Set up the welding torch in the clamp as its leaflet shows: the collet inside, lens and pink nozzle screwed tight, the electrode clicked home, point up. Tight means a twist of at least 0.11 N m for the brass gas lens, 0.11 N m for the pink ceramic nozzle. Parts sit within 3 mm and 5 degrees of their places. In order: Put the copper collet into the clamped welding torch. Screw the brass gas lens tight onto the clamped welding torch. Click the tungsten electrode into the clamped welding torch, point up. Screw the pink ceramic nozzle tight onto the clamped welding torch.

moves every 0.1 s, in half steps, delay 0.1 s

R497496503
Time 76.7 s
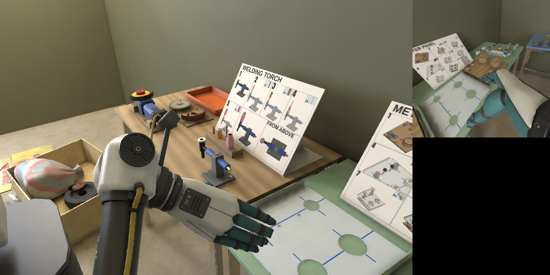C529 R508591350546572552577498436096t515488623i521606624m504606625r487607622l472604602e460593272

R497492503
R497482503e495482494
R497470503e493472496
R496458501e492464497
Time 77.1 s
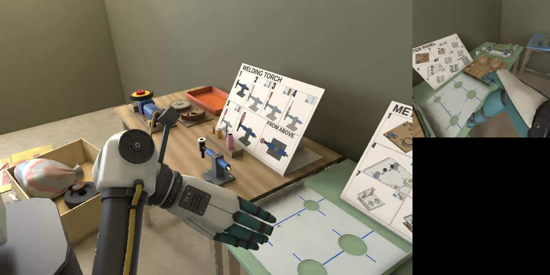C529 R508589350546572552577498436096t515488623i521606624m504606625r487607622l472604602e460592272

R496452501e493462498
R497442503e496458501
R497440503e497458503
R497450503e494458500
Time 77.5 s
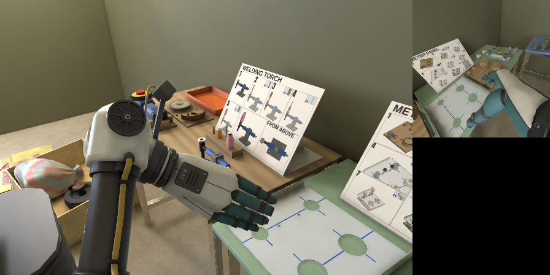C529 R508578350546572552577498436096t515488623i521606624m504606625r487607622l472604602e459585273

R498454504e493460498
R500452503e493458496
R498454504e493458496
R497458503e492458494
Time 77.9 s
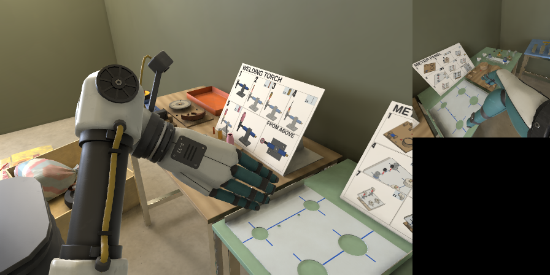C529 R508568350546572552577498436096t515488623i521606624m504606625r487607622l472604602e459577275

R497458503e493458493
R500456503e495458494
R500456503e495456494
R498456504e495456494
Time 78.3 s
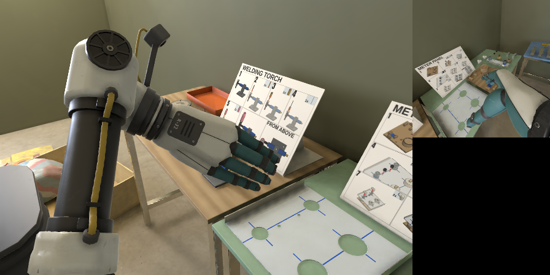C529 R508559350546572552577498436096t515488623i521606624m504606625r487607622l472604602e458569276

R498458504e495456494
R498458504e493456493
R497464503e492456488
R497472503e491460487
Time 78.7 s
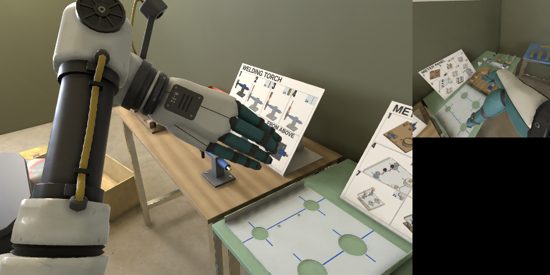C529 R508550350546572552577498436096t515488623i521606624m504606625r487607622l472604602e457561276

R497486503e493476490
R500494503
hold
hold
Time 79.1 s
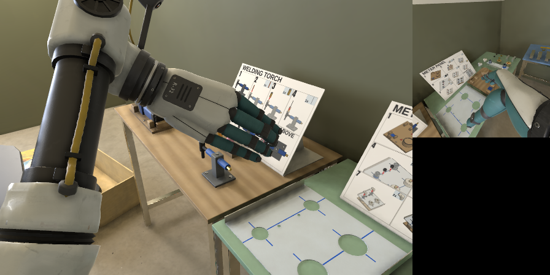C529 R508549350546572552577498436096t515488623i521606624m504606625r487607622l472604602e456556275

hold
hold
B501503501
B504509504
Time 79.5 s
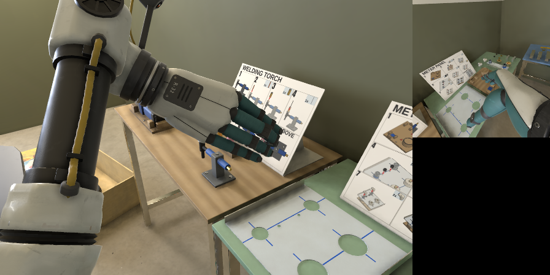C529 R508548350546572552577498436096t515488623i521606624m504606625r487607622l472604602e456556275

B508519508
B512528511
B516536515
B519544518
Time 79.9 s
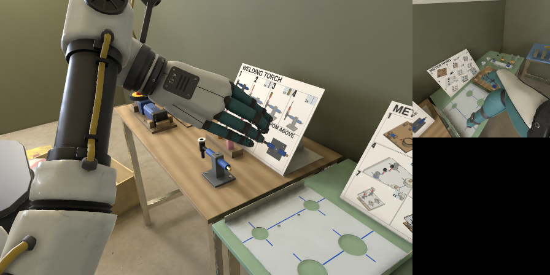C529 R506548363544572554578498438096t515488623i521606624m504606625r487607622l472604602e457557287

B521552521
B523556523
B525559524
B525560524
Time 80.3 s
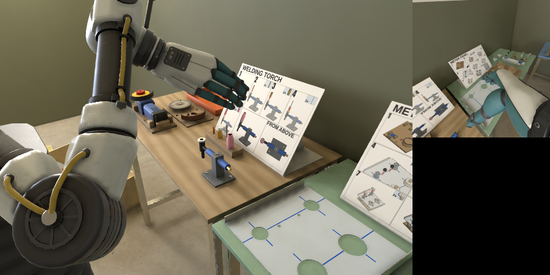C529 R501548398541572556582498443096t515488623i521606624m504606625r487607622l472604602e457557316

B525561525
B525562525
B524559524
B522553522
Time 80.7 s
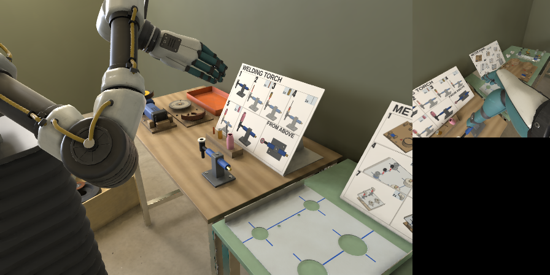C529 R492548437536572559586498450096t515488623i521606624m504606625r487607622l472604602e454556350

B521549520
R499496493 B518543517
B515535514
B511526511
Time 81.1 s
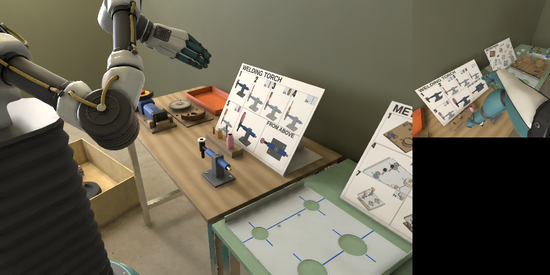C529 R483548466533572561589498455096t515488623i521606624m504606625r487607622l472604602e450556377

B507517507
B503508503
hold
hold
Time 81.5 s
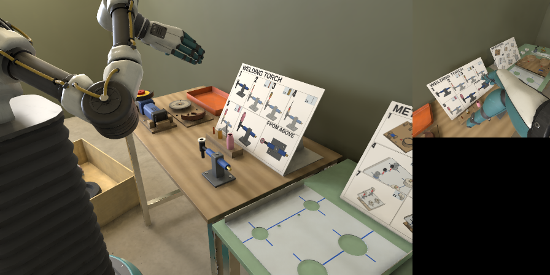C529 R480548475532572562590498456096t515488623i521606624m504606625r487607622l472604602e448555388

hold
hold
hold
R497496506
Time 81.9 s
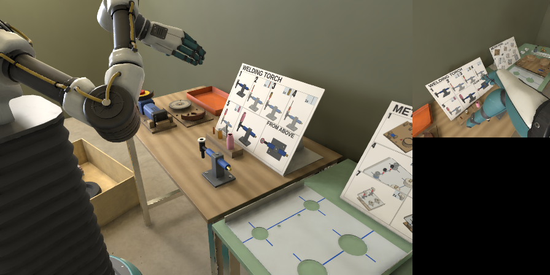C529 R480548474532572562590498456096t515488623i521606624m504606625r487607622l472604602e448556389

Ri501500500r500495501
Rm501500500r500472499l501485506
Ri502500500m502500500r501440477l505454502
Rr502443452l507437477
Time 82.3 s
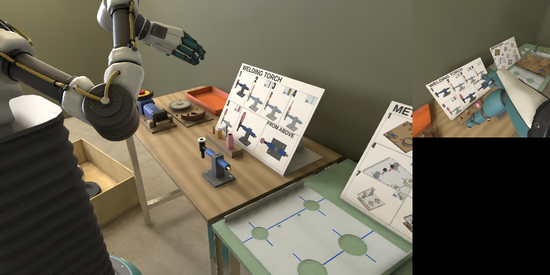C529 R480548474532572562590498456096t515488623i522605624m505606625r487586622l473594607e448556389

Rr505469448l506455454
Rr502494470l504484459
Rr500500490l500500480
Rr500500498l500501494
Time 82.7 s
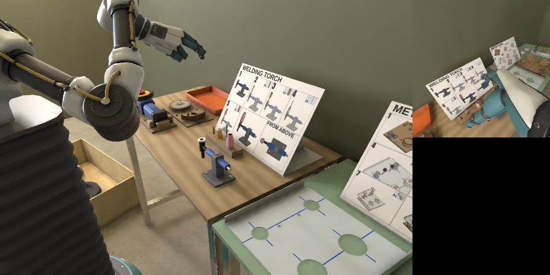C529 R480548474532572562590498456096t515488623i523606624m506606625r490540568l478539564e448556389

R497498503r500500498l501500497
R496498504501500501500
R494500508503498503500
R491502514505496506500
R488504519507496510500
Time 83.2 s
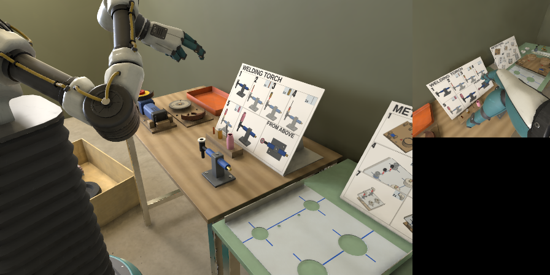C529 R480548474531572563590499457096t515488623i523606624m506606625r490540566l479539559e448556389

R486506524509494513500
R483508529514492515500
R478510532516492518500
R475508534518490522500
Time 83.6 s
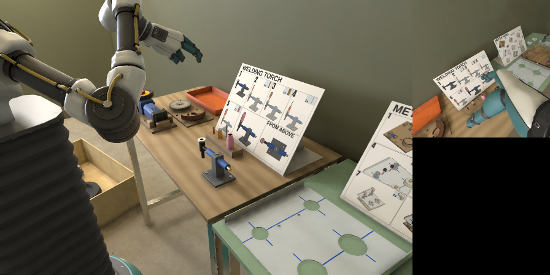C529 R477550479521569569592511461096t515488623i523606624m506606625r490540566l479539559e447558390

R472508540522490526500
R469506543524490529500
R464502544526488533500
R462498547528488536500
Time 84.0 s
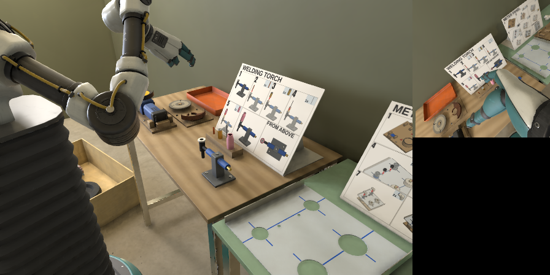C529 R471552488504560580590533471096t515488623i523606624m506606625r490540566l479539559e446562393

R459494549531490542500
R457488548534492548500
R459478547536492551500
R460472545538492555500
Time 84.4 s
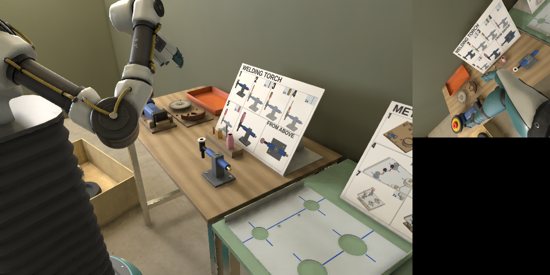C529 R461551498482537591575565489096t515488623i523606624m506606625r490540566l479539559e445566397

R465464541539494562500
R472456537540496567500
R479450533541498571500
R491444528541498576500
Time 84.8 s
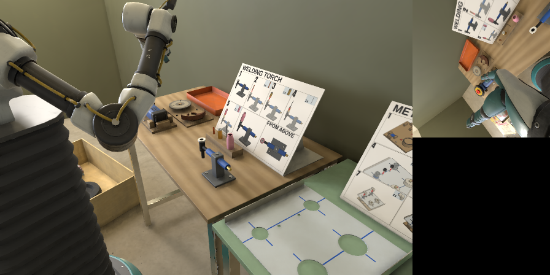C529 R454542507470499595539591514096t515488623i523606624m506606625r490540566l479539559e443572402

R503442521540498581500
R521442516541500585500
R536446510539502589500
R552452503538500593500
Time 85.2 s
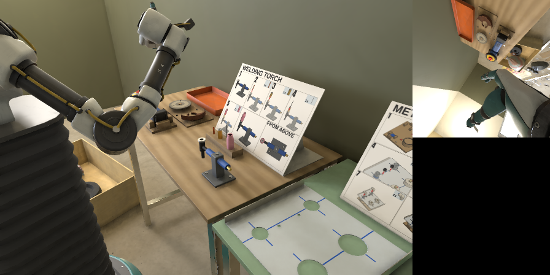C529 R456529512484455588482589542096t515488623i523606624m506606625r490540566l479539559e439578407

R569464498538500599500
R585480495537500602500
R595500491536500603500
R602522489533500606500
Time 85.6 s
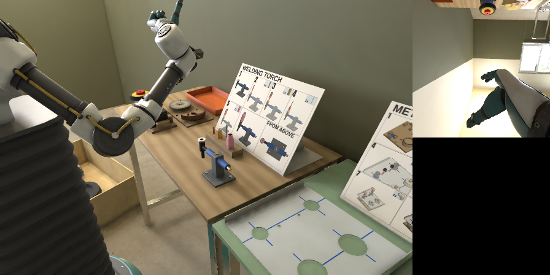C529 R473521511527437573431541560096t515488623i523606624m506606625r490540566l479539559e434583413

R611546490533500609500
R611570490534498610500
R605596492534498613500
R596620498534498616500
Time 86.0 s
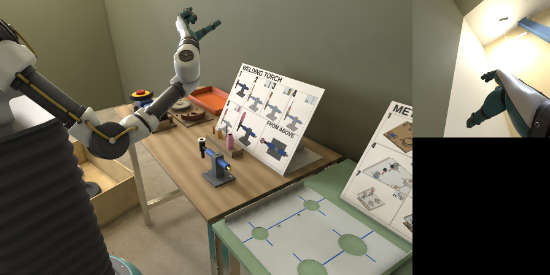C529 R498531508569462561428464560096t515488623i523606624m506606625r490540566l479539559e428589419

R583640504534500616500
R567660514534500619500
R544668524531502616500
R523660533524504608500
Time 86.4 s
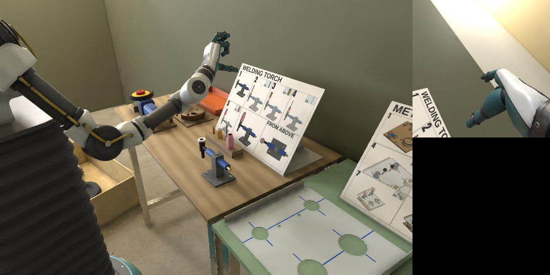C529 R518564509579516560486410542096t515488623i523606624m506606625r490540566l479539559e420593427

R504634540515504595500
R490604542506502579500
R484574539498502562500
R482558536488502549500
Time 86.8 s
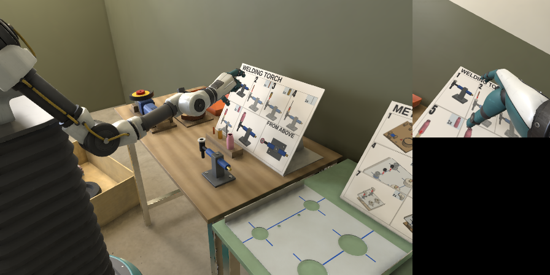C529 R519596517553557563552420530096t515488623i523606624m506606625r490540566l479539559e416594436

R482538530482500539500
R481522523478496532500
R481512518474494525500
R481504512472494520500
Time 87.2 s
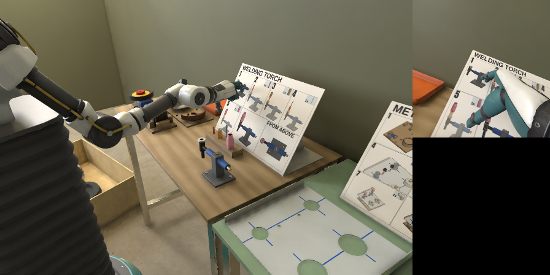C529 R515608523531577555574444538096t515488623i523606624m506606625r490540566l479539559e417591443

R483498505473494515500
R484494501473492512500
R485492498471490510500
R483490497473490509500
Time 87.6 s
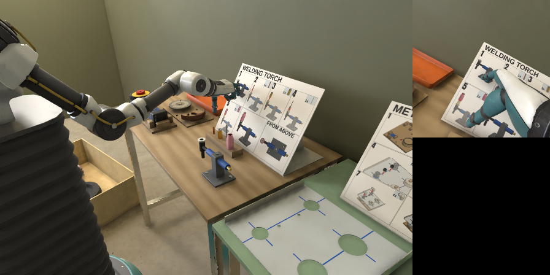C529 R511609525518590539577462551096t515488623i523606624m506606625r490540566l479539559e419588448

R483488494474492508500
R483488491477492508500
R483486491478490509500
R483486491480490508500
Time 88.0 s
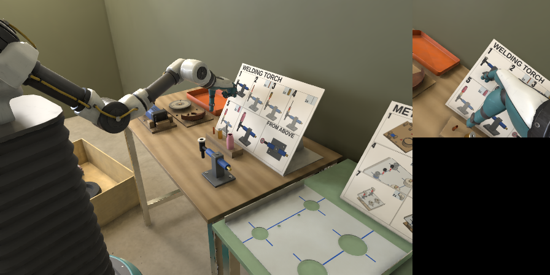C529 R508608523510597522575478562096t515488623i523606624m506606625r490540566l479539559e421584452

R485484490483492505500
R485486490484494507500
R486486491486494505500
R488488492488494505500
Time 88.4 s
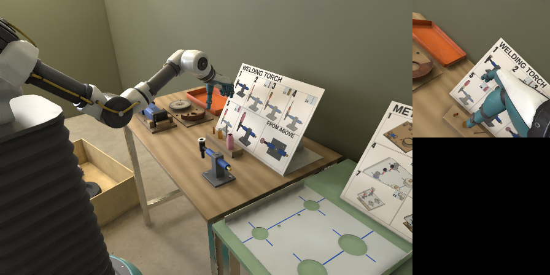C529 R505606520504599510572490569096t515488623i523606624m506606625r490540566l479539559e423581454

R488490492490496504500
R489490494491496503500
R492492497494496503500
R494492497
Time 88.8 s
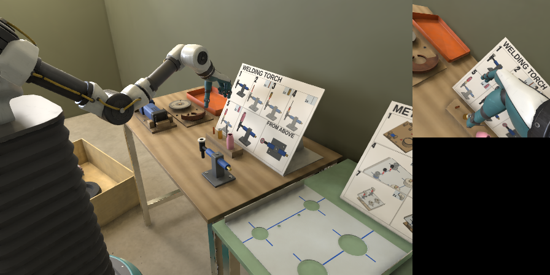C529 R503604518501600502570498572096t515488623i523606624m506606625r490540566l479539559e424580456

hold
R496496498499500501500
hold
hold
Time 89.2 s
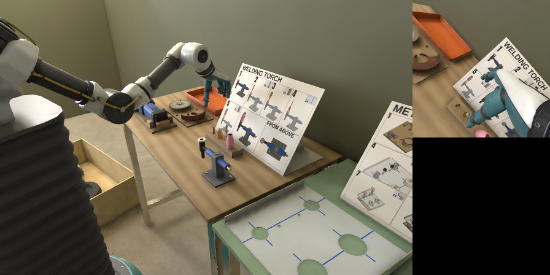C529 R502604517500600500569500572096t515488623i523606624m506606625r490540566l479539559e424579456

hold
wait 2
R494492500
hold
hold
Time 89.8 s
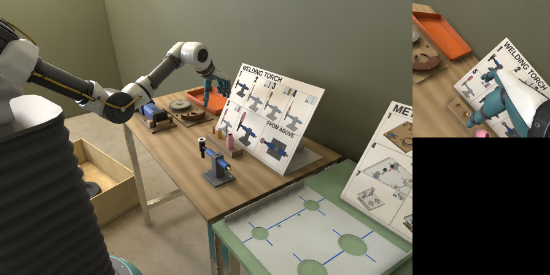C529 R502603517500600500569500572096t515488623i523606624m506606625r490540566l479539559e424579456

hold
R494512500t500510501i500486501m500489500
R490528498t500512501i500485501m500488500
R486542497t500514501i501488500m500488500
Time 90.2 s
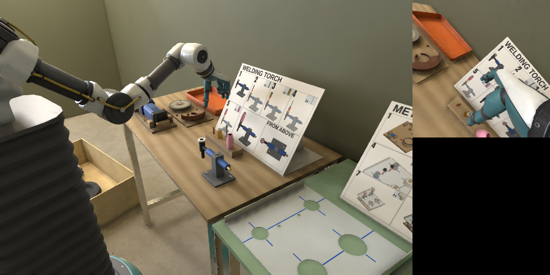C529 R502605517499600500569500573090t515494624i523596626m506600625r490540566l479539559e424579456

R487546495t500512500i501489500m500488500
R486550494t500512500i500488500m500488500
R485550495t500512500i500488500m500488500
R486552497t500511500i500488500m500488500
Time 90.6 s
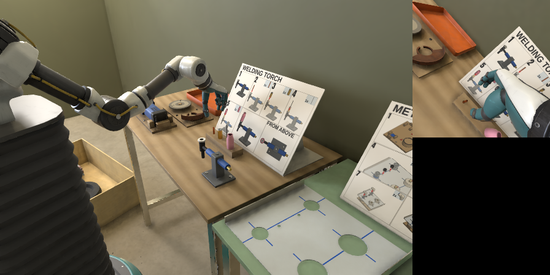C529 R499616516499600500569501573058t515509624i524581625m506584625r490540566l479539559e421583454

R489552497t500510500i500488500m500488500
R492552497t500509500i500495500m500488500
R493548498t500510500i500495500m501495500
R494540500t500503500i500497500m501495500
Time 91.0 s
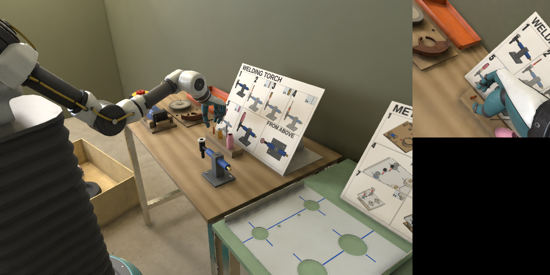C529 R498628516499600500569500572033t515522625i524570626m506569626r490540566l479539559e418586452

R497528500t500504500
R497512500t500503499i500497499m500497499
Rt501512497i499494498m499494498r500500498l500501498
Rt500501500i499500500m499500500r499500500l500500501
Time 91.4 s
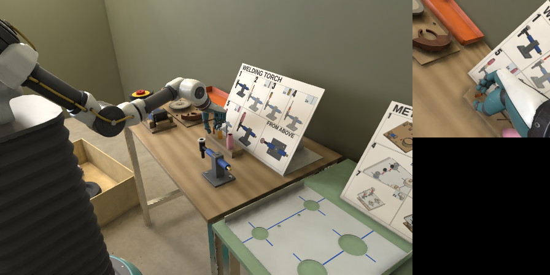C529 R497634516499600500569500572023t515528624i524565625m507566625r490540566l479539559e417587452

Ri500502501m500502501r500500501l500500501
hold
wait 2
Rt500505500i500495500m500495500
hold
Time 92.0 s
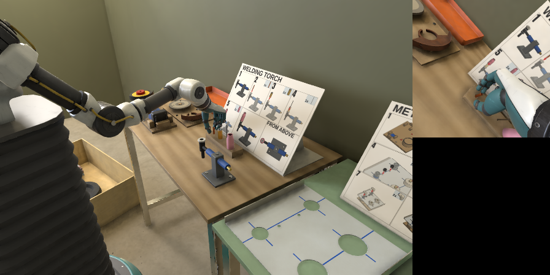C529 R497634516499600500569500572023t515528624i524566625m506566625r490540566l479539560e417587452

R499496499t500505500i500494500m500494500
Rt500504500i500494500m500494500
Rt500504500i500494500m500495500
Rt500504500i500494500m500494500
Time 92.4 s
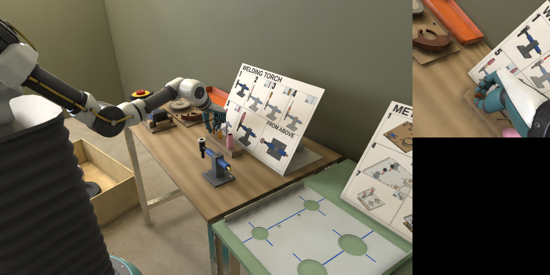C529 R498634516499600500569500572011t515534624i524559626m506559626r490540566l479539560e417587452

Rt500504500i500494500m500494500
Rt500504500i500495500m500494500
Rt500505500
Rt500502499i499497499m500499499r500500499l500500499
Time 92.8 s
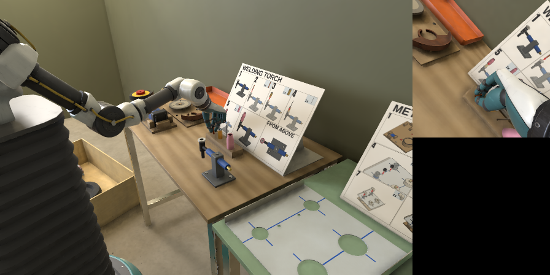C529 R498634516500600500569500572000t515538625i524553626m506553626r490540566l479539560e417587452

Rr500500498
Rl500500498
Ri500499499r500500498
hold
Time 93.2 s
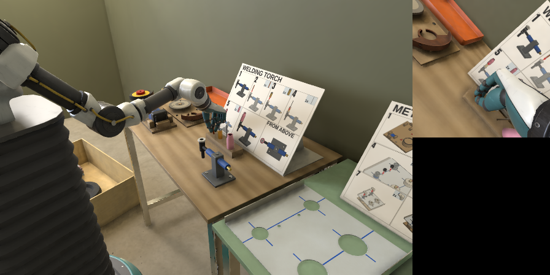C529 R498634516499600500569500572000t515538624i524551626m506552626r490540565l478539559e417587452

hold
hold
hold
hold
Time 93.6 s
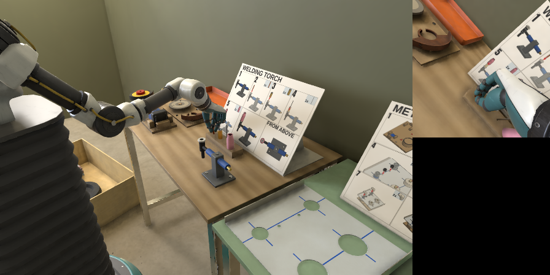C529 R498634516500600500569500572000t515538624i524551625m507553626r490540563l478539558e417587451

R497482500
R497466500
R497448500
R497434497
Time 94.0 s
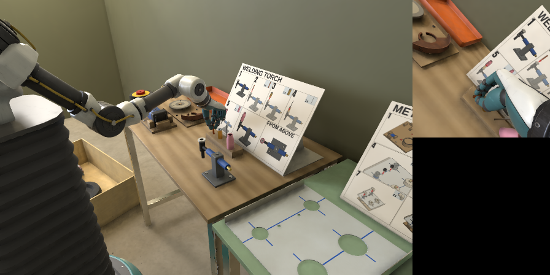C529 R498630516499600500569500572000t515538624i524551625m507553626r490540563l478539558e417587451

R493424484
R490420466
R482438440
R477456420
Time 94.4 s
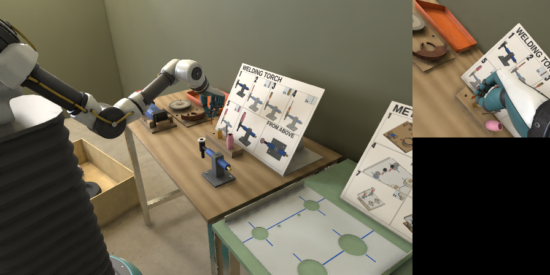C529 R497614511500600500569500572000t515538624i524551625m507553626r490540563l478539558e418588449

R475474409
R476482407
R478488414
R477488420
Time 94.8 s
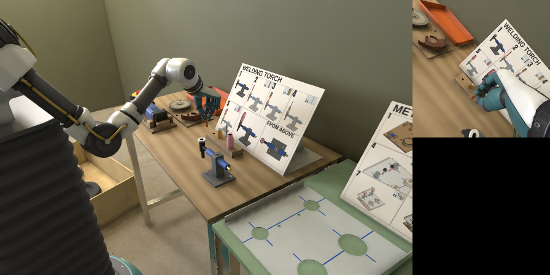C529 R492609491500600500569500572000t515538624i524551625m507553626r490540563l478539558e418593432

R478488430
R482490440
R486492453
R489496464
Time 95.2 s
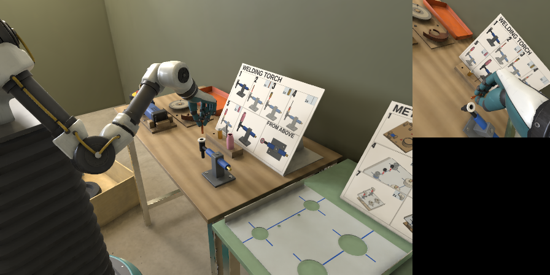C529 R488608477500600500569500572000t515538624i524551625m507553626r490540563l478539558e420594411

R492500477
R493502487
R497500494
R499500499
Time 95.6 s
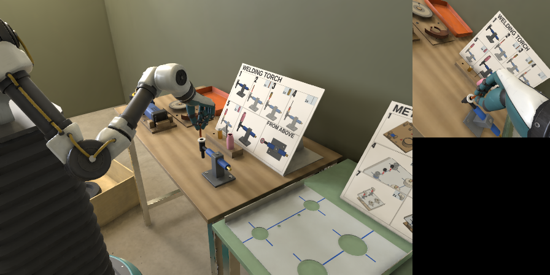C529 R487608472500600500569500572000t515538624i524551625m507553626r490540563l478539558e421592401

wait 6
R499498501
hold
hold
hold
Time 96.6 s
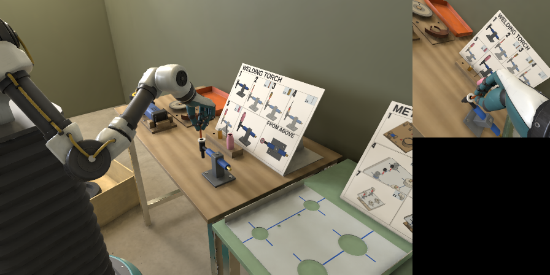C529 R487609472500600500569500572000t515538624i524551625m507553626r490540563l478539558e421591400

R497498503
R497498506
R497498506
R498500504
R497502503
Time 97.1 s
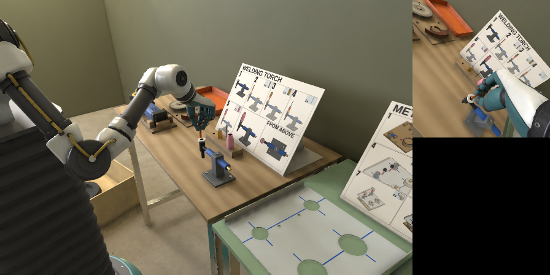C529 R487609472500600500569500572000t515538624i524551625m507553626r490540563l478539558e420592401

R499506501
R497508500
R497508500
R499508501
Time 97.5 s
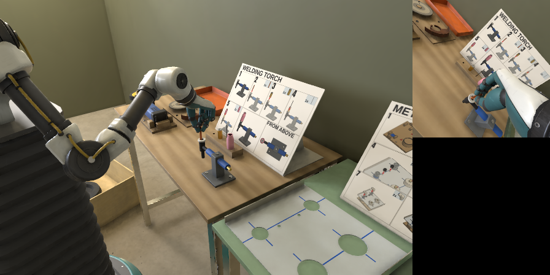C529 R487611472499600500569500572000t515538624i524551625m507553626r490540563l478539558e420592402

R499508501
R499506501
R497506500
R497506500
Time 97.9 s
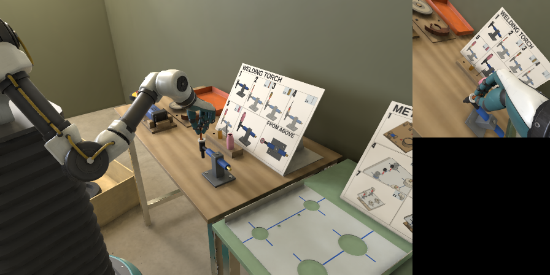C529 R487613472500600500569500572000t515538624i524551625m506552625r490540563l478539558e419593402

hold
R499502501
hold
hold
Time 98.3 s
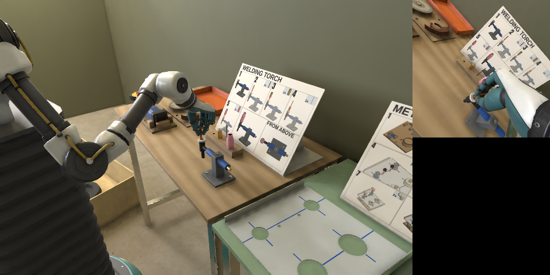C529 R487614472500600500569500572000t515538624i524551625m506552625r490540563l478539558e418593402

hold
R499496501
R499494501
R500494500
R501494501
R501496501
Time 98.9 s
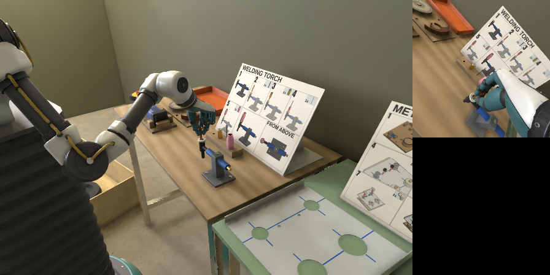C529 R487613472499600500569500572000t515538624i524551625m506552625r490540563l478539558e418593402

hold
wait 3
R499498501
R499500501
R499502501
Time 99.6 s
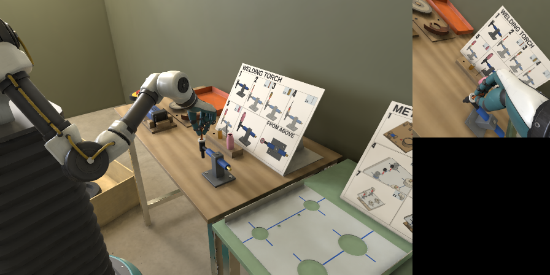C529 R488613472500600500569500572000t515538624i524551625m506552625r490540563l478539558e419593402

R499504501
R499506501
R499506501
R497504503
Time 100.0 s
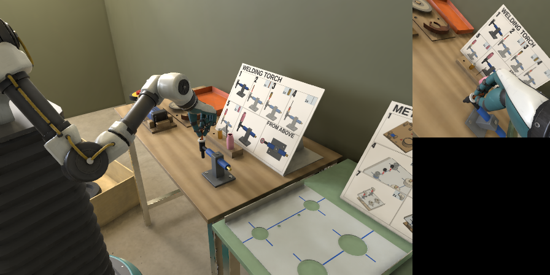C529 R488615472500600500569500572000t515538624i524551625m506552625r490540563l478539558e418593402

R496502501
R497502500
hold
hold
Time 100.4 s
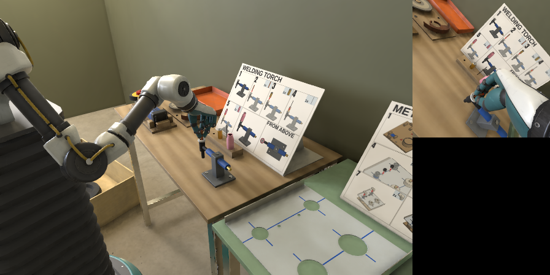C529 R488616472500600500569500572000t515538624i524551625m506552625r490540563l478539558e418594402

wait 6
Rt500501500i499500500
Rt500496500i501506501m500506500r500500501
Rt500489500i501514501m500513500r500500502l501500501
Rt500487500i502516500m500515500l500500502
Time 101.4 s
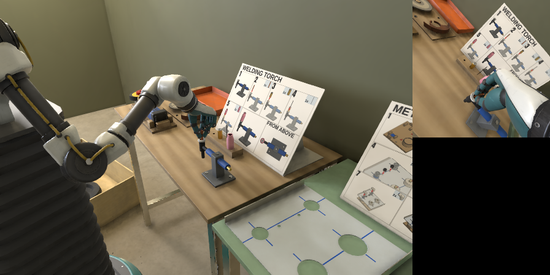C529 R488616472500600500569500572001t515537624i524552625m506553625r490540564l478539558e418594402

Ri499513499m500511500r500500502l500500502
Rm500506500
hold
hold
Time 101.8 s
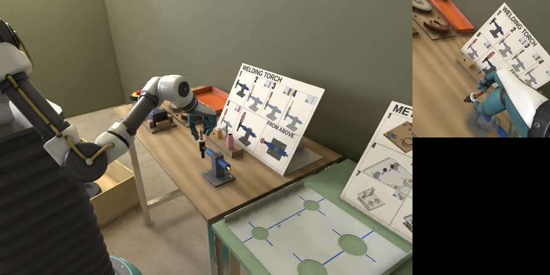C529 R488616472499600500569500572029t515525624i524569625m507569625r490540566l478539560e418594402

R499488501
R499470501
R501452510
R510440526
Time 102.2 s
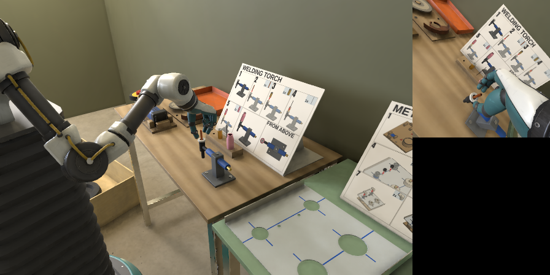C529 R488614472500600500569500572031t515524624i523570625m507570625r490540566l478539560e419593402

R522446547
R534474575
R541496591
R541504593
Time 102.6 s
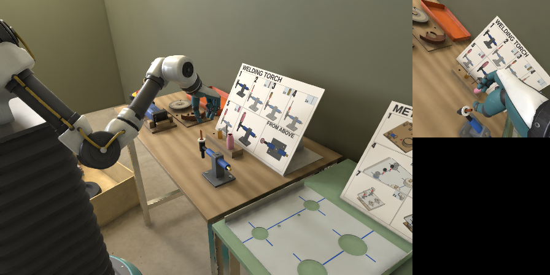C529 R493604482499600500569500572031t515524624i523570625m507570625r490540566l478539560e423592418

R537508583
R533516571500500497500
R525524553
R516532535
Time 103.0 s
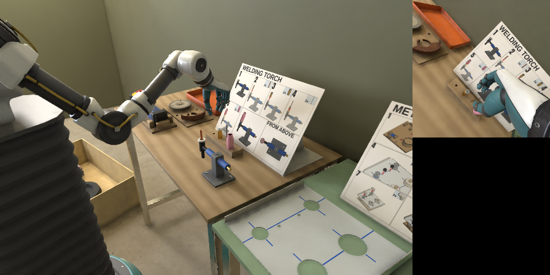C529 R501607500499600500569501573031t515524624i523570625m507570625r490540566l478539560e425587440

R508534520
R503526509
R498516504
R497508500
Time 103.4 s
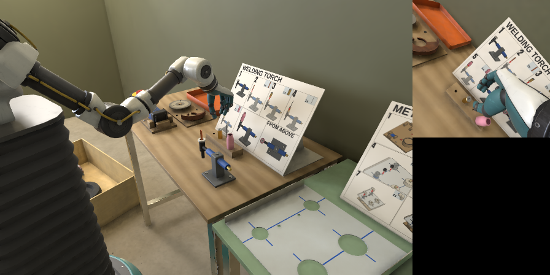C529 R504614506500600500569500573031t515524624i523570625m507570625r490540566l478539560e424585445

hold
hold
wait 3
R496496498
hold
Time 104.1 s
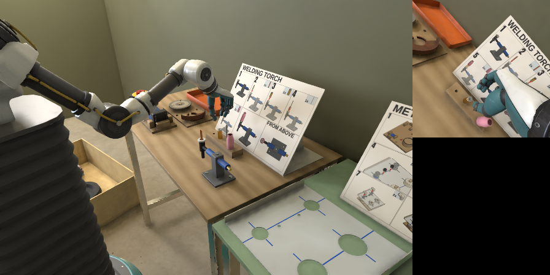C529 R504615506500600500569500573031t515524624i523570625m507570625r490540566l478539560e424586445

hold
hold
R497514500
R497534500
R496552498
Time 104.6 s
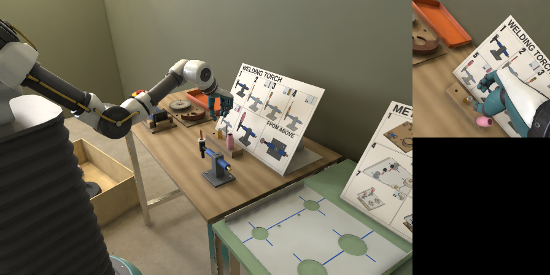C529 R504617505500600500569500572031t515524624i523570625m507570625r490540566l478539560e424586445

R497556500
R497548500
R497532500
R497514500
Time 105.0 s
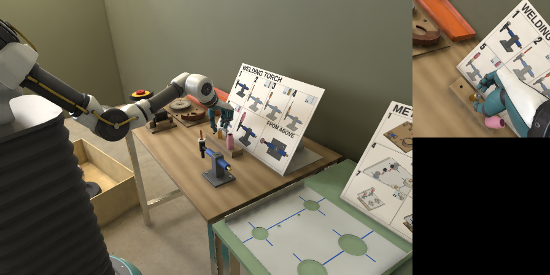C529 R504628505500600500569500573031t515524624i523570625m507570625r490540566l478539560e422587444

R497502500
R497496500
hold
Rt500505500i500497500m500495500
hold
Rt500505500i500496500m500495500
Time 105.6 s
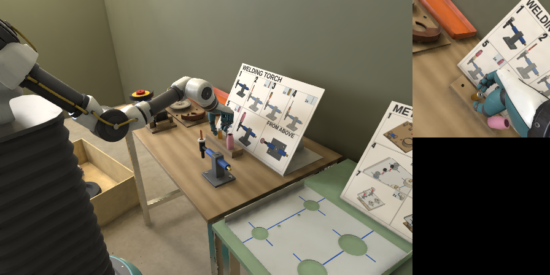C529 R504631505500600500569500573029t515525624i523569625m507569625r490540566l478539560e422588444

Rt500504500i500496500m500495500
Rt500503500m500495500
Rt500503500i500496500m500495500
Rt500504500i500496500m500495500
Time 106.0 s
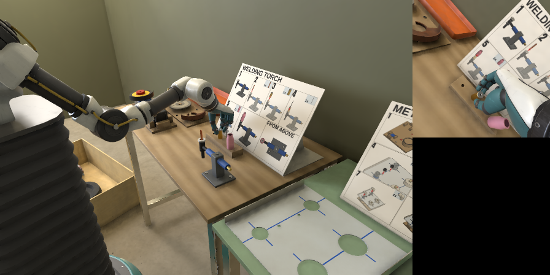C529 R504631505500600500569500573017t515531624i523564625m507562625r490540566l478539560e422588444

Rt500499500i500496500m500500499
Ri500496500m500501499
Rt500502499i500501500m500498499
Rt500508498i500500499m500495499r500500499l500500499
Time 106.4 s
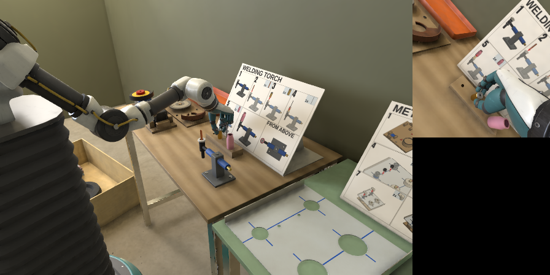C529 R504631505500600500569500573015t515530625i524560625m507561625r490540566l478539560e422588444

Rt500509498i500499499r500500497l501500497
Rt500506499
Rr500500497l501500497
Rt500506498i499497499m499495498r500500497l500500498
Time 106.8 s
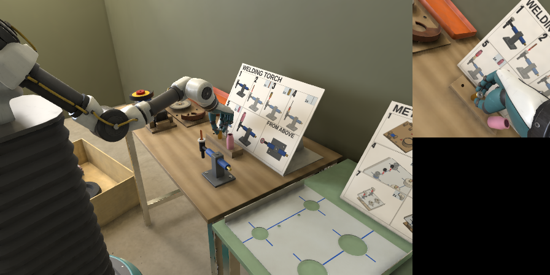C529 R504631505500600500569500573013t515533624i524561625m507560626r491540564l479539557e422588444

Rt500508498l500500498
Rr500500497l500500498
Rm500495498l501501498
Rr499501497l500501498
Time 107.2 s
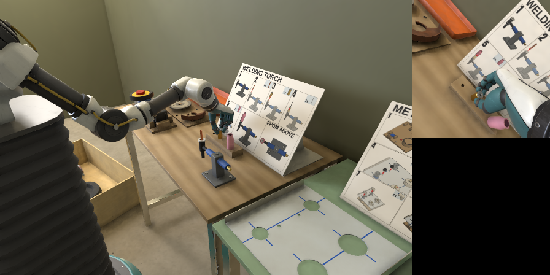C529 R504631505500600500569500573012t515533624i523561625m506559625r491540561l479539555e421588444

hold
R497490500
R497484500r500501499l500501499
R497476500
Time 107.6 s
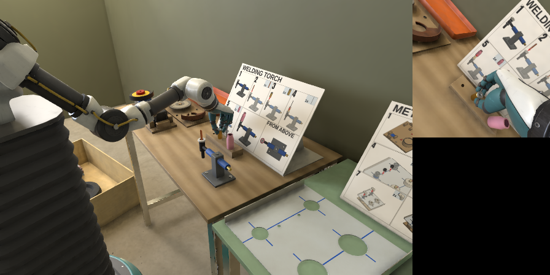C529 R504630505500600500569500573012t515533624i523561625m506559625r490541558l478540553e422588444

R497468500
R497462500r500501499
R497458500t500509498m500494498l500500499
R497456500500496500500t501510497i499496499r500501499
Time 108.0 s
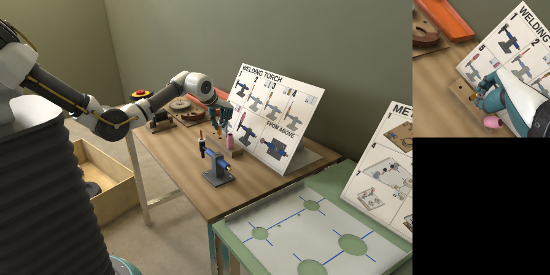C529 R504625505500600500569500572012t515533624i523561625m506559625r490542557l478541552e422587444

R497454500500492500500t501511497m500493497
R497454500500480500500i499495499
R497454500500470500500t500510497l500501500
R497454497500464500500
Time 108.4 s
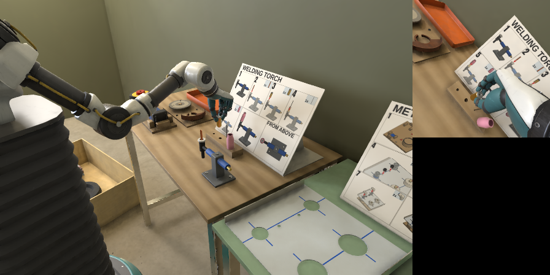C529 R504616505500600500563500578011t516534624i523561625m507559625r490542556l478541551e425585444

R495456494500464500500
R492456491500464500500
R489458485500464500500
R487462480500464500500
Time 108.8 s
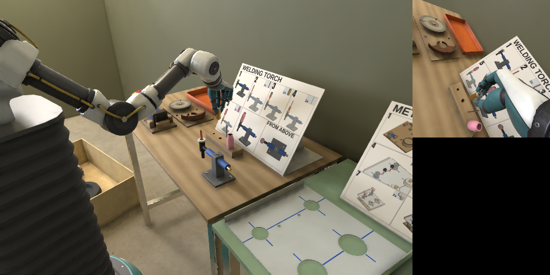C529 R503607504500600500540500591011t516533624i523561625m507559625r490543556l478542551e431582442

R485466475500462500500
R484472471500464503500
R481478468500464503500
R479484465500464500500
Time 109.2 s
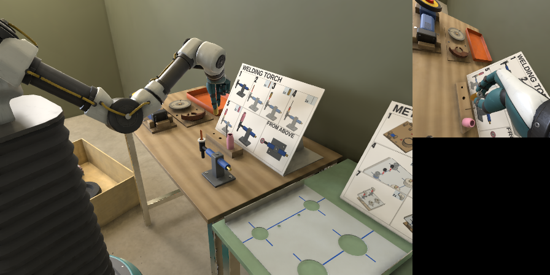C529 R501601499500600500514500599011t516533624i523561625m507559625r490543556l478542551e436578436

R477486464500464500500
R479488462500464500500
R480488464500464500500
R480490464499464501500
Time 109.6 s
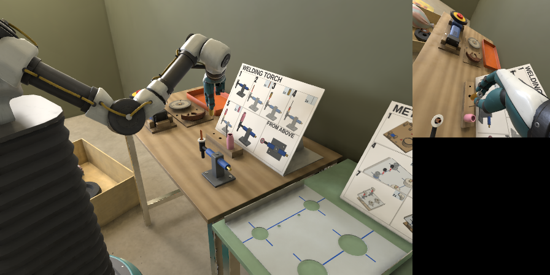C529 R497598492501600500487500599011t516533624i523561625m507559625r490543556l478542551e439577429

R479490465500464503500
R479488465500464503500
R480488464500464500500
R480490467500466500500t499510497
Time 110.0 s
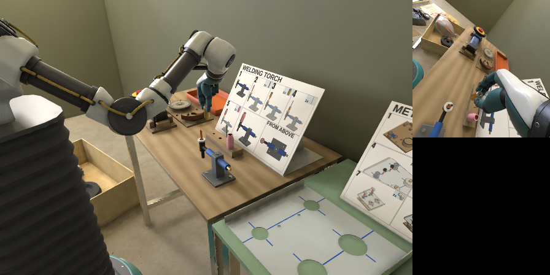C529 R493597484500600500460500592011t516533624i523561625m507559625r490543556l478542551e442574424

R481492468499470501500
R483492472499480501500
R484492477500490500500
R488496481
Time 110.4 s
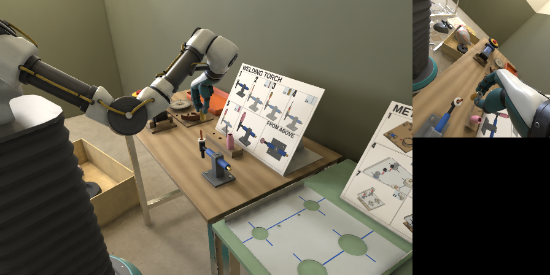C529 R490596477500600500442500581011t516533624i523561625m507559625r490543556l478542551e443573420

R489498485
R492498491
R494500497
hold
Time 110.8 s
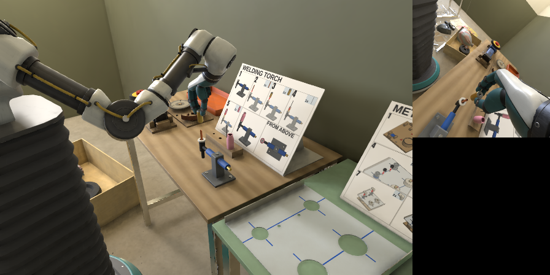C529 R488596474500600500440500580011t515533624i523561625m507559625r490543556l478542551e443573416

R497498500
hold
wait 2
R496500498
R497504497
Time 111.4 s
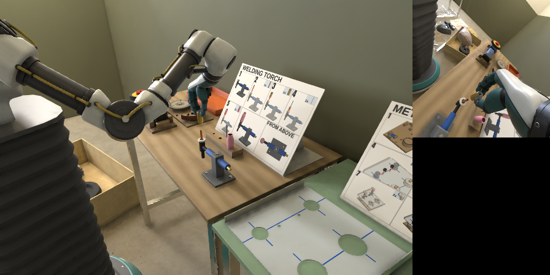C529 R488596474500600500441500580011t515533624i523561625m507559625r490543556l478542551e443573415

R496506496
R496506496
R496506496
R496506496
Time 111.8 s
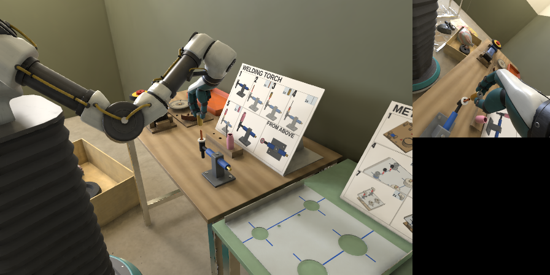C529 R488598473500600500441500580011t515533624i523561625m507559625r490543556l478542551e442574414

R496508498
R497508500
R496508501
R496506501
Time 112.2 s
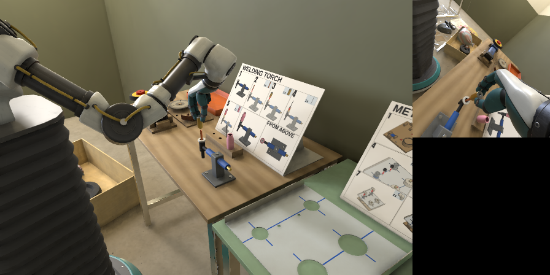C529 R488601472500600500441500580011t515533624i523561625m507559625r490543556l478542551e442575414

R497506500t499510497i500496499m499492496
R497508500
R497508500
R497506500
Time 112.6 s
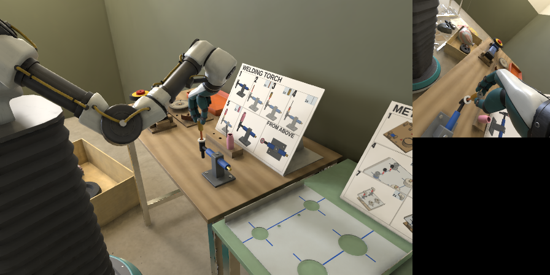C529 R488603472500600500441500580011t515533624i524560625m506558625r490543556l478542551e441576414

R497506500
R496508498
R496508498
R497508500
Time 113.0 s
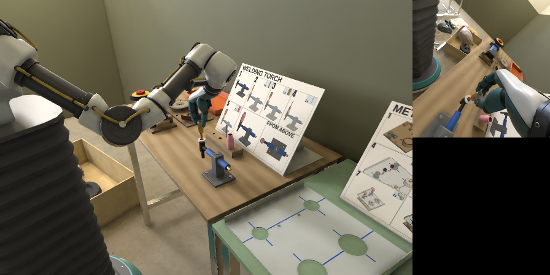C529 R488605472500600500441500580011t515533624i524560625m506558625r490543556l478542551e441576414

R497508500
R497508500
R497508500
R496506501
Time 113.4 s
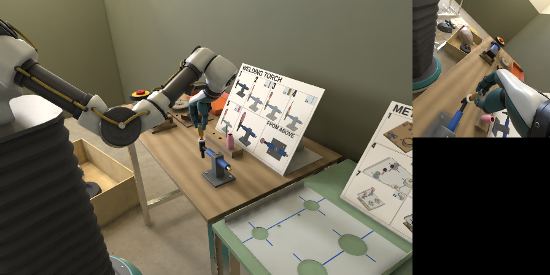C529 R488608472500600500441500580011t515533624i524560625m506558625r490543556l478542551e440577414

R497506500
R497504500
R497502500
R497500500
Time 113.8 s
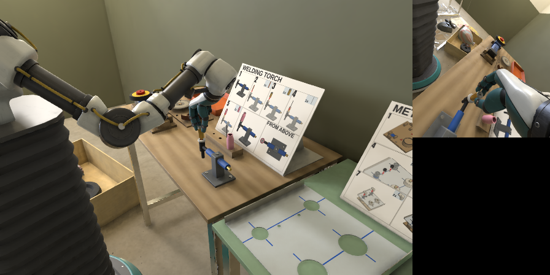C529 R488610472500600500441500580011t515533624i524560625m506558625r490543556l478542551e439578414

R497500500
hold
R496498498
R496498498
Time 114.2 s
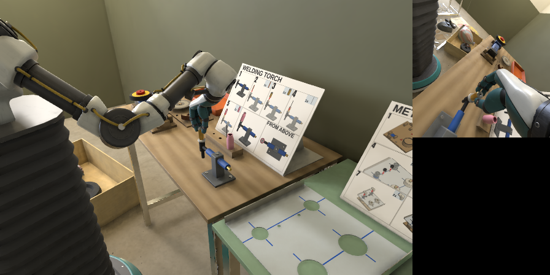C529 R488611472500600500441500580011t515533624i524560625m506558625r490543556l478542551e439578415

R496500498
R497496500
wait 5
R496496498500522500500t501512496i499495498
R496496498500548500500t501515495i498494497m500491495
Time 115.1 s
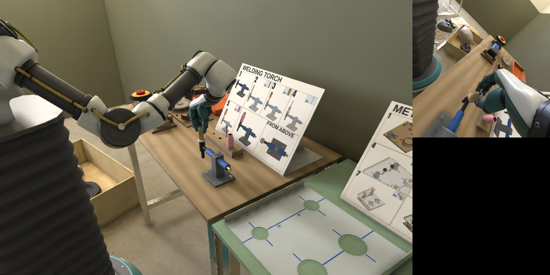C529 R488611472500600500442500582011t515533624i524560625m506558625r490543556l478542551e439578415

R496496498500574500500i498494498
R496496498500594500500t502515495
R493496498501600499500i499493498
R494496500501602499500
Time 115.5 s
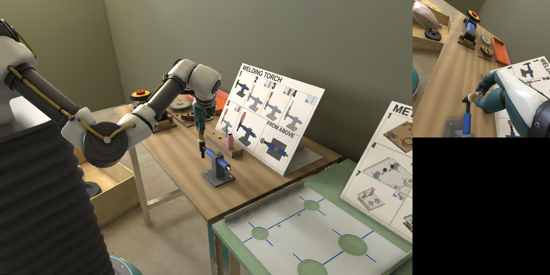C529 R488611472500600500497500600011t515534624i523561625m506559625r490543556l478542551e434581400

R494496503500602500500
R494496503500602500500
R494496503500602500500
R494496503499602499500
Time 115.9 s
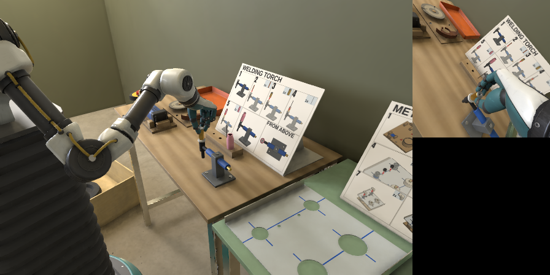C529 R488611472499600500567500575011t515534624i524560625m506559625r490543556l478542551e422590398

R496496504499604499500
R497496503500608500500
R497496503500612500500
R497496503497612500500
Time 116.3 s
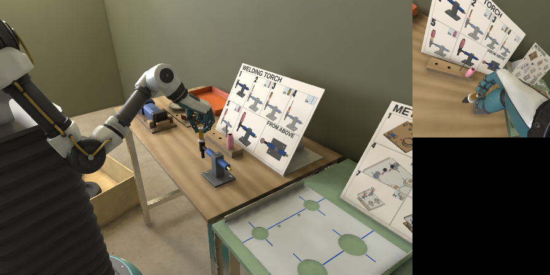C529 R487611472500600501600500506010t515534624i524560625m506559624r490543556l478542551e408600423

R498496504497610500500
R498496504499602501500
R498496504500584500500
R498496504499548499500
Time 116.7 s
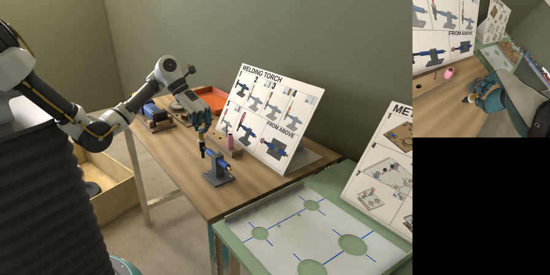C529 R487611472500600500575500434010t515534624i524560625m506558624r490543556l478542551e408595444

hold
R499496501
hold
R499496501500492500500t502510497i499495498m500494497
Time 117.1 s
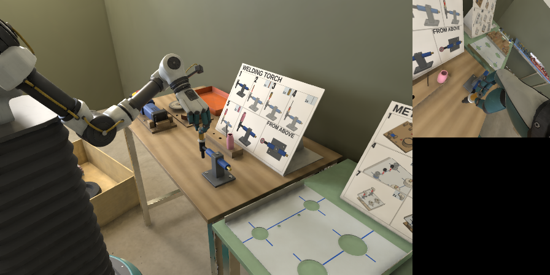C529 R487611472500600500566500425010t515534624i524560625m506558624r490543556l478542551e410593448

R499496501500472500500t500502500i500499500m500498500
R499496501501446501500t500498500i500502500m500502500
R499496501501416501500t500497500i500504500m500504500
R497498500500398500500
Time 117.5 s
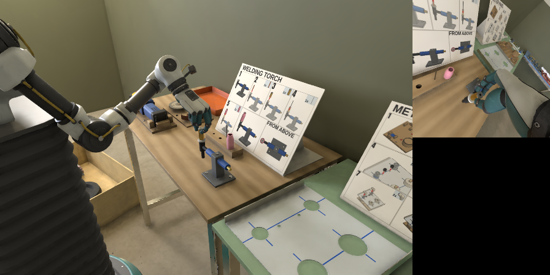C529 R487611472499600500585501447014t515532624i524562625m506560625r490543556l478542551e408595444

R497498500500390497500i500501500
R497496500501388499500t500499500m500501500r500500501l500500501
R496496498500394500500t500499500m500501500r500498502
R496496498500396500500i500501500m500502500r500497503l501497503
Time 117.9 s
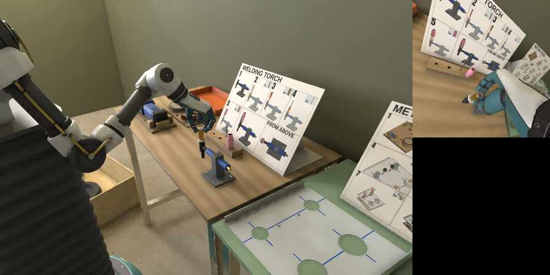C529 R488611472500600500597500526018t515530624i524563625m506563624r490542557l478542552e408599424

R497496500501400501500t500499500r500499506l501499503
R499496501501400501500m500501501r500500505l501498505
R499498501501398501500r500500503
R500498500501398501500r500500502l500499504
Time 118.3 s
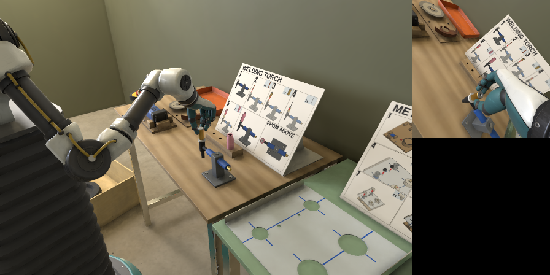C529 R487611472500600499552501585020t515529624i524564625m506564625r490541563l479540556e421591400

R501496499501398501500r500500502l500500502
R500496500501400501500r500500502
R500496500501402501500r500500502l501500501
R501496501500404503500
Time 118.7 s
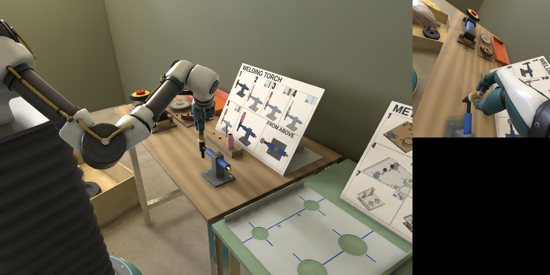C529 R488611472501600500480500598020t515529624i524564625m506564625r490540565l478539559e433581399

R500494503500424503500
R497494503500462500500
R496496498
hold
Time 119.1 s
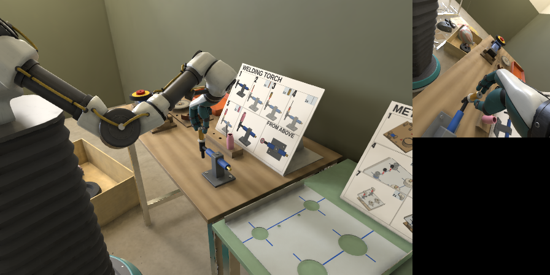C529 R488611473500600501440500580020t515529624i524564625m506564625r490540566l479539560e439578414

R497496497499500501500
hold
hold
Rt500504500i500497500m500495500
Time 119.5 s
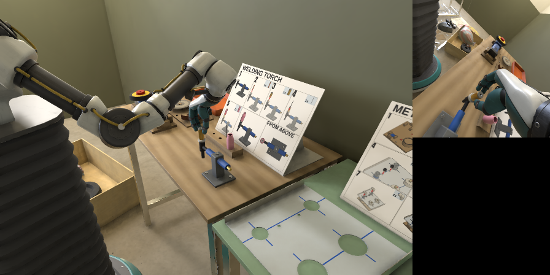C529 R488611472500600500440500580020t515529624i524564625m506564625r490540566l479539560e439578415

R496498501500502500500
Rt500504500i500496500m500495500
R497496500500506500500t500499500i500496500m500495500
R497496500500524500500m500499500
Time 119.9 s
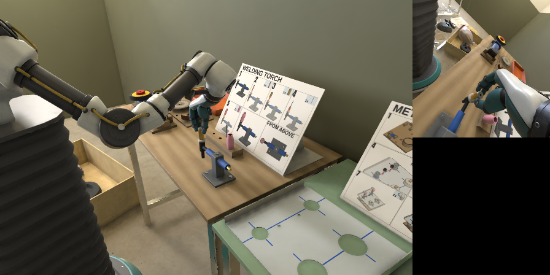C529 R488611472499600500441500581014t515532624i524561625m506560626r490540566l479539560e439578415

R497498500499548499500t500501500i499500500m500498499
R497498497500574497500t501509498i499499499m500496498r500500499l500500499
R497496497501592499500t502514496i499495498m499493497r500500497l500500497
R494496500501598499500t503517494i499491497m499491496
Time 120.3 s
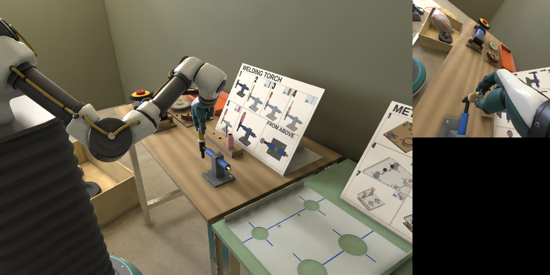C529 R488611472500600499480501598012t514533624i524561625m507559626r490540566l479539559e436580404

R493496501500600500500r500500497l501500497
R494496503501600499500t502515495m500491496r500500497
R496496504501600499500i498491497r500500497l501500498
R496496504501602499500r500500497l500500498
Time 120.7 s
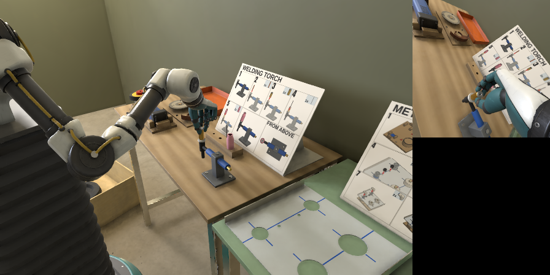C529 R488611472500600500552500585010t514534624i524560625m506558625r490540561l479539556e425587396

R496496504500602500500r500500497l500500498
R496496504499604501500
R496496504497608500500t503515495r499501498l500501498
R496496504497610500500
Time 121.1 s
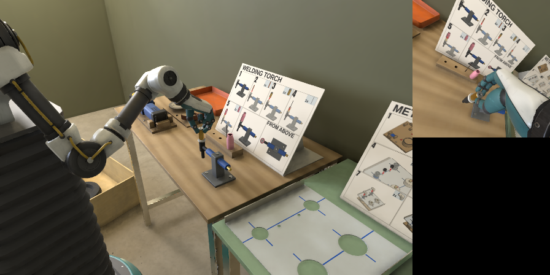C529 R488611472499600501597500526010t514534624i524560625m506558625r491540559l479539553e411599416

R497496506499612501500
R498496504499610501500r500501499l500501499
R498496504497600500500
R498496504497582500500
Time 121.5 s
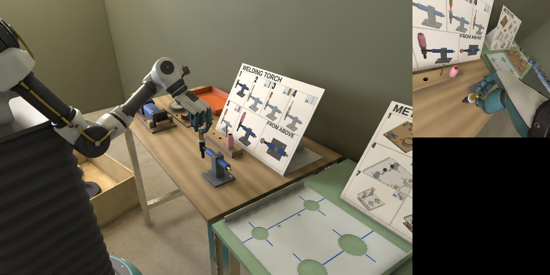C529 R487611472500600501585501447010t514534624i524560625m506558625r490541557l478541552e407597440

R498496504499546499500r500501499l500501499
hold
hold
R498496504501476501500t503514496m500493497r500501500
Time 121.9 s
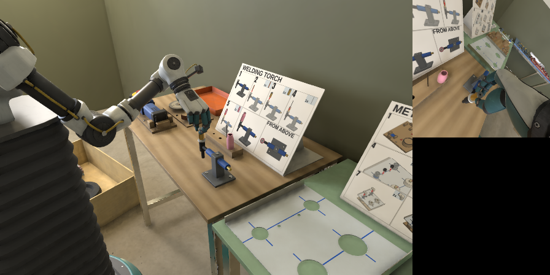C529 R487611472501600500566499425010t514534624i524560625m506558625r490542556l478542551e410593448

R498496504500450503500t502506499i499497499m500497499
R497496503499420501500t500499500i500501500m500501500r500499500
R499496501500398500500t499498500i500503500m500503500r500499500
R499498501500388500500t499496500i500504500m500504500
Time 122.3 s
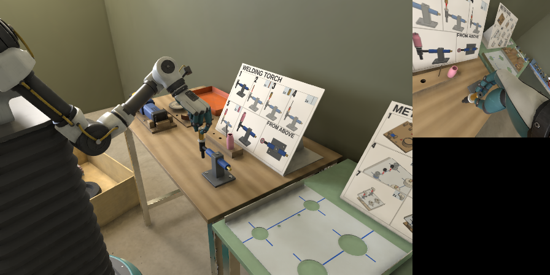C529 R487611472500600500592500460013t514532624i524561625m506559626r490542556l478542551e407596442

R499498501500388500500
R497496500501394499500i500501500
R497496500501394499500t501500500m500503500r500499502l501498502
R497498500501396501500t501500500r500499506l500498503
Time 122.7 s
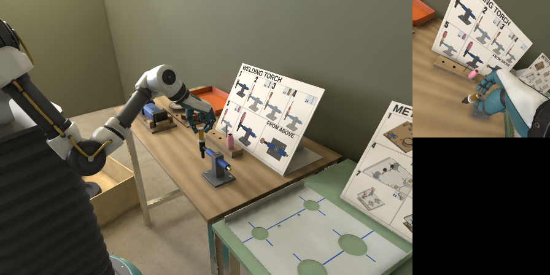C529 R488611472501600500592500539019t514529624i524564625m506562626r490542556l478542551e410599419

R497498500500398503500i500501500r500499505l501498506
R497496500501400501500l500499504
R499496501501400501500r500500502
R500496500501398501500r500500502l500500502
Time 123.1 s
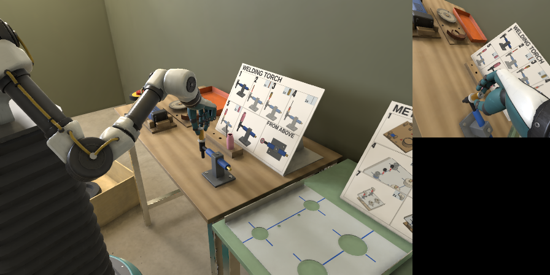C529 R487611472501600499539500592021t515529624i524565625m506565626r490540562l478539556e424588397

R500496500501398501500
R503496500501398501500r500500502
R501496501499402501500r500500502l500500502
R497496503499420501500r500500502
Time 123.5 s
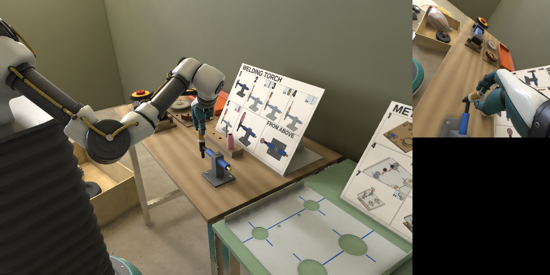C529 R488611472501600500466500594021t514529624i524565625m506565626r490540564l478539558e435580403

R496496501500454503500
R497496500l501500500
R497496497500498500500
hold
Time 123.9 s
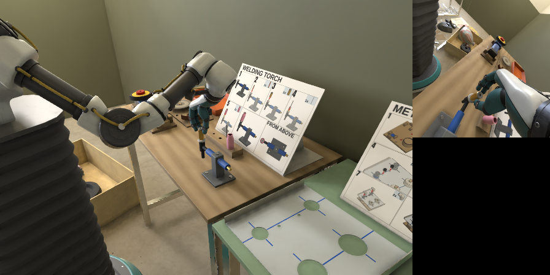C529 R488611473500600500440499580021t514529624i524565625m506565626r490540566l479539559e439578415

hold
Rt500505500i500496500m500495500
R499496501499502499500
Ri499496500m500494500
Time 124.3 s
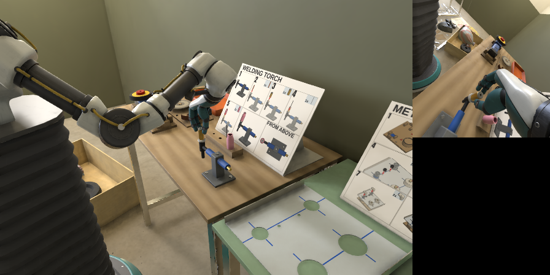C529 R488611472500600500440500580016t515531624i524563625m506562626r490540566l479539559e439578415

R496496501500506500500t500499500i499496500m500494500
R494496500500526500500t501503499i499499500m500498499
R496498498500548500500t501511497i499497499m500497498r500500499l500500499
R497498497500572500500t502518495i499495498m500495497r500500497l500500497
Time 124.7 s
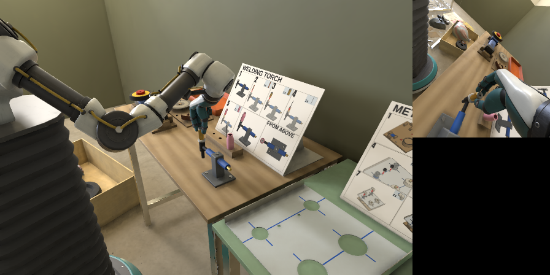C529 R488611472500600500452500588013t514532624i523561625m506559626r490540566l479539559e438579412

R496498498500592500500t503518494i499494498m500493496
R494496500501600499500i499492497m500491496r500500497l501500497
R494496503501602499500r500500497
R496496504501600499500m499490496l501501498
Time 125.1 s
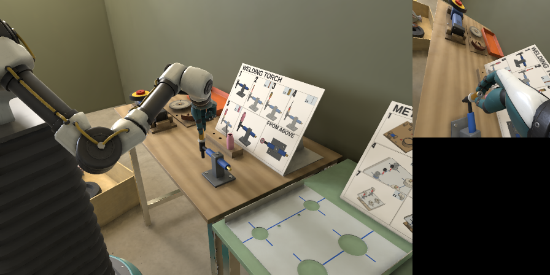C529 R488611472500600500517500599011t514535624i524561625m507560626r491540562l479539556e431582397

R496496504500602500500r499500497l500500498
R496496504500602500500
R496496504499602499500i499493498r500501497l500500498
R497496503499604499500
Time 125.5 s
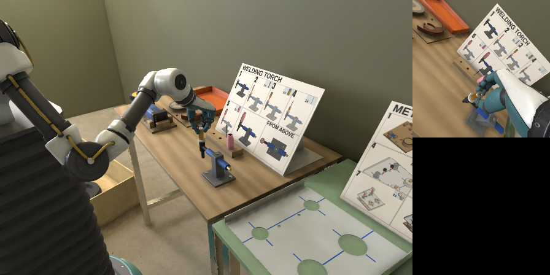C529 R488611472499600501580500561010t514534624i524560625m506559625r490540559l479539553e418594403

R497498503497608500500
R498498504497612500500r499501499l500501499
R497496506499612501500
R498496504499608501500
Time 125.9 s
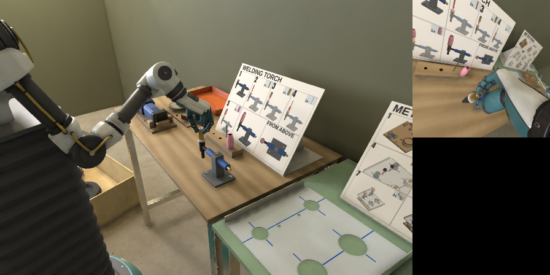C529 R487611472500600501599500484010t514534624i524560625m506558625r490542557l479540552e406599430

R498498504497602500500r500501499l500501499
R498496504497582500500
R498496504499546501500
hold
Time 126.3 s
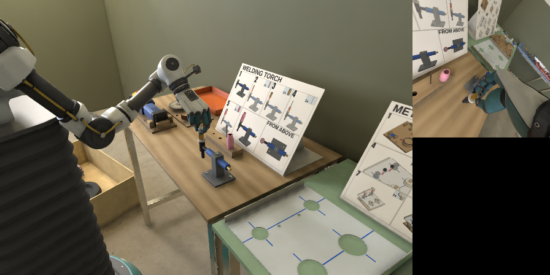C529 R487611472501600500568500427010t514534624i524560625m506558625r490542556l478542551e409594446

hold
R497496503499476501500t504515495m500493497
R497496503499450501500t502507498i499497499m500497498
R499496501500420500500t499500500i500501500m500501500
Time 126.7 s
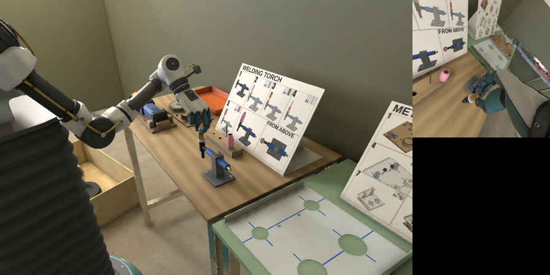C529 R487611472500600500575500433010t515534624i524560625m506558625r490542556l478542551e409593447

R499498501500398500500t499497500i500502500m500503500
R497498500500390500500t499496500i500504500m500504500
R497498500500390500500
R497496500500390500500t500499500i500501500m500503500
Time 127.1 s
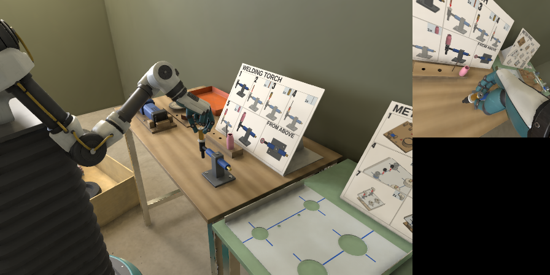C529 R488612472500600500600500501017t514530624i524563625m506562625r490542556l478542551e406599431

R497496500500394500500t501500500i500501500r500498503l500499501
R497496500501398501500t501500500r500498506l501498505
R497498500501398501500l500498504
R497498500501400501500t501499500
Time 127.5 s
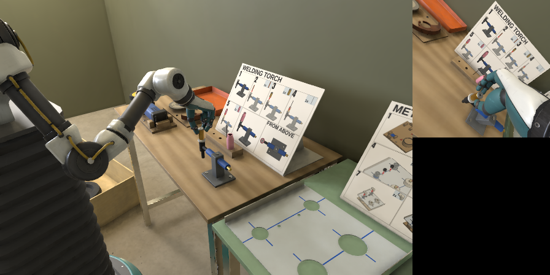C529 R488611472501600499570500572020t514530624i524564625m506564625r490540560l478540554e417595406

R499498501500400503500m501500500r500500502l501499503
R500496500500400503500r500500502l501499503
R501496501501398501500r500500502
R503496500501400501500r500500502l500500502
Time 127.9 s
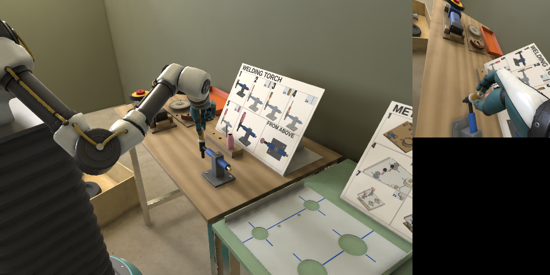C529 R487612472501600499502501600021t515529624i524565625m507564625r490540563l479538558e430583397

R500496500501404501500r500500502
R499496501501418501500r500500502
R497496503499454501500
hold
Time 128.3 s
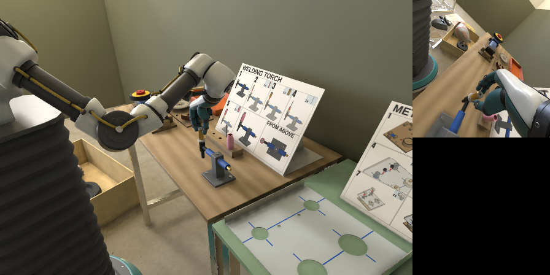C529 R488612473500600501442499581021t515529624i524565625m507564625r490540566l479539559e438579412

hold
hold
hold
R497496500t500504500i500496500m500495500
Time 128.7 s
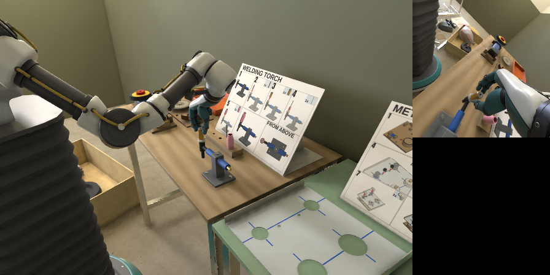C529 R488611472500600500440500580021t515529624i524565625m507564625r490540566l479539559e439578415

R497496500500502500500
Rt500504500i500496500m500495500
R497496500500506500500t500504500i500496500m500494500
R497496500500524500500t500499500i500495500m500499499
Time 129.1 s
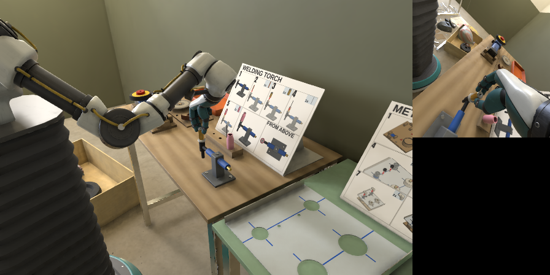C529 R488611472500600500441500581014t515532624i524561625m507560626r490540566l479539559e439578415

R496498498500548500500t500504499i499499500m499498499
R497498497500572500500t501511496i499497498m499495497r500500497l500501498
R497498497501592499500t502518494i498495497m499492496l501500497
R494498500501600499500i498493497m500491496r500500497l501501497
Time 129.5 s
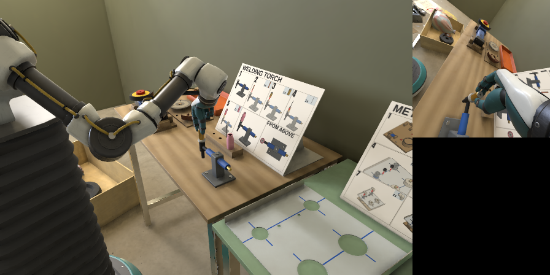C529 R488612472499600499480500598011t515534624i524560625m506559625r490540564l478539558e436580405

R494496503501600499500t502514495r500500497l501501497
R494496503500602500500r500500497
R494496503500604500500r500500497l500500498
R496496504499602499500t503514496r500500497l500500498
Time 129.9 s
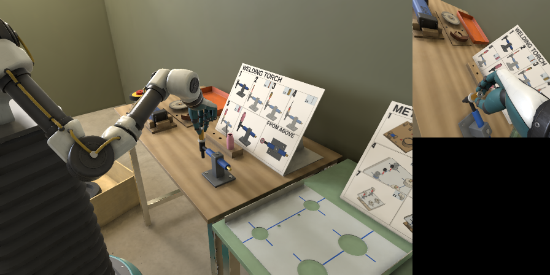C529 R488612472499600500552500585010t514535623i523560625m506559625r490540561l479540554e425587396

R496496504499602499500
R497496503500604500500r500501497l500501498
R497496503500606500500
R497498503497610500500
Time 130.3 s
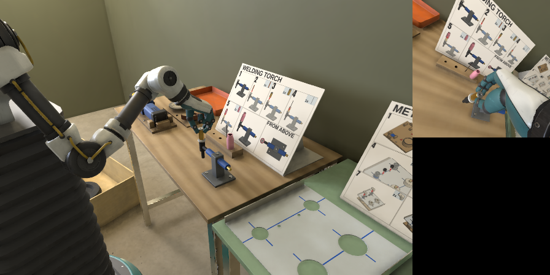C529 R488612472499600501597500525011t515534624i523560625m507559625r490541557l479541552e411599416

R498498504497612500500
R498496504497608500500r500501499l500501499
R498496504499600501500
R498496504499582501500
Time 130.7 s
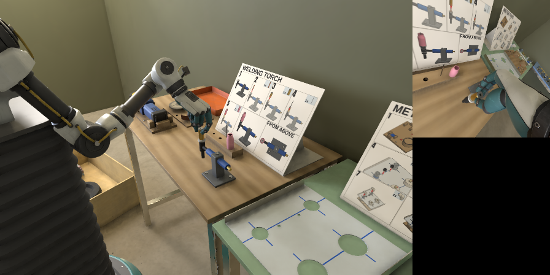C529 R487612472500600501585500448011t515534624i523560625m507559625r490542556l478541551e407597440

R497496503499548499500
hold
hold
R497496503499478501500t503514496m499493497r499501500
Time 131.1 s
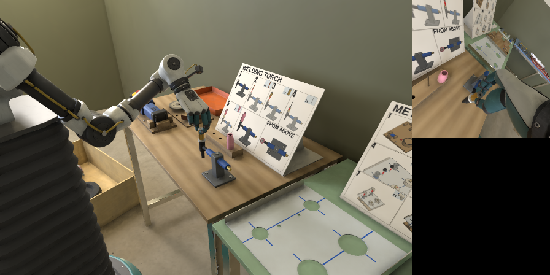C529 R487612472501600500566500425011t514534624i523560625m507559625r490542556l478542551e410593448

R499496501499450501500t501506498i500497499m500497498
R499498501501422501500t500499500i500501500m500501500r500499500
R497498500500398500500t499497500i500502500m501503500r501499500
R497496500501388499500t500497500i500504500m500504500
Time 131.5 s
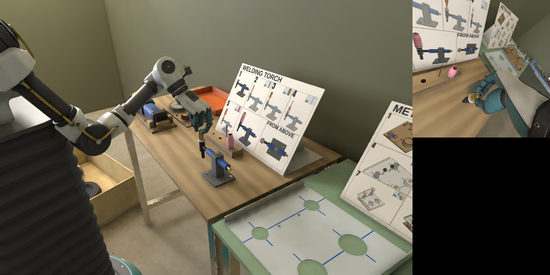C529 R488612472499600500592501461013t515532624i524561625m506560625r490542556l478542551e407596442

R497496500501390499500
R497496500500394500500i500501500
R497498500500398500500t500499500m500502500r500498502l500499501
R497498500501400501500r499499506l501498505
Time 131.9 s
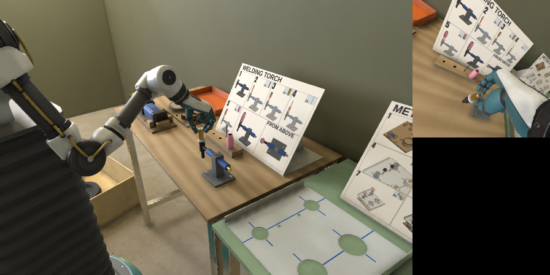C529 R488612472500600499592500540019t515530624i524564625m506563625r491542556l478542551e410599419

R497498500501398501500i500501500l500498504
R499496499501398501500r500500503l501499506
R500496500501400501500r500500502
R500496500501398501500r500500502l501500504
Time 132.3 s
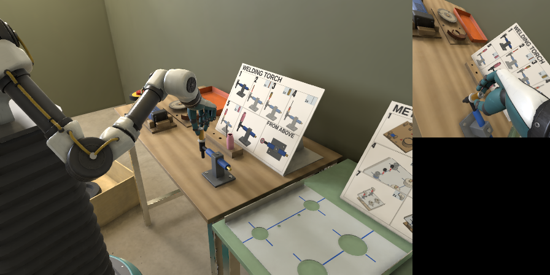C529 R487612472500600499538501592020t515529624i524564625m506565625r490540562l479539557e424588397

R500496500501400501500r500500502l500500502
R503496500501402501500r500500502
R501496501499404501500r500500502
R499496501499418501500
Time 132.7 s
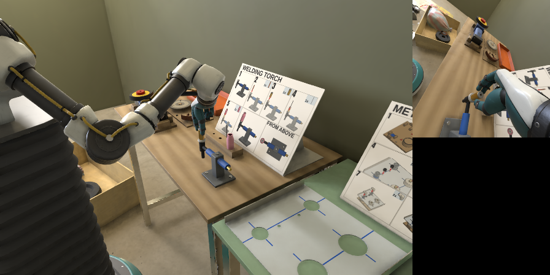C529 R488612472501600500466500594020t515529624i524565625m506565625r490540565l479539559e435581403

R496496501500454503500
hold
R497496497
R497496497499500499500
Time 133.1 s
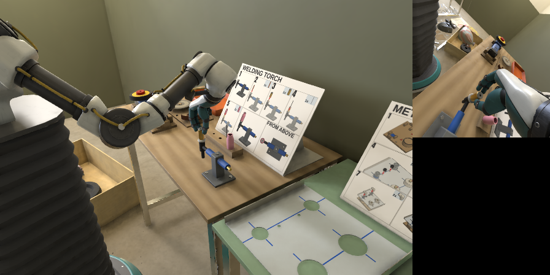C529 R488612472499600500440499580020t515529624i524565625m506565625r490540566l479539559e439578415

hold
R497496503500500500500
Rt500504500i500497500m500495500
R497496500500502500500
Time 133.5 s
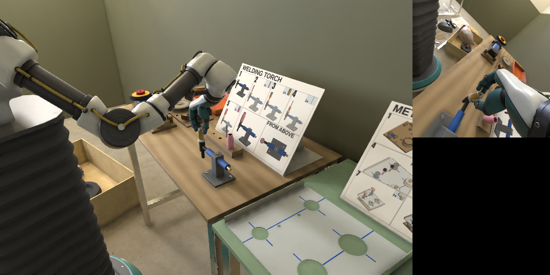C529 R488612472500600500440500580020t515530624i524565625m506565625r490540566l479539559e439578415

Rt500504500i500497500m500495500
Rt500499500i500496500m500495500
R497498500500508500500m500499500
R497498500500530500500i500498500m500500499
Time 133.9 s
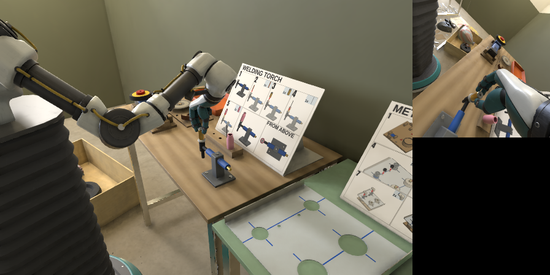C529 R488611472500600500441500581014t514531624i524561625m506559626r490540566l479539559e439578415

R497498497499554499500t501507498m500497498
R497496497499576499500t502513497i499496499m500494498r500500497l500500498
R496496498501594499500t502518494i498493497m499491496
R494498500501602499500t502516495m499491496r500500497l501500497
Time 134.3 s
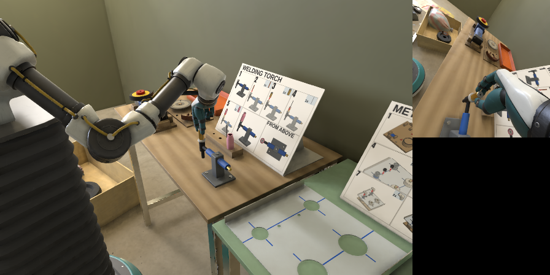C529 R488612472500600499483501599011t515534624i524560625m507559625r490540564l479539558e435580404

R496498501501600499500i498492497m499490496r500500497
R494496503501600499500i499492497l501501498
R496496504500602500500r500500497l500500498
R497496503500602500500l500500498
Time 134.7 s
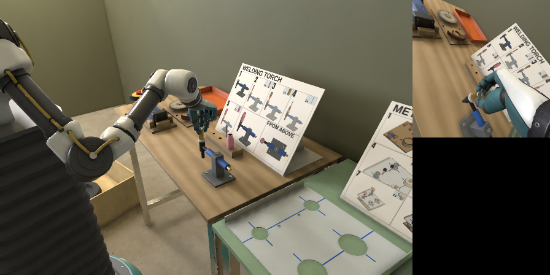C529 R488612472500600500555500584010t514534624i524560625m505559625r490540561l479540555e424588396

R497496503500602500500r500501497l500500498
R497496503499604499500
R497498503497608500500r500501498l500501498
R497498503497610500500
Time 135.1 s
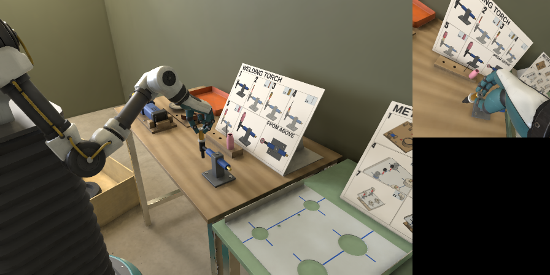C529 R487612472500600501598500521010t515534624i524560625m505558625r490541558l479540553e410599417

R498496504499612501500
R498496504499608501500m500493496r499501499l500501499
R498496504497598500500
R498496504497576500500
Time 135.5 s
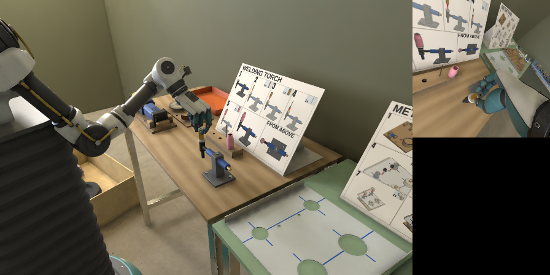C529 R487612472500600501583501445010t515534624i524559625m505557625r490542556l478541552e407597441

R497496503499540501500
R499496501
hold
hold
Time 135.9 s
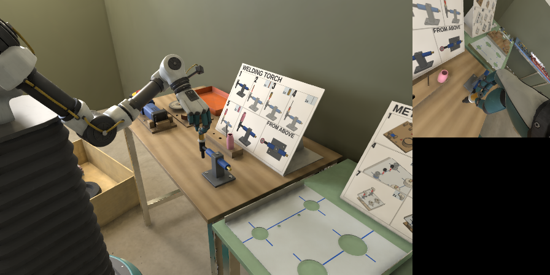C529 R487612472500600500566500425010t514534624i524559625m505558625r490542556l478542551e410593448

R497496503500476500500t501508498i499496499m500496498r500501500
R499496501500450500500t500501500i500499500m500499500r500500499
R497496500500422500500t500498500i500502500m500502500r500499500
R497498500500400500500t500497500i500503500m500504500r500499500
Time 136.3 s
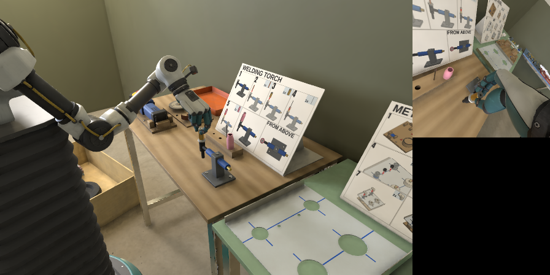C529 R488612472499600500583501444012t514533624i524560625m505558625r490542556l478542551e408595445

R497498500501388499500m500503500
R497496500501388499500r500501500
R497496500500392500500i500499500
R497496500500396500500t500499500i500501500m500502500r500499502l500499503
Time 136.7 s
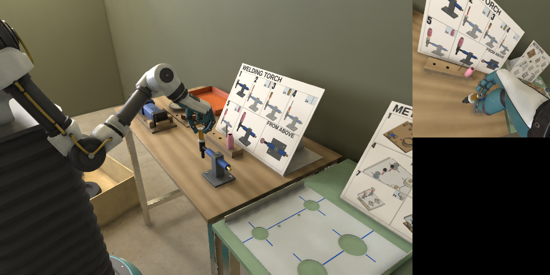C529 R488612472500600500598500522017t514530624i524563625m505562625r490542556l478542551e408600425

R497496500500400500500t501499500m501503500r500499506
R497498500501398501500r500499505
R497498500501398501500l501498503
R499496499501398501500i500501500r500500502l501498503
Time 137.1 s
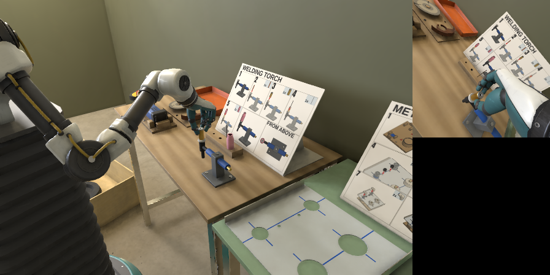C529 R487612472500600499555501583020t515530624i524564625m506564625r490541561l478541554e420592401

R500496500501400501500t500499500r500500502l501499503
R501496501500400503500r500500502
R501496501500400503500r500500502l500500502
R500496503501402501500r500500502
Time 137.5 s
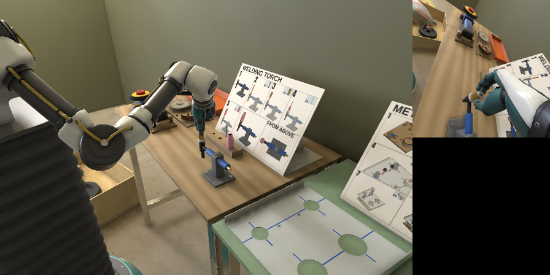C529 R488612472501600499483501599021t515529624i524565625m506564625r490541564l479539558e433582399

R499496501501420501500r500500502l500500502
R497496500500454503500
hold
hold
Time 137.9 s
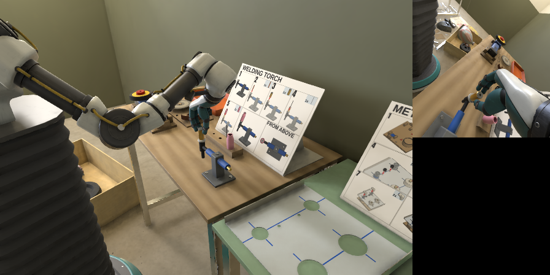C529 R488612472500600500440499580021t515529624i524565625m506564625r490541566l479539560e439578414

hold
R497496500t500504500i500497500m500496500
hold
R497496503500502500500i500497500m500496500
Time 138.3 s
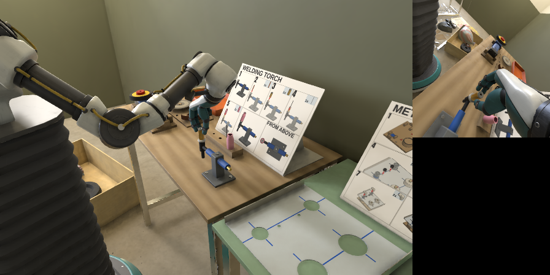C529 R488612472500600500440500580017t515531624i524563625m506562625r490541566l479539560e439578415

R497496500500506500500t500503500i500496500m500495500
R497496500500524500500t500499500
R496496498499548499500i500498500m501500500
R496498498499574499500t501506498i499499499m500498498r500500499l500500499
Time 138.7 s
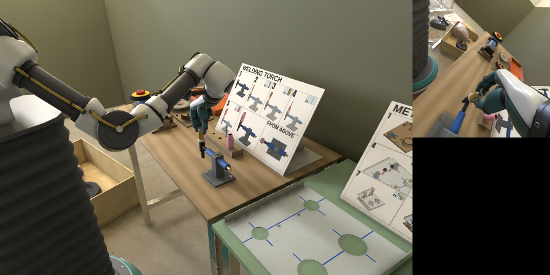C529 R488612472499600500451500587014t515531624i524560625m506559626r490541566l479539560e438579412

R496498498501592499500t501513496i498496498m500495497r500500497l501500497
R496498498501600499500t502517494i498493497m499491496
R496496501501602499500t502515496r500500497l501501497
R496496501501602499500r500500497l501501497
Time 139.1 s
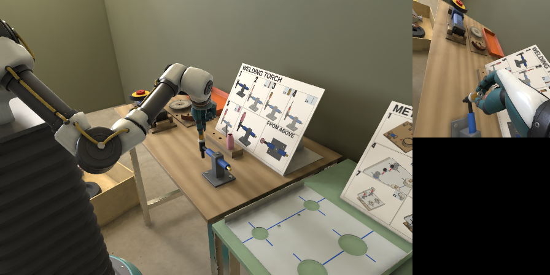C529 R488612472500600499517501599011t515534623i523560625m506560625r490541563l479539557e431583397

R497496503501602499500
R497496503500602500500r500500497l500500498
R497496503499602499500t502514495l500500498
R497498503499604499500r500501497l500500498
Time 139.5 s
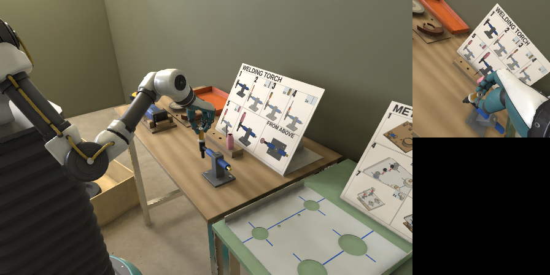C529 R487612472499600501580500560011t515534624i523560625m506559625r490541560l479540554e418594403

R497498503497608500500
R499496501499612501500r500501498l500501499
R499496501497612500500
R497498503497608500500
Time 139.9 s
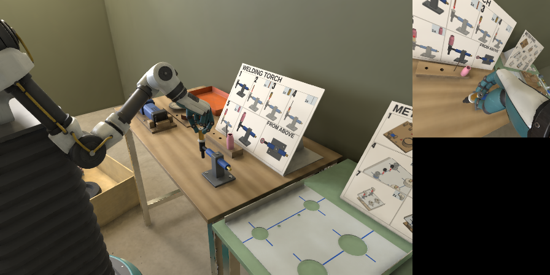C529 R487612472499600501599501484011t515534624i523560624m506559625r490542557l479540552e407599429

R497496503497600500500t501515495m500493497r499501499l500501499
R499496501497582500500
R499496501497546500500
hold
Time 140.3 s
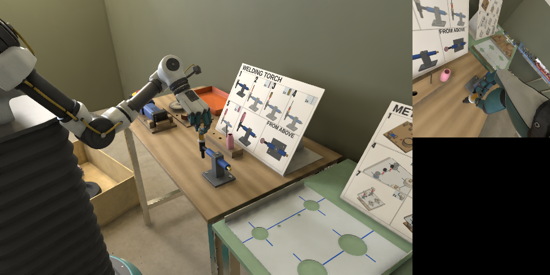C529 R488612473500600500568500427010t514534624i523559624m506559625r490542556l478542551e409594446

R496496501500502500500
Rt502514496i499494499r500501499
R497496500500494500500t501508498i500497499m500495498
R497496500500472500500t500502500i500499500m500499500r500499500
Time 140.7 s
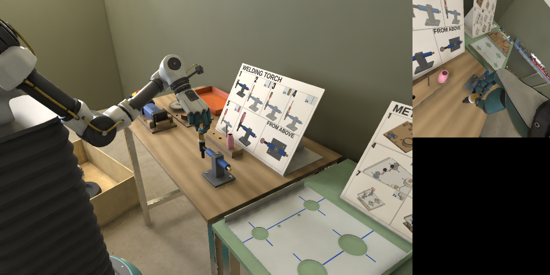C529 R488612473500600500567500426011t514534624i523559625m506559625r490543556l478542551e410593448

R497498500500446500500t500499500i500502500m500501500r500499500
R497498500500418500500t500497500i500503500m500503500
R497498500500398500500
R496496498500390500500
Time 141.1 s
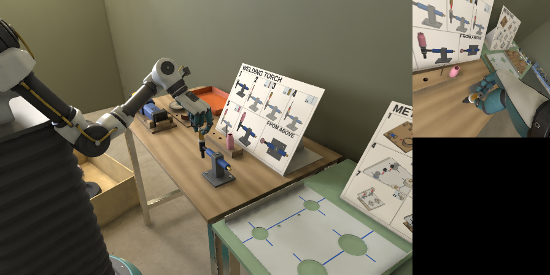C529 R488612473500600500593500465016t514531624i524562625m506562625r490542556l478542551e407597440

R496496498500390500500i500499500m500502500r500500501l500500501
R497496500500394500500i500501500m500502500r500498503l500499504
R497496500500396500500t501499500m500502500r500499506l500499503
R497496500501398501500l501498505
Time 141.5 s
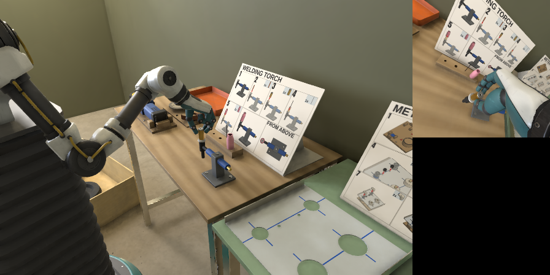C529 R488612472500600499590500543018t514530624i524563625m506564625r490541558l478541553e410599418

R499496501501398501500i500501500r500500503l500500503
R500496500501398501500i500501501r500500502l500500503
R500496500501398501500r500500502l500500502
R500496500501400501500r500500502
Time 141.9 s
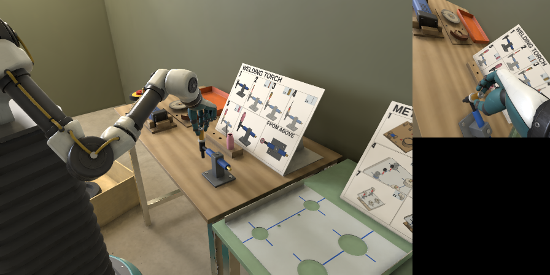C529 R487612472501600499535501594020t515529624i524564625m506565625r490541563l478540557e424588397

R501496501501400501500r500500502
R501496501500402503500r500500502l501500501
R501496501500406503500
R499494501501424501500l501499501
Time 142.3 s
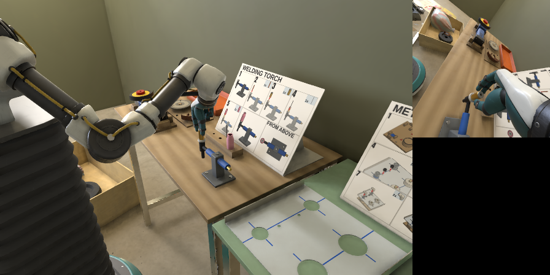C529 R488612472501600500463501593020t515529624i524564626m506565625r490540566l479540559e435581404

R496494501501462501500
hold
hold
hold
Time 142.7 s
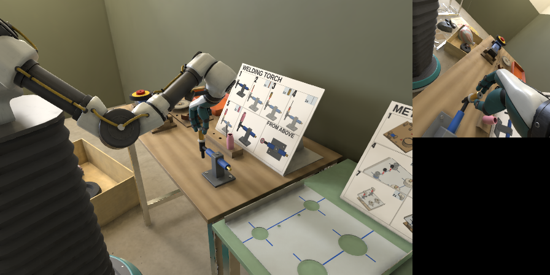C529 R488612472500600501440499580020t515529624i524564626m506565625r490540566l479539560e439578414

hold
hold
R499498501
hold
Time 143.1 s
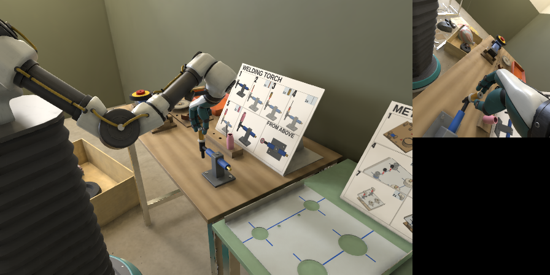C529 R488612472500600500441500580020t515529624i524564626m506565625r490540566l479539560e439578414

hold
R497496500
hold
Rt500504501i500494500m500495500
hold
Rt500505500i500493500m500495500
R497496500500502500500t500501499i500498499m500495500
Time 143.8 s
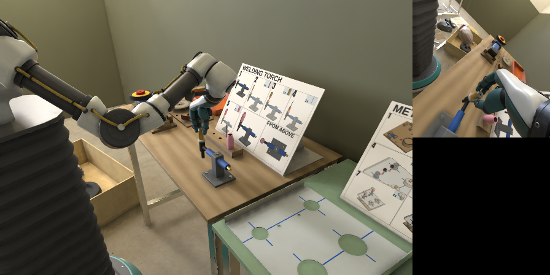C529 R488612472500600500441500581015t515532625i524561626m506561625r490540566l479539560e439578415

R497496500500504500500t500501499m500495500
R497496500499522499500t500505499i499495499m500499499
R497496497499546499500t501512497i498492498m500497497r500500498l500500499
R497496497500570500500t502516495i498490497m500496497r500500497l500500497
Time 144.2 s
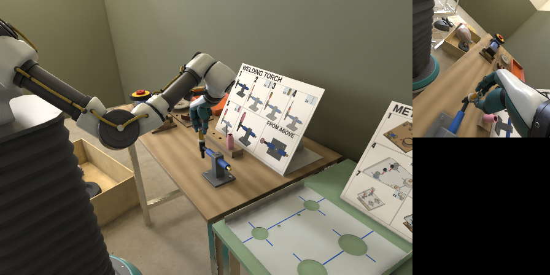C529 R488612473500600500447500585013t515531625i524560626m506558626r490540566l479539560e438579413

R496498498500590500500t503516495m500494497l501500497
R494496500501600499500t503516495i498489497m499492497r500500497
R496496501501602499500t504517494i497488496m499491496r500500497l501501497
R496498501500600500500t504518494
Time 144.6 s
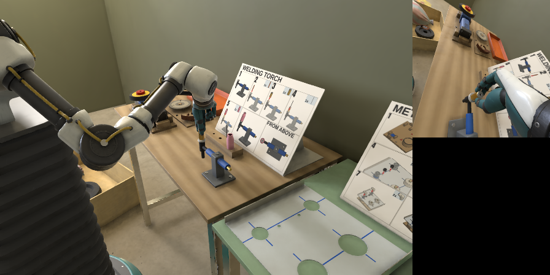C529 R488612472500600499506501600010t513534624i525559626m506559625r490540563l479539557e431583397

R494498503500600500500t505518494r500500497l500500498
R497496503499600499500l500500498
R497496503499602499500r500501497l500500498
R497496503499604499500
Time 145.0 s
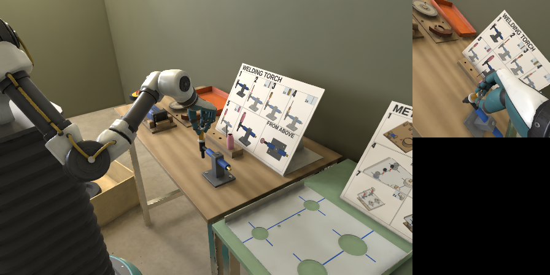C529 R488612472499600500572500569009t513534624i524558626m505558625r490540559l479540554e418593403

R497498503499608499500m500493497l500501499
R497498503499612501500
R497498503499610501500t506518494r500501499l500501499
R498498504497608500500
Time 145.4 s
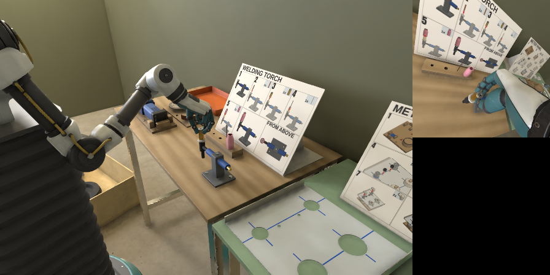C529 R488612472500600501600500496009t513534624i524558626m505558625r490541557l479541552e407600429

R497498506497602500500
R498496504499586501500r499501499l500501499
R498496504499550501500
R498496504499518501500
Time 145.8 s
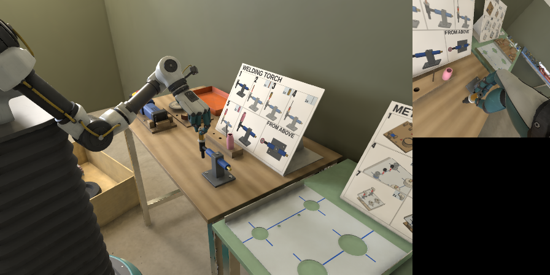C529 R488612472501600501572500431009t514534624i524558626m505557625r490542556l478541551e409594446

hold
hold
R497496500500500500500
hold
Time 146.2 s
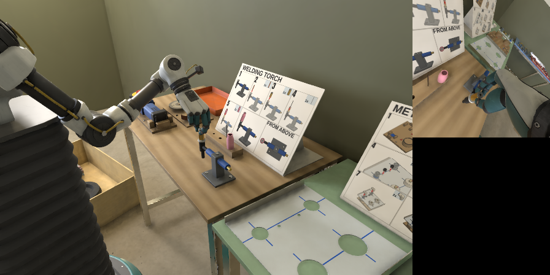C529 R488612472500600500566500425009t514534624i524558626m505558625r490543556l478542551e410593448

hold
hold
R497496500
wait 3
R499496501500476500500t505517494i498489496m500494497
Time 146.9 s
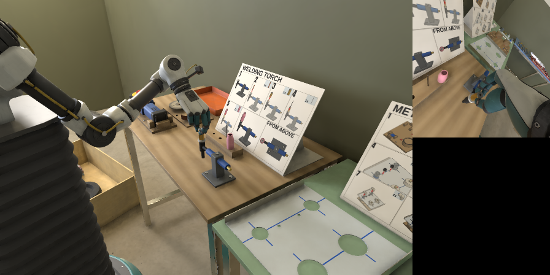C529 R487612472500600500566500425009t514534624i524558626m505557625r490543556l478542551e410593447

R498496504500450500500t502508498i499495498m500497499
R497496503500422500500t500499500i500501500m500501500
R499498501500400500500t500497500i499503500m500503500
R499498501500388500500t500496500i499504500m500504500
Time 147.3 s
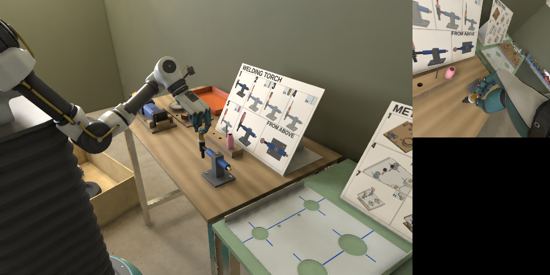C529 R487612472500600500587500451011t514533625i525560626m505558625r490543556l478542551e407597441

R497498500500390500500t500495500i500507499m500506500r500498502l500499501
R497496500500392500500t501497500i500504499m501505500r500498506l501498505
R497496500500394500500t501500500m501503500r500500505l500499504
R497496500501398501500i500499500r500500503l501498504
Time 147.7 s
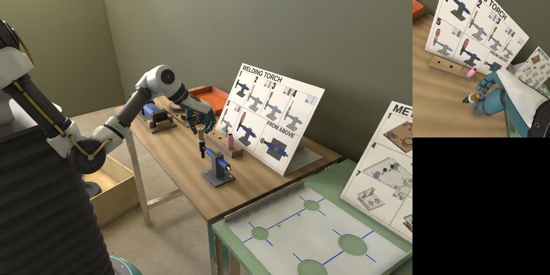C529 R488612472500600499595500531023t514528625i524566625m506564625r490541558l478541552e410599419

R497498500501400501500r500500502l501498503
R497498500501398501500r500500502l501499503
R499496499501400501500r500500502
R500496500501400501500r500500502l500500502
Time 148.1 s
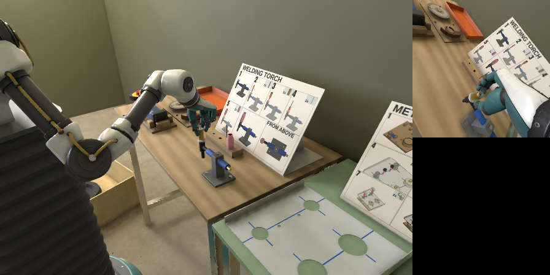C529 R487612472501600499547501588021t515529625i524565625m506565625r490541563l479538557e424589398

R501496501501400501500r500500502
R501496501501400501500l500500501
R500496500500404503500r500499501
R499496501500418503500r500499501
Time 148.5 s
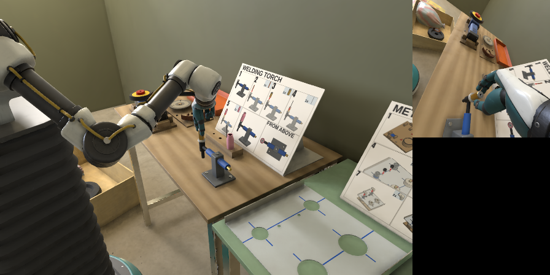C529 R488612472501600500474500597021t515529625i524565625m506565625r490541565l479539559e435581403

R497496503500454503500
hold
R496496498500498500500
hold
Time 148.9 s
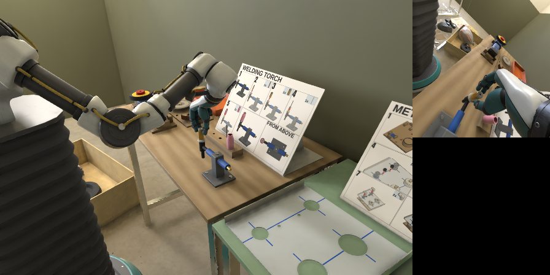C529 R488612473499600500440500580021t515529625i524565625m506565625r490540566l478539559e439578415

hold
R497496500499502499500t500506500i500495500m500495500
R497496500
R499496499500502500500t500505500i500495500m500495500
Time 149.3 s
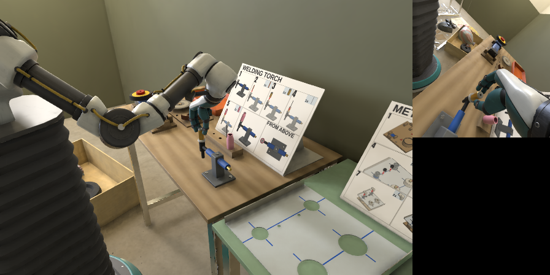C529 R488612472500600500440500580019t515530625i524564625m506564625r490540566l478539559e439578415

R497496500500506500500t500500499i500496500m500495500
R497496500500522500500t500502500i499498500m500499500
R496498498500542500500t501509497i499496498m500498498r500500499
R497498497500568500500t502517495i499494497m500496497r500500497l501501498
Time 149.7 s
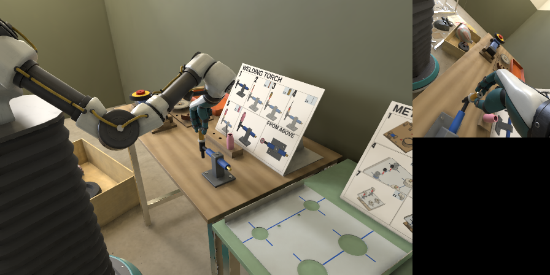C529 R488612472500600500447500585013t515532625i524560626m506559626r490540566l478539559e438579412

R496498498500588500500t503519494i498491497m499492497
R496496501501596499500m499492497r500500497l501501497
R496496501501596499500r500500497
R494496503500598500500l500500498
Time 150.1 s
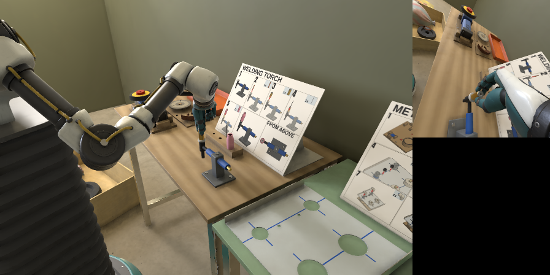C529 R488612472500600500504500600010t514535624i524560626m506559625r490540563l479540557e432582397

R496498504500598500500t503516494i498490496r500500497l500500498
R497498503500598500500
R498496504499598499500r500501497l500501498
R498496504499598499500
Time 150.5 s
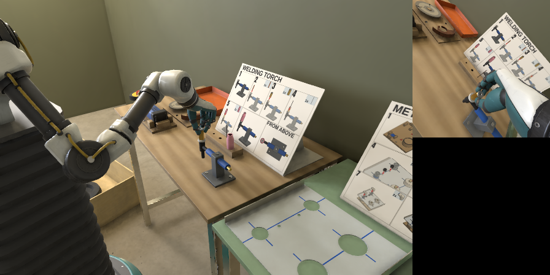C529 R488612472499600501569500572010t514535624i524560625m505559625r490540560l479540554e419593401

R498496504499598501500r500501498l500501498
R498498504499598501500
R498496504497598500500
R498496504497600500500m500495497r500501499l500501499
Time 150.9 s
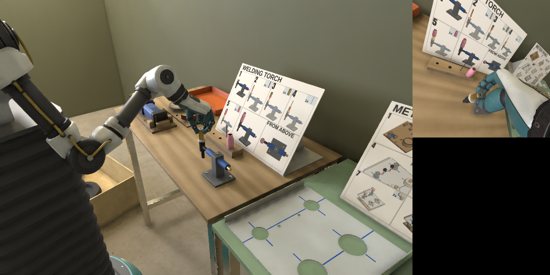C529 R487612472500600501600500508010t514534624i524560625m505558625r490541557l478541552e407600425

R500496503499598501500
R500496503499592501500
R500496503499578501500r499501499
R499496501499548501500
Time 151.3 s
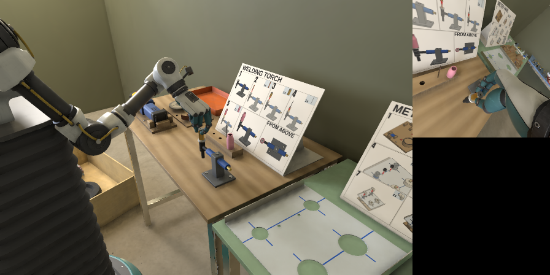C529 R487612472500600501580500441010t514534624i524559625m505558624r490542556l478542551e408595443

hold
hold
hold
R497496500500500500500
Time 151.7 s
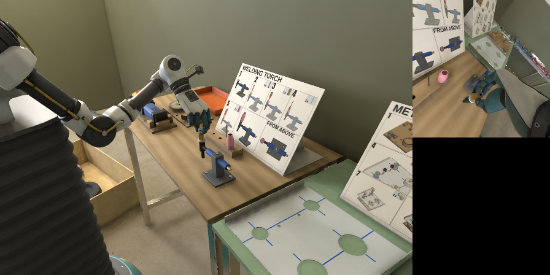C529 R487612473500600500566500425010t513534624i524559625m505559624r489542556l478542551e410593447

hold
hold
hold
R499496501499476501500t503511497i499495499m500497499
R499496501499448501500t501502500i500499500m500499500
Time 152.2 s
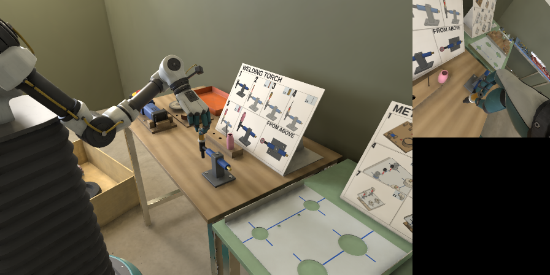C529 R487612473501600501566500425010t513534624i524559625m505559624r489542556l478542551e410593447

R499496501499420501500t500498500i500502500m500502500
R497498500499400501500t500497500i500504500m500504500
R497498500500388500500t500497500m500504500
R497496500500388500500i500502500m500502500
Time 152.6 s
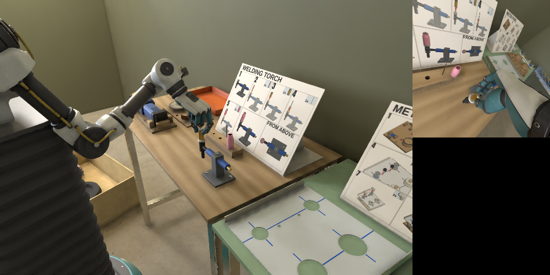C529 R488612472500600500595500470015t514531625i524562625m505561624r489542556l478542551e406598437

R497496500500392500500
R497498500500394500500r500499502l500499502
R496498501501396501500l501498503
R496498501500396503500t501499500i500501500m501501501r500498506l500500503
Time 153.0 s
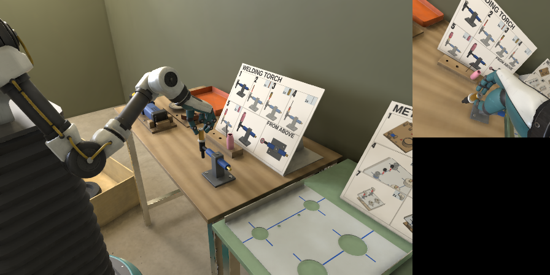C529 R488612472501600499588500548019t514530625i524563625m505563624r489542556l478542552e413598412

R497496500500398503500r500499504l501499504
R499496501501398501500m501501501l500500503
R500496500501400501500m500501500r500500502
R500498500501398501500l500500502
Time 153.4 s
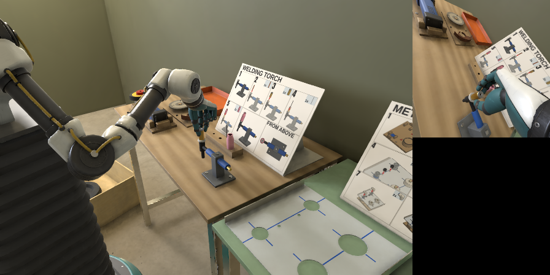C529 R488612472500600499530501595021t514529625i524564625m506564625r490540562l478540556e427585396

R501496501501400501500r500500502
R500496503501404501500r500500502
R497494503500418503500r500500502
R496494501500454503500r500500502l501499501
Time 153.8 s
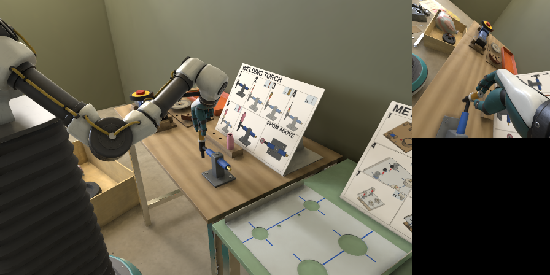C529 R488612472501600500458500591021t515529625i524564625m506565625r490540564l478540558e437580408

hold
R496496498500498500500
hold
hold
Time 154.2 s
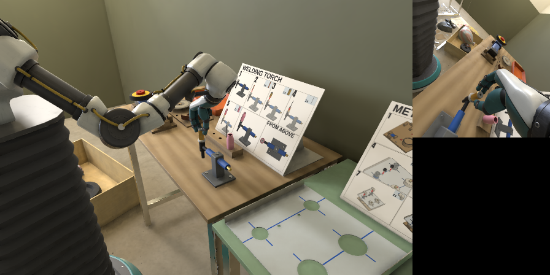C529 R488612472500600501440499580021t515529625i524564625m506565625r490540566l479539559e439578414

Rt500506500i500495500m500495500
R499498501499502499500
Rt500506500i500495500m500495500
R497496500500506500500t500501500i500499500m500495500
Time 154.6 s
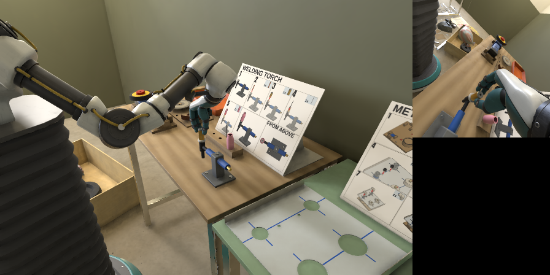C529 R488612472500600500441500580014t515532625i524561626m506561625r490540566l479539559e439578415

R496496498500522500500t500503499i500498500m500499500
R496498498500542500500t501510497i499496498m500498498r500500499
R497498497500568500500t502515495i499493498m500496497r500500497l500500497
R496498498500588500500t503516495i498493498m500494497l501500497
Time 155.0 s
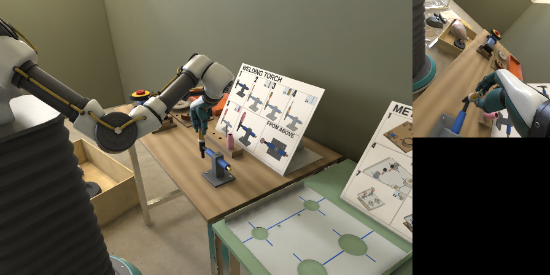C529 R488612472500600500455500589012t514533625i524560626m506560625r490540566l479539559e437580409

R494496500501596499500t503516495i498491497m500493497r500500497
R494496503501596499500t503517495i498490497m500492497r500500497l501501498
R494496503500598500500l500500498
R496496504500598500500t504517494r500500497l500500498
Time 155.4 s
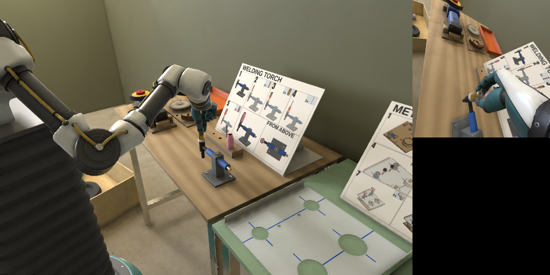C529 R488612472500600500521500598010t513535624i524560626m506559625r490540562l479540556e429584395

R496498504500598500500r500501497l500500498
R497498503499598499500
R497498503499598499500t505517494r500501498l500501498
R498496504499600499500
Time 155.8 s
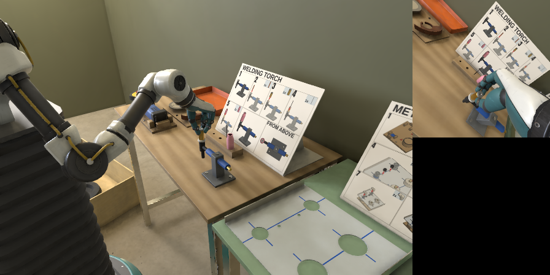C529 R488612472500600501581500559010t513535624i524560626m507559625r490541558l478540553e415596407

R498498504499600501500
R498498504499600501500r500501499l500501499
R498498504497598500500
R498498504497596500500
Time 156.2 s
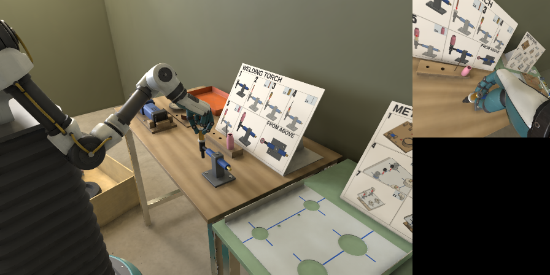C529 R487612472500600501599500489010t514535625i524560626m506558625r490541557l478541552e406599431

R500496506499590501500t505518494r500501499
R501496504499578501500
R500496503499548501500
hold
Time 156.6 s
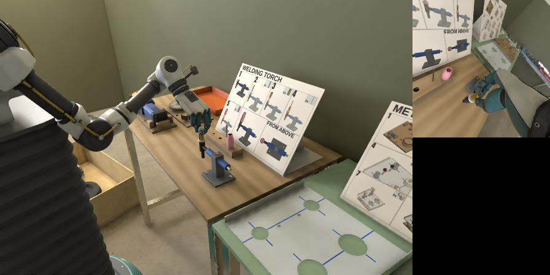C529 R487612472500600500572500430010t514534625i524559626m506558625r490542556l478542551e409594446

R500496503
hold
R497496500500500500500
hold
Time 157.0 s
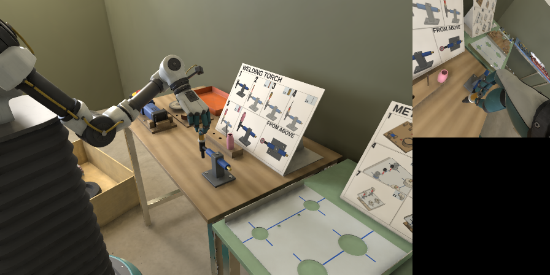C529 R487612472500600500566500425010t514534625i524559626m506558625r490542556l478542551e410593447

hold
hold
R497496500500500500500
hold
hold
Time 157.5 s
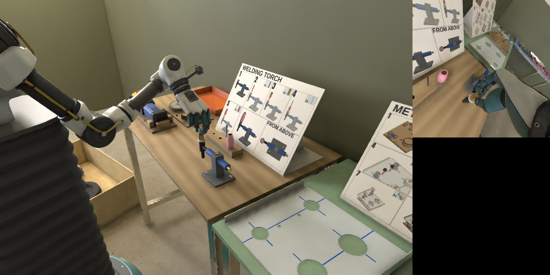C529 R487612472501600501566500425010t515534625i524559626m506558625r490542556l478542551e410593447

hold
R499496501499496501500t505517494m499495497
R499496501499476501500t503508498i499496499m500497499
R500496503499450501500t500499500i500501500m501500500
R500498503499422501500t499498500i500502500m501503500
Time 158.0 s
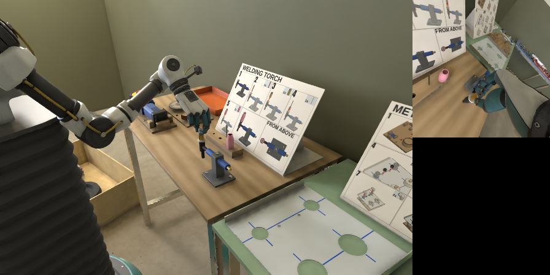C529 R487612472501600500571500430010t515534625i524560626m506558625r490542556l478542551e409594446

R499498501499398501500t500496500i500504500m500505500
R497498500500388500500t500496500i500505500m500506500r500499502l500499502
R497496500500388500500t500496499r500499504l501498503
R497496500500390500500t500499499i499501499m500502500r500497505l501498506
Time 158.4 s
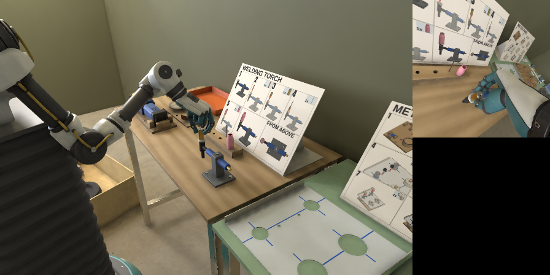C529 R488612472500600500600500490019t515529625i524564626m507563625r490542556l478541552e406599431

R496496501500394500500i499500500r500499506l500500504
R496496501500396500500l500500502
R497496500501398501500r500501503l500500502
R499498501501398501500r500500502
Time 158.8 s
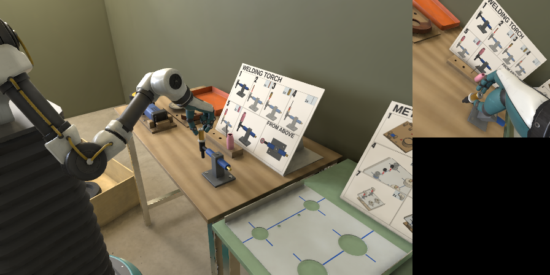C529 R488612472501600499577500564022t515528624i523565626m507565625r490540563l478540557e416595406

R499498501501398501500r500500502
R500496500501398501500l500500501
R500496500500398500500
R501496501500398500500
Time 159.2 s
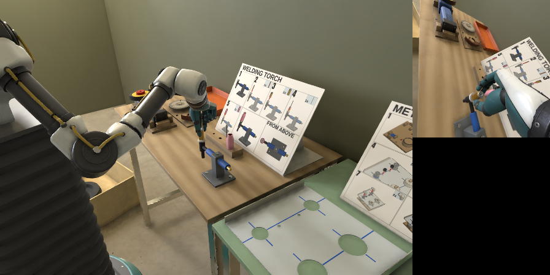C529 R488612472500600500512500599022t515528624i523565626m507565625r490540566l478540559e430583396

R500496503500404503500l501499501
R500494503500418503500
R497494503501452501500
hold
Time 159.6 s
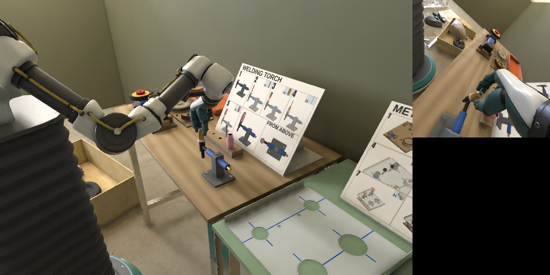C529 R488612472500600500446500584022t515528624i523565626m507565625r490540566l479539560e438579413

hold
hold
hold
Rt500501501i500496500m500499501
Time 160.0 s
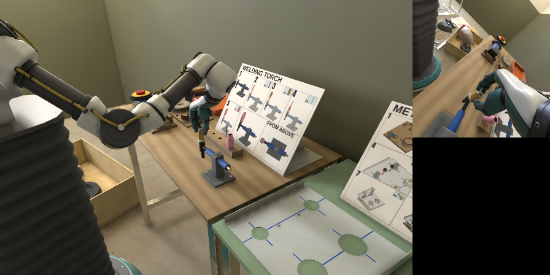C529 R488612472500600501440499580022t515528624i523565626m507565625r490540566l479539560e439578414

Rt500504501i500494500m500496501
R497496500500502500500t500505500i500493499m500495500
R497496500500506500500t500506500i500493500m500494500
R497496497499522499500t500501500i500499500m500494500
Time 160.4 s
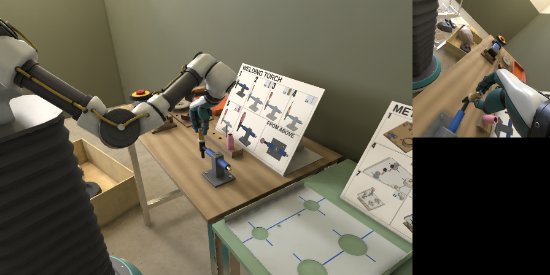C529 R488612472500600500441499581015t515531625i524561626m507562626r490540566l479539560e439578415

R497498497499542499500m500494499
R497498497500568500500t501506498i499494498m500498498
R497498497500588500500t502513496i499490497m499495497r500500498l500501498
R496498498500598500500t502519494i498488496m499492496r500500497l501500497
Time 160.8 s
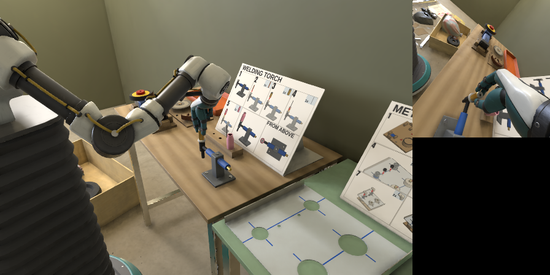C529 R488612472500600500468500595013t515532625i524560626m507559626r490540566l479539560e436580405

R496498498501598499500t503518494i497488496m499490496l501500497
R496496501501598499500r500500497l501500497
R496496501500600500500i497488496r500500497
R496498501500600500500l500500498
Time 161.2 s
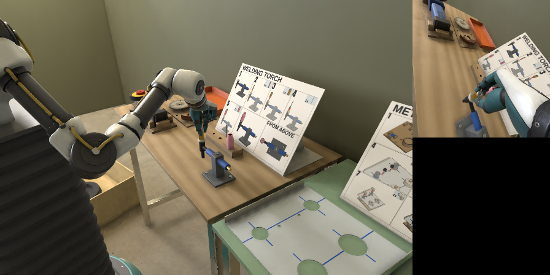C529 R488612472500600500538500593009t513534624i524559626m506558625r490540563l479539556e426586396

R497498503499600499500r500500497l500500498
R497496503499600499500
R497496503499600499500t504518494m500492496r499501497l500501498
R497498503499598501500
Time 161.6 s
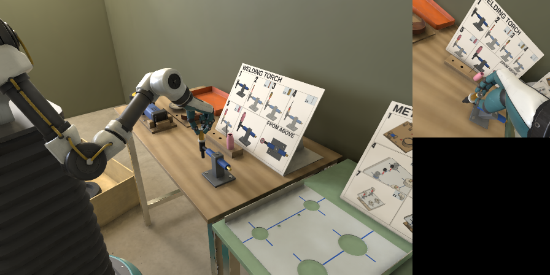C529 R488612472500600501591500542009t513534624i524558626m506558625r491540559l479539554e412598413

R497498503499600501500
R497498503497598500500t505518494r500501499l500501499
R497498503497598500500
R497496503500590500500
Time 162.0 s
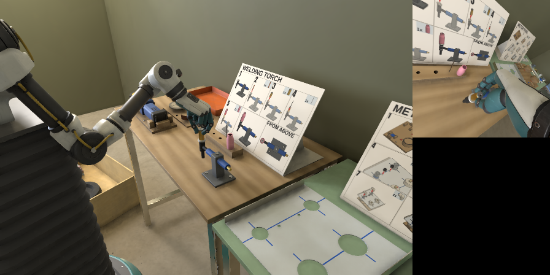C529 R488612472500600501596500471009t512534624i524558626m506558625r490541557l479541552e406598436

R497496503500580500500t509518494r500501499l500501499
R497496500497548500500
R496496498500474500500t512518494m499489495r500501499
R496496498
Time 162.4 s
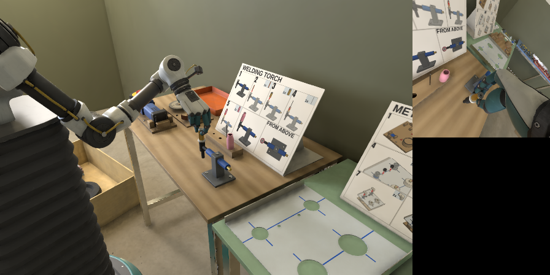C529 R488612473500600500568500426009t510534624i524556626m507560626r490542556l478542551e410593447

hold
hold
hold
R497496503t505510497i498494498m500495498
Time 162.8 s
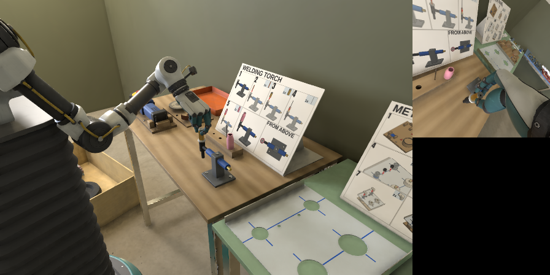C529 R488612472500600501579501439010t513534624i524557626m506559625r490543556l478542551e408595444

R497496503497496500500t500501500i500499500m500499500
R497496503497480500500t500498500i500502500m500502500
R496498501500462500500t500496500i500504500m500503500
R494498500500438500500t501495499i500508499m500505499r500499502l500499501
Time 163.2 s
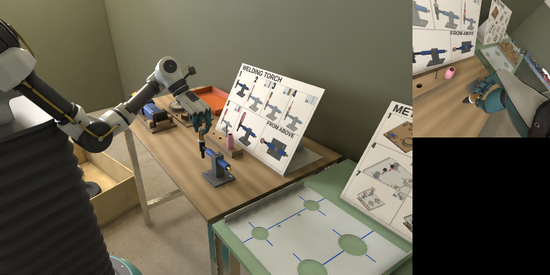C529 R488612473500600500583500444013t513532625i525559626m506560626r490543556l478542551e407596443

R496496498500420500500t501496500i500507499m500505499r500499504l500498504
R497496497501412499500t502499500i499504499l501497504
R499496499501412499500i499500500m500501500r500499506l501499505
R497496500500418500500m500499500
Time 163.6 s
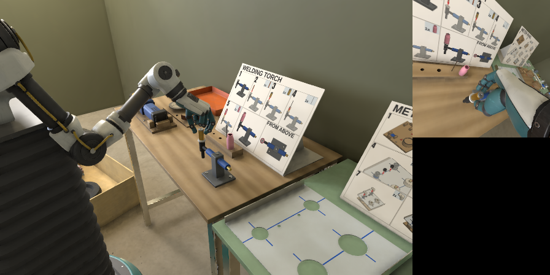C529 R487612473500600500600500495024t514528624i524566625m506566625r490541559l478540554e406600430

R497496500500430500500r500499505l500500503
R496496501500458500500i500499500r500500502
Rr500500502l500500502
R497496503503498500500
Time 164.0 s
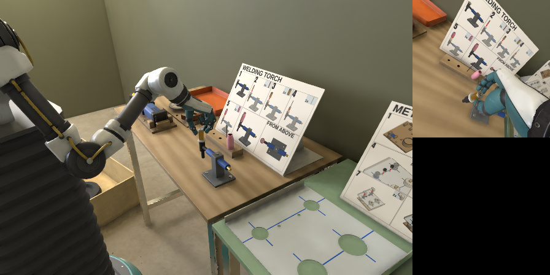C529 R487612472500600499590500543022t515528624i524565625m506565625r490540565l478539558e411598414

hold
R500498500500500500500
hold
hold
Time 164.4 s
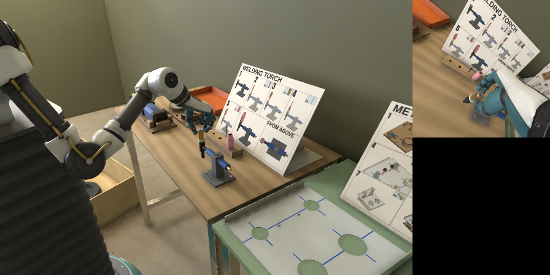C529 R487612472500600500590500544022t515528624i524565625m506565625r490540566l478540559e412598413

Rt500505500i500495500m500496500
R499496501500502500500
Ri500495500m500496500
R497498500500502500500i500495500m500496500
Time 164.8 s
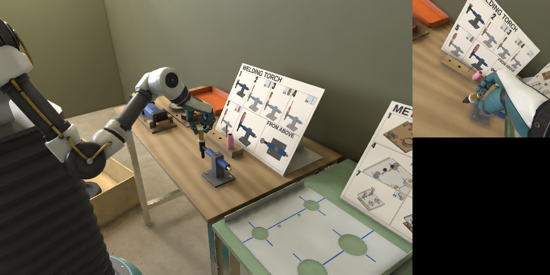C529 R487612472500600500590500544014t515532624i524561626m506562625r490540566l478540559e412598413

R497498500500502500500t500499500i500499500m500496500
R496498501500502500500t501506498i499497499m500498499
Rt502517495i498492497m500494497r500500497l501500498
R497496500500504500500t503526490i498487495m499489494
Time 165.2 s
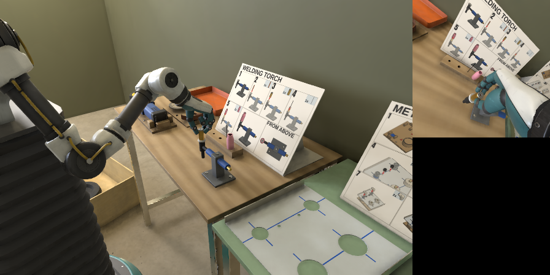C529 R487612472500600500591500542012t515533624i524559626m506560625r490540566l478540559e411598414

R497496500500508500500t503524491r500500497l501500497
R499496501499514499500i498487495r500500497
R499496501499524499500t502519493i497489496m500491496l500500498
R497496503500532500500t502518493r500500497l500500498
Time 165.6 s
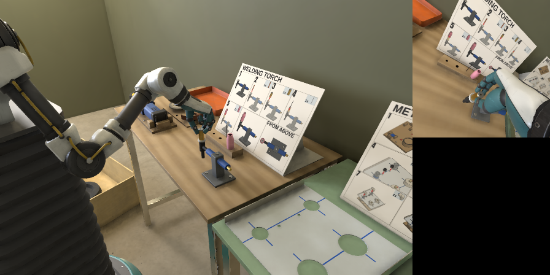C529 R487612472500600500594500535009t514535624i525558625m506559624r490540562l479540556e410599416

R497496503500534500500r500500497l500500498
R499496501500534500500t505518493l500501498
R497496500500534500500t506521492i498489496m500489495r499501497l500501498
R497496500500534500500t507524491i498488496m500488495l500501498
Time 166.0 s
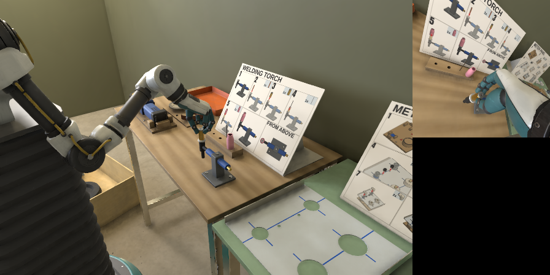C529 R487612473500600500599500510010t512534624i523557625m506560625r491540559l479540553e407600424

R497496500499534499500t507527489i498487495m499486494l500501498
R499496499499534499500i497488495m499485493r500501499
R499496499500526500500t508526489
R499496499500516500500t509526489r500502499
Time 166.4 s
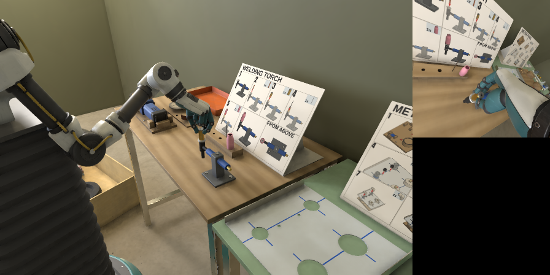C529 R487612473501600500599500486008t511535623i524556625m507561625r490541557l478541551e405599432

R497496497500512500500
R497496497500512500500t512526489
R497496497500512500500
R497496497500512500500
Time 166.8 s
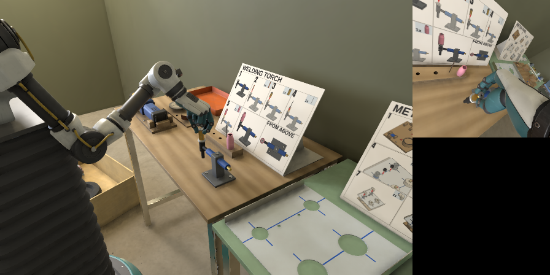C529 R487612473500600500597500477008t511535623i524555625m507561625r490543556l478542551e405599435

R497496497499512501500
R497496500500496500500t512527488m498484492
hold
hold
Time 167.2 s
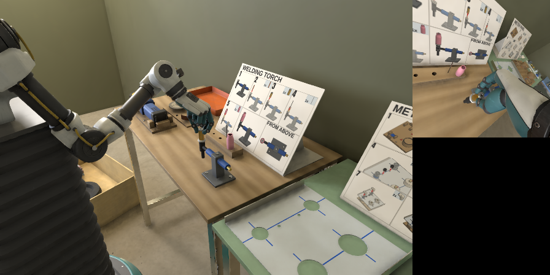C529 R487612473500600500597500475008t512535624i524555625m507561625r490543556l478542551e405599436

Rt512527488
hold
Rt508517495i498494498m499490496
Rt501503499i500499499m500498499
Rt500498500i500502500m500502500
Rt500497500i500504500m500504500
Rt501493500i501509500m500507500r500499501l500499501
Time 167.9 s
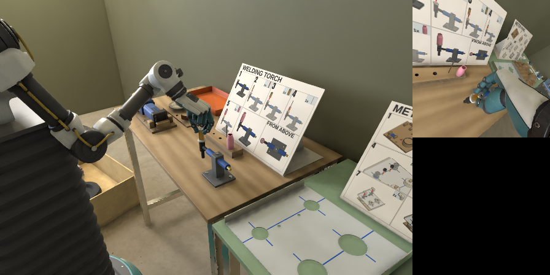C529 R488612473500600501597500476011t512533624i524557625m506562625r490543556l478542551e405599436

Rt503490500i500513500m500508500r500499502l501498503
Rt503493500i499510500m500504500r500498506l501498505
Ri499504500r500499504l500500504
R496494501r500497504l500500503
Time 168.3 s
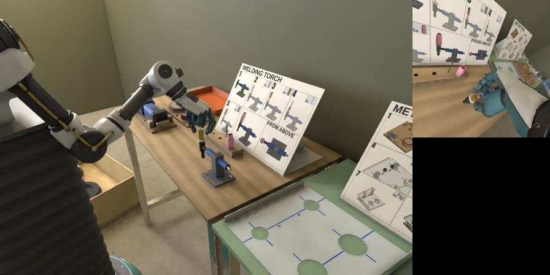C529 R488612473500600500597500475031t514524624i524569625m506570625r490541559l479540554e405599436

R497486500r500498503
R497476500500488500500r500499503l500500502
R499464501500460500500
R500460503500434500500l500500502
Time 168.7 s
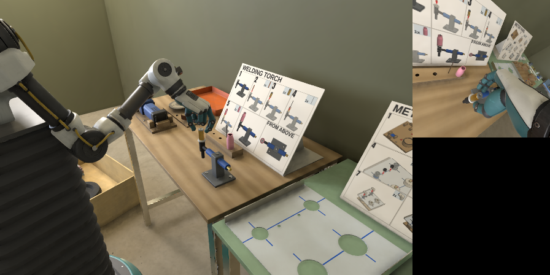C529 R487610473500600501598500479031t515523624i524570625m506570625r490539564l478540557e406598435

R507462507500422500500r500501501
R514468515499420499500r500501501
R520482522500426500500r500501501
R520492525500436500500
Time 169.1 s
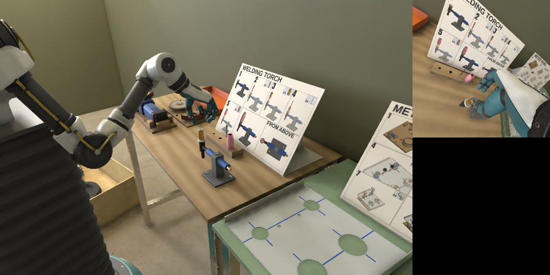C529 R489603474500600500595500531031t515523624i524569625m506570625r490540565l478540559e414597423

R515496519500452500500
R508496514503470500500
R503496506503486500500
R499496501
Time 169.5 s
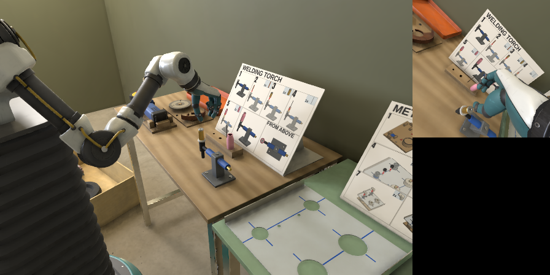C529 R493602478500600500577500564031t515523624i524569625m506570625r490540566l478540559e422592417

hold
hold
Rt500500501i500501501
Rt500494502i499508503m499494497
Rt500482502i496521502m499482482
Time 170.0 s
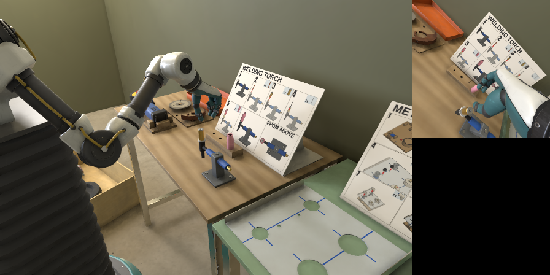C529 R493602479500600500576500565032t515523624i524571626m506570625r490540566l478540559e423592416

Rt500472500i496529499m499474462
Rt501472497i495526496m500482460
Ri494515496m501495474
Rt500491498i496506498m501499489
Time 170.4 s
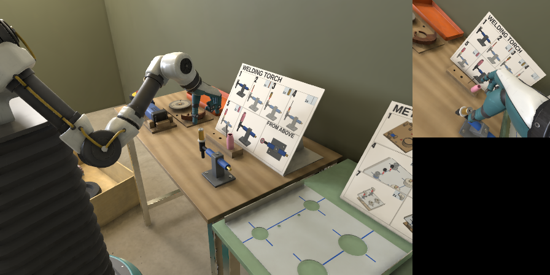C529 R493602479500600500576500565065t515493624i518603625m505543584r490540566l478540559e423592416

Rm501500494
hold
hold
R509498513500498500500t500515502i500491502
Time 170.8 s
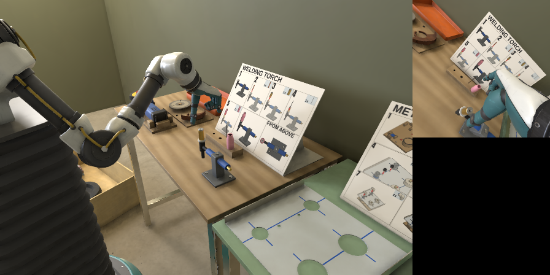C529 R493602479500600500576500565072t515488623i515606624m507543575r490540566l478540559e423592416

R525500526500496500500t500517502i499488502
R537502540500492500500t500514501i500487501
R546504550499490499500t500509500i500489500
R549506553499492499500t500510500i500490500
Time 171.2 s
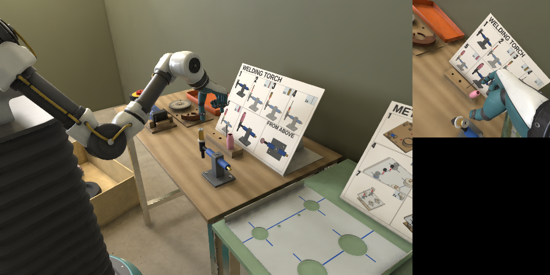C529 R500603485500600500573500568048t515505625i515592626m507543575r490540566l478540559e425590423

R544510547500492500500t500511500i500489500
R534514537501494499500t500510500i500489500
R525516526501496499500t500509500i500489500
R514516515t500508500i500488500
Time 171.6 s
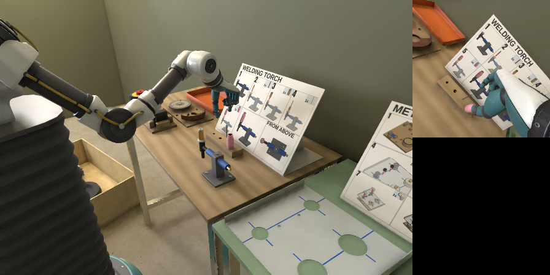C529 R509607494499600500569500572029t515517625i515578626m507543575r490540566l478540559e430585435

R505514509t500509500i500494500
R500508503t500504500i500494500
R499502501t500501499i500497499
Rt501508498i501490498m500500498r500500499
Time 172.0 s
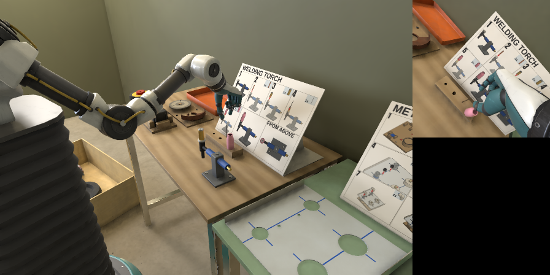C529 R511610496499600500569500572016t515525625i515568626m507543575r490540566l478540559e430583438

Rt500502500i500499500m500500499r500500501
Rr500500501
hold
hold
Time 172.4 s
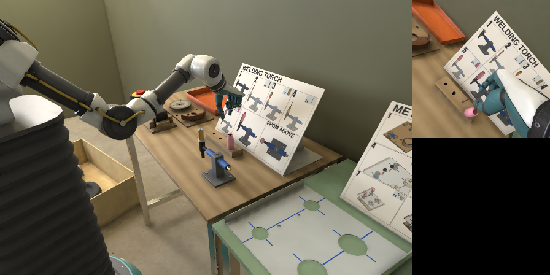C529 R511610496500600500569500572013t515527625i515566625m507543574r490540566l478540559e430584438

hold
hold
hold
R496494498
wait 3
R497510500t500504499i500497499r500500499
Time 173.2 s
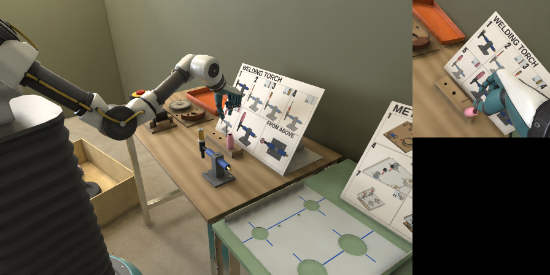C529 R511610496500600500569500572013t515527625i515566626m507543574r490540566l478540559e430584438

R496526501t501510498i501492498m500500499r500500498l501500499
R496540501t500504499i500497499m499500500r500500499l501499500
R497544500t501508498i501493498m500500498r500500498l501500499
R497536500t499496501i499504501m500500501r500500501l500500501
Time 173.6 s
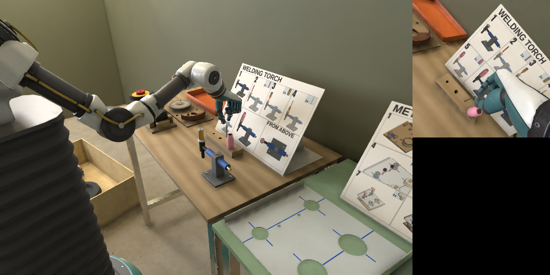C529 R511617496499600500569500572004t516534623i516561624m506543573r490540565l479539559e429585437

R497524500t499495501l500500501
R497510500
hold
R496496501
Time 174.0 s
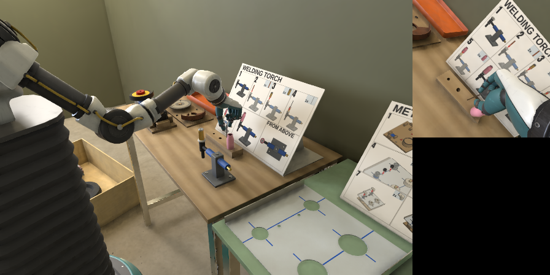C529 R511622496500600500569500572009t515530624i515564625m507543574r490540566l479539560e428586437

hold
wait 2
R499496501t500505500i500497500
hold
R499496501i500496500
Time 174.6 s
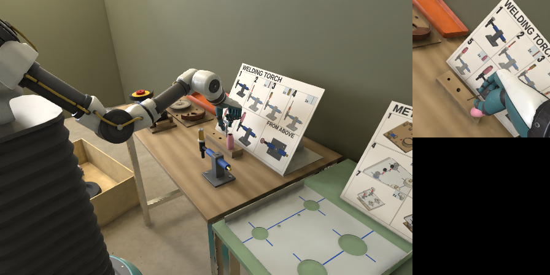C529 R511622496500600500569500572008t515530624i515564625m507544574r490540566l479539560e427586437

Rt500504500i500496500
Ri500496500
Rt500504500i500496500
Rt500504500i500496500
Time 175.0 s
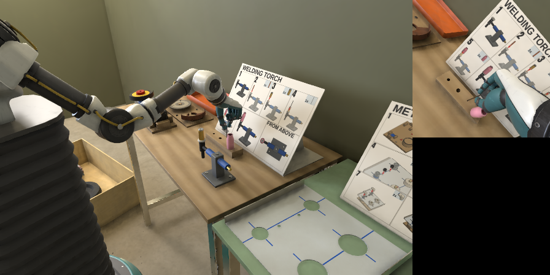C529 R511622496500600500569500572000t515536624i516559625m507543574r490540566l479539560e428586438

Rt500504500i501496500
Rt500504500i501495500
Rt500500499i500498500
Rt500504498i500496498m500500499r500500499l500500499
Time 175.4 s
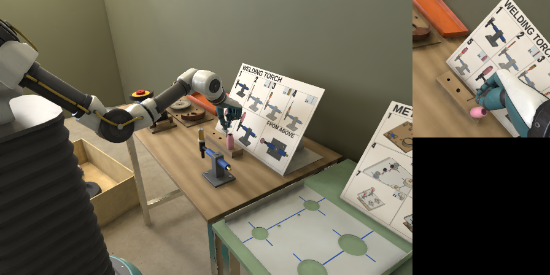C529 R511622496500600500569500572000t515539625i516555626m506543574r490540566l479539560e428586438

Rm500500497r500500497l500500497
Rt501506499i501496499
Rt501505499m500500497r500500497l500500497
Rm500500497r500501498l500501498
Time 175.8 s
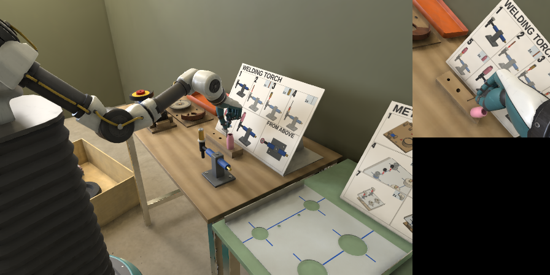C529 R511622496500600500569500572000t515540624i516555625m507544572r490540564l479539557e428586438

Rr500501498
R497494500
R497484500
R497468500
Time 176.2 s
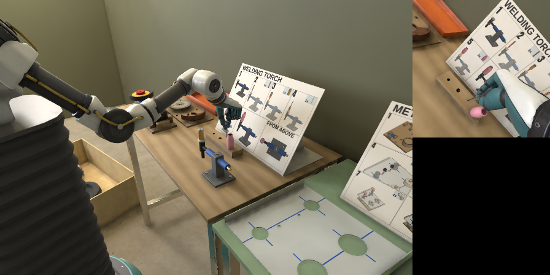C529 R511622496500600500569500572000t515540624i517555626m507544569r490541561l478540555e428586438

R497450500
R497436500
R497426500
R496420498
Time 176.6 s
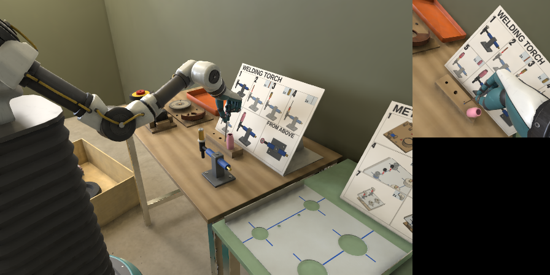C529 R511613496500600500569500572000t515540624i517555626m507544569r490541561l478540555e429584438

R492418494
R483422488
R471434475
R459446462
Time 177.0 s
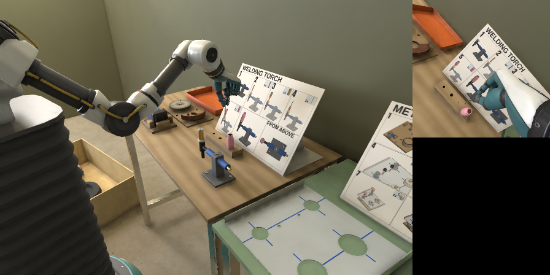C529 R509596495500600500569500572000t515540624i517554626m507544569r490541561l478540555e433581438

R451460450
R447474449
R448482450
R452484454
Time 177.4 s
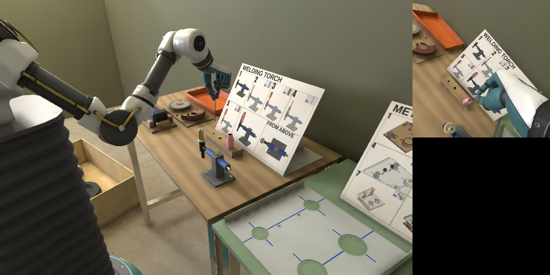C529 R500588485500600500569499572000t515540624i517554626m507544569r490541561l478540555e432584427

R456488459
R462490465
R470492473
R475494479
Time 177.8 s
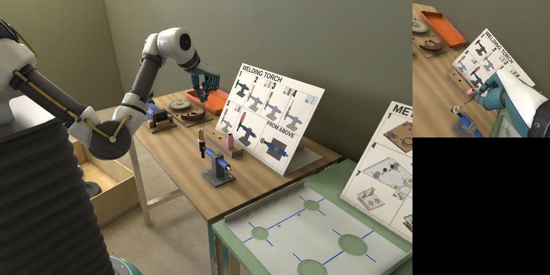C529 R491585476500600500569500572000t515540624i517554626m507544569r490541561l478540555e432585411

R482498487
R489500494
R493500498
R497500500
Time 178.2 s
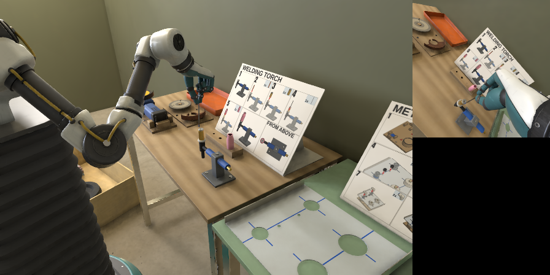C529 R488585472500600500569500572000t515540624i517554626m507544569r490541561l478540555e432584404

hold
hold
hold
hold
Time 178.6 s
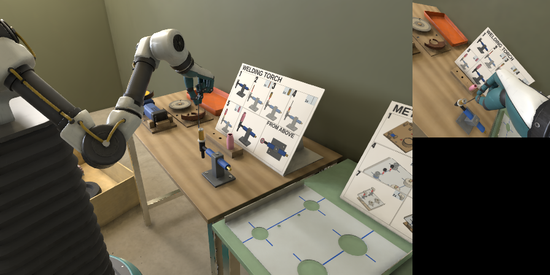C529 R488586472500600500569500572000t515540624i517554626m507544569r490541561l478540555e432584403

hold
R497498503
hold
R497496503
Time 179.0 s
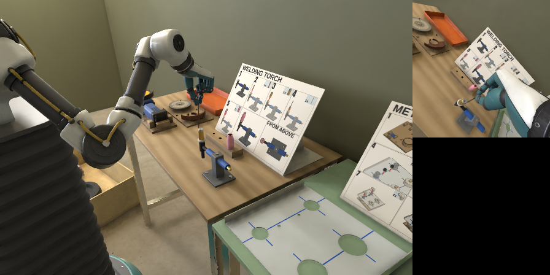C529 R488586472500600500569500572000t515540624i517554626m507544569r490541561l478540555e432584403

hold
hold
hold
R500498506
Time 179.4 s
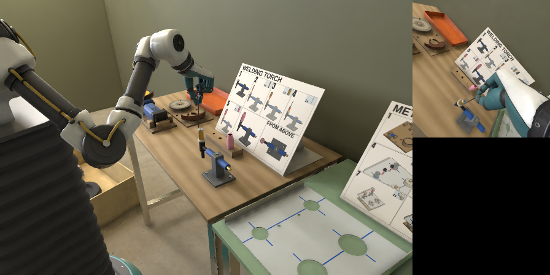C529 R488586472500600500569500572000t515540624i517554626m507544569r490541561l478540555e432584403

R504498510
R505496512
R504496507
R501498504
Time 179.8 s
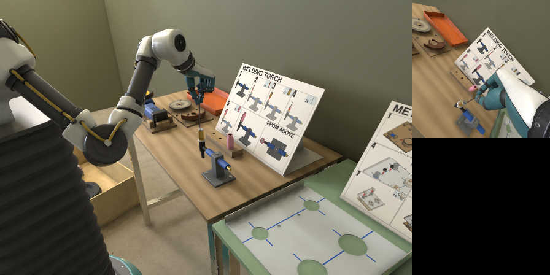C529 R489586474500600500569500572000t515540624i517554626m507544569r490541561l478540555e431585407

hold
R497500503
R497504503
R499506501
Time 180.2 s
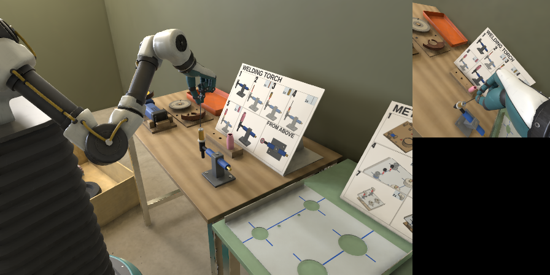C529 R489586474500600500569500572000t515540624i517554626m507544569r490541561l478540555e431585407

R497506500
R497508500499500499500
R497508500
R499508501
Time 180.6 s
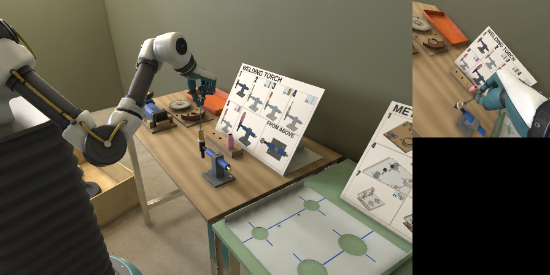C529 R489588474500600500569500572000t515540624i517554626m507544569r490541561l478540555e430586407

R499508501
R496504501
hold
hold
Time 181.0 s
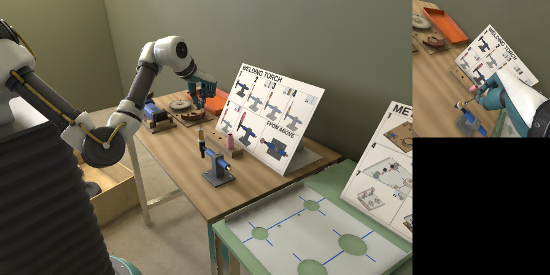C529 R489591474500600500569500572000t515540624i517554626m507544569r490541561l478540555e429587407

hold
R496500498
R492506494
R490514493
R492524494
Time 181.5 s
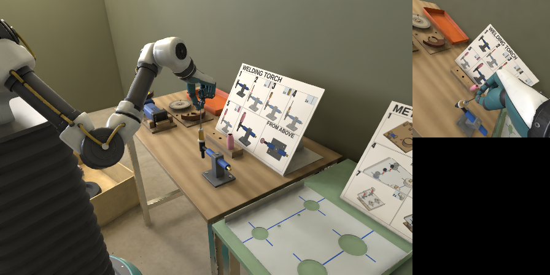C529 R489592474500600500569500572000t515540624i517554626m507544569r490541561l478540555e429587405

R494530497
R496536498
R499536501
R497534503
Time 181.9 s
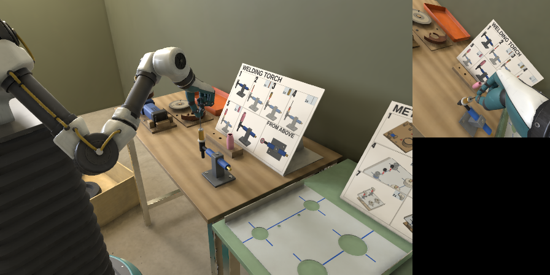C529 R488598472500600500569500572000t515540624i517554626m507544569r490541561l478540555e425589403

R497528503
R497522500
R497516500
R499510501
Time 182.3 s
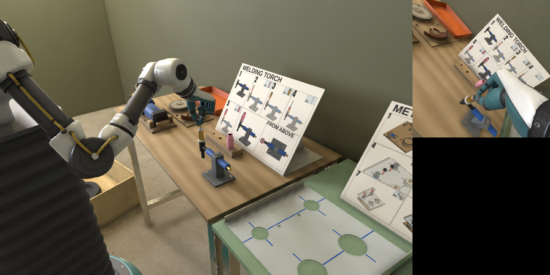C529 R488605472500600500569500572000t515540624i517554626m507544569r490541561l478540555e422591402

R499506501
R499504501
hold
hold
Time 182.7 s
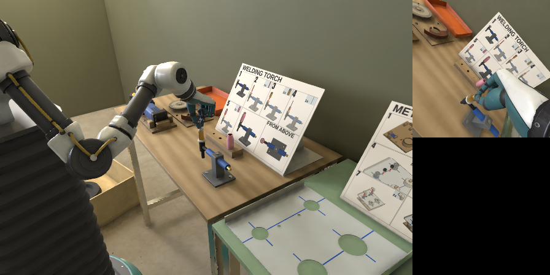C529 R488607472500600500569500572000t515540624i517554626m507544569r490541561l478540555e421592402

Rt502505499i501495498m500500499r500501499l501500499
Ri501494498m500500498
Rt501505499i500496499l500500499
Rt500502500i500499500m500500501l499500500
Rt499499500i500502500r500499501l500500501
Rt499497500i500504500l500500501
Rt499495499i499505500
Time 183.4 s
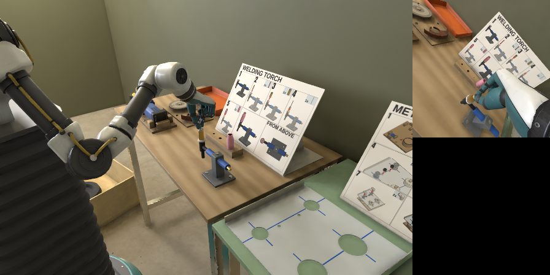C529 R488607473500600500569500572000t516539625i517554626m507544568r490541560l478540555e421592402

Rt499483499i498517500m500500503r500500502l500500502
Rt500483500i499518500m500499503l501499503
Rt500487500i499513500m500499503r500500502
Rm500500502r499500502l500499502
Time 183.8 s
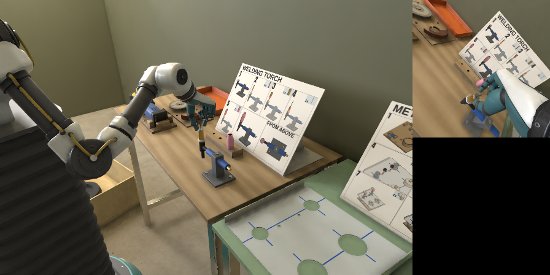C529 R488608472500600500569500572016t515525624i515569626m507543571r491541563l478540557e421592402

Rm500501502l500500502
Rr500500502
hold
R499494501
R496478501
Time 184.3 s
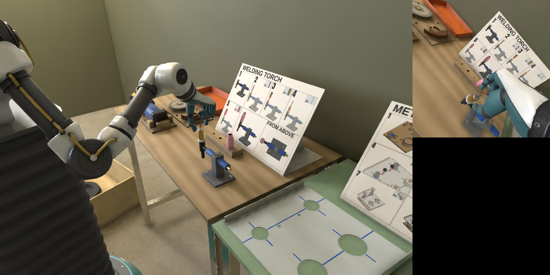C529 R488608473500600500569500572024t515520624i515574626m507544574r490541565l479539560e421592402

R499460501
R510448507
R521446513
R526464516
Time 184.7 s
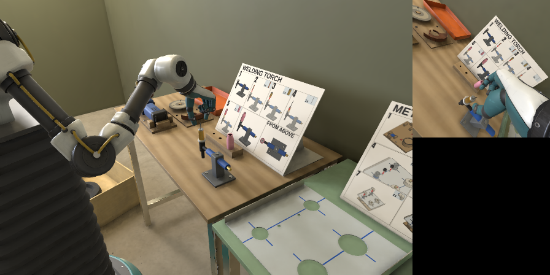C529 R489601473500600500569500572025t515519624i515574626m507544574r490541566l479539560e424590404

R526486516
R515496510
hold
hold
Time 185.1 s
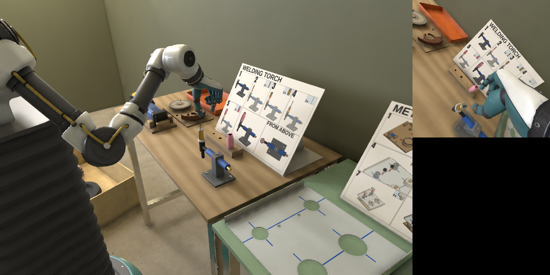C529 R494596476500600500569500572025t515519624i515574626m507544574r490541566l479539560e428588410

hold
hold
hold
Rt500497501i501505501m499500505
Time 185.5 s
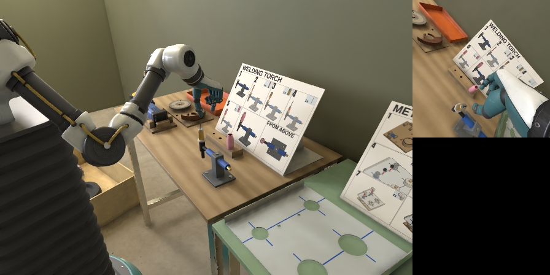C529 R494596476500600500569500572025t515519624i515574626m507544574r490541566l479539560e428588410

Rt500487501i501515501m499503521
Rt500477500i503521500m498525542
Rt500474498i508525497m500549544
Rt500481498i506517498m500557527
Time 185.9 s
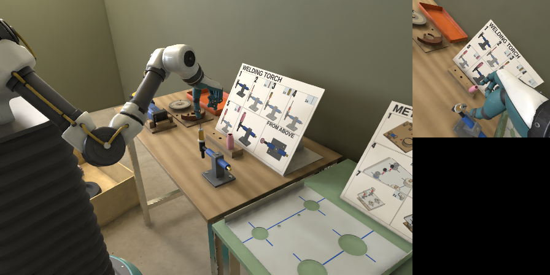C529 R494597476500600500569500572057t515502625i517593627m504556609r490541566l479539560e428588410

Ri505509498m502535507
Rm501518499
hold
hold
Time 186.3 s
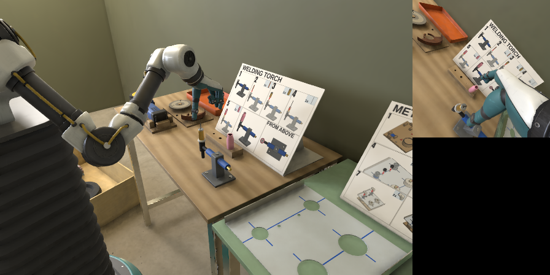C529 R494597476500600500569500572096t515488623i524606624m506605625r490541566l479539560e428588410

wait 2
Rm500500501
R504498504t500515501i500485501m500488500
R519500512t500516501i500484501m500487500
R536502521t500514501i500486501m500488500
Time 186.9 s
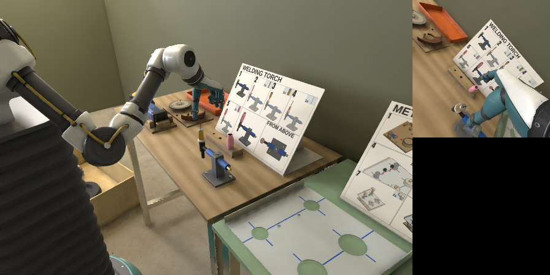C529 R494597476500600500569500572096t515492624i524601625m506604625r490541566l479539560e428588411

R553506530t500512500i500488500m500488500
R561514536t500513500i500488500m500488500
R557528532t500511500i500490500m500488500
R544540524t500504500m500494500
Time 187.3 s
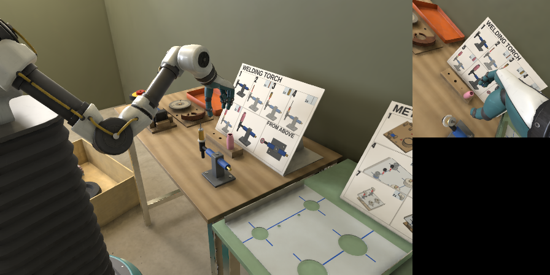C529 R505599482499600500569501572058t515511625i524582625m506586625r490541566l479539560e432585422

R528548515t500502500m500495500
R514546506i500498500m500498500
R503542503t501513498i499492499m500493499r500500498l500500498
R497532500t500504500i500498500m500498500r500499500l501500500
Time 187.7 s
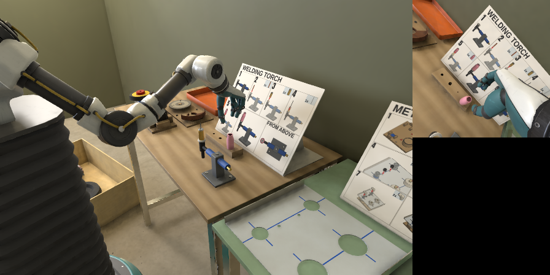C529 R513609486500600500569501572046t515516625i524576626m506578625r490541566l479539560e432584428

R497520500t500498500i500502500
R497510500l500500501
R497504500r500500501
hold
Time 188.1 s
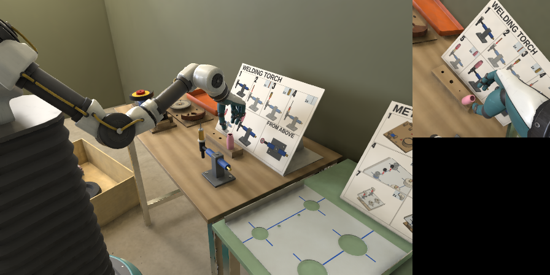C529 R513615486500600500569500572042t515519624i524575625m506576625r490540566l479539559e431585428

hold
R497496500
hold
R497504500t500503500i500498500m500499500
R497520500t501510499i500495499m500496499r500501498l500500498
R497538500t500504500i500498500m500498500r500501500l501500500
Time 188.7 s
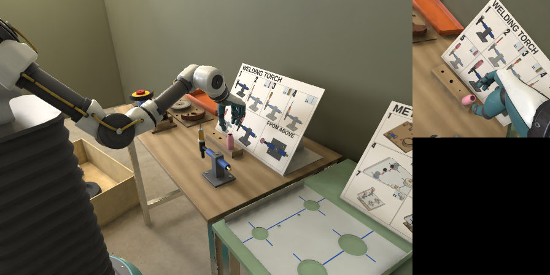C529 R513616486500600500569500572043t515518624i524575625m506576625r490540566l479539560e430586428

R497554500t500499500
R497554500r500500501l500500501
R497542500i500501500
R497522500
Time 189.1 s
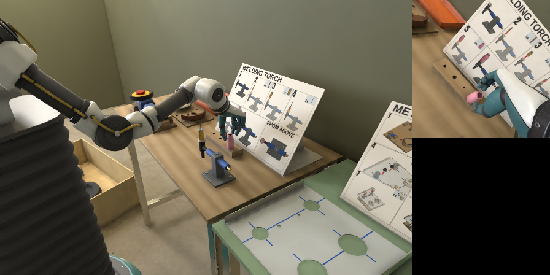C529 R513627486500600500569500572038t515521624i524573625m506574625r490541566l479539560e428587429

R497508500t500499500
hold
hold
hold
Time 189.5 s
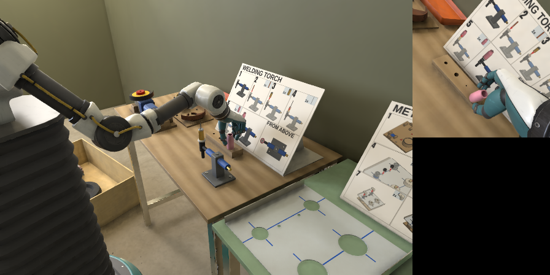C529 R513630486500600500569500572040t515520624i524574625m506574625r490541566l479539560e428588429

hold
Rt500504500i500495500m500496500
Rt500505500
R494496500i500495500m500495500
Rt500504500i500495500m500495500
Rt500503500i500495500m500495500
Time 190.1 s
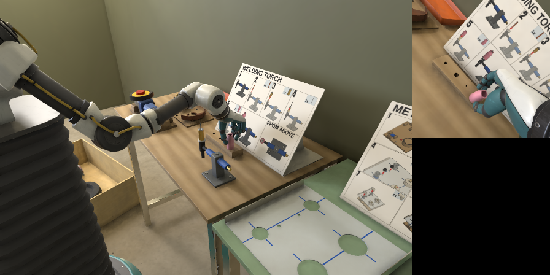C529 R513630486500600500569500572031t515524624i524569625m506570625r490541566l479539560e428588429

Rt500503500i500495500m500495500
Rt500504500i500495500m500495500
Rt500504500i500495500m501500500
Rt500501500i500499500m500499500
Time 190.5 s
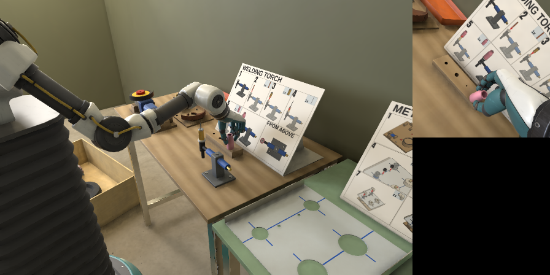C529 R513630486500600500569500572022t515527624i524564626m506564625r490541566l479539560e427588429

Rt500505499i499498499m500497499r500500499l500500499
Rt501508498i499497498m500495498r500500497l501500497
hold
Rt501509498i500495499m500495498r500500497l501500497
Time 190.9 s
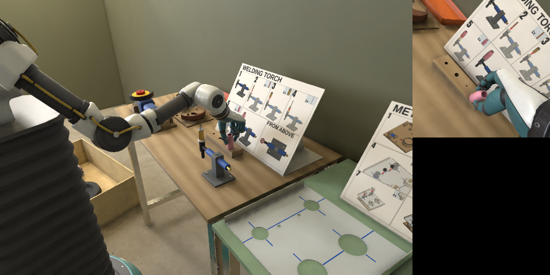C529 R513630486500600500569500572021t515528624i524563625m506564625r490541565l479539558e427588429

Rr499500497
Rl500500498
Ri499495499r500500497l500500498
hold
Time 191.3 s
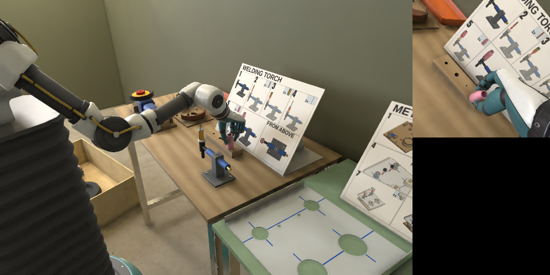C529 R513630486500600500569500572020t515528624i524562625m506564625r490540561l479539555e427588429

Rr500501497l500501498
hold
hold
Rr500501498l500501498
hold
hold
Rr499501499l500501500
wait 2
R496490498
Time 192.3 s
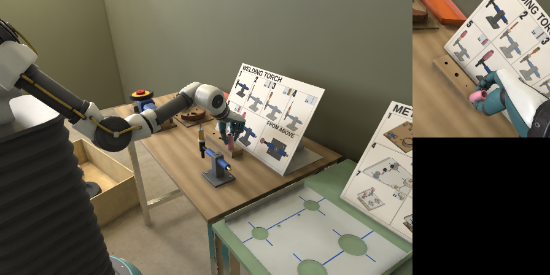C529 R513630486500600500569500572020t515528624i524562626m506564625r490542556l478542551e427588429

R496484498
R499476499
R497470500
R497464500
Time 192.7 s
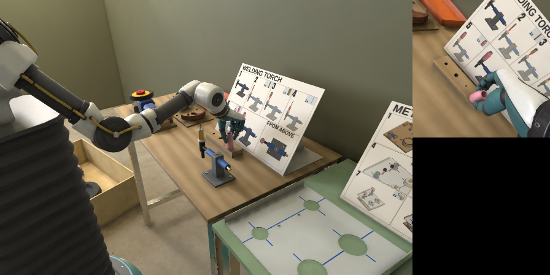C529 R513628485500600500569500572020t515528624i524562626m506564625r489543556l478542551e428588428

R497460500
R499456501500496500500
R499458501500492500500
R497456500500480500500
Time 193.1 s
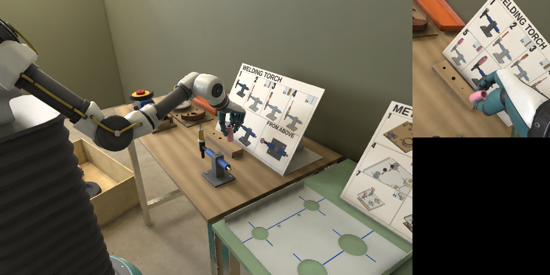C529 R513621486500600500568500573020t515528624i524562626m506564625r489543556l478542551e429587428

R496456498500470500500
R497456500500464500500t502510498r500501500
R497458500500464500500i499495498
R496458498501464501500t502512497i499494498m500494499
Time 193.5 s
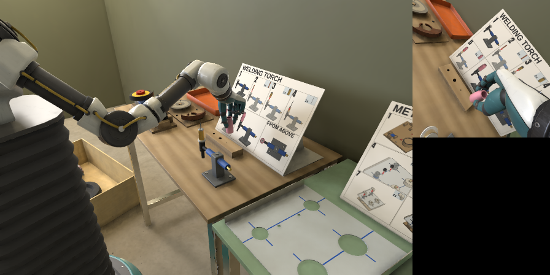C529 R513612486500600500553500585020t515528624i524562626m506564625r489543556l478542551e434583426

R494456500501464501500t501510498i499495499m500495499
R490456498500464500500t501509498i499495499
R486460494500464500500
R481464491500464500500
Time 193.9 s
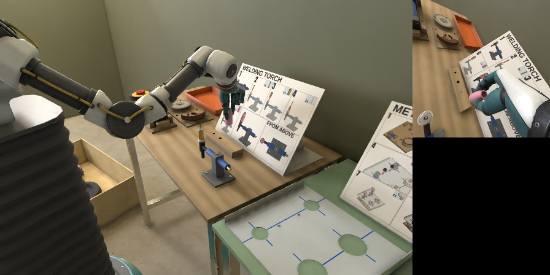C529 R512604485500600500528500596020t516528625i524562626m507563626r490543556l478542551e440577426

R478466488500464500500t501510497
R474470486500464500500
R469474485500464500500t501511497i499494498
R467480485499464501500t501512497m499494498
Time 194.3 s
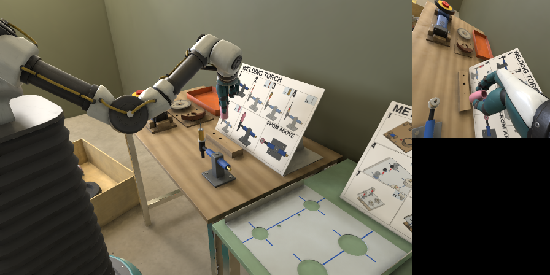C529 R508597483501600500500500600020t516528624i524562626m507563626r490543556l478542551e443573424

R465484483499464501500
R464488482501464501500
R464490482501464501500
R464492482500464500500
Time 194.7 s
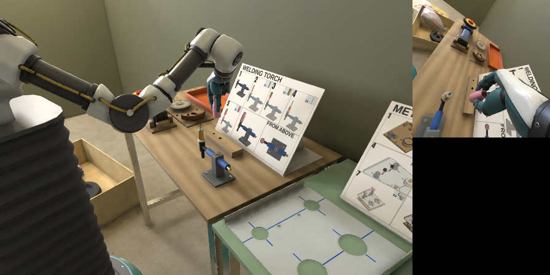C529 R501594479500600500474500596020t516528624i524562626m506563626r490543556l478542551e445571421

R464492482499466501500
R465492483499468501500t500510497m500496498
R468492486500470500500t500511497m500495498
R471494486500478500500t500510497
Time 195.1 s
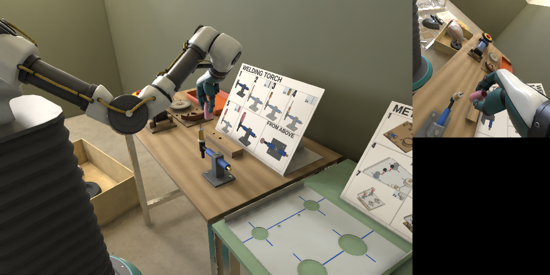C529 R494593475500600500449500586020t516528624i524562626m506563626r490543556l478542551e445571418

R473496489499488501500t500508498i499496498m500496498
R478496491
R485498492i499496499
R490500495
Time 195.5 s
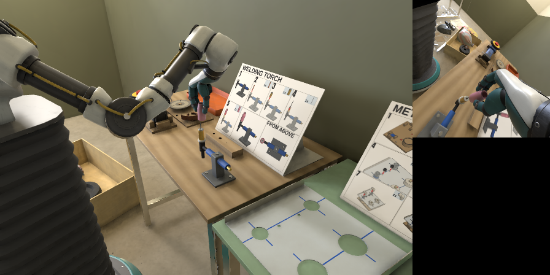C529 R489593473500600500440500580020t515528624i524562625m506563625r490543556l478542551e444572416

R493500498
hold
hold
hold
hold
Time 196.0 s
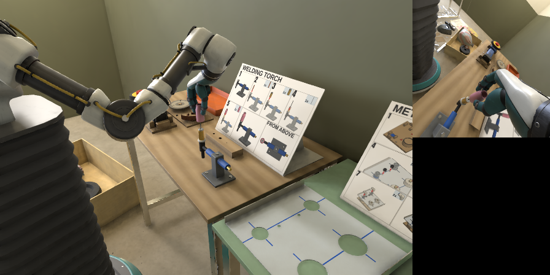C529 R488594472500600500441500580020t515528624i524562625m506563625r490543556l478542551e444573414

hold
R494500500
R494504500
R496508501
R497508500
R496506501501500499500
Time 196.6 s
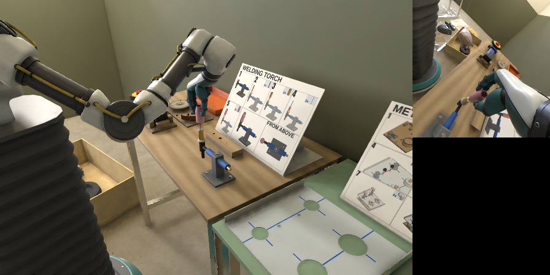C529 R488595472500600499441500580020t515528624i524562625m506563625r490543556l478542551e443573414

R494506500
R494508500
R496508498
R496508501
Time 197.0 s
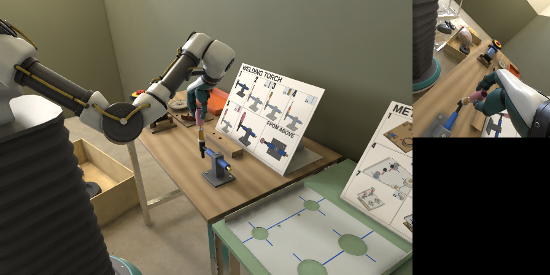C529 R487598472500600500441500580020t515528624i524562625m506563625r490543556l478542551e442574413

R496508501
R497506500
R497506500
R497508500
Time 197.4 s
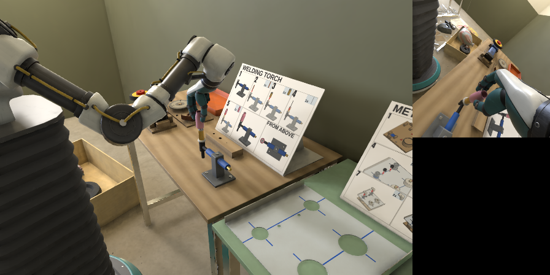C529 R487600472500600500441500580020t515528624i524562625m506563625r490543556l478542551e442575413

R497508500
R497508500
R497508500
R497508500
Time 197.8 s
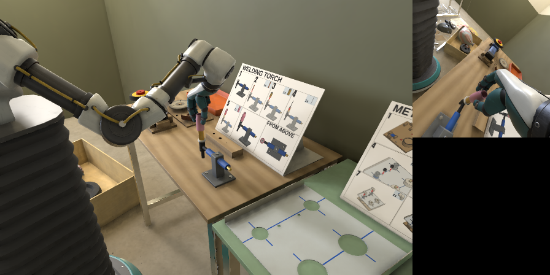C529 R487603472500600500441500580020t515528624i524562625m506563625r490543556l478542551e441576413

R497508500
R496508501
R496506501
R497506500
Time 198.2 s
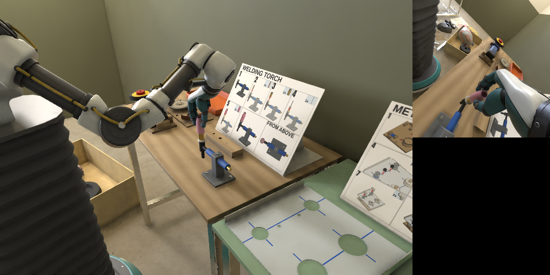C529 R487605472500600500441500580020t515528624i524562625m506563625r490543556l478542551e440577414

R497508500
R497508500
R497506500
R497506500
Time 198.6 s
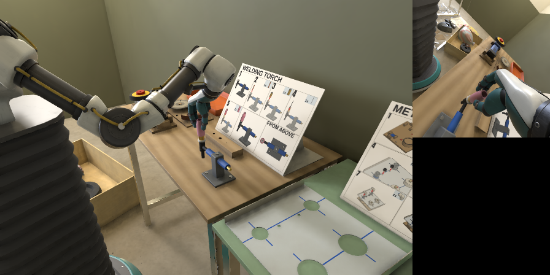C529 R487608472500600500441500580020t515528624i524562625m506563625r490543556l478542551e440578414

R496508498
R496506498
R497502500
R496502501
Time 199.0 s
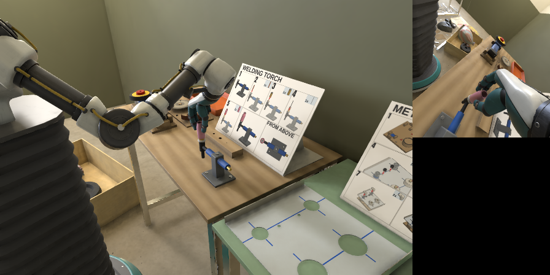C529 R487610472500600500441500580020t515528624i524562625m506563625r490543556l478542551e439578414

hold
R497498500
R497500500t501511498i499495499
hold
hold
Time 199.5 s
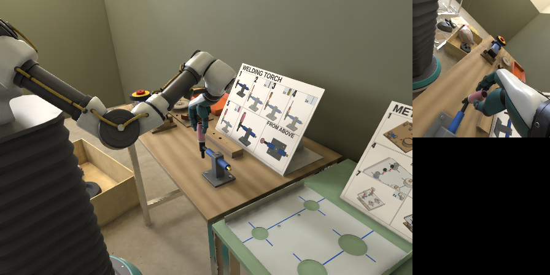C529 R487611472500600500441500580020t515528624i524562625m506563625r490543556l478542551e439578414

R497496500t501512497i499494498m500495499
hold
hold
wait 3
R497498500500524500500t501515496i499493498m500494498
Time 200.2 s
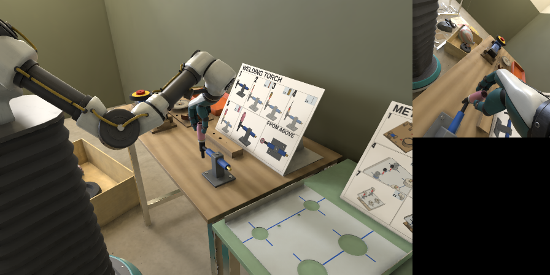C529 R487611472500600500441500580020t515528624i524561625m506563626r490543556l478542551e439578414

R500498500500550500500
R499498499500574500500t501514497i499494498
R499498499500592500500t502515496i498493497m500494497
R497498500501600499500m500493497
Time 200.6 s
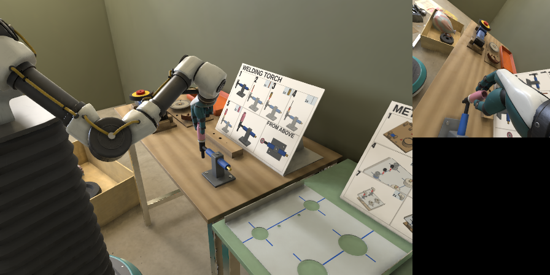C529 R487611472500600499479501598019t515529624i524562626m506563626r490543556l478542551e436580404

R497498500501602499500t502514496
R497498500501604499500t502513496
R496498501500604500500
R497498503500602500500
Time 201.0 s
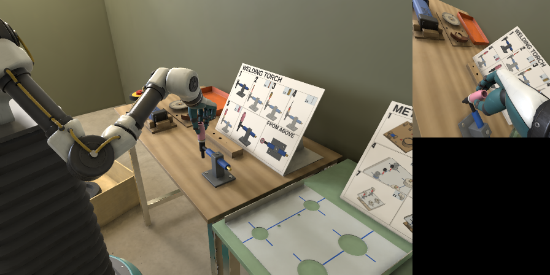C529 R487611472500600500551500586019t515529624i524563625m506564626r490543556l478542551e426587396

R499498501499604499500
R497498500499606499500
R497498500497610500500
R497498500497612500500
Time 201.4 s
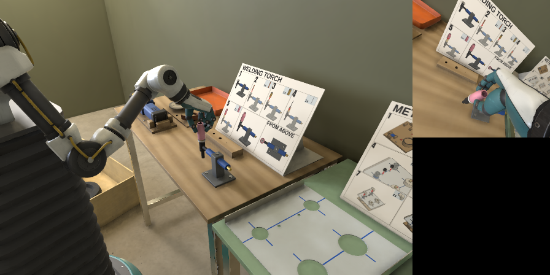C529 R488611472500600501597500526019t515529624i524563625m506564626r490543556l478542551e411599416

R496498501497612500500
R496498501499612501500
R496498501499604501500
R494496500497584500500
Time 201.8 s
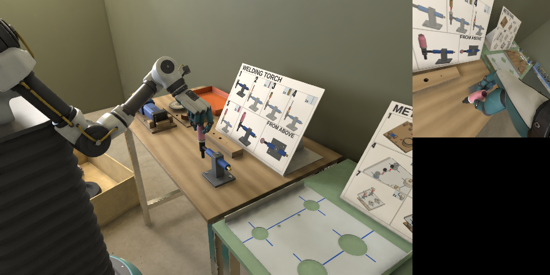C529 R488611473500600501585501447019t515529624i524563625m506564625r490543556l478542551e407597440

R494496500499546499500
hold
hold
R494496500499476501500t501512497i499492498
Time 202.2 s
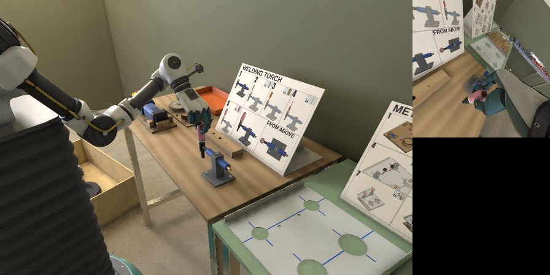C529 R488611473501600500566500425019t516529624i524563625m506564625r490543556l478542551e410593448

R496498501499450501500t500505499i500496499m500497499
R494498500500422500500t499500500i500501500m500501500
R494498500500398500500t499497500i499502500m500503500
R496498498500386500500t499496500i499503500m500504500
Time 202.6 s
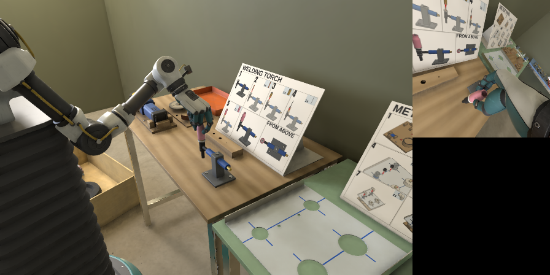C529 R487611472500600500591500459022t516528624i524565626m506565626r490543556l478542551e407596442

R497498500500386500500
R499496501501390499500t500499500
R499494501501394499500
R497494503500396500500
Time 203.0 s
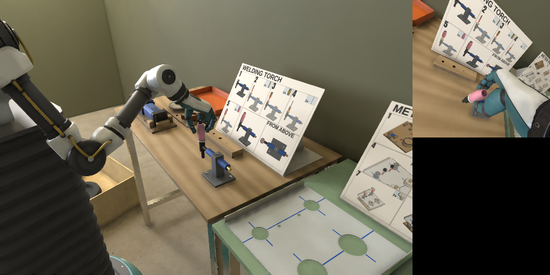C529 R488611472500600499592500539028t516525624i523567626m506568626r490543556l478542551e410599419

R497496503501398501500
R496496501503396500500i500501500m500501500r500499501l500499501
R499494501503396500500r500500503l500500503
R500494503501398501500r500500503
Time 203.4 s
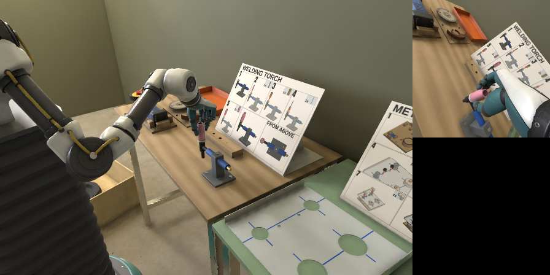C529 R487612472500600499540501592028t516525624i523568625m506569626r490543557l478542552e424588397

R500494503501396501500t500499500i500501500r500500504l501498504
R500494503503398500500r500498506l501499502
R500494503503404500500r500497504l501498504
R499492501501418501500r500498503
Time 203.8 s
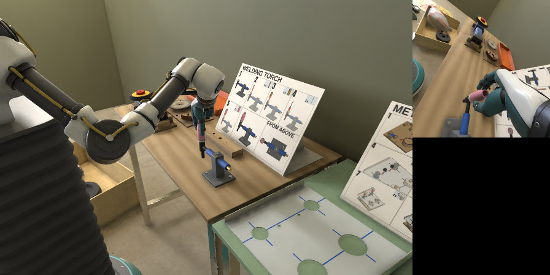C529 R488611472500600499467501594029t516525624i523569626m506569626r490541563l478540556e435581403

R497492503501454501500r500500502l501499503
R496494501500484500500r500500502
Rl500500501
hold
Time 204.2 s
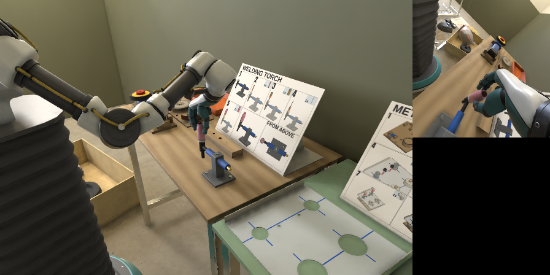C529 R488611472500600500440500580030t516525624i523569626m506569626r490540566l479539559e439578414

Rt499504501i500495500m501494500
R500496500500502500500
Rt500505500i500494500m500494500
R500496500500502500500i500494500m500499500
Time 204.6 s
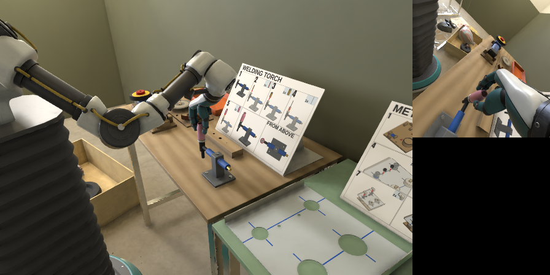C529 R488611472500600500441500581023t515527625i523565626m507565626r490540566l478539560e439578414

R499496499500510500500t500506498i500498499m500496498
R497496500499530499500t500511497i499496498m500494497r500500497l501500498
R497498500499552499500t500511497i499495498
R496498498501576499500r500500497l501501497
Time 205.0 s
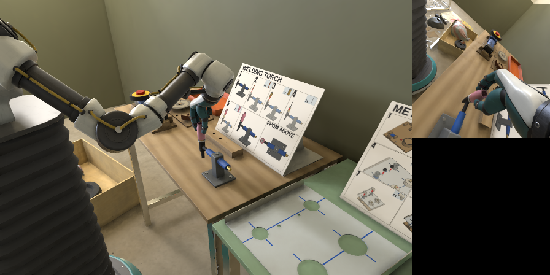C529 R488611472500600499454501589020t515529624i524564625m507564625r490540565l479539558e438579411

R496496498501594499500t501510497r500500497
R497496500501600499500t501511497i499494498m499493498r500500497l501500498
R496498501501600499500t502513497i499492498m499492497r500500497l500500498
R496496501500602500500m499491497r500500497l500500498
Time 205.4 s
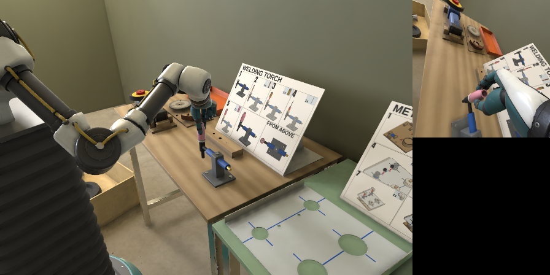C529 R488611472500600500521500598020t515530624i524564625m506564626r490540561l479540555e431583396

R497496503500600500500m500492497l500500498
R497498503500602500500t502513496r500501497l500501498
R496498501499602499500t502514496l500501498
R499498501497602500500
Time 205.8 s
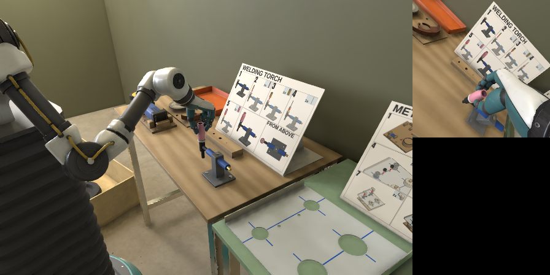C529 R488611472500600501582500557019t515530624i524563626m506564626r490540558l478540553e417594405

R499498501499608501500
R497498503497610500500r500501499l500501499
R497498503497612500500
R497498503499606501500
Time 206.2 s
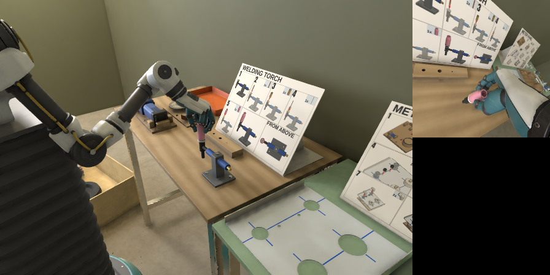C529 R488611472500600501598500480019t515529624i524563626m507564625r490541557l478541551e406599431

R497498503499600501500r500502499
R497496503499576501500
R496496501499538501500
R497496500499510501500
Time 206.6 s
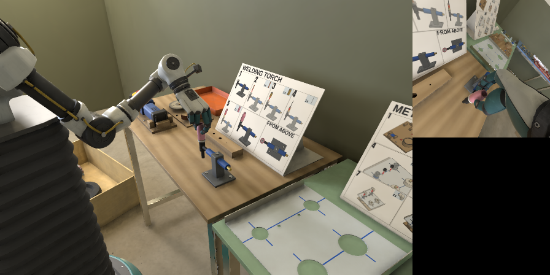C529 R488611472501600501567500426019t514529624i524563625m506564625r490543556l478542551e410593447

hold
hold
R496496501499478501500t502508498i499496499m500496499
R496496501499450501500t500501500i500499500m500499500
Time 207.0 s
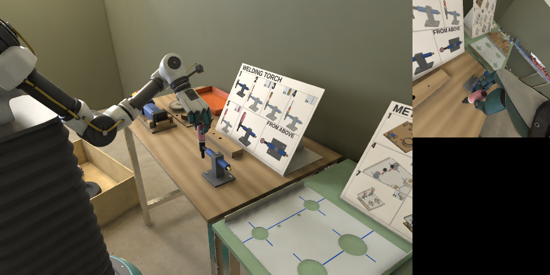C529 R488611472500600500568500426019t515529624i524563626m506564625r490543556l478542551e410593448

R497498500500422500500t499498500i500502500m500502500
R497498500500400500500t499496500i500504500m500504500
R497498500500390500500t499496500i500505500m500505500
R497496500501388499500
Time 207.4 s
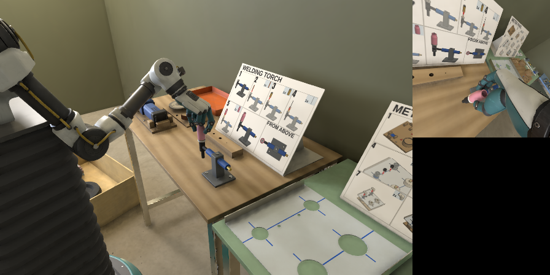C529 R488611472500600499598500481026t515526625i524567626m506567626r490543556l478542551e406598437

R497496500501394499500t500499500r500498504l501498502
R497496500500396500500l501498503
R497498500501398501500i499500500r500498507l501498506
R497498500501400501500t501500500
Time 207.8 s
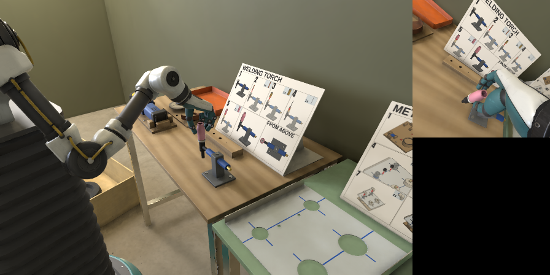C529 R488611472501600499583500556030t514524625i525569626m506569626r490541559l479540554e413597412

R497496500501398501500l500499503
R499496501500398503500r500500502l500500502
R500496500500398503500r500500502l500500502
R500496500501400501500
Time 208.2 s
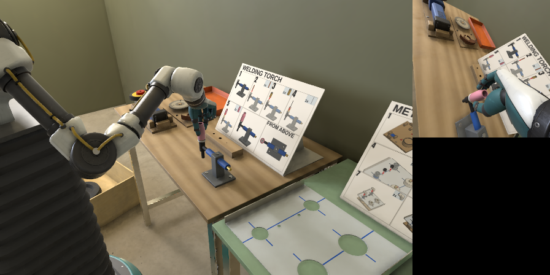C529 R487611472501600499520501598030t515524625i524569626m506569626r490541564l479539558e427585396

R501496501501402501500r500500502
R501496501501404501500
R499496501500420503500
R496494501500454503500
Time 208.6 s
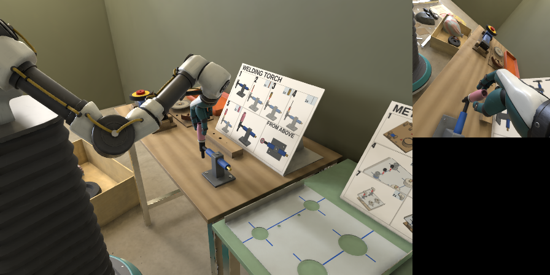C529 R488611472501600500451500587030t515524625i524569626m506569626r490541566l479539559e437580408

R496494501499486501500
R497496497
hold
Rt500506500i500493500m500494500
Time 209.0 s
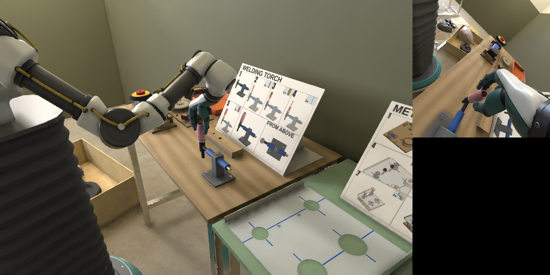C529 R488611472500600500441500580030t515524625i524569626m506569626r490541566l479539559e439578414

hold
Rt500506500i500493500m500494500
R497496500501502499500t500501499i500497499m500498499
R499498499501510499500t500507498i499495498m500496498r500500499
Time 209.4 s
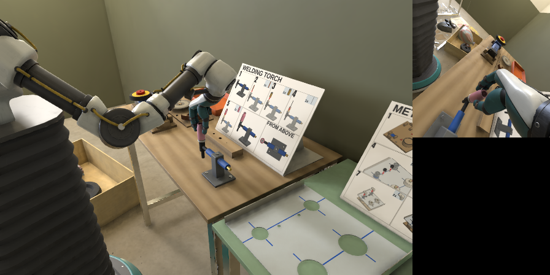C529 R488611472500600500441500581022t515528625i524564626m506565626r490541566l479539559e439578415

R499498499500530500500t501513496i499493497m500494497r500500497l500500498
R497496497500552500500t501516495i499492497m500493497l501500497
R496496498499576499500t502515496r500500497
R497496500499594499500t502514496i498492498m499493497r500500497l501501497
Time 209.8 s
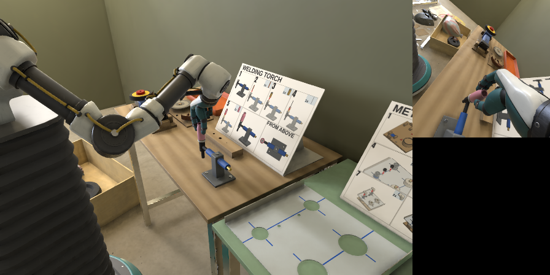C529 R488611472500600500466500594019t514530624i525564625m507565625r491541564l479539557e437579407

R497496500501602499500m499492497
R497496500501604499500i498491498r499500497l500500498
R496496501501602499500r499500497l500500498
R497496503501600499500
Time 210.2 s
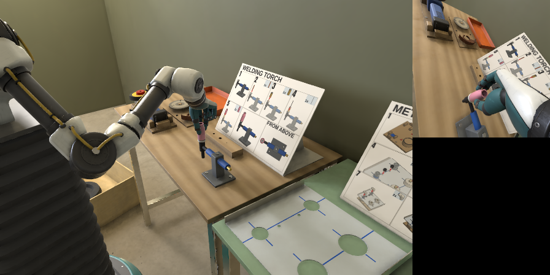C529 R488611472500600500539500592019t515530624i524564626m506564625r490540560l479540554e428585395

R499496501500602500500r500501497l500501498
R497496500500602500500
R499496501497604500500
R499498501497608500500r500501499l500501499
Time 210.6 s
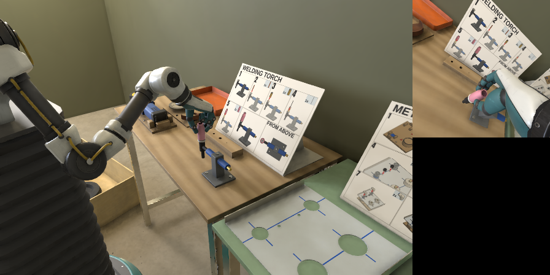C529 R488611472500600501592500540019t515530624i524564626m506564625r490541557l479541552e414597410

R497498500497610500500
R497498500497612500500
R499496501499606501500m500494498r500501499
R499496501499598501500
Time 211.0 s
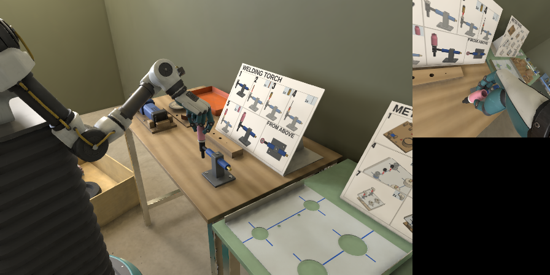C529 R488611472500600501592500460019t515529624i524563626m506563625r490542556l478542551e406598436

R497496500497574500500
R497496500497538500500
hold
hold
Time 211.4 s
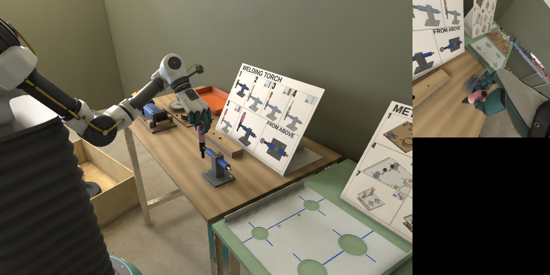C529 R488611472500600500566500425019t515529624i524563626m506564625r490543556l478542551e410593448

R497496500500476500500t502511497i499493498m500495498
R497496500500450500500t501504499i499497499m500498499
R496496498500422500500t500499500i500501500m500501500
R496496498500400500500t499497500i500503500m500503500
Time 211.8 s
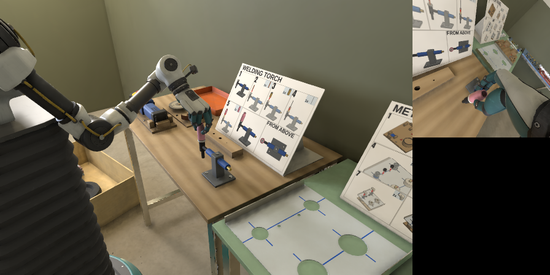C529 R488611472500600500583500444020t515528624i524563626m506564625r490543556l478542551e408595445

R497496500501390499500t499496500i500504500m500505500
R497498500501388499500i500503500
R497496500500392500500t500499500i500504500r500500501l500500501
R497496500500396500500i500502500r500500503l500500503
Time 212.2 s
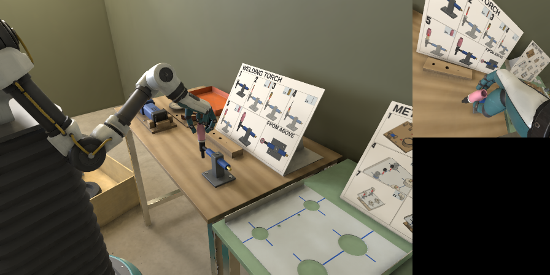C529 R488611472500600499598500521029t515524624i524568626m506568625r490543556l478542551e408600425

R497496503501398501500r500499503l500499503
R497498503501398501500r500498507l501498505
R496496501501398501500l500499503
R497496500503400503500r500500504l500500503
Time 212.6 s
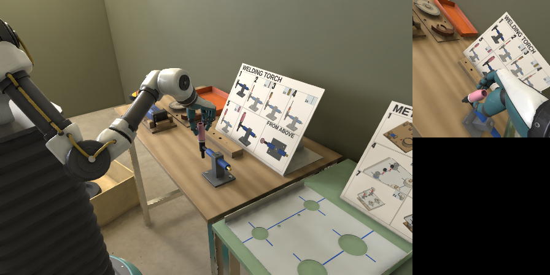C529 R488612472501600498556501583030t515525624i524569626m506569625r490541562l478540556e420592401

R500496500503400503500r500500502l500500502
R501496501501398501500r500500502
R500494503501400501500
R500494503501404501500l501500501
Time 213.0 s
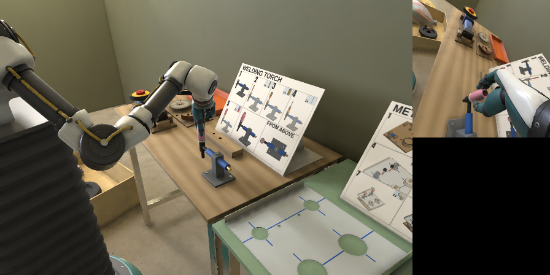C529 R488611472501600499484501599030t515525624i524569626m506569625r490541565l478540558e433582399

R499496501501418501500
R497496503499454501500
R496494501499486501500l500499501
hold
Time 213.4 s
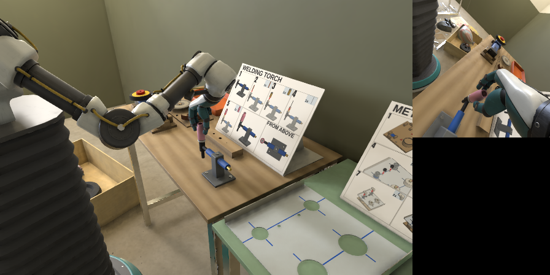C529 R488611473500600500440500580030t515525624i524569626m506569625r490541566l479540559e439578414

R497496497
Rt500504500i499493499m500495500
hold
Rt500504500i500494500m500495500
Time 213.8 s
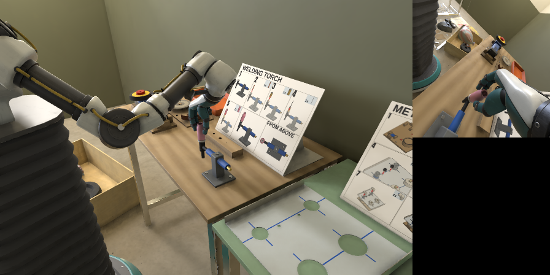C529 R488611472500600500441500581025t515527624i524566625m506566625r490541566l479539560e439578414

R499496499500502500500t500501500i500501500m501500500
R499496499500510500500t500504499i499498499m500498499l500500499
R499498499499530499500t501510497i499495498m500496498r500500497l500500498
R496498498499552499500t501513496i499492498m499493497l501500497
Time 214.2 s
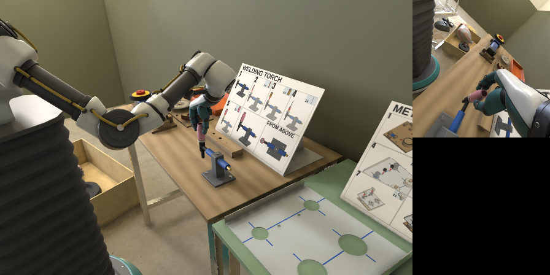C529 R488611472500600500446500584022t515528624i524565625m506565625r490541566l479539559e439578413

R496496498501576499500r500500497
R497496500501594499500i499492498m500493498r500500497l501501497
R497496500501602499500
R496496501501602499500r500500497l500500498
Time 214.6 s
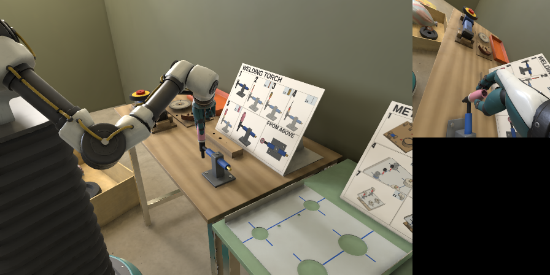C529 R488611472500600499502501600019t514530623i524564625m506565625r490541562l479539556e433581399

R496498501500602500500t502511497r500500497l500500498
R497498503500602500500
R497496503500602500500r500501497l500501498
R496496501499602499500
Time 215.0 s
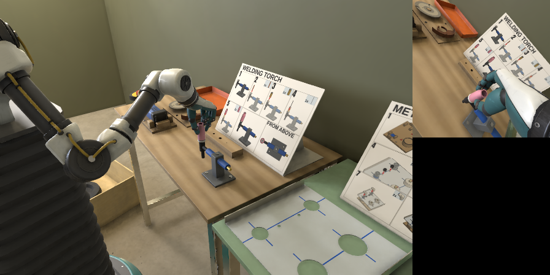C529 R488611472500600501570500572019t515530624i524564625m507564625r491540559l479540553e421591399

R497498500499604499500
R499498501497608500500t502512497r499501499l500501499
R497498503499612501500
R497498503499612501500
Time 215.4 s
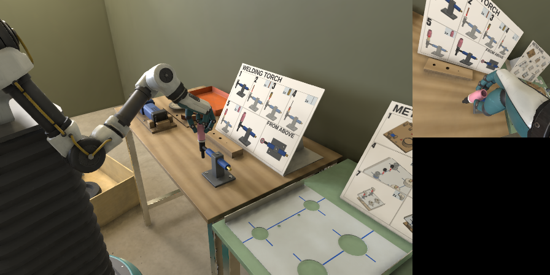C529 R488611472500600501600500501019t515529624i524564625m507564625r490542557l478541552e408600424

R497498503496606501500
R497498503496600501500
R497496503499576501500
R497496500499538501500
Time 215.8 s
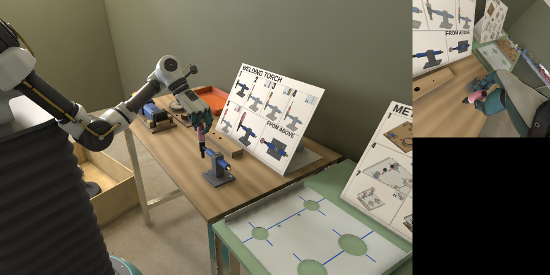C529 R488611472501600500573500432019t515529624i524563625m506563625r490542556l478541551e408595445

hold
hold
R496496501500476500500t502511497i499495498m500496498r500501499
R496498501500450500500t501504499i499498499m500498499
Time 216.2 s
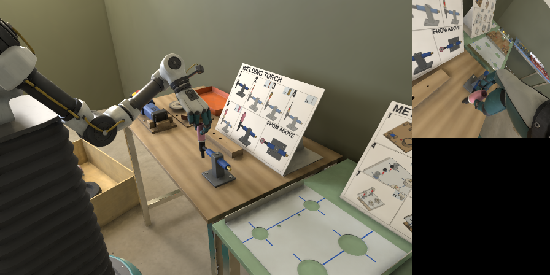C529 R488611472500600500567500426019t515529624i524563625m506563625r490542556l478541551e410593448

R497498500500422500500t500499500i500501500m500501500r500499500
R497498500500400500500t499497500i500502500m500503500r500499500
R497498500500390500500t499496500i500503500m500504500
R497496500500388500500
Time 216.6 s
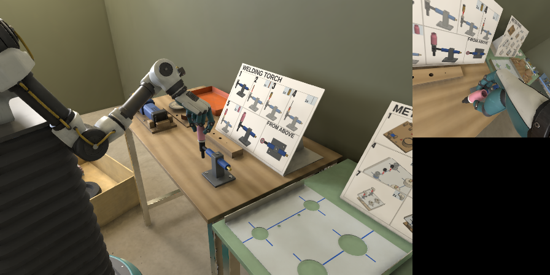C529 R488612472500600500598500480024t515526624i524566625m506566625r490542556l478541551e406598437

R497496500500394500500t500499500
R497496500500396500500i500502500m500501500r500499502l500500503
R497496500501398501500m500501500r500499506l500499503
R497496500501398501500r500499505l501498506
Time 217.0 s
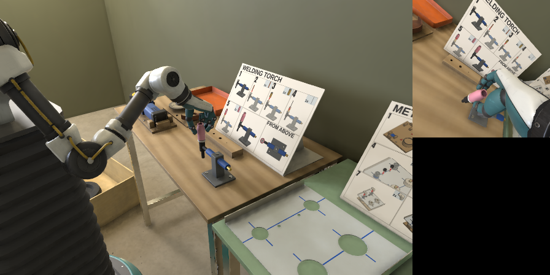C529 R488611472501600499583500556028t515525624i524568625m506568625r490541557l478541553e413597412

R497498500501398501500
R499498501503400503500r500501504l500500503
R501496501503398503500l500500502
R501496501501400501500r500500502
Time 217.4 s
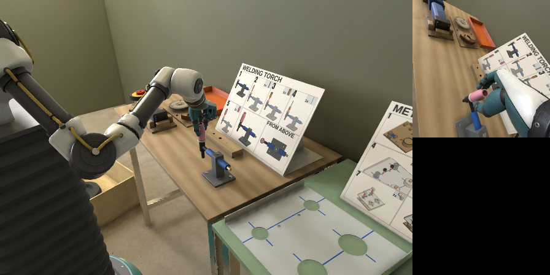C529 R487612472501600499521501598029t515525624i524569625m506569625r490541563l478540558e427585396

R500496500501402501500r500500502
R499494501500404503500r500499501l500500501
R499494501499418501500
R497494503500454500500
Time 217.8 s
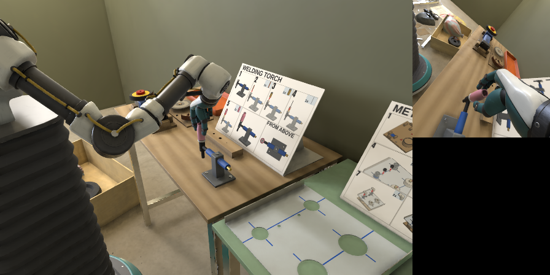C529 R488611472500600500451500587029t515525624i524569625m506569625r490540566l478539559e437580407

hold
R497496497499498501500
hold
R497498500500500500500
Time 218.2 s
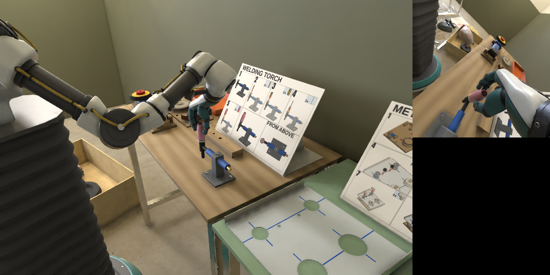C529 R488611472500600500440500580029t515525624i524569625m506569625r490540566l478539560e439578414

Rt500504500i499496500m500495500
R497496503500502500500
R497496500t500504500i500496500m500495500
R497496500499502499500t500501500i500496500m500501500
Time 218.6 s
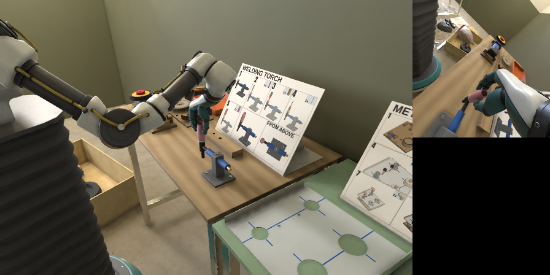C529 R488611472500600500441500581023t515527624i523566625m506565625r490540566l478539560e439578414

R497496500499508499500i500499500m500499500
R497498500500528500500t501507498i499498499m500496498r500500499l501500499
R497498497500554500500t501511497i499496498m500494498r500500497l501500497
R497496497501578499500t501507498i499497499m500496499
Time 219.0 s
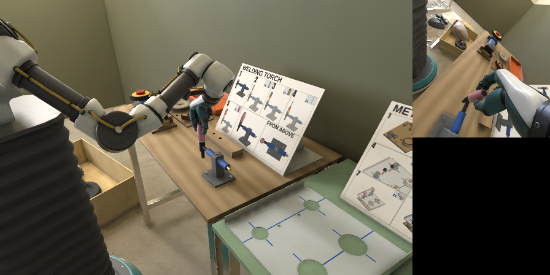C529 R488612472500600499454500589021t515529624i524565625m506564625r490540565l479539559e438579412

R496496498501594499500t501508498i499496499r500500497l501500497
R494496500501600499500t501509498i499495499m499495498r500500497l501500498
R496498501500602500500t501510497i499493498m499493497l500500498
R497498503500602500500t502511497r500500497l500500498
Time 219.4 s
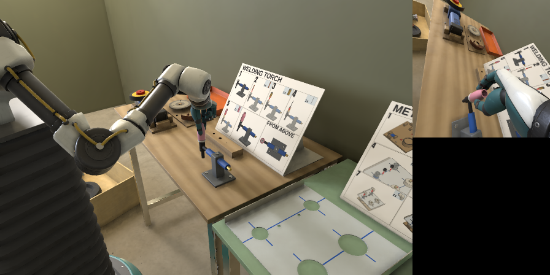C529 R488612472500600500521500598020t515530624i523565625m506565625r490540561l479539555e431583396

R497496503501600499500l500500498
R497496503500602497500r500501497l500501498
R497496503499602499500l500501498
R497496503497606500500
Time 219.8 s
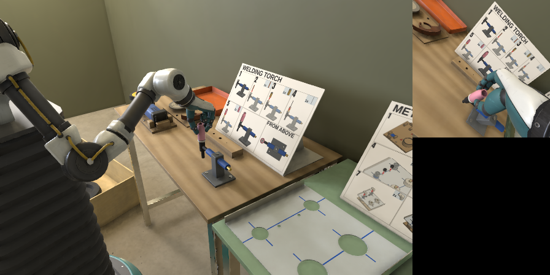C529 R488612472500600501582500557020t515530624i524565625m506564625r490540558l479540553e417594404

R499496501497610500500r499501499l500501499
R499496501497610500500
R499498501497612500500
R497496503499608499500r500502499l500501499
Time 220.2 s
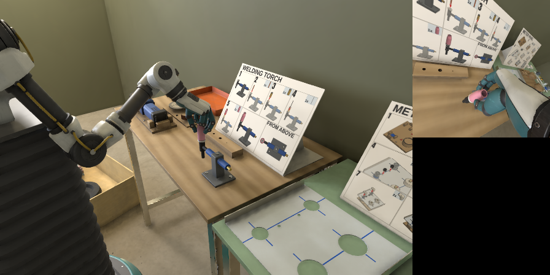C529 R488612472500600501598501481020t515530624i524564625m506564625r490541557l478541552e406599431

R497496503499600499500
R499496501499576501500
R499496501499540501500
hold
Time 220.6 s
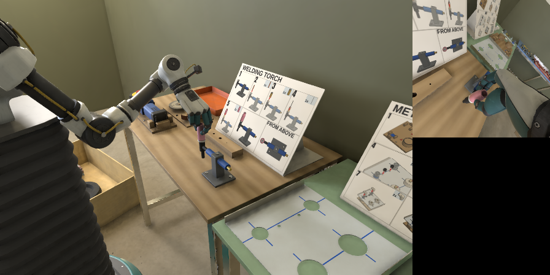C529 R488612472500600501567500426020t515529624i523564625m506563625r490543556l478542551e410593447

hold
R497496500499476501500t501510498i499496499m500496499
R497496500499450501500t500504499i500498499m500498499
R497496500500422500500t500499500i500501500m500501500
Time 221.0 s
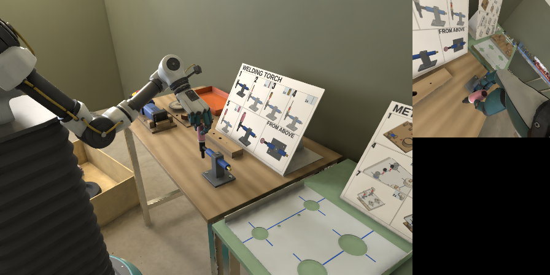C529 R488612472500600500575500434020t515529624i523564625m506563625r490543556l478542551e410593447

R497498500501400499500t500497500i500503500m500503500
R496496498501390499500
R496496498499390499500
R497496500500392500500m500502500r500499501l500499501
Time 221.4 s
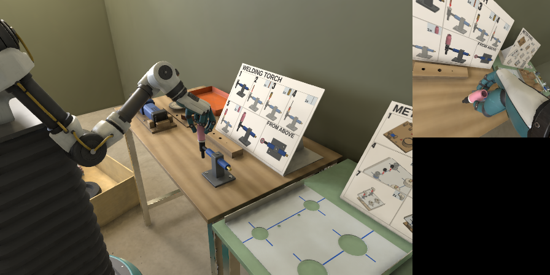C529 R488612472500600500600500501026t515526624i523567625m505566625r490543556l478542551e406599431

R497498500500396500500t500499500i500501500r500499502l501497503
R497498500501398501500m501502500r500498506l501497504
R497498503501398501500r500499504l501499505
R499496501501398501500l500500504
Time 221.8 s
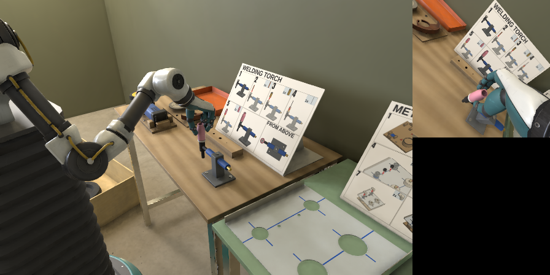C529 R488612472500600499570501571028t515525624i523568625m506568625r490541560l479539554e416595406

R499496501501400501500i500501501r500500502l501499503
R500496500501400501500l500500502
R500496500500398503500r500500502l500500502
R500496500500400503500r500500502
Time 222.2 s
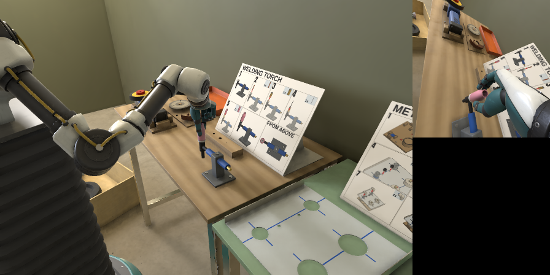C529 R488612472501600499502501600029t515525624i523569626m506569625r490541563l479539558e430583396

R500496503500404503500r500500502
R499496501501418501500r500500502
R497494503501454501500
Rr500499501
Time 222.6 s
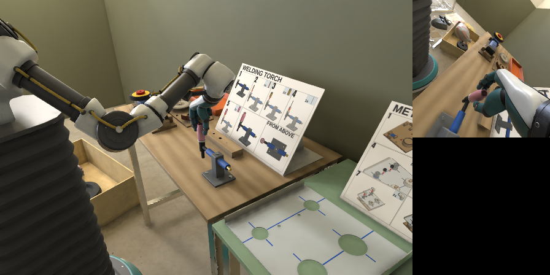C529 R488612472500600501442500582029t515525624i523569626m506569625r490541565l478539559e438579412

hold
hold
hold
Rt500501501i500496500m500499501
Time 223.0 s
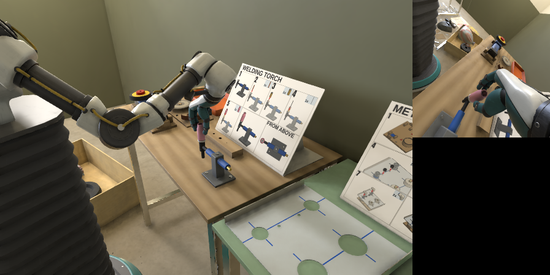C529 R488612472500600500441500580029t515525624i523569626m506569625r490540566l478539559e439578414

R497496500500502500500t500504501i500494500m500496501
Rt500504500i500494499m500495500
R497498500500506500500t500506500i500496500m500494500
R497498500500522500500t500501500i500499500m500494500
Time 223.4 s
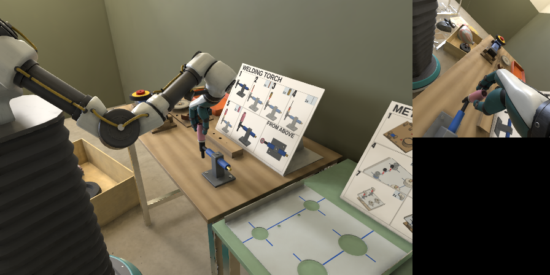C529 R488612472500600500442500581022t515528625i524565626m506565626r490540566l478539559e439578414

R497496497499542499500t500504499i500497499m500498499
R497498497499568499500t501510497i499495498m500497498r500501498l501500499
R497498497500588500500t502515495i499492497m499494496r500500497l501500497
R496496498500596500500m499493497r500500497
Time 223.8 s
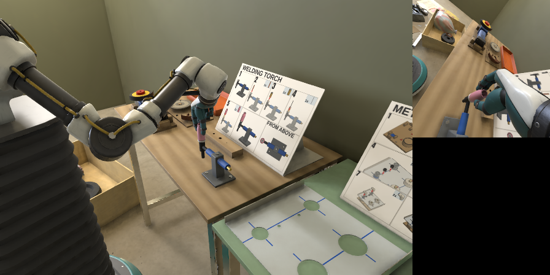C529 R488612472500600499477501597020t514529624i524564625m507564626r490540565l479539559e436580405

R496496501501594499500i499491498r500500497l501500497
R496496501501572499500m500492497r500500497
R496496501501546499500r500500497l501501498
R497496503500536500500t503512497r500500497l500500498
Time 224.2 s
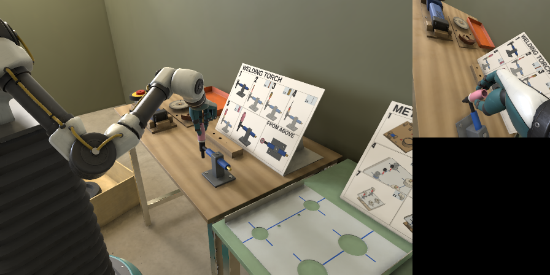C529 R488612472500600500535500594019t514530624i525564626m506564625r490540561l479539555e427585395

R497496500500534500500
R497496500499532499500r500501497l500500498
R496496501499536499500
R496496501500560500500
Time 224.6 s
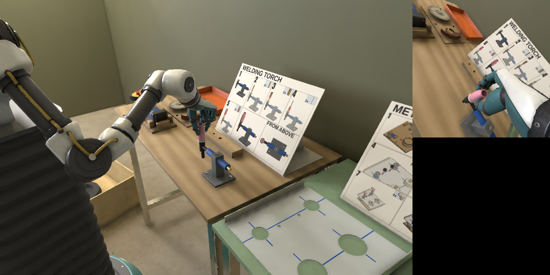C529 R488612472500600500557500582019t515530624i525564626m506564625r490540558l479539553e423589397

R497496500500584500500t503514496i498492497r499501499l500501499
R496496501499594499500
R497496503499598499500
R497496503497600500500m500494497r500502499l500501499
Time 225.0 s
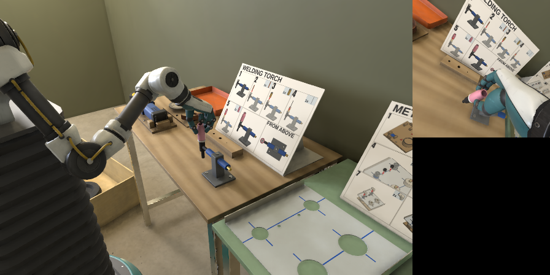C529 R488612472500600501594500534019t515530624i524564625m506564625r490541557l479541551e412598413

R499496501499600501500
R499498501500598500500
R497496503499596499500
R497496503497590500500
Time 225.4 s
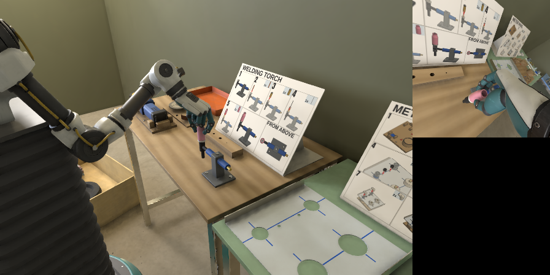C529 R488612472500600501593501462019t515529624i524564625m506563625r490543556l478541551e406598436

R499496501497578500500
R499496501499548501500
hold
R497496500500502500500
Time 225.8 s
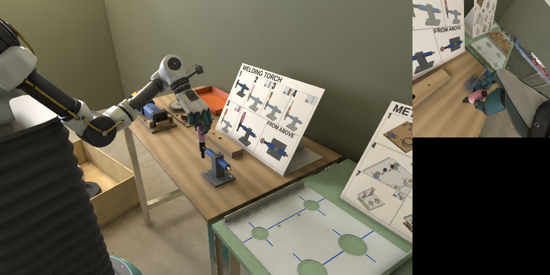C529 R488612472500600500566500425019t515530624i524564625m506564625r490543556l478541551e410593447

Rt503511497i498493498m500495498
R499496501500496500500t502509498i499494499m500496499
R499496501500476500500t500503500i500498500m500499500
R497496500500452500500t500499500i500501500m500501500
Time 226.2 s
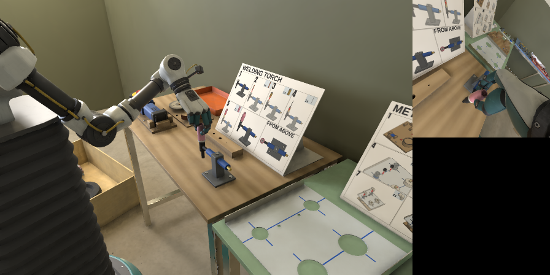C529 R488612473500600500568500427020t515529624i524564626m506564625r490543556l478541551e410593448

R497496500500422500500t500497500i500503500m500503500
R497498500500400500500t500497500i500504500m500504500
R497496500500392500500
R497496497501388499500m500501500r500499501l500499501
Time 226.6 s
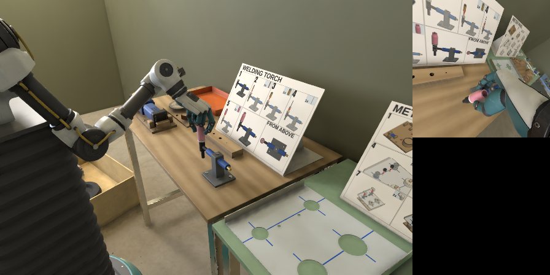C529 R488612473499600500598501480027t515526624i524567626m506568625r490543556l478541551e406598437

R499496499501392499500t500499500r500499502
R497496500500394500500r500498506l500499504
R496496501500398500500i499500500m500501500r500499504l501499504
R496498501501400501500r500499507l501499506
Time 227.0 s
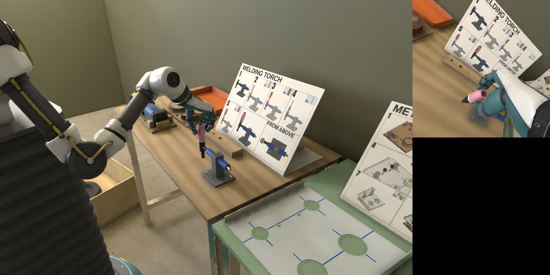C529 R488612472500600499582500557028t515525624i524568626m506568625r490541560l478540553e413597412

R497498500501400501500
R500496500501400501500r500499503l500500504
R500496500501398501500r500500502
R501496501501400501500r500500501
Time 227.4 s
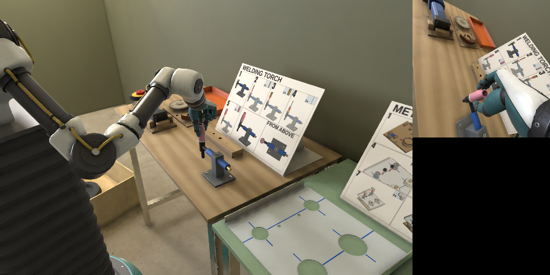C529 R488612472501600499521501598029t515525624i523569626m506569625r490540565l478539559e427586396

R501496501500402503500
R499494501500404503500
R499494501501418501500
R499496501501454501500
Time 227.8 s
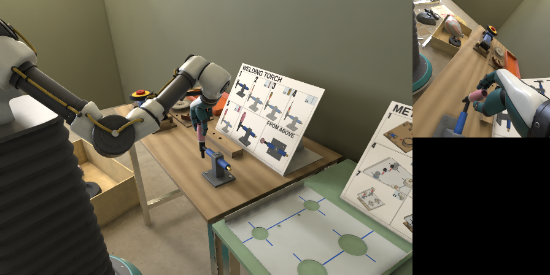C529 R488612472501600500451500587029t515525624i523569626m506569625r490540566l478539560e437580408

R497496500
hold
hold
hold
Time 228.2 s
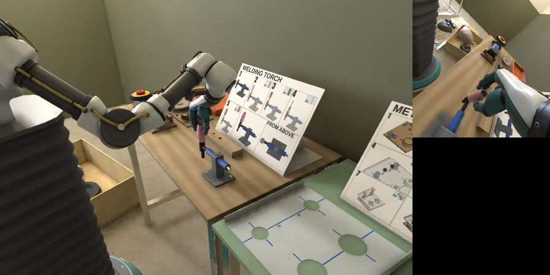C529 R488612472500600501440499580029t515525624i523568626m506569625r490540566l478539560e439578414

Rt500503500i500496500m500498500
R497496500499502499500t500505500i500494500m500495500
R497496500t500505500i500493500
R497498500500506500500t500502500i500498499m500495500
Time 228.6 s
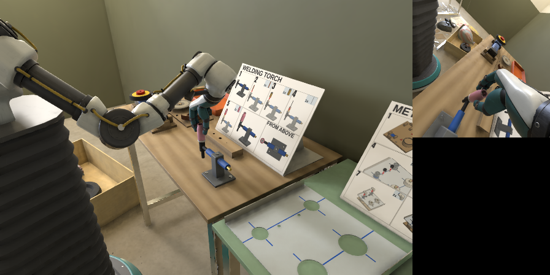C529 R488612472500600500441500581023t515528625i524565626m506566625r490540566l478539560e439578414

R497498500500522500500t500503499i500496498m500499499
R497498497500542500500t501509498i499494499m500498499r500500499l501500499
R497496497500568500500t502514496i499492498m500496498r500500497l501500497
R497496500500588500500t503515496i498491498m499494498
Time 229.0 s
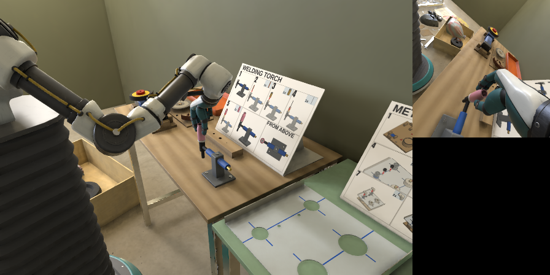C529 R488612472500600500461500592021t514529624i524564626m506565625r490540565l479539559e437579409

R496498501501596499500t503513496i498490497m499493498r500500497l501500497
R496498501501598499500r500500497
R496496501501598499500l500500498
R497498503500598500500r500500497l500500498
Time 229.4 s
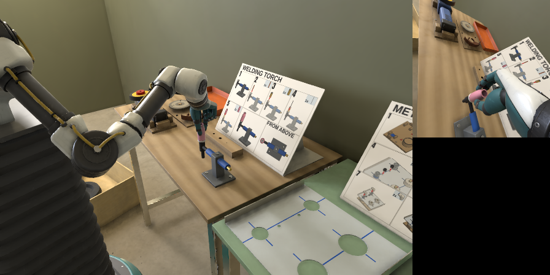C529 R488612472500600500531500595019t514530624i524564626m506564625r490540561l479539556e429584395

R497498503500598500500
R497496503499598499500m500495498r500501497l500501498
R497496503499600499500
R497498503499600501500
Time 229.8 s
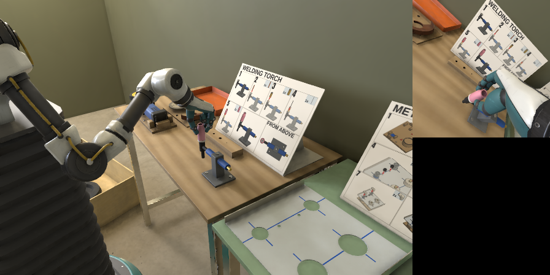C529 R488612472500600501586499550019t514529624i524564626m506564625r490541558l479540553e415596407

R497498503499598501500t503514496r499501498l500501498
R497498503497594500500
R497496503497572500500
R497496503499546501500r500502499
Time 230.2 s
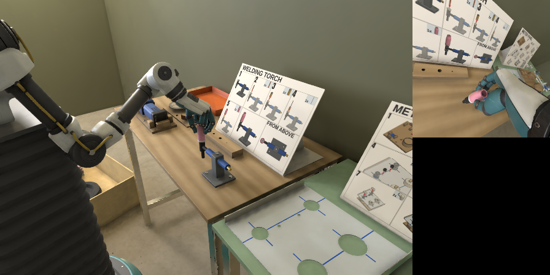C529 R488612472501600501599500483019t514529624i524563626m506563625r490542556l478541551e406599431

R499496501499534501500
R497496500499532501500
R496496501499534501500
R497498503499536501500
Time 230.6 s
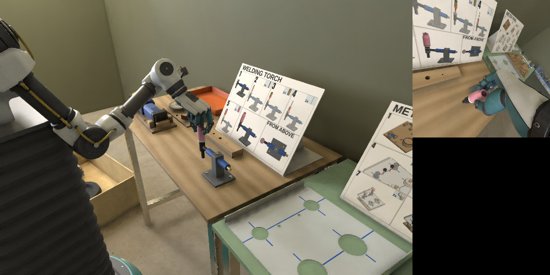C529 R488612472500600501590500457019t514529624i524563626m506563625r490543556l478541551e406598439

R499498501500550500500
R497496500500562500500
R497496500500544500500
hold
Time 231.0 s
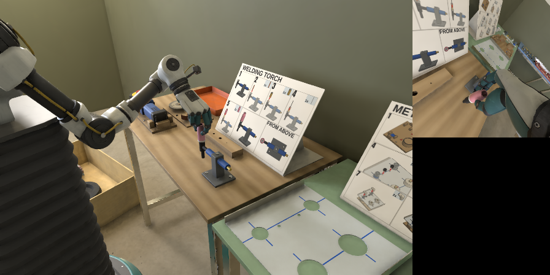C529 R488612473500600500569500427019t512530624i524563626m506564625r490543556l478541551e409594446

R497496500500504500500
R496496498500500500500t507514497
R496496498500498500500
hold
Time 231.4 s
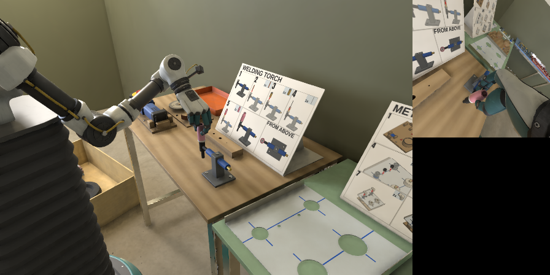C529 R488612473500600500567500426019t512530624i524563626m506564625r490543556l478541551e410593448

hold
Rt508514496
Rt504508498i499495499m500497499
R497496500500500500500t500501500i500499500m500499500
R496496501500490500500t500498500i500502500m500502500
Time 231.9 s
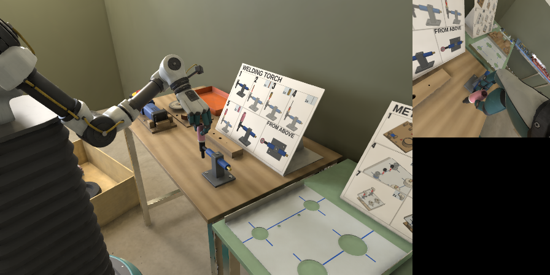C529 R488612473500600500567500426019t513529624i524563626m506564625r490543556l478541551e410593447

R496496501499468499500t500496500i500504500m500504500
R496498498499444499500t500496500i500504500m500505500
R496498498500418500500t500497500m500503500
R499496499500402500500t501499500i499503500m500501500r500499502l500499502
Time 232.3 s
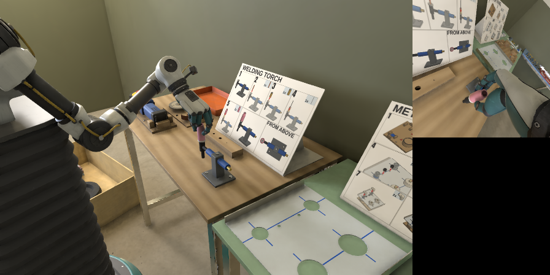C529 R487612473500600500582500443027t512526624i524567626m506568625r490543556l478541551e407596443

R499496499500396500500t502500500r500498506l501498505
R497496500500398500500t502500500i499501499r500499504l500499504
R497496500501408499500t502500500r500497504
R496494501501428499500r500498504l500500502
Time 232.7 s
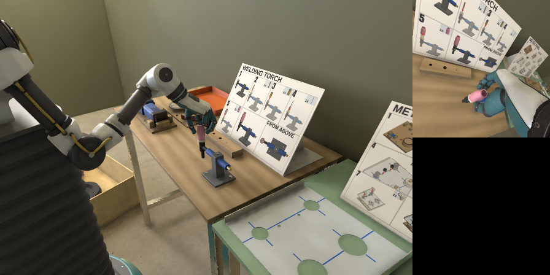C529 R488612472500600499599500514030t514525624i523569626m506569625r490541560l479540555e408600424

R496496501503464500500
R497496503
Rr500500502l500500502
hold
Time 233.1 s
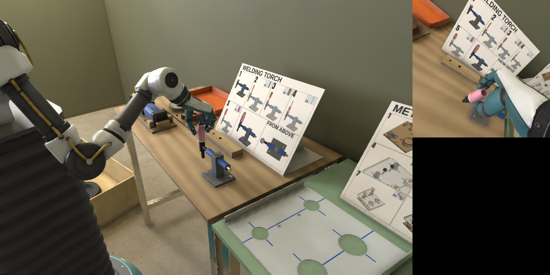C529 R487612472500600500589499545030t515525624i523569625m506569625r490539564l478540557e412598413

Rr500501501
Rr500501501l501500501
R500500500
hold
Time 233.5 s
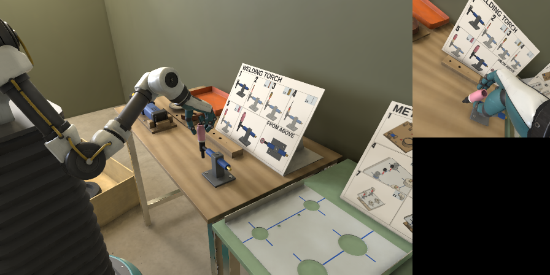C529 R487612472500600501589499545030t515525624i523569625m506569625r490540566l478540559e412598412

Rl500499501
R499496501
hold
Rt500505500i500496500m500495500
hold
Ri500496500m500495500
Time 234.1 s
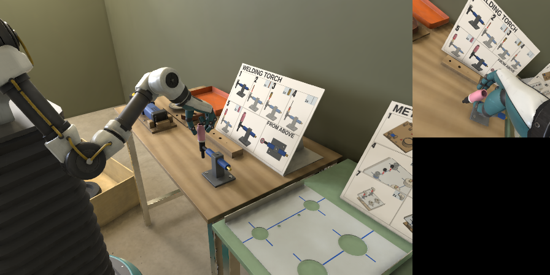C529 R488612472500600501590499545028t515526624i523568625m506568625r490540566l478539560e412598412

R499496501500502500500t500499500i500496500m500495500
Rt500503499i500499500m500498499
R499498501499502499500t501514496i499495498m500495497r500500498l500501498
R496498501499502499500t502524492i499492497m500491495r500500497l501500497
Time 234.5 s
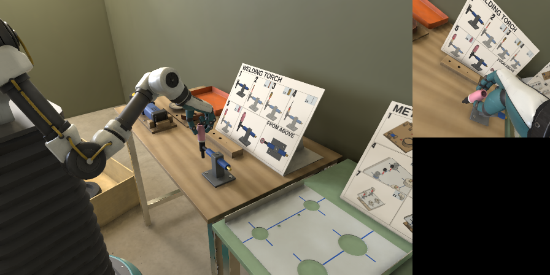C529 R488612472500600501590500544022t515527624i524565625m506564626r490540566l478539560e412598413

R496496501500502500500t503526491i499490497m500490496r500500497l501501497
R499496501500504500500i499489497r500500497l501501497
R499496501500508500500m500489496r500500497
R499496501500514500500r500500497l500500498
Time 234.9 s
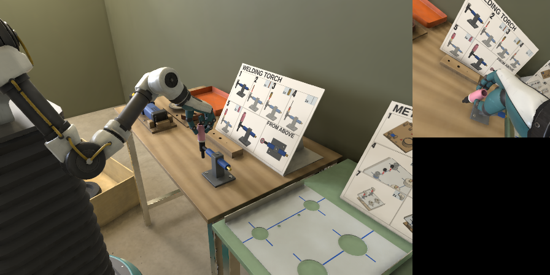C529 R488612472500600500591500542019t515530624i524564625m506563625r490540563l479540556e411598414

R499496501500522500500r500500497l500500498
R497496503500530500500
R499496501500534500500r500501497l500501498
R499496501500534500500
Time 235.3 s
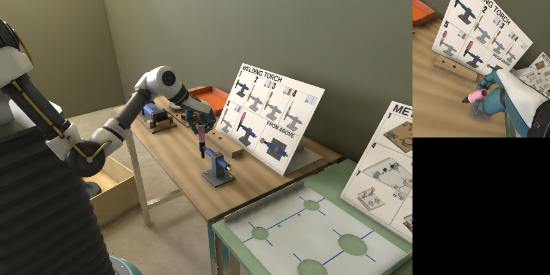C529 R487612472500600500596500527018t513530624i524564625m507564625r490540559l479540554e409599419

R499496501500534500500
R499496501500534500500t509524492m499488495r499501499l500501498
R499496499497526500500
R499496499497518500500
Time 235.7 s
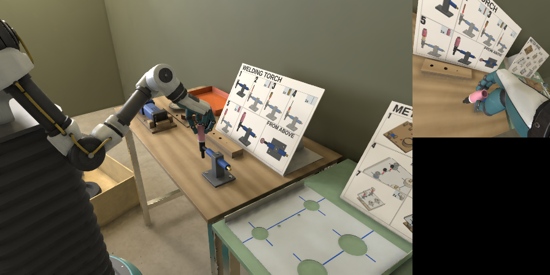C529 R488612473500600501600500502018t510531623i524563625m507564625r490541557l478541552e406600427

R497496500500514500500t511524491r500501499
R497496500500496500500
hold
Rt512524491i497491497m499487494
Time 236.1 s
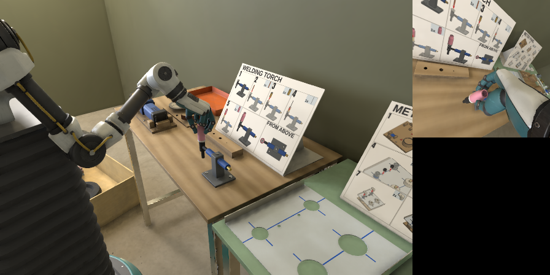C529 R488612472500600500600500496018t511530624i525563625m507564625r490542556l478542551e406600430

hold
hold
hold
Rt508517495i499493498m499491497
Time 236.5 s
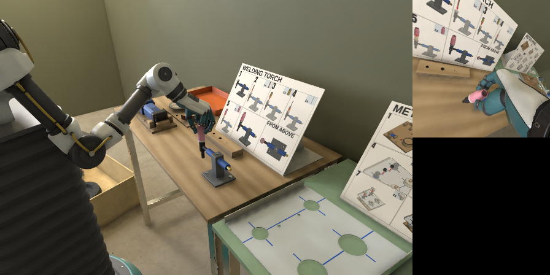C529 R488612472500600500600500498018t513530624i524563625m507564625r490542556l478542551e406600429

Rt502505499i500498499m500497499
Rt500499500i500501500m500501500
Rt500497500i500503500m500503500
Rt501495500i499505500m500505500
Rt502482500i500519500m500518500r500498503l500499501
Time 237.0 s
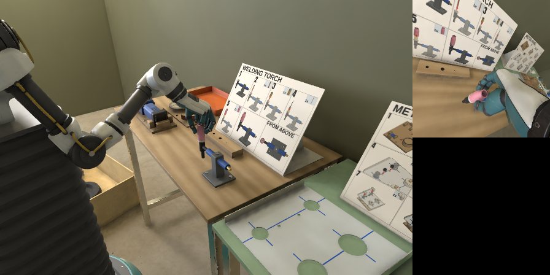C529 R488612472500600500600500498023t512528624i524565625m506566625r490542556l478542551e406600429

Rt502478500i500522500m500521500r500498506l501498505
Rt502483500i500516500l500498504
Rt501493500l501499506
Rr500500502
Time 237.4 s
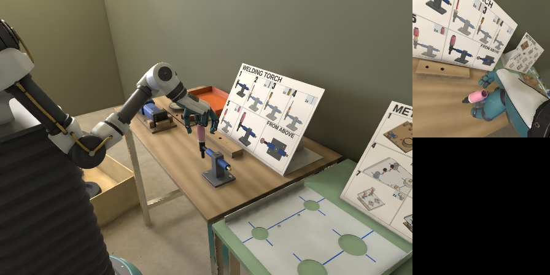C529 R488612472500600500600500497064t514507624i524587625m506586625r490540561l478540554e406600429

Rr500500502l501500504
Rr500500502l500500502
R497494500r500500502
R497478500r500500502
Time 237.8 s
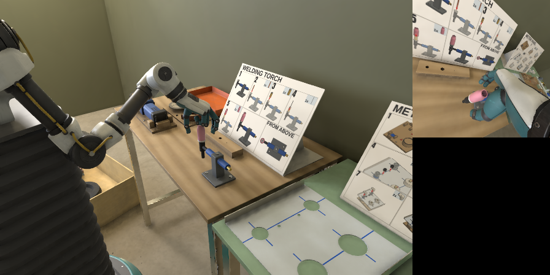C529 R487612472500600500600500497067t515506624i524588625m506588625r490540564l479539559e406600429

R497456500502500496500
R497430500506500486500
R492414497511498476500
R479408492517496462500
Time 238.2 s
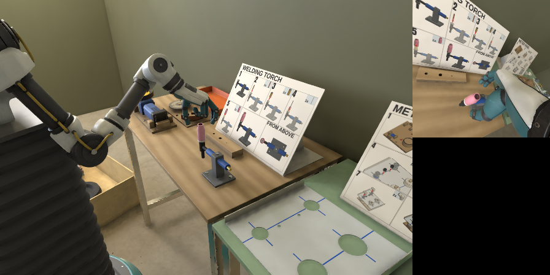C529 R488601472507600503600493497067t515506624i524588625m506588625r490540566l479539559e407599430

R469412488521496453500
R464420485521496453500
R464432485518496458500
R473448489514496468500
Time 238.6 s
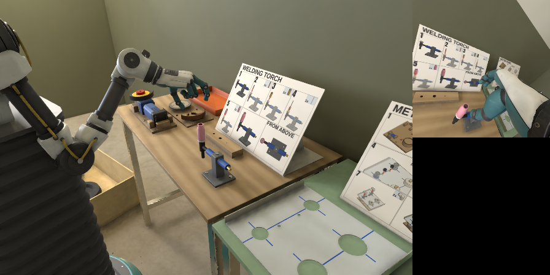C529 R483583470538591518592462497067t515506624i524588625m506588625r490540566l479539559e398603426

R483466494511498479500
R493484498
hold
hold
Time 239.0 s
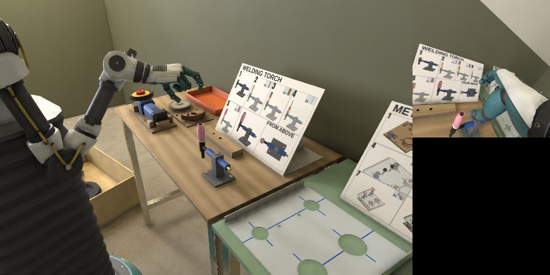C529 R480577469549584524587451495067t515506624i524588625m506588625r490540566l479539559e391604423

hold
hold
hold
R496498504
hold
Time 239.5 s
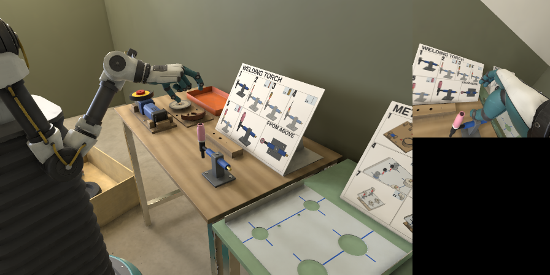C529 R480577469549584524587451495067t515506624i524588625m506588625r490540566l479539559e391604423

hold
hold
hold
hold
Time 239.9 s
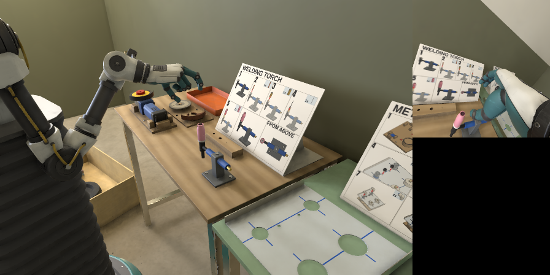C529 R480577469549584524587451495067t515506624i524588625m506588625r490540566l479539559e390604424

hold
hold
hold
hold
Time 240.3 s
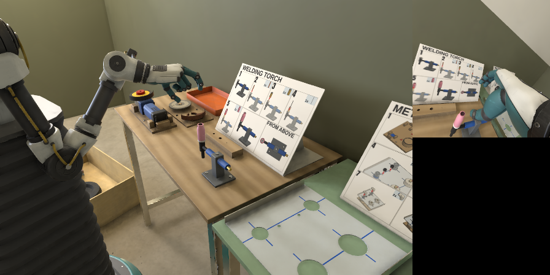C529 R480577469549584524587451495067t515506624i524588625m506588625r490540566l479539559e390604424

done
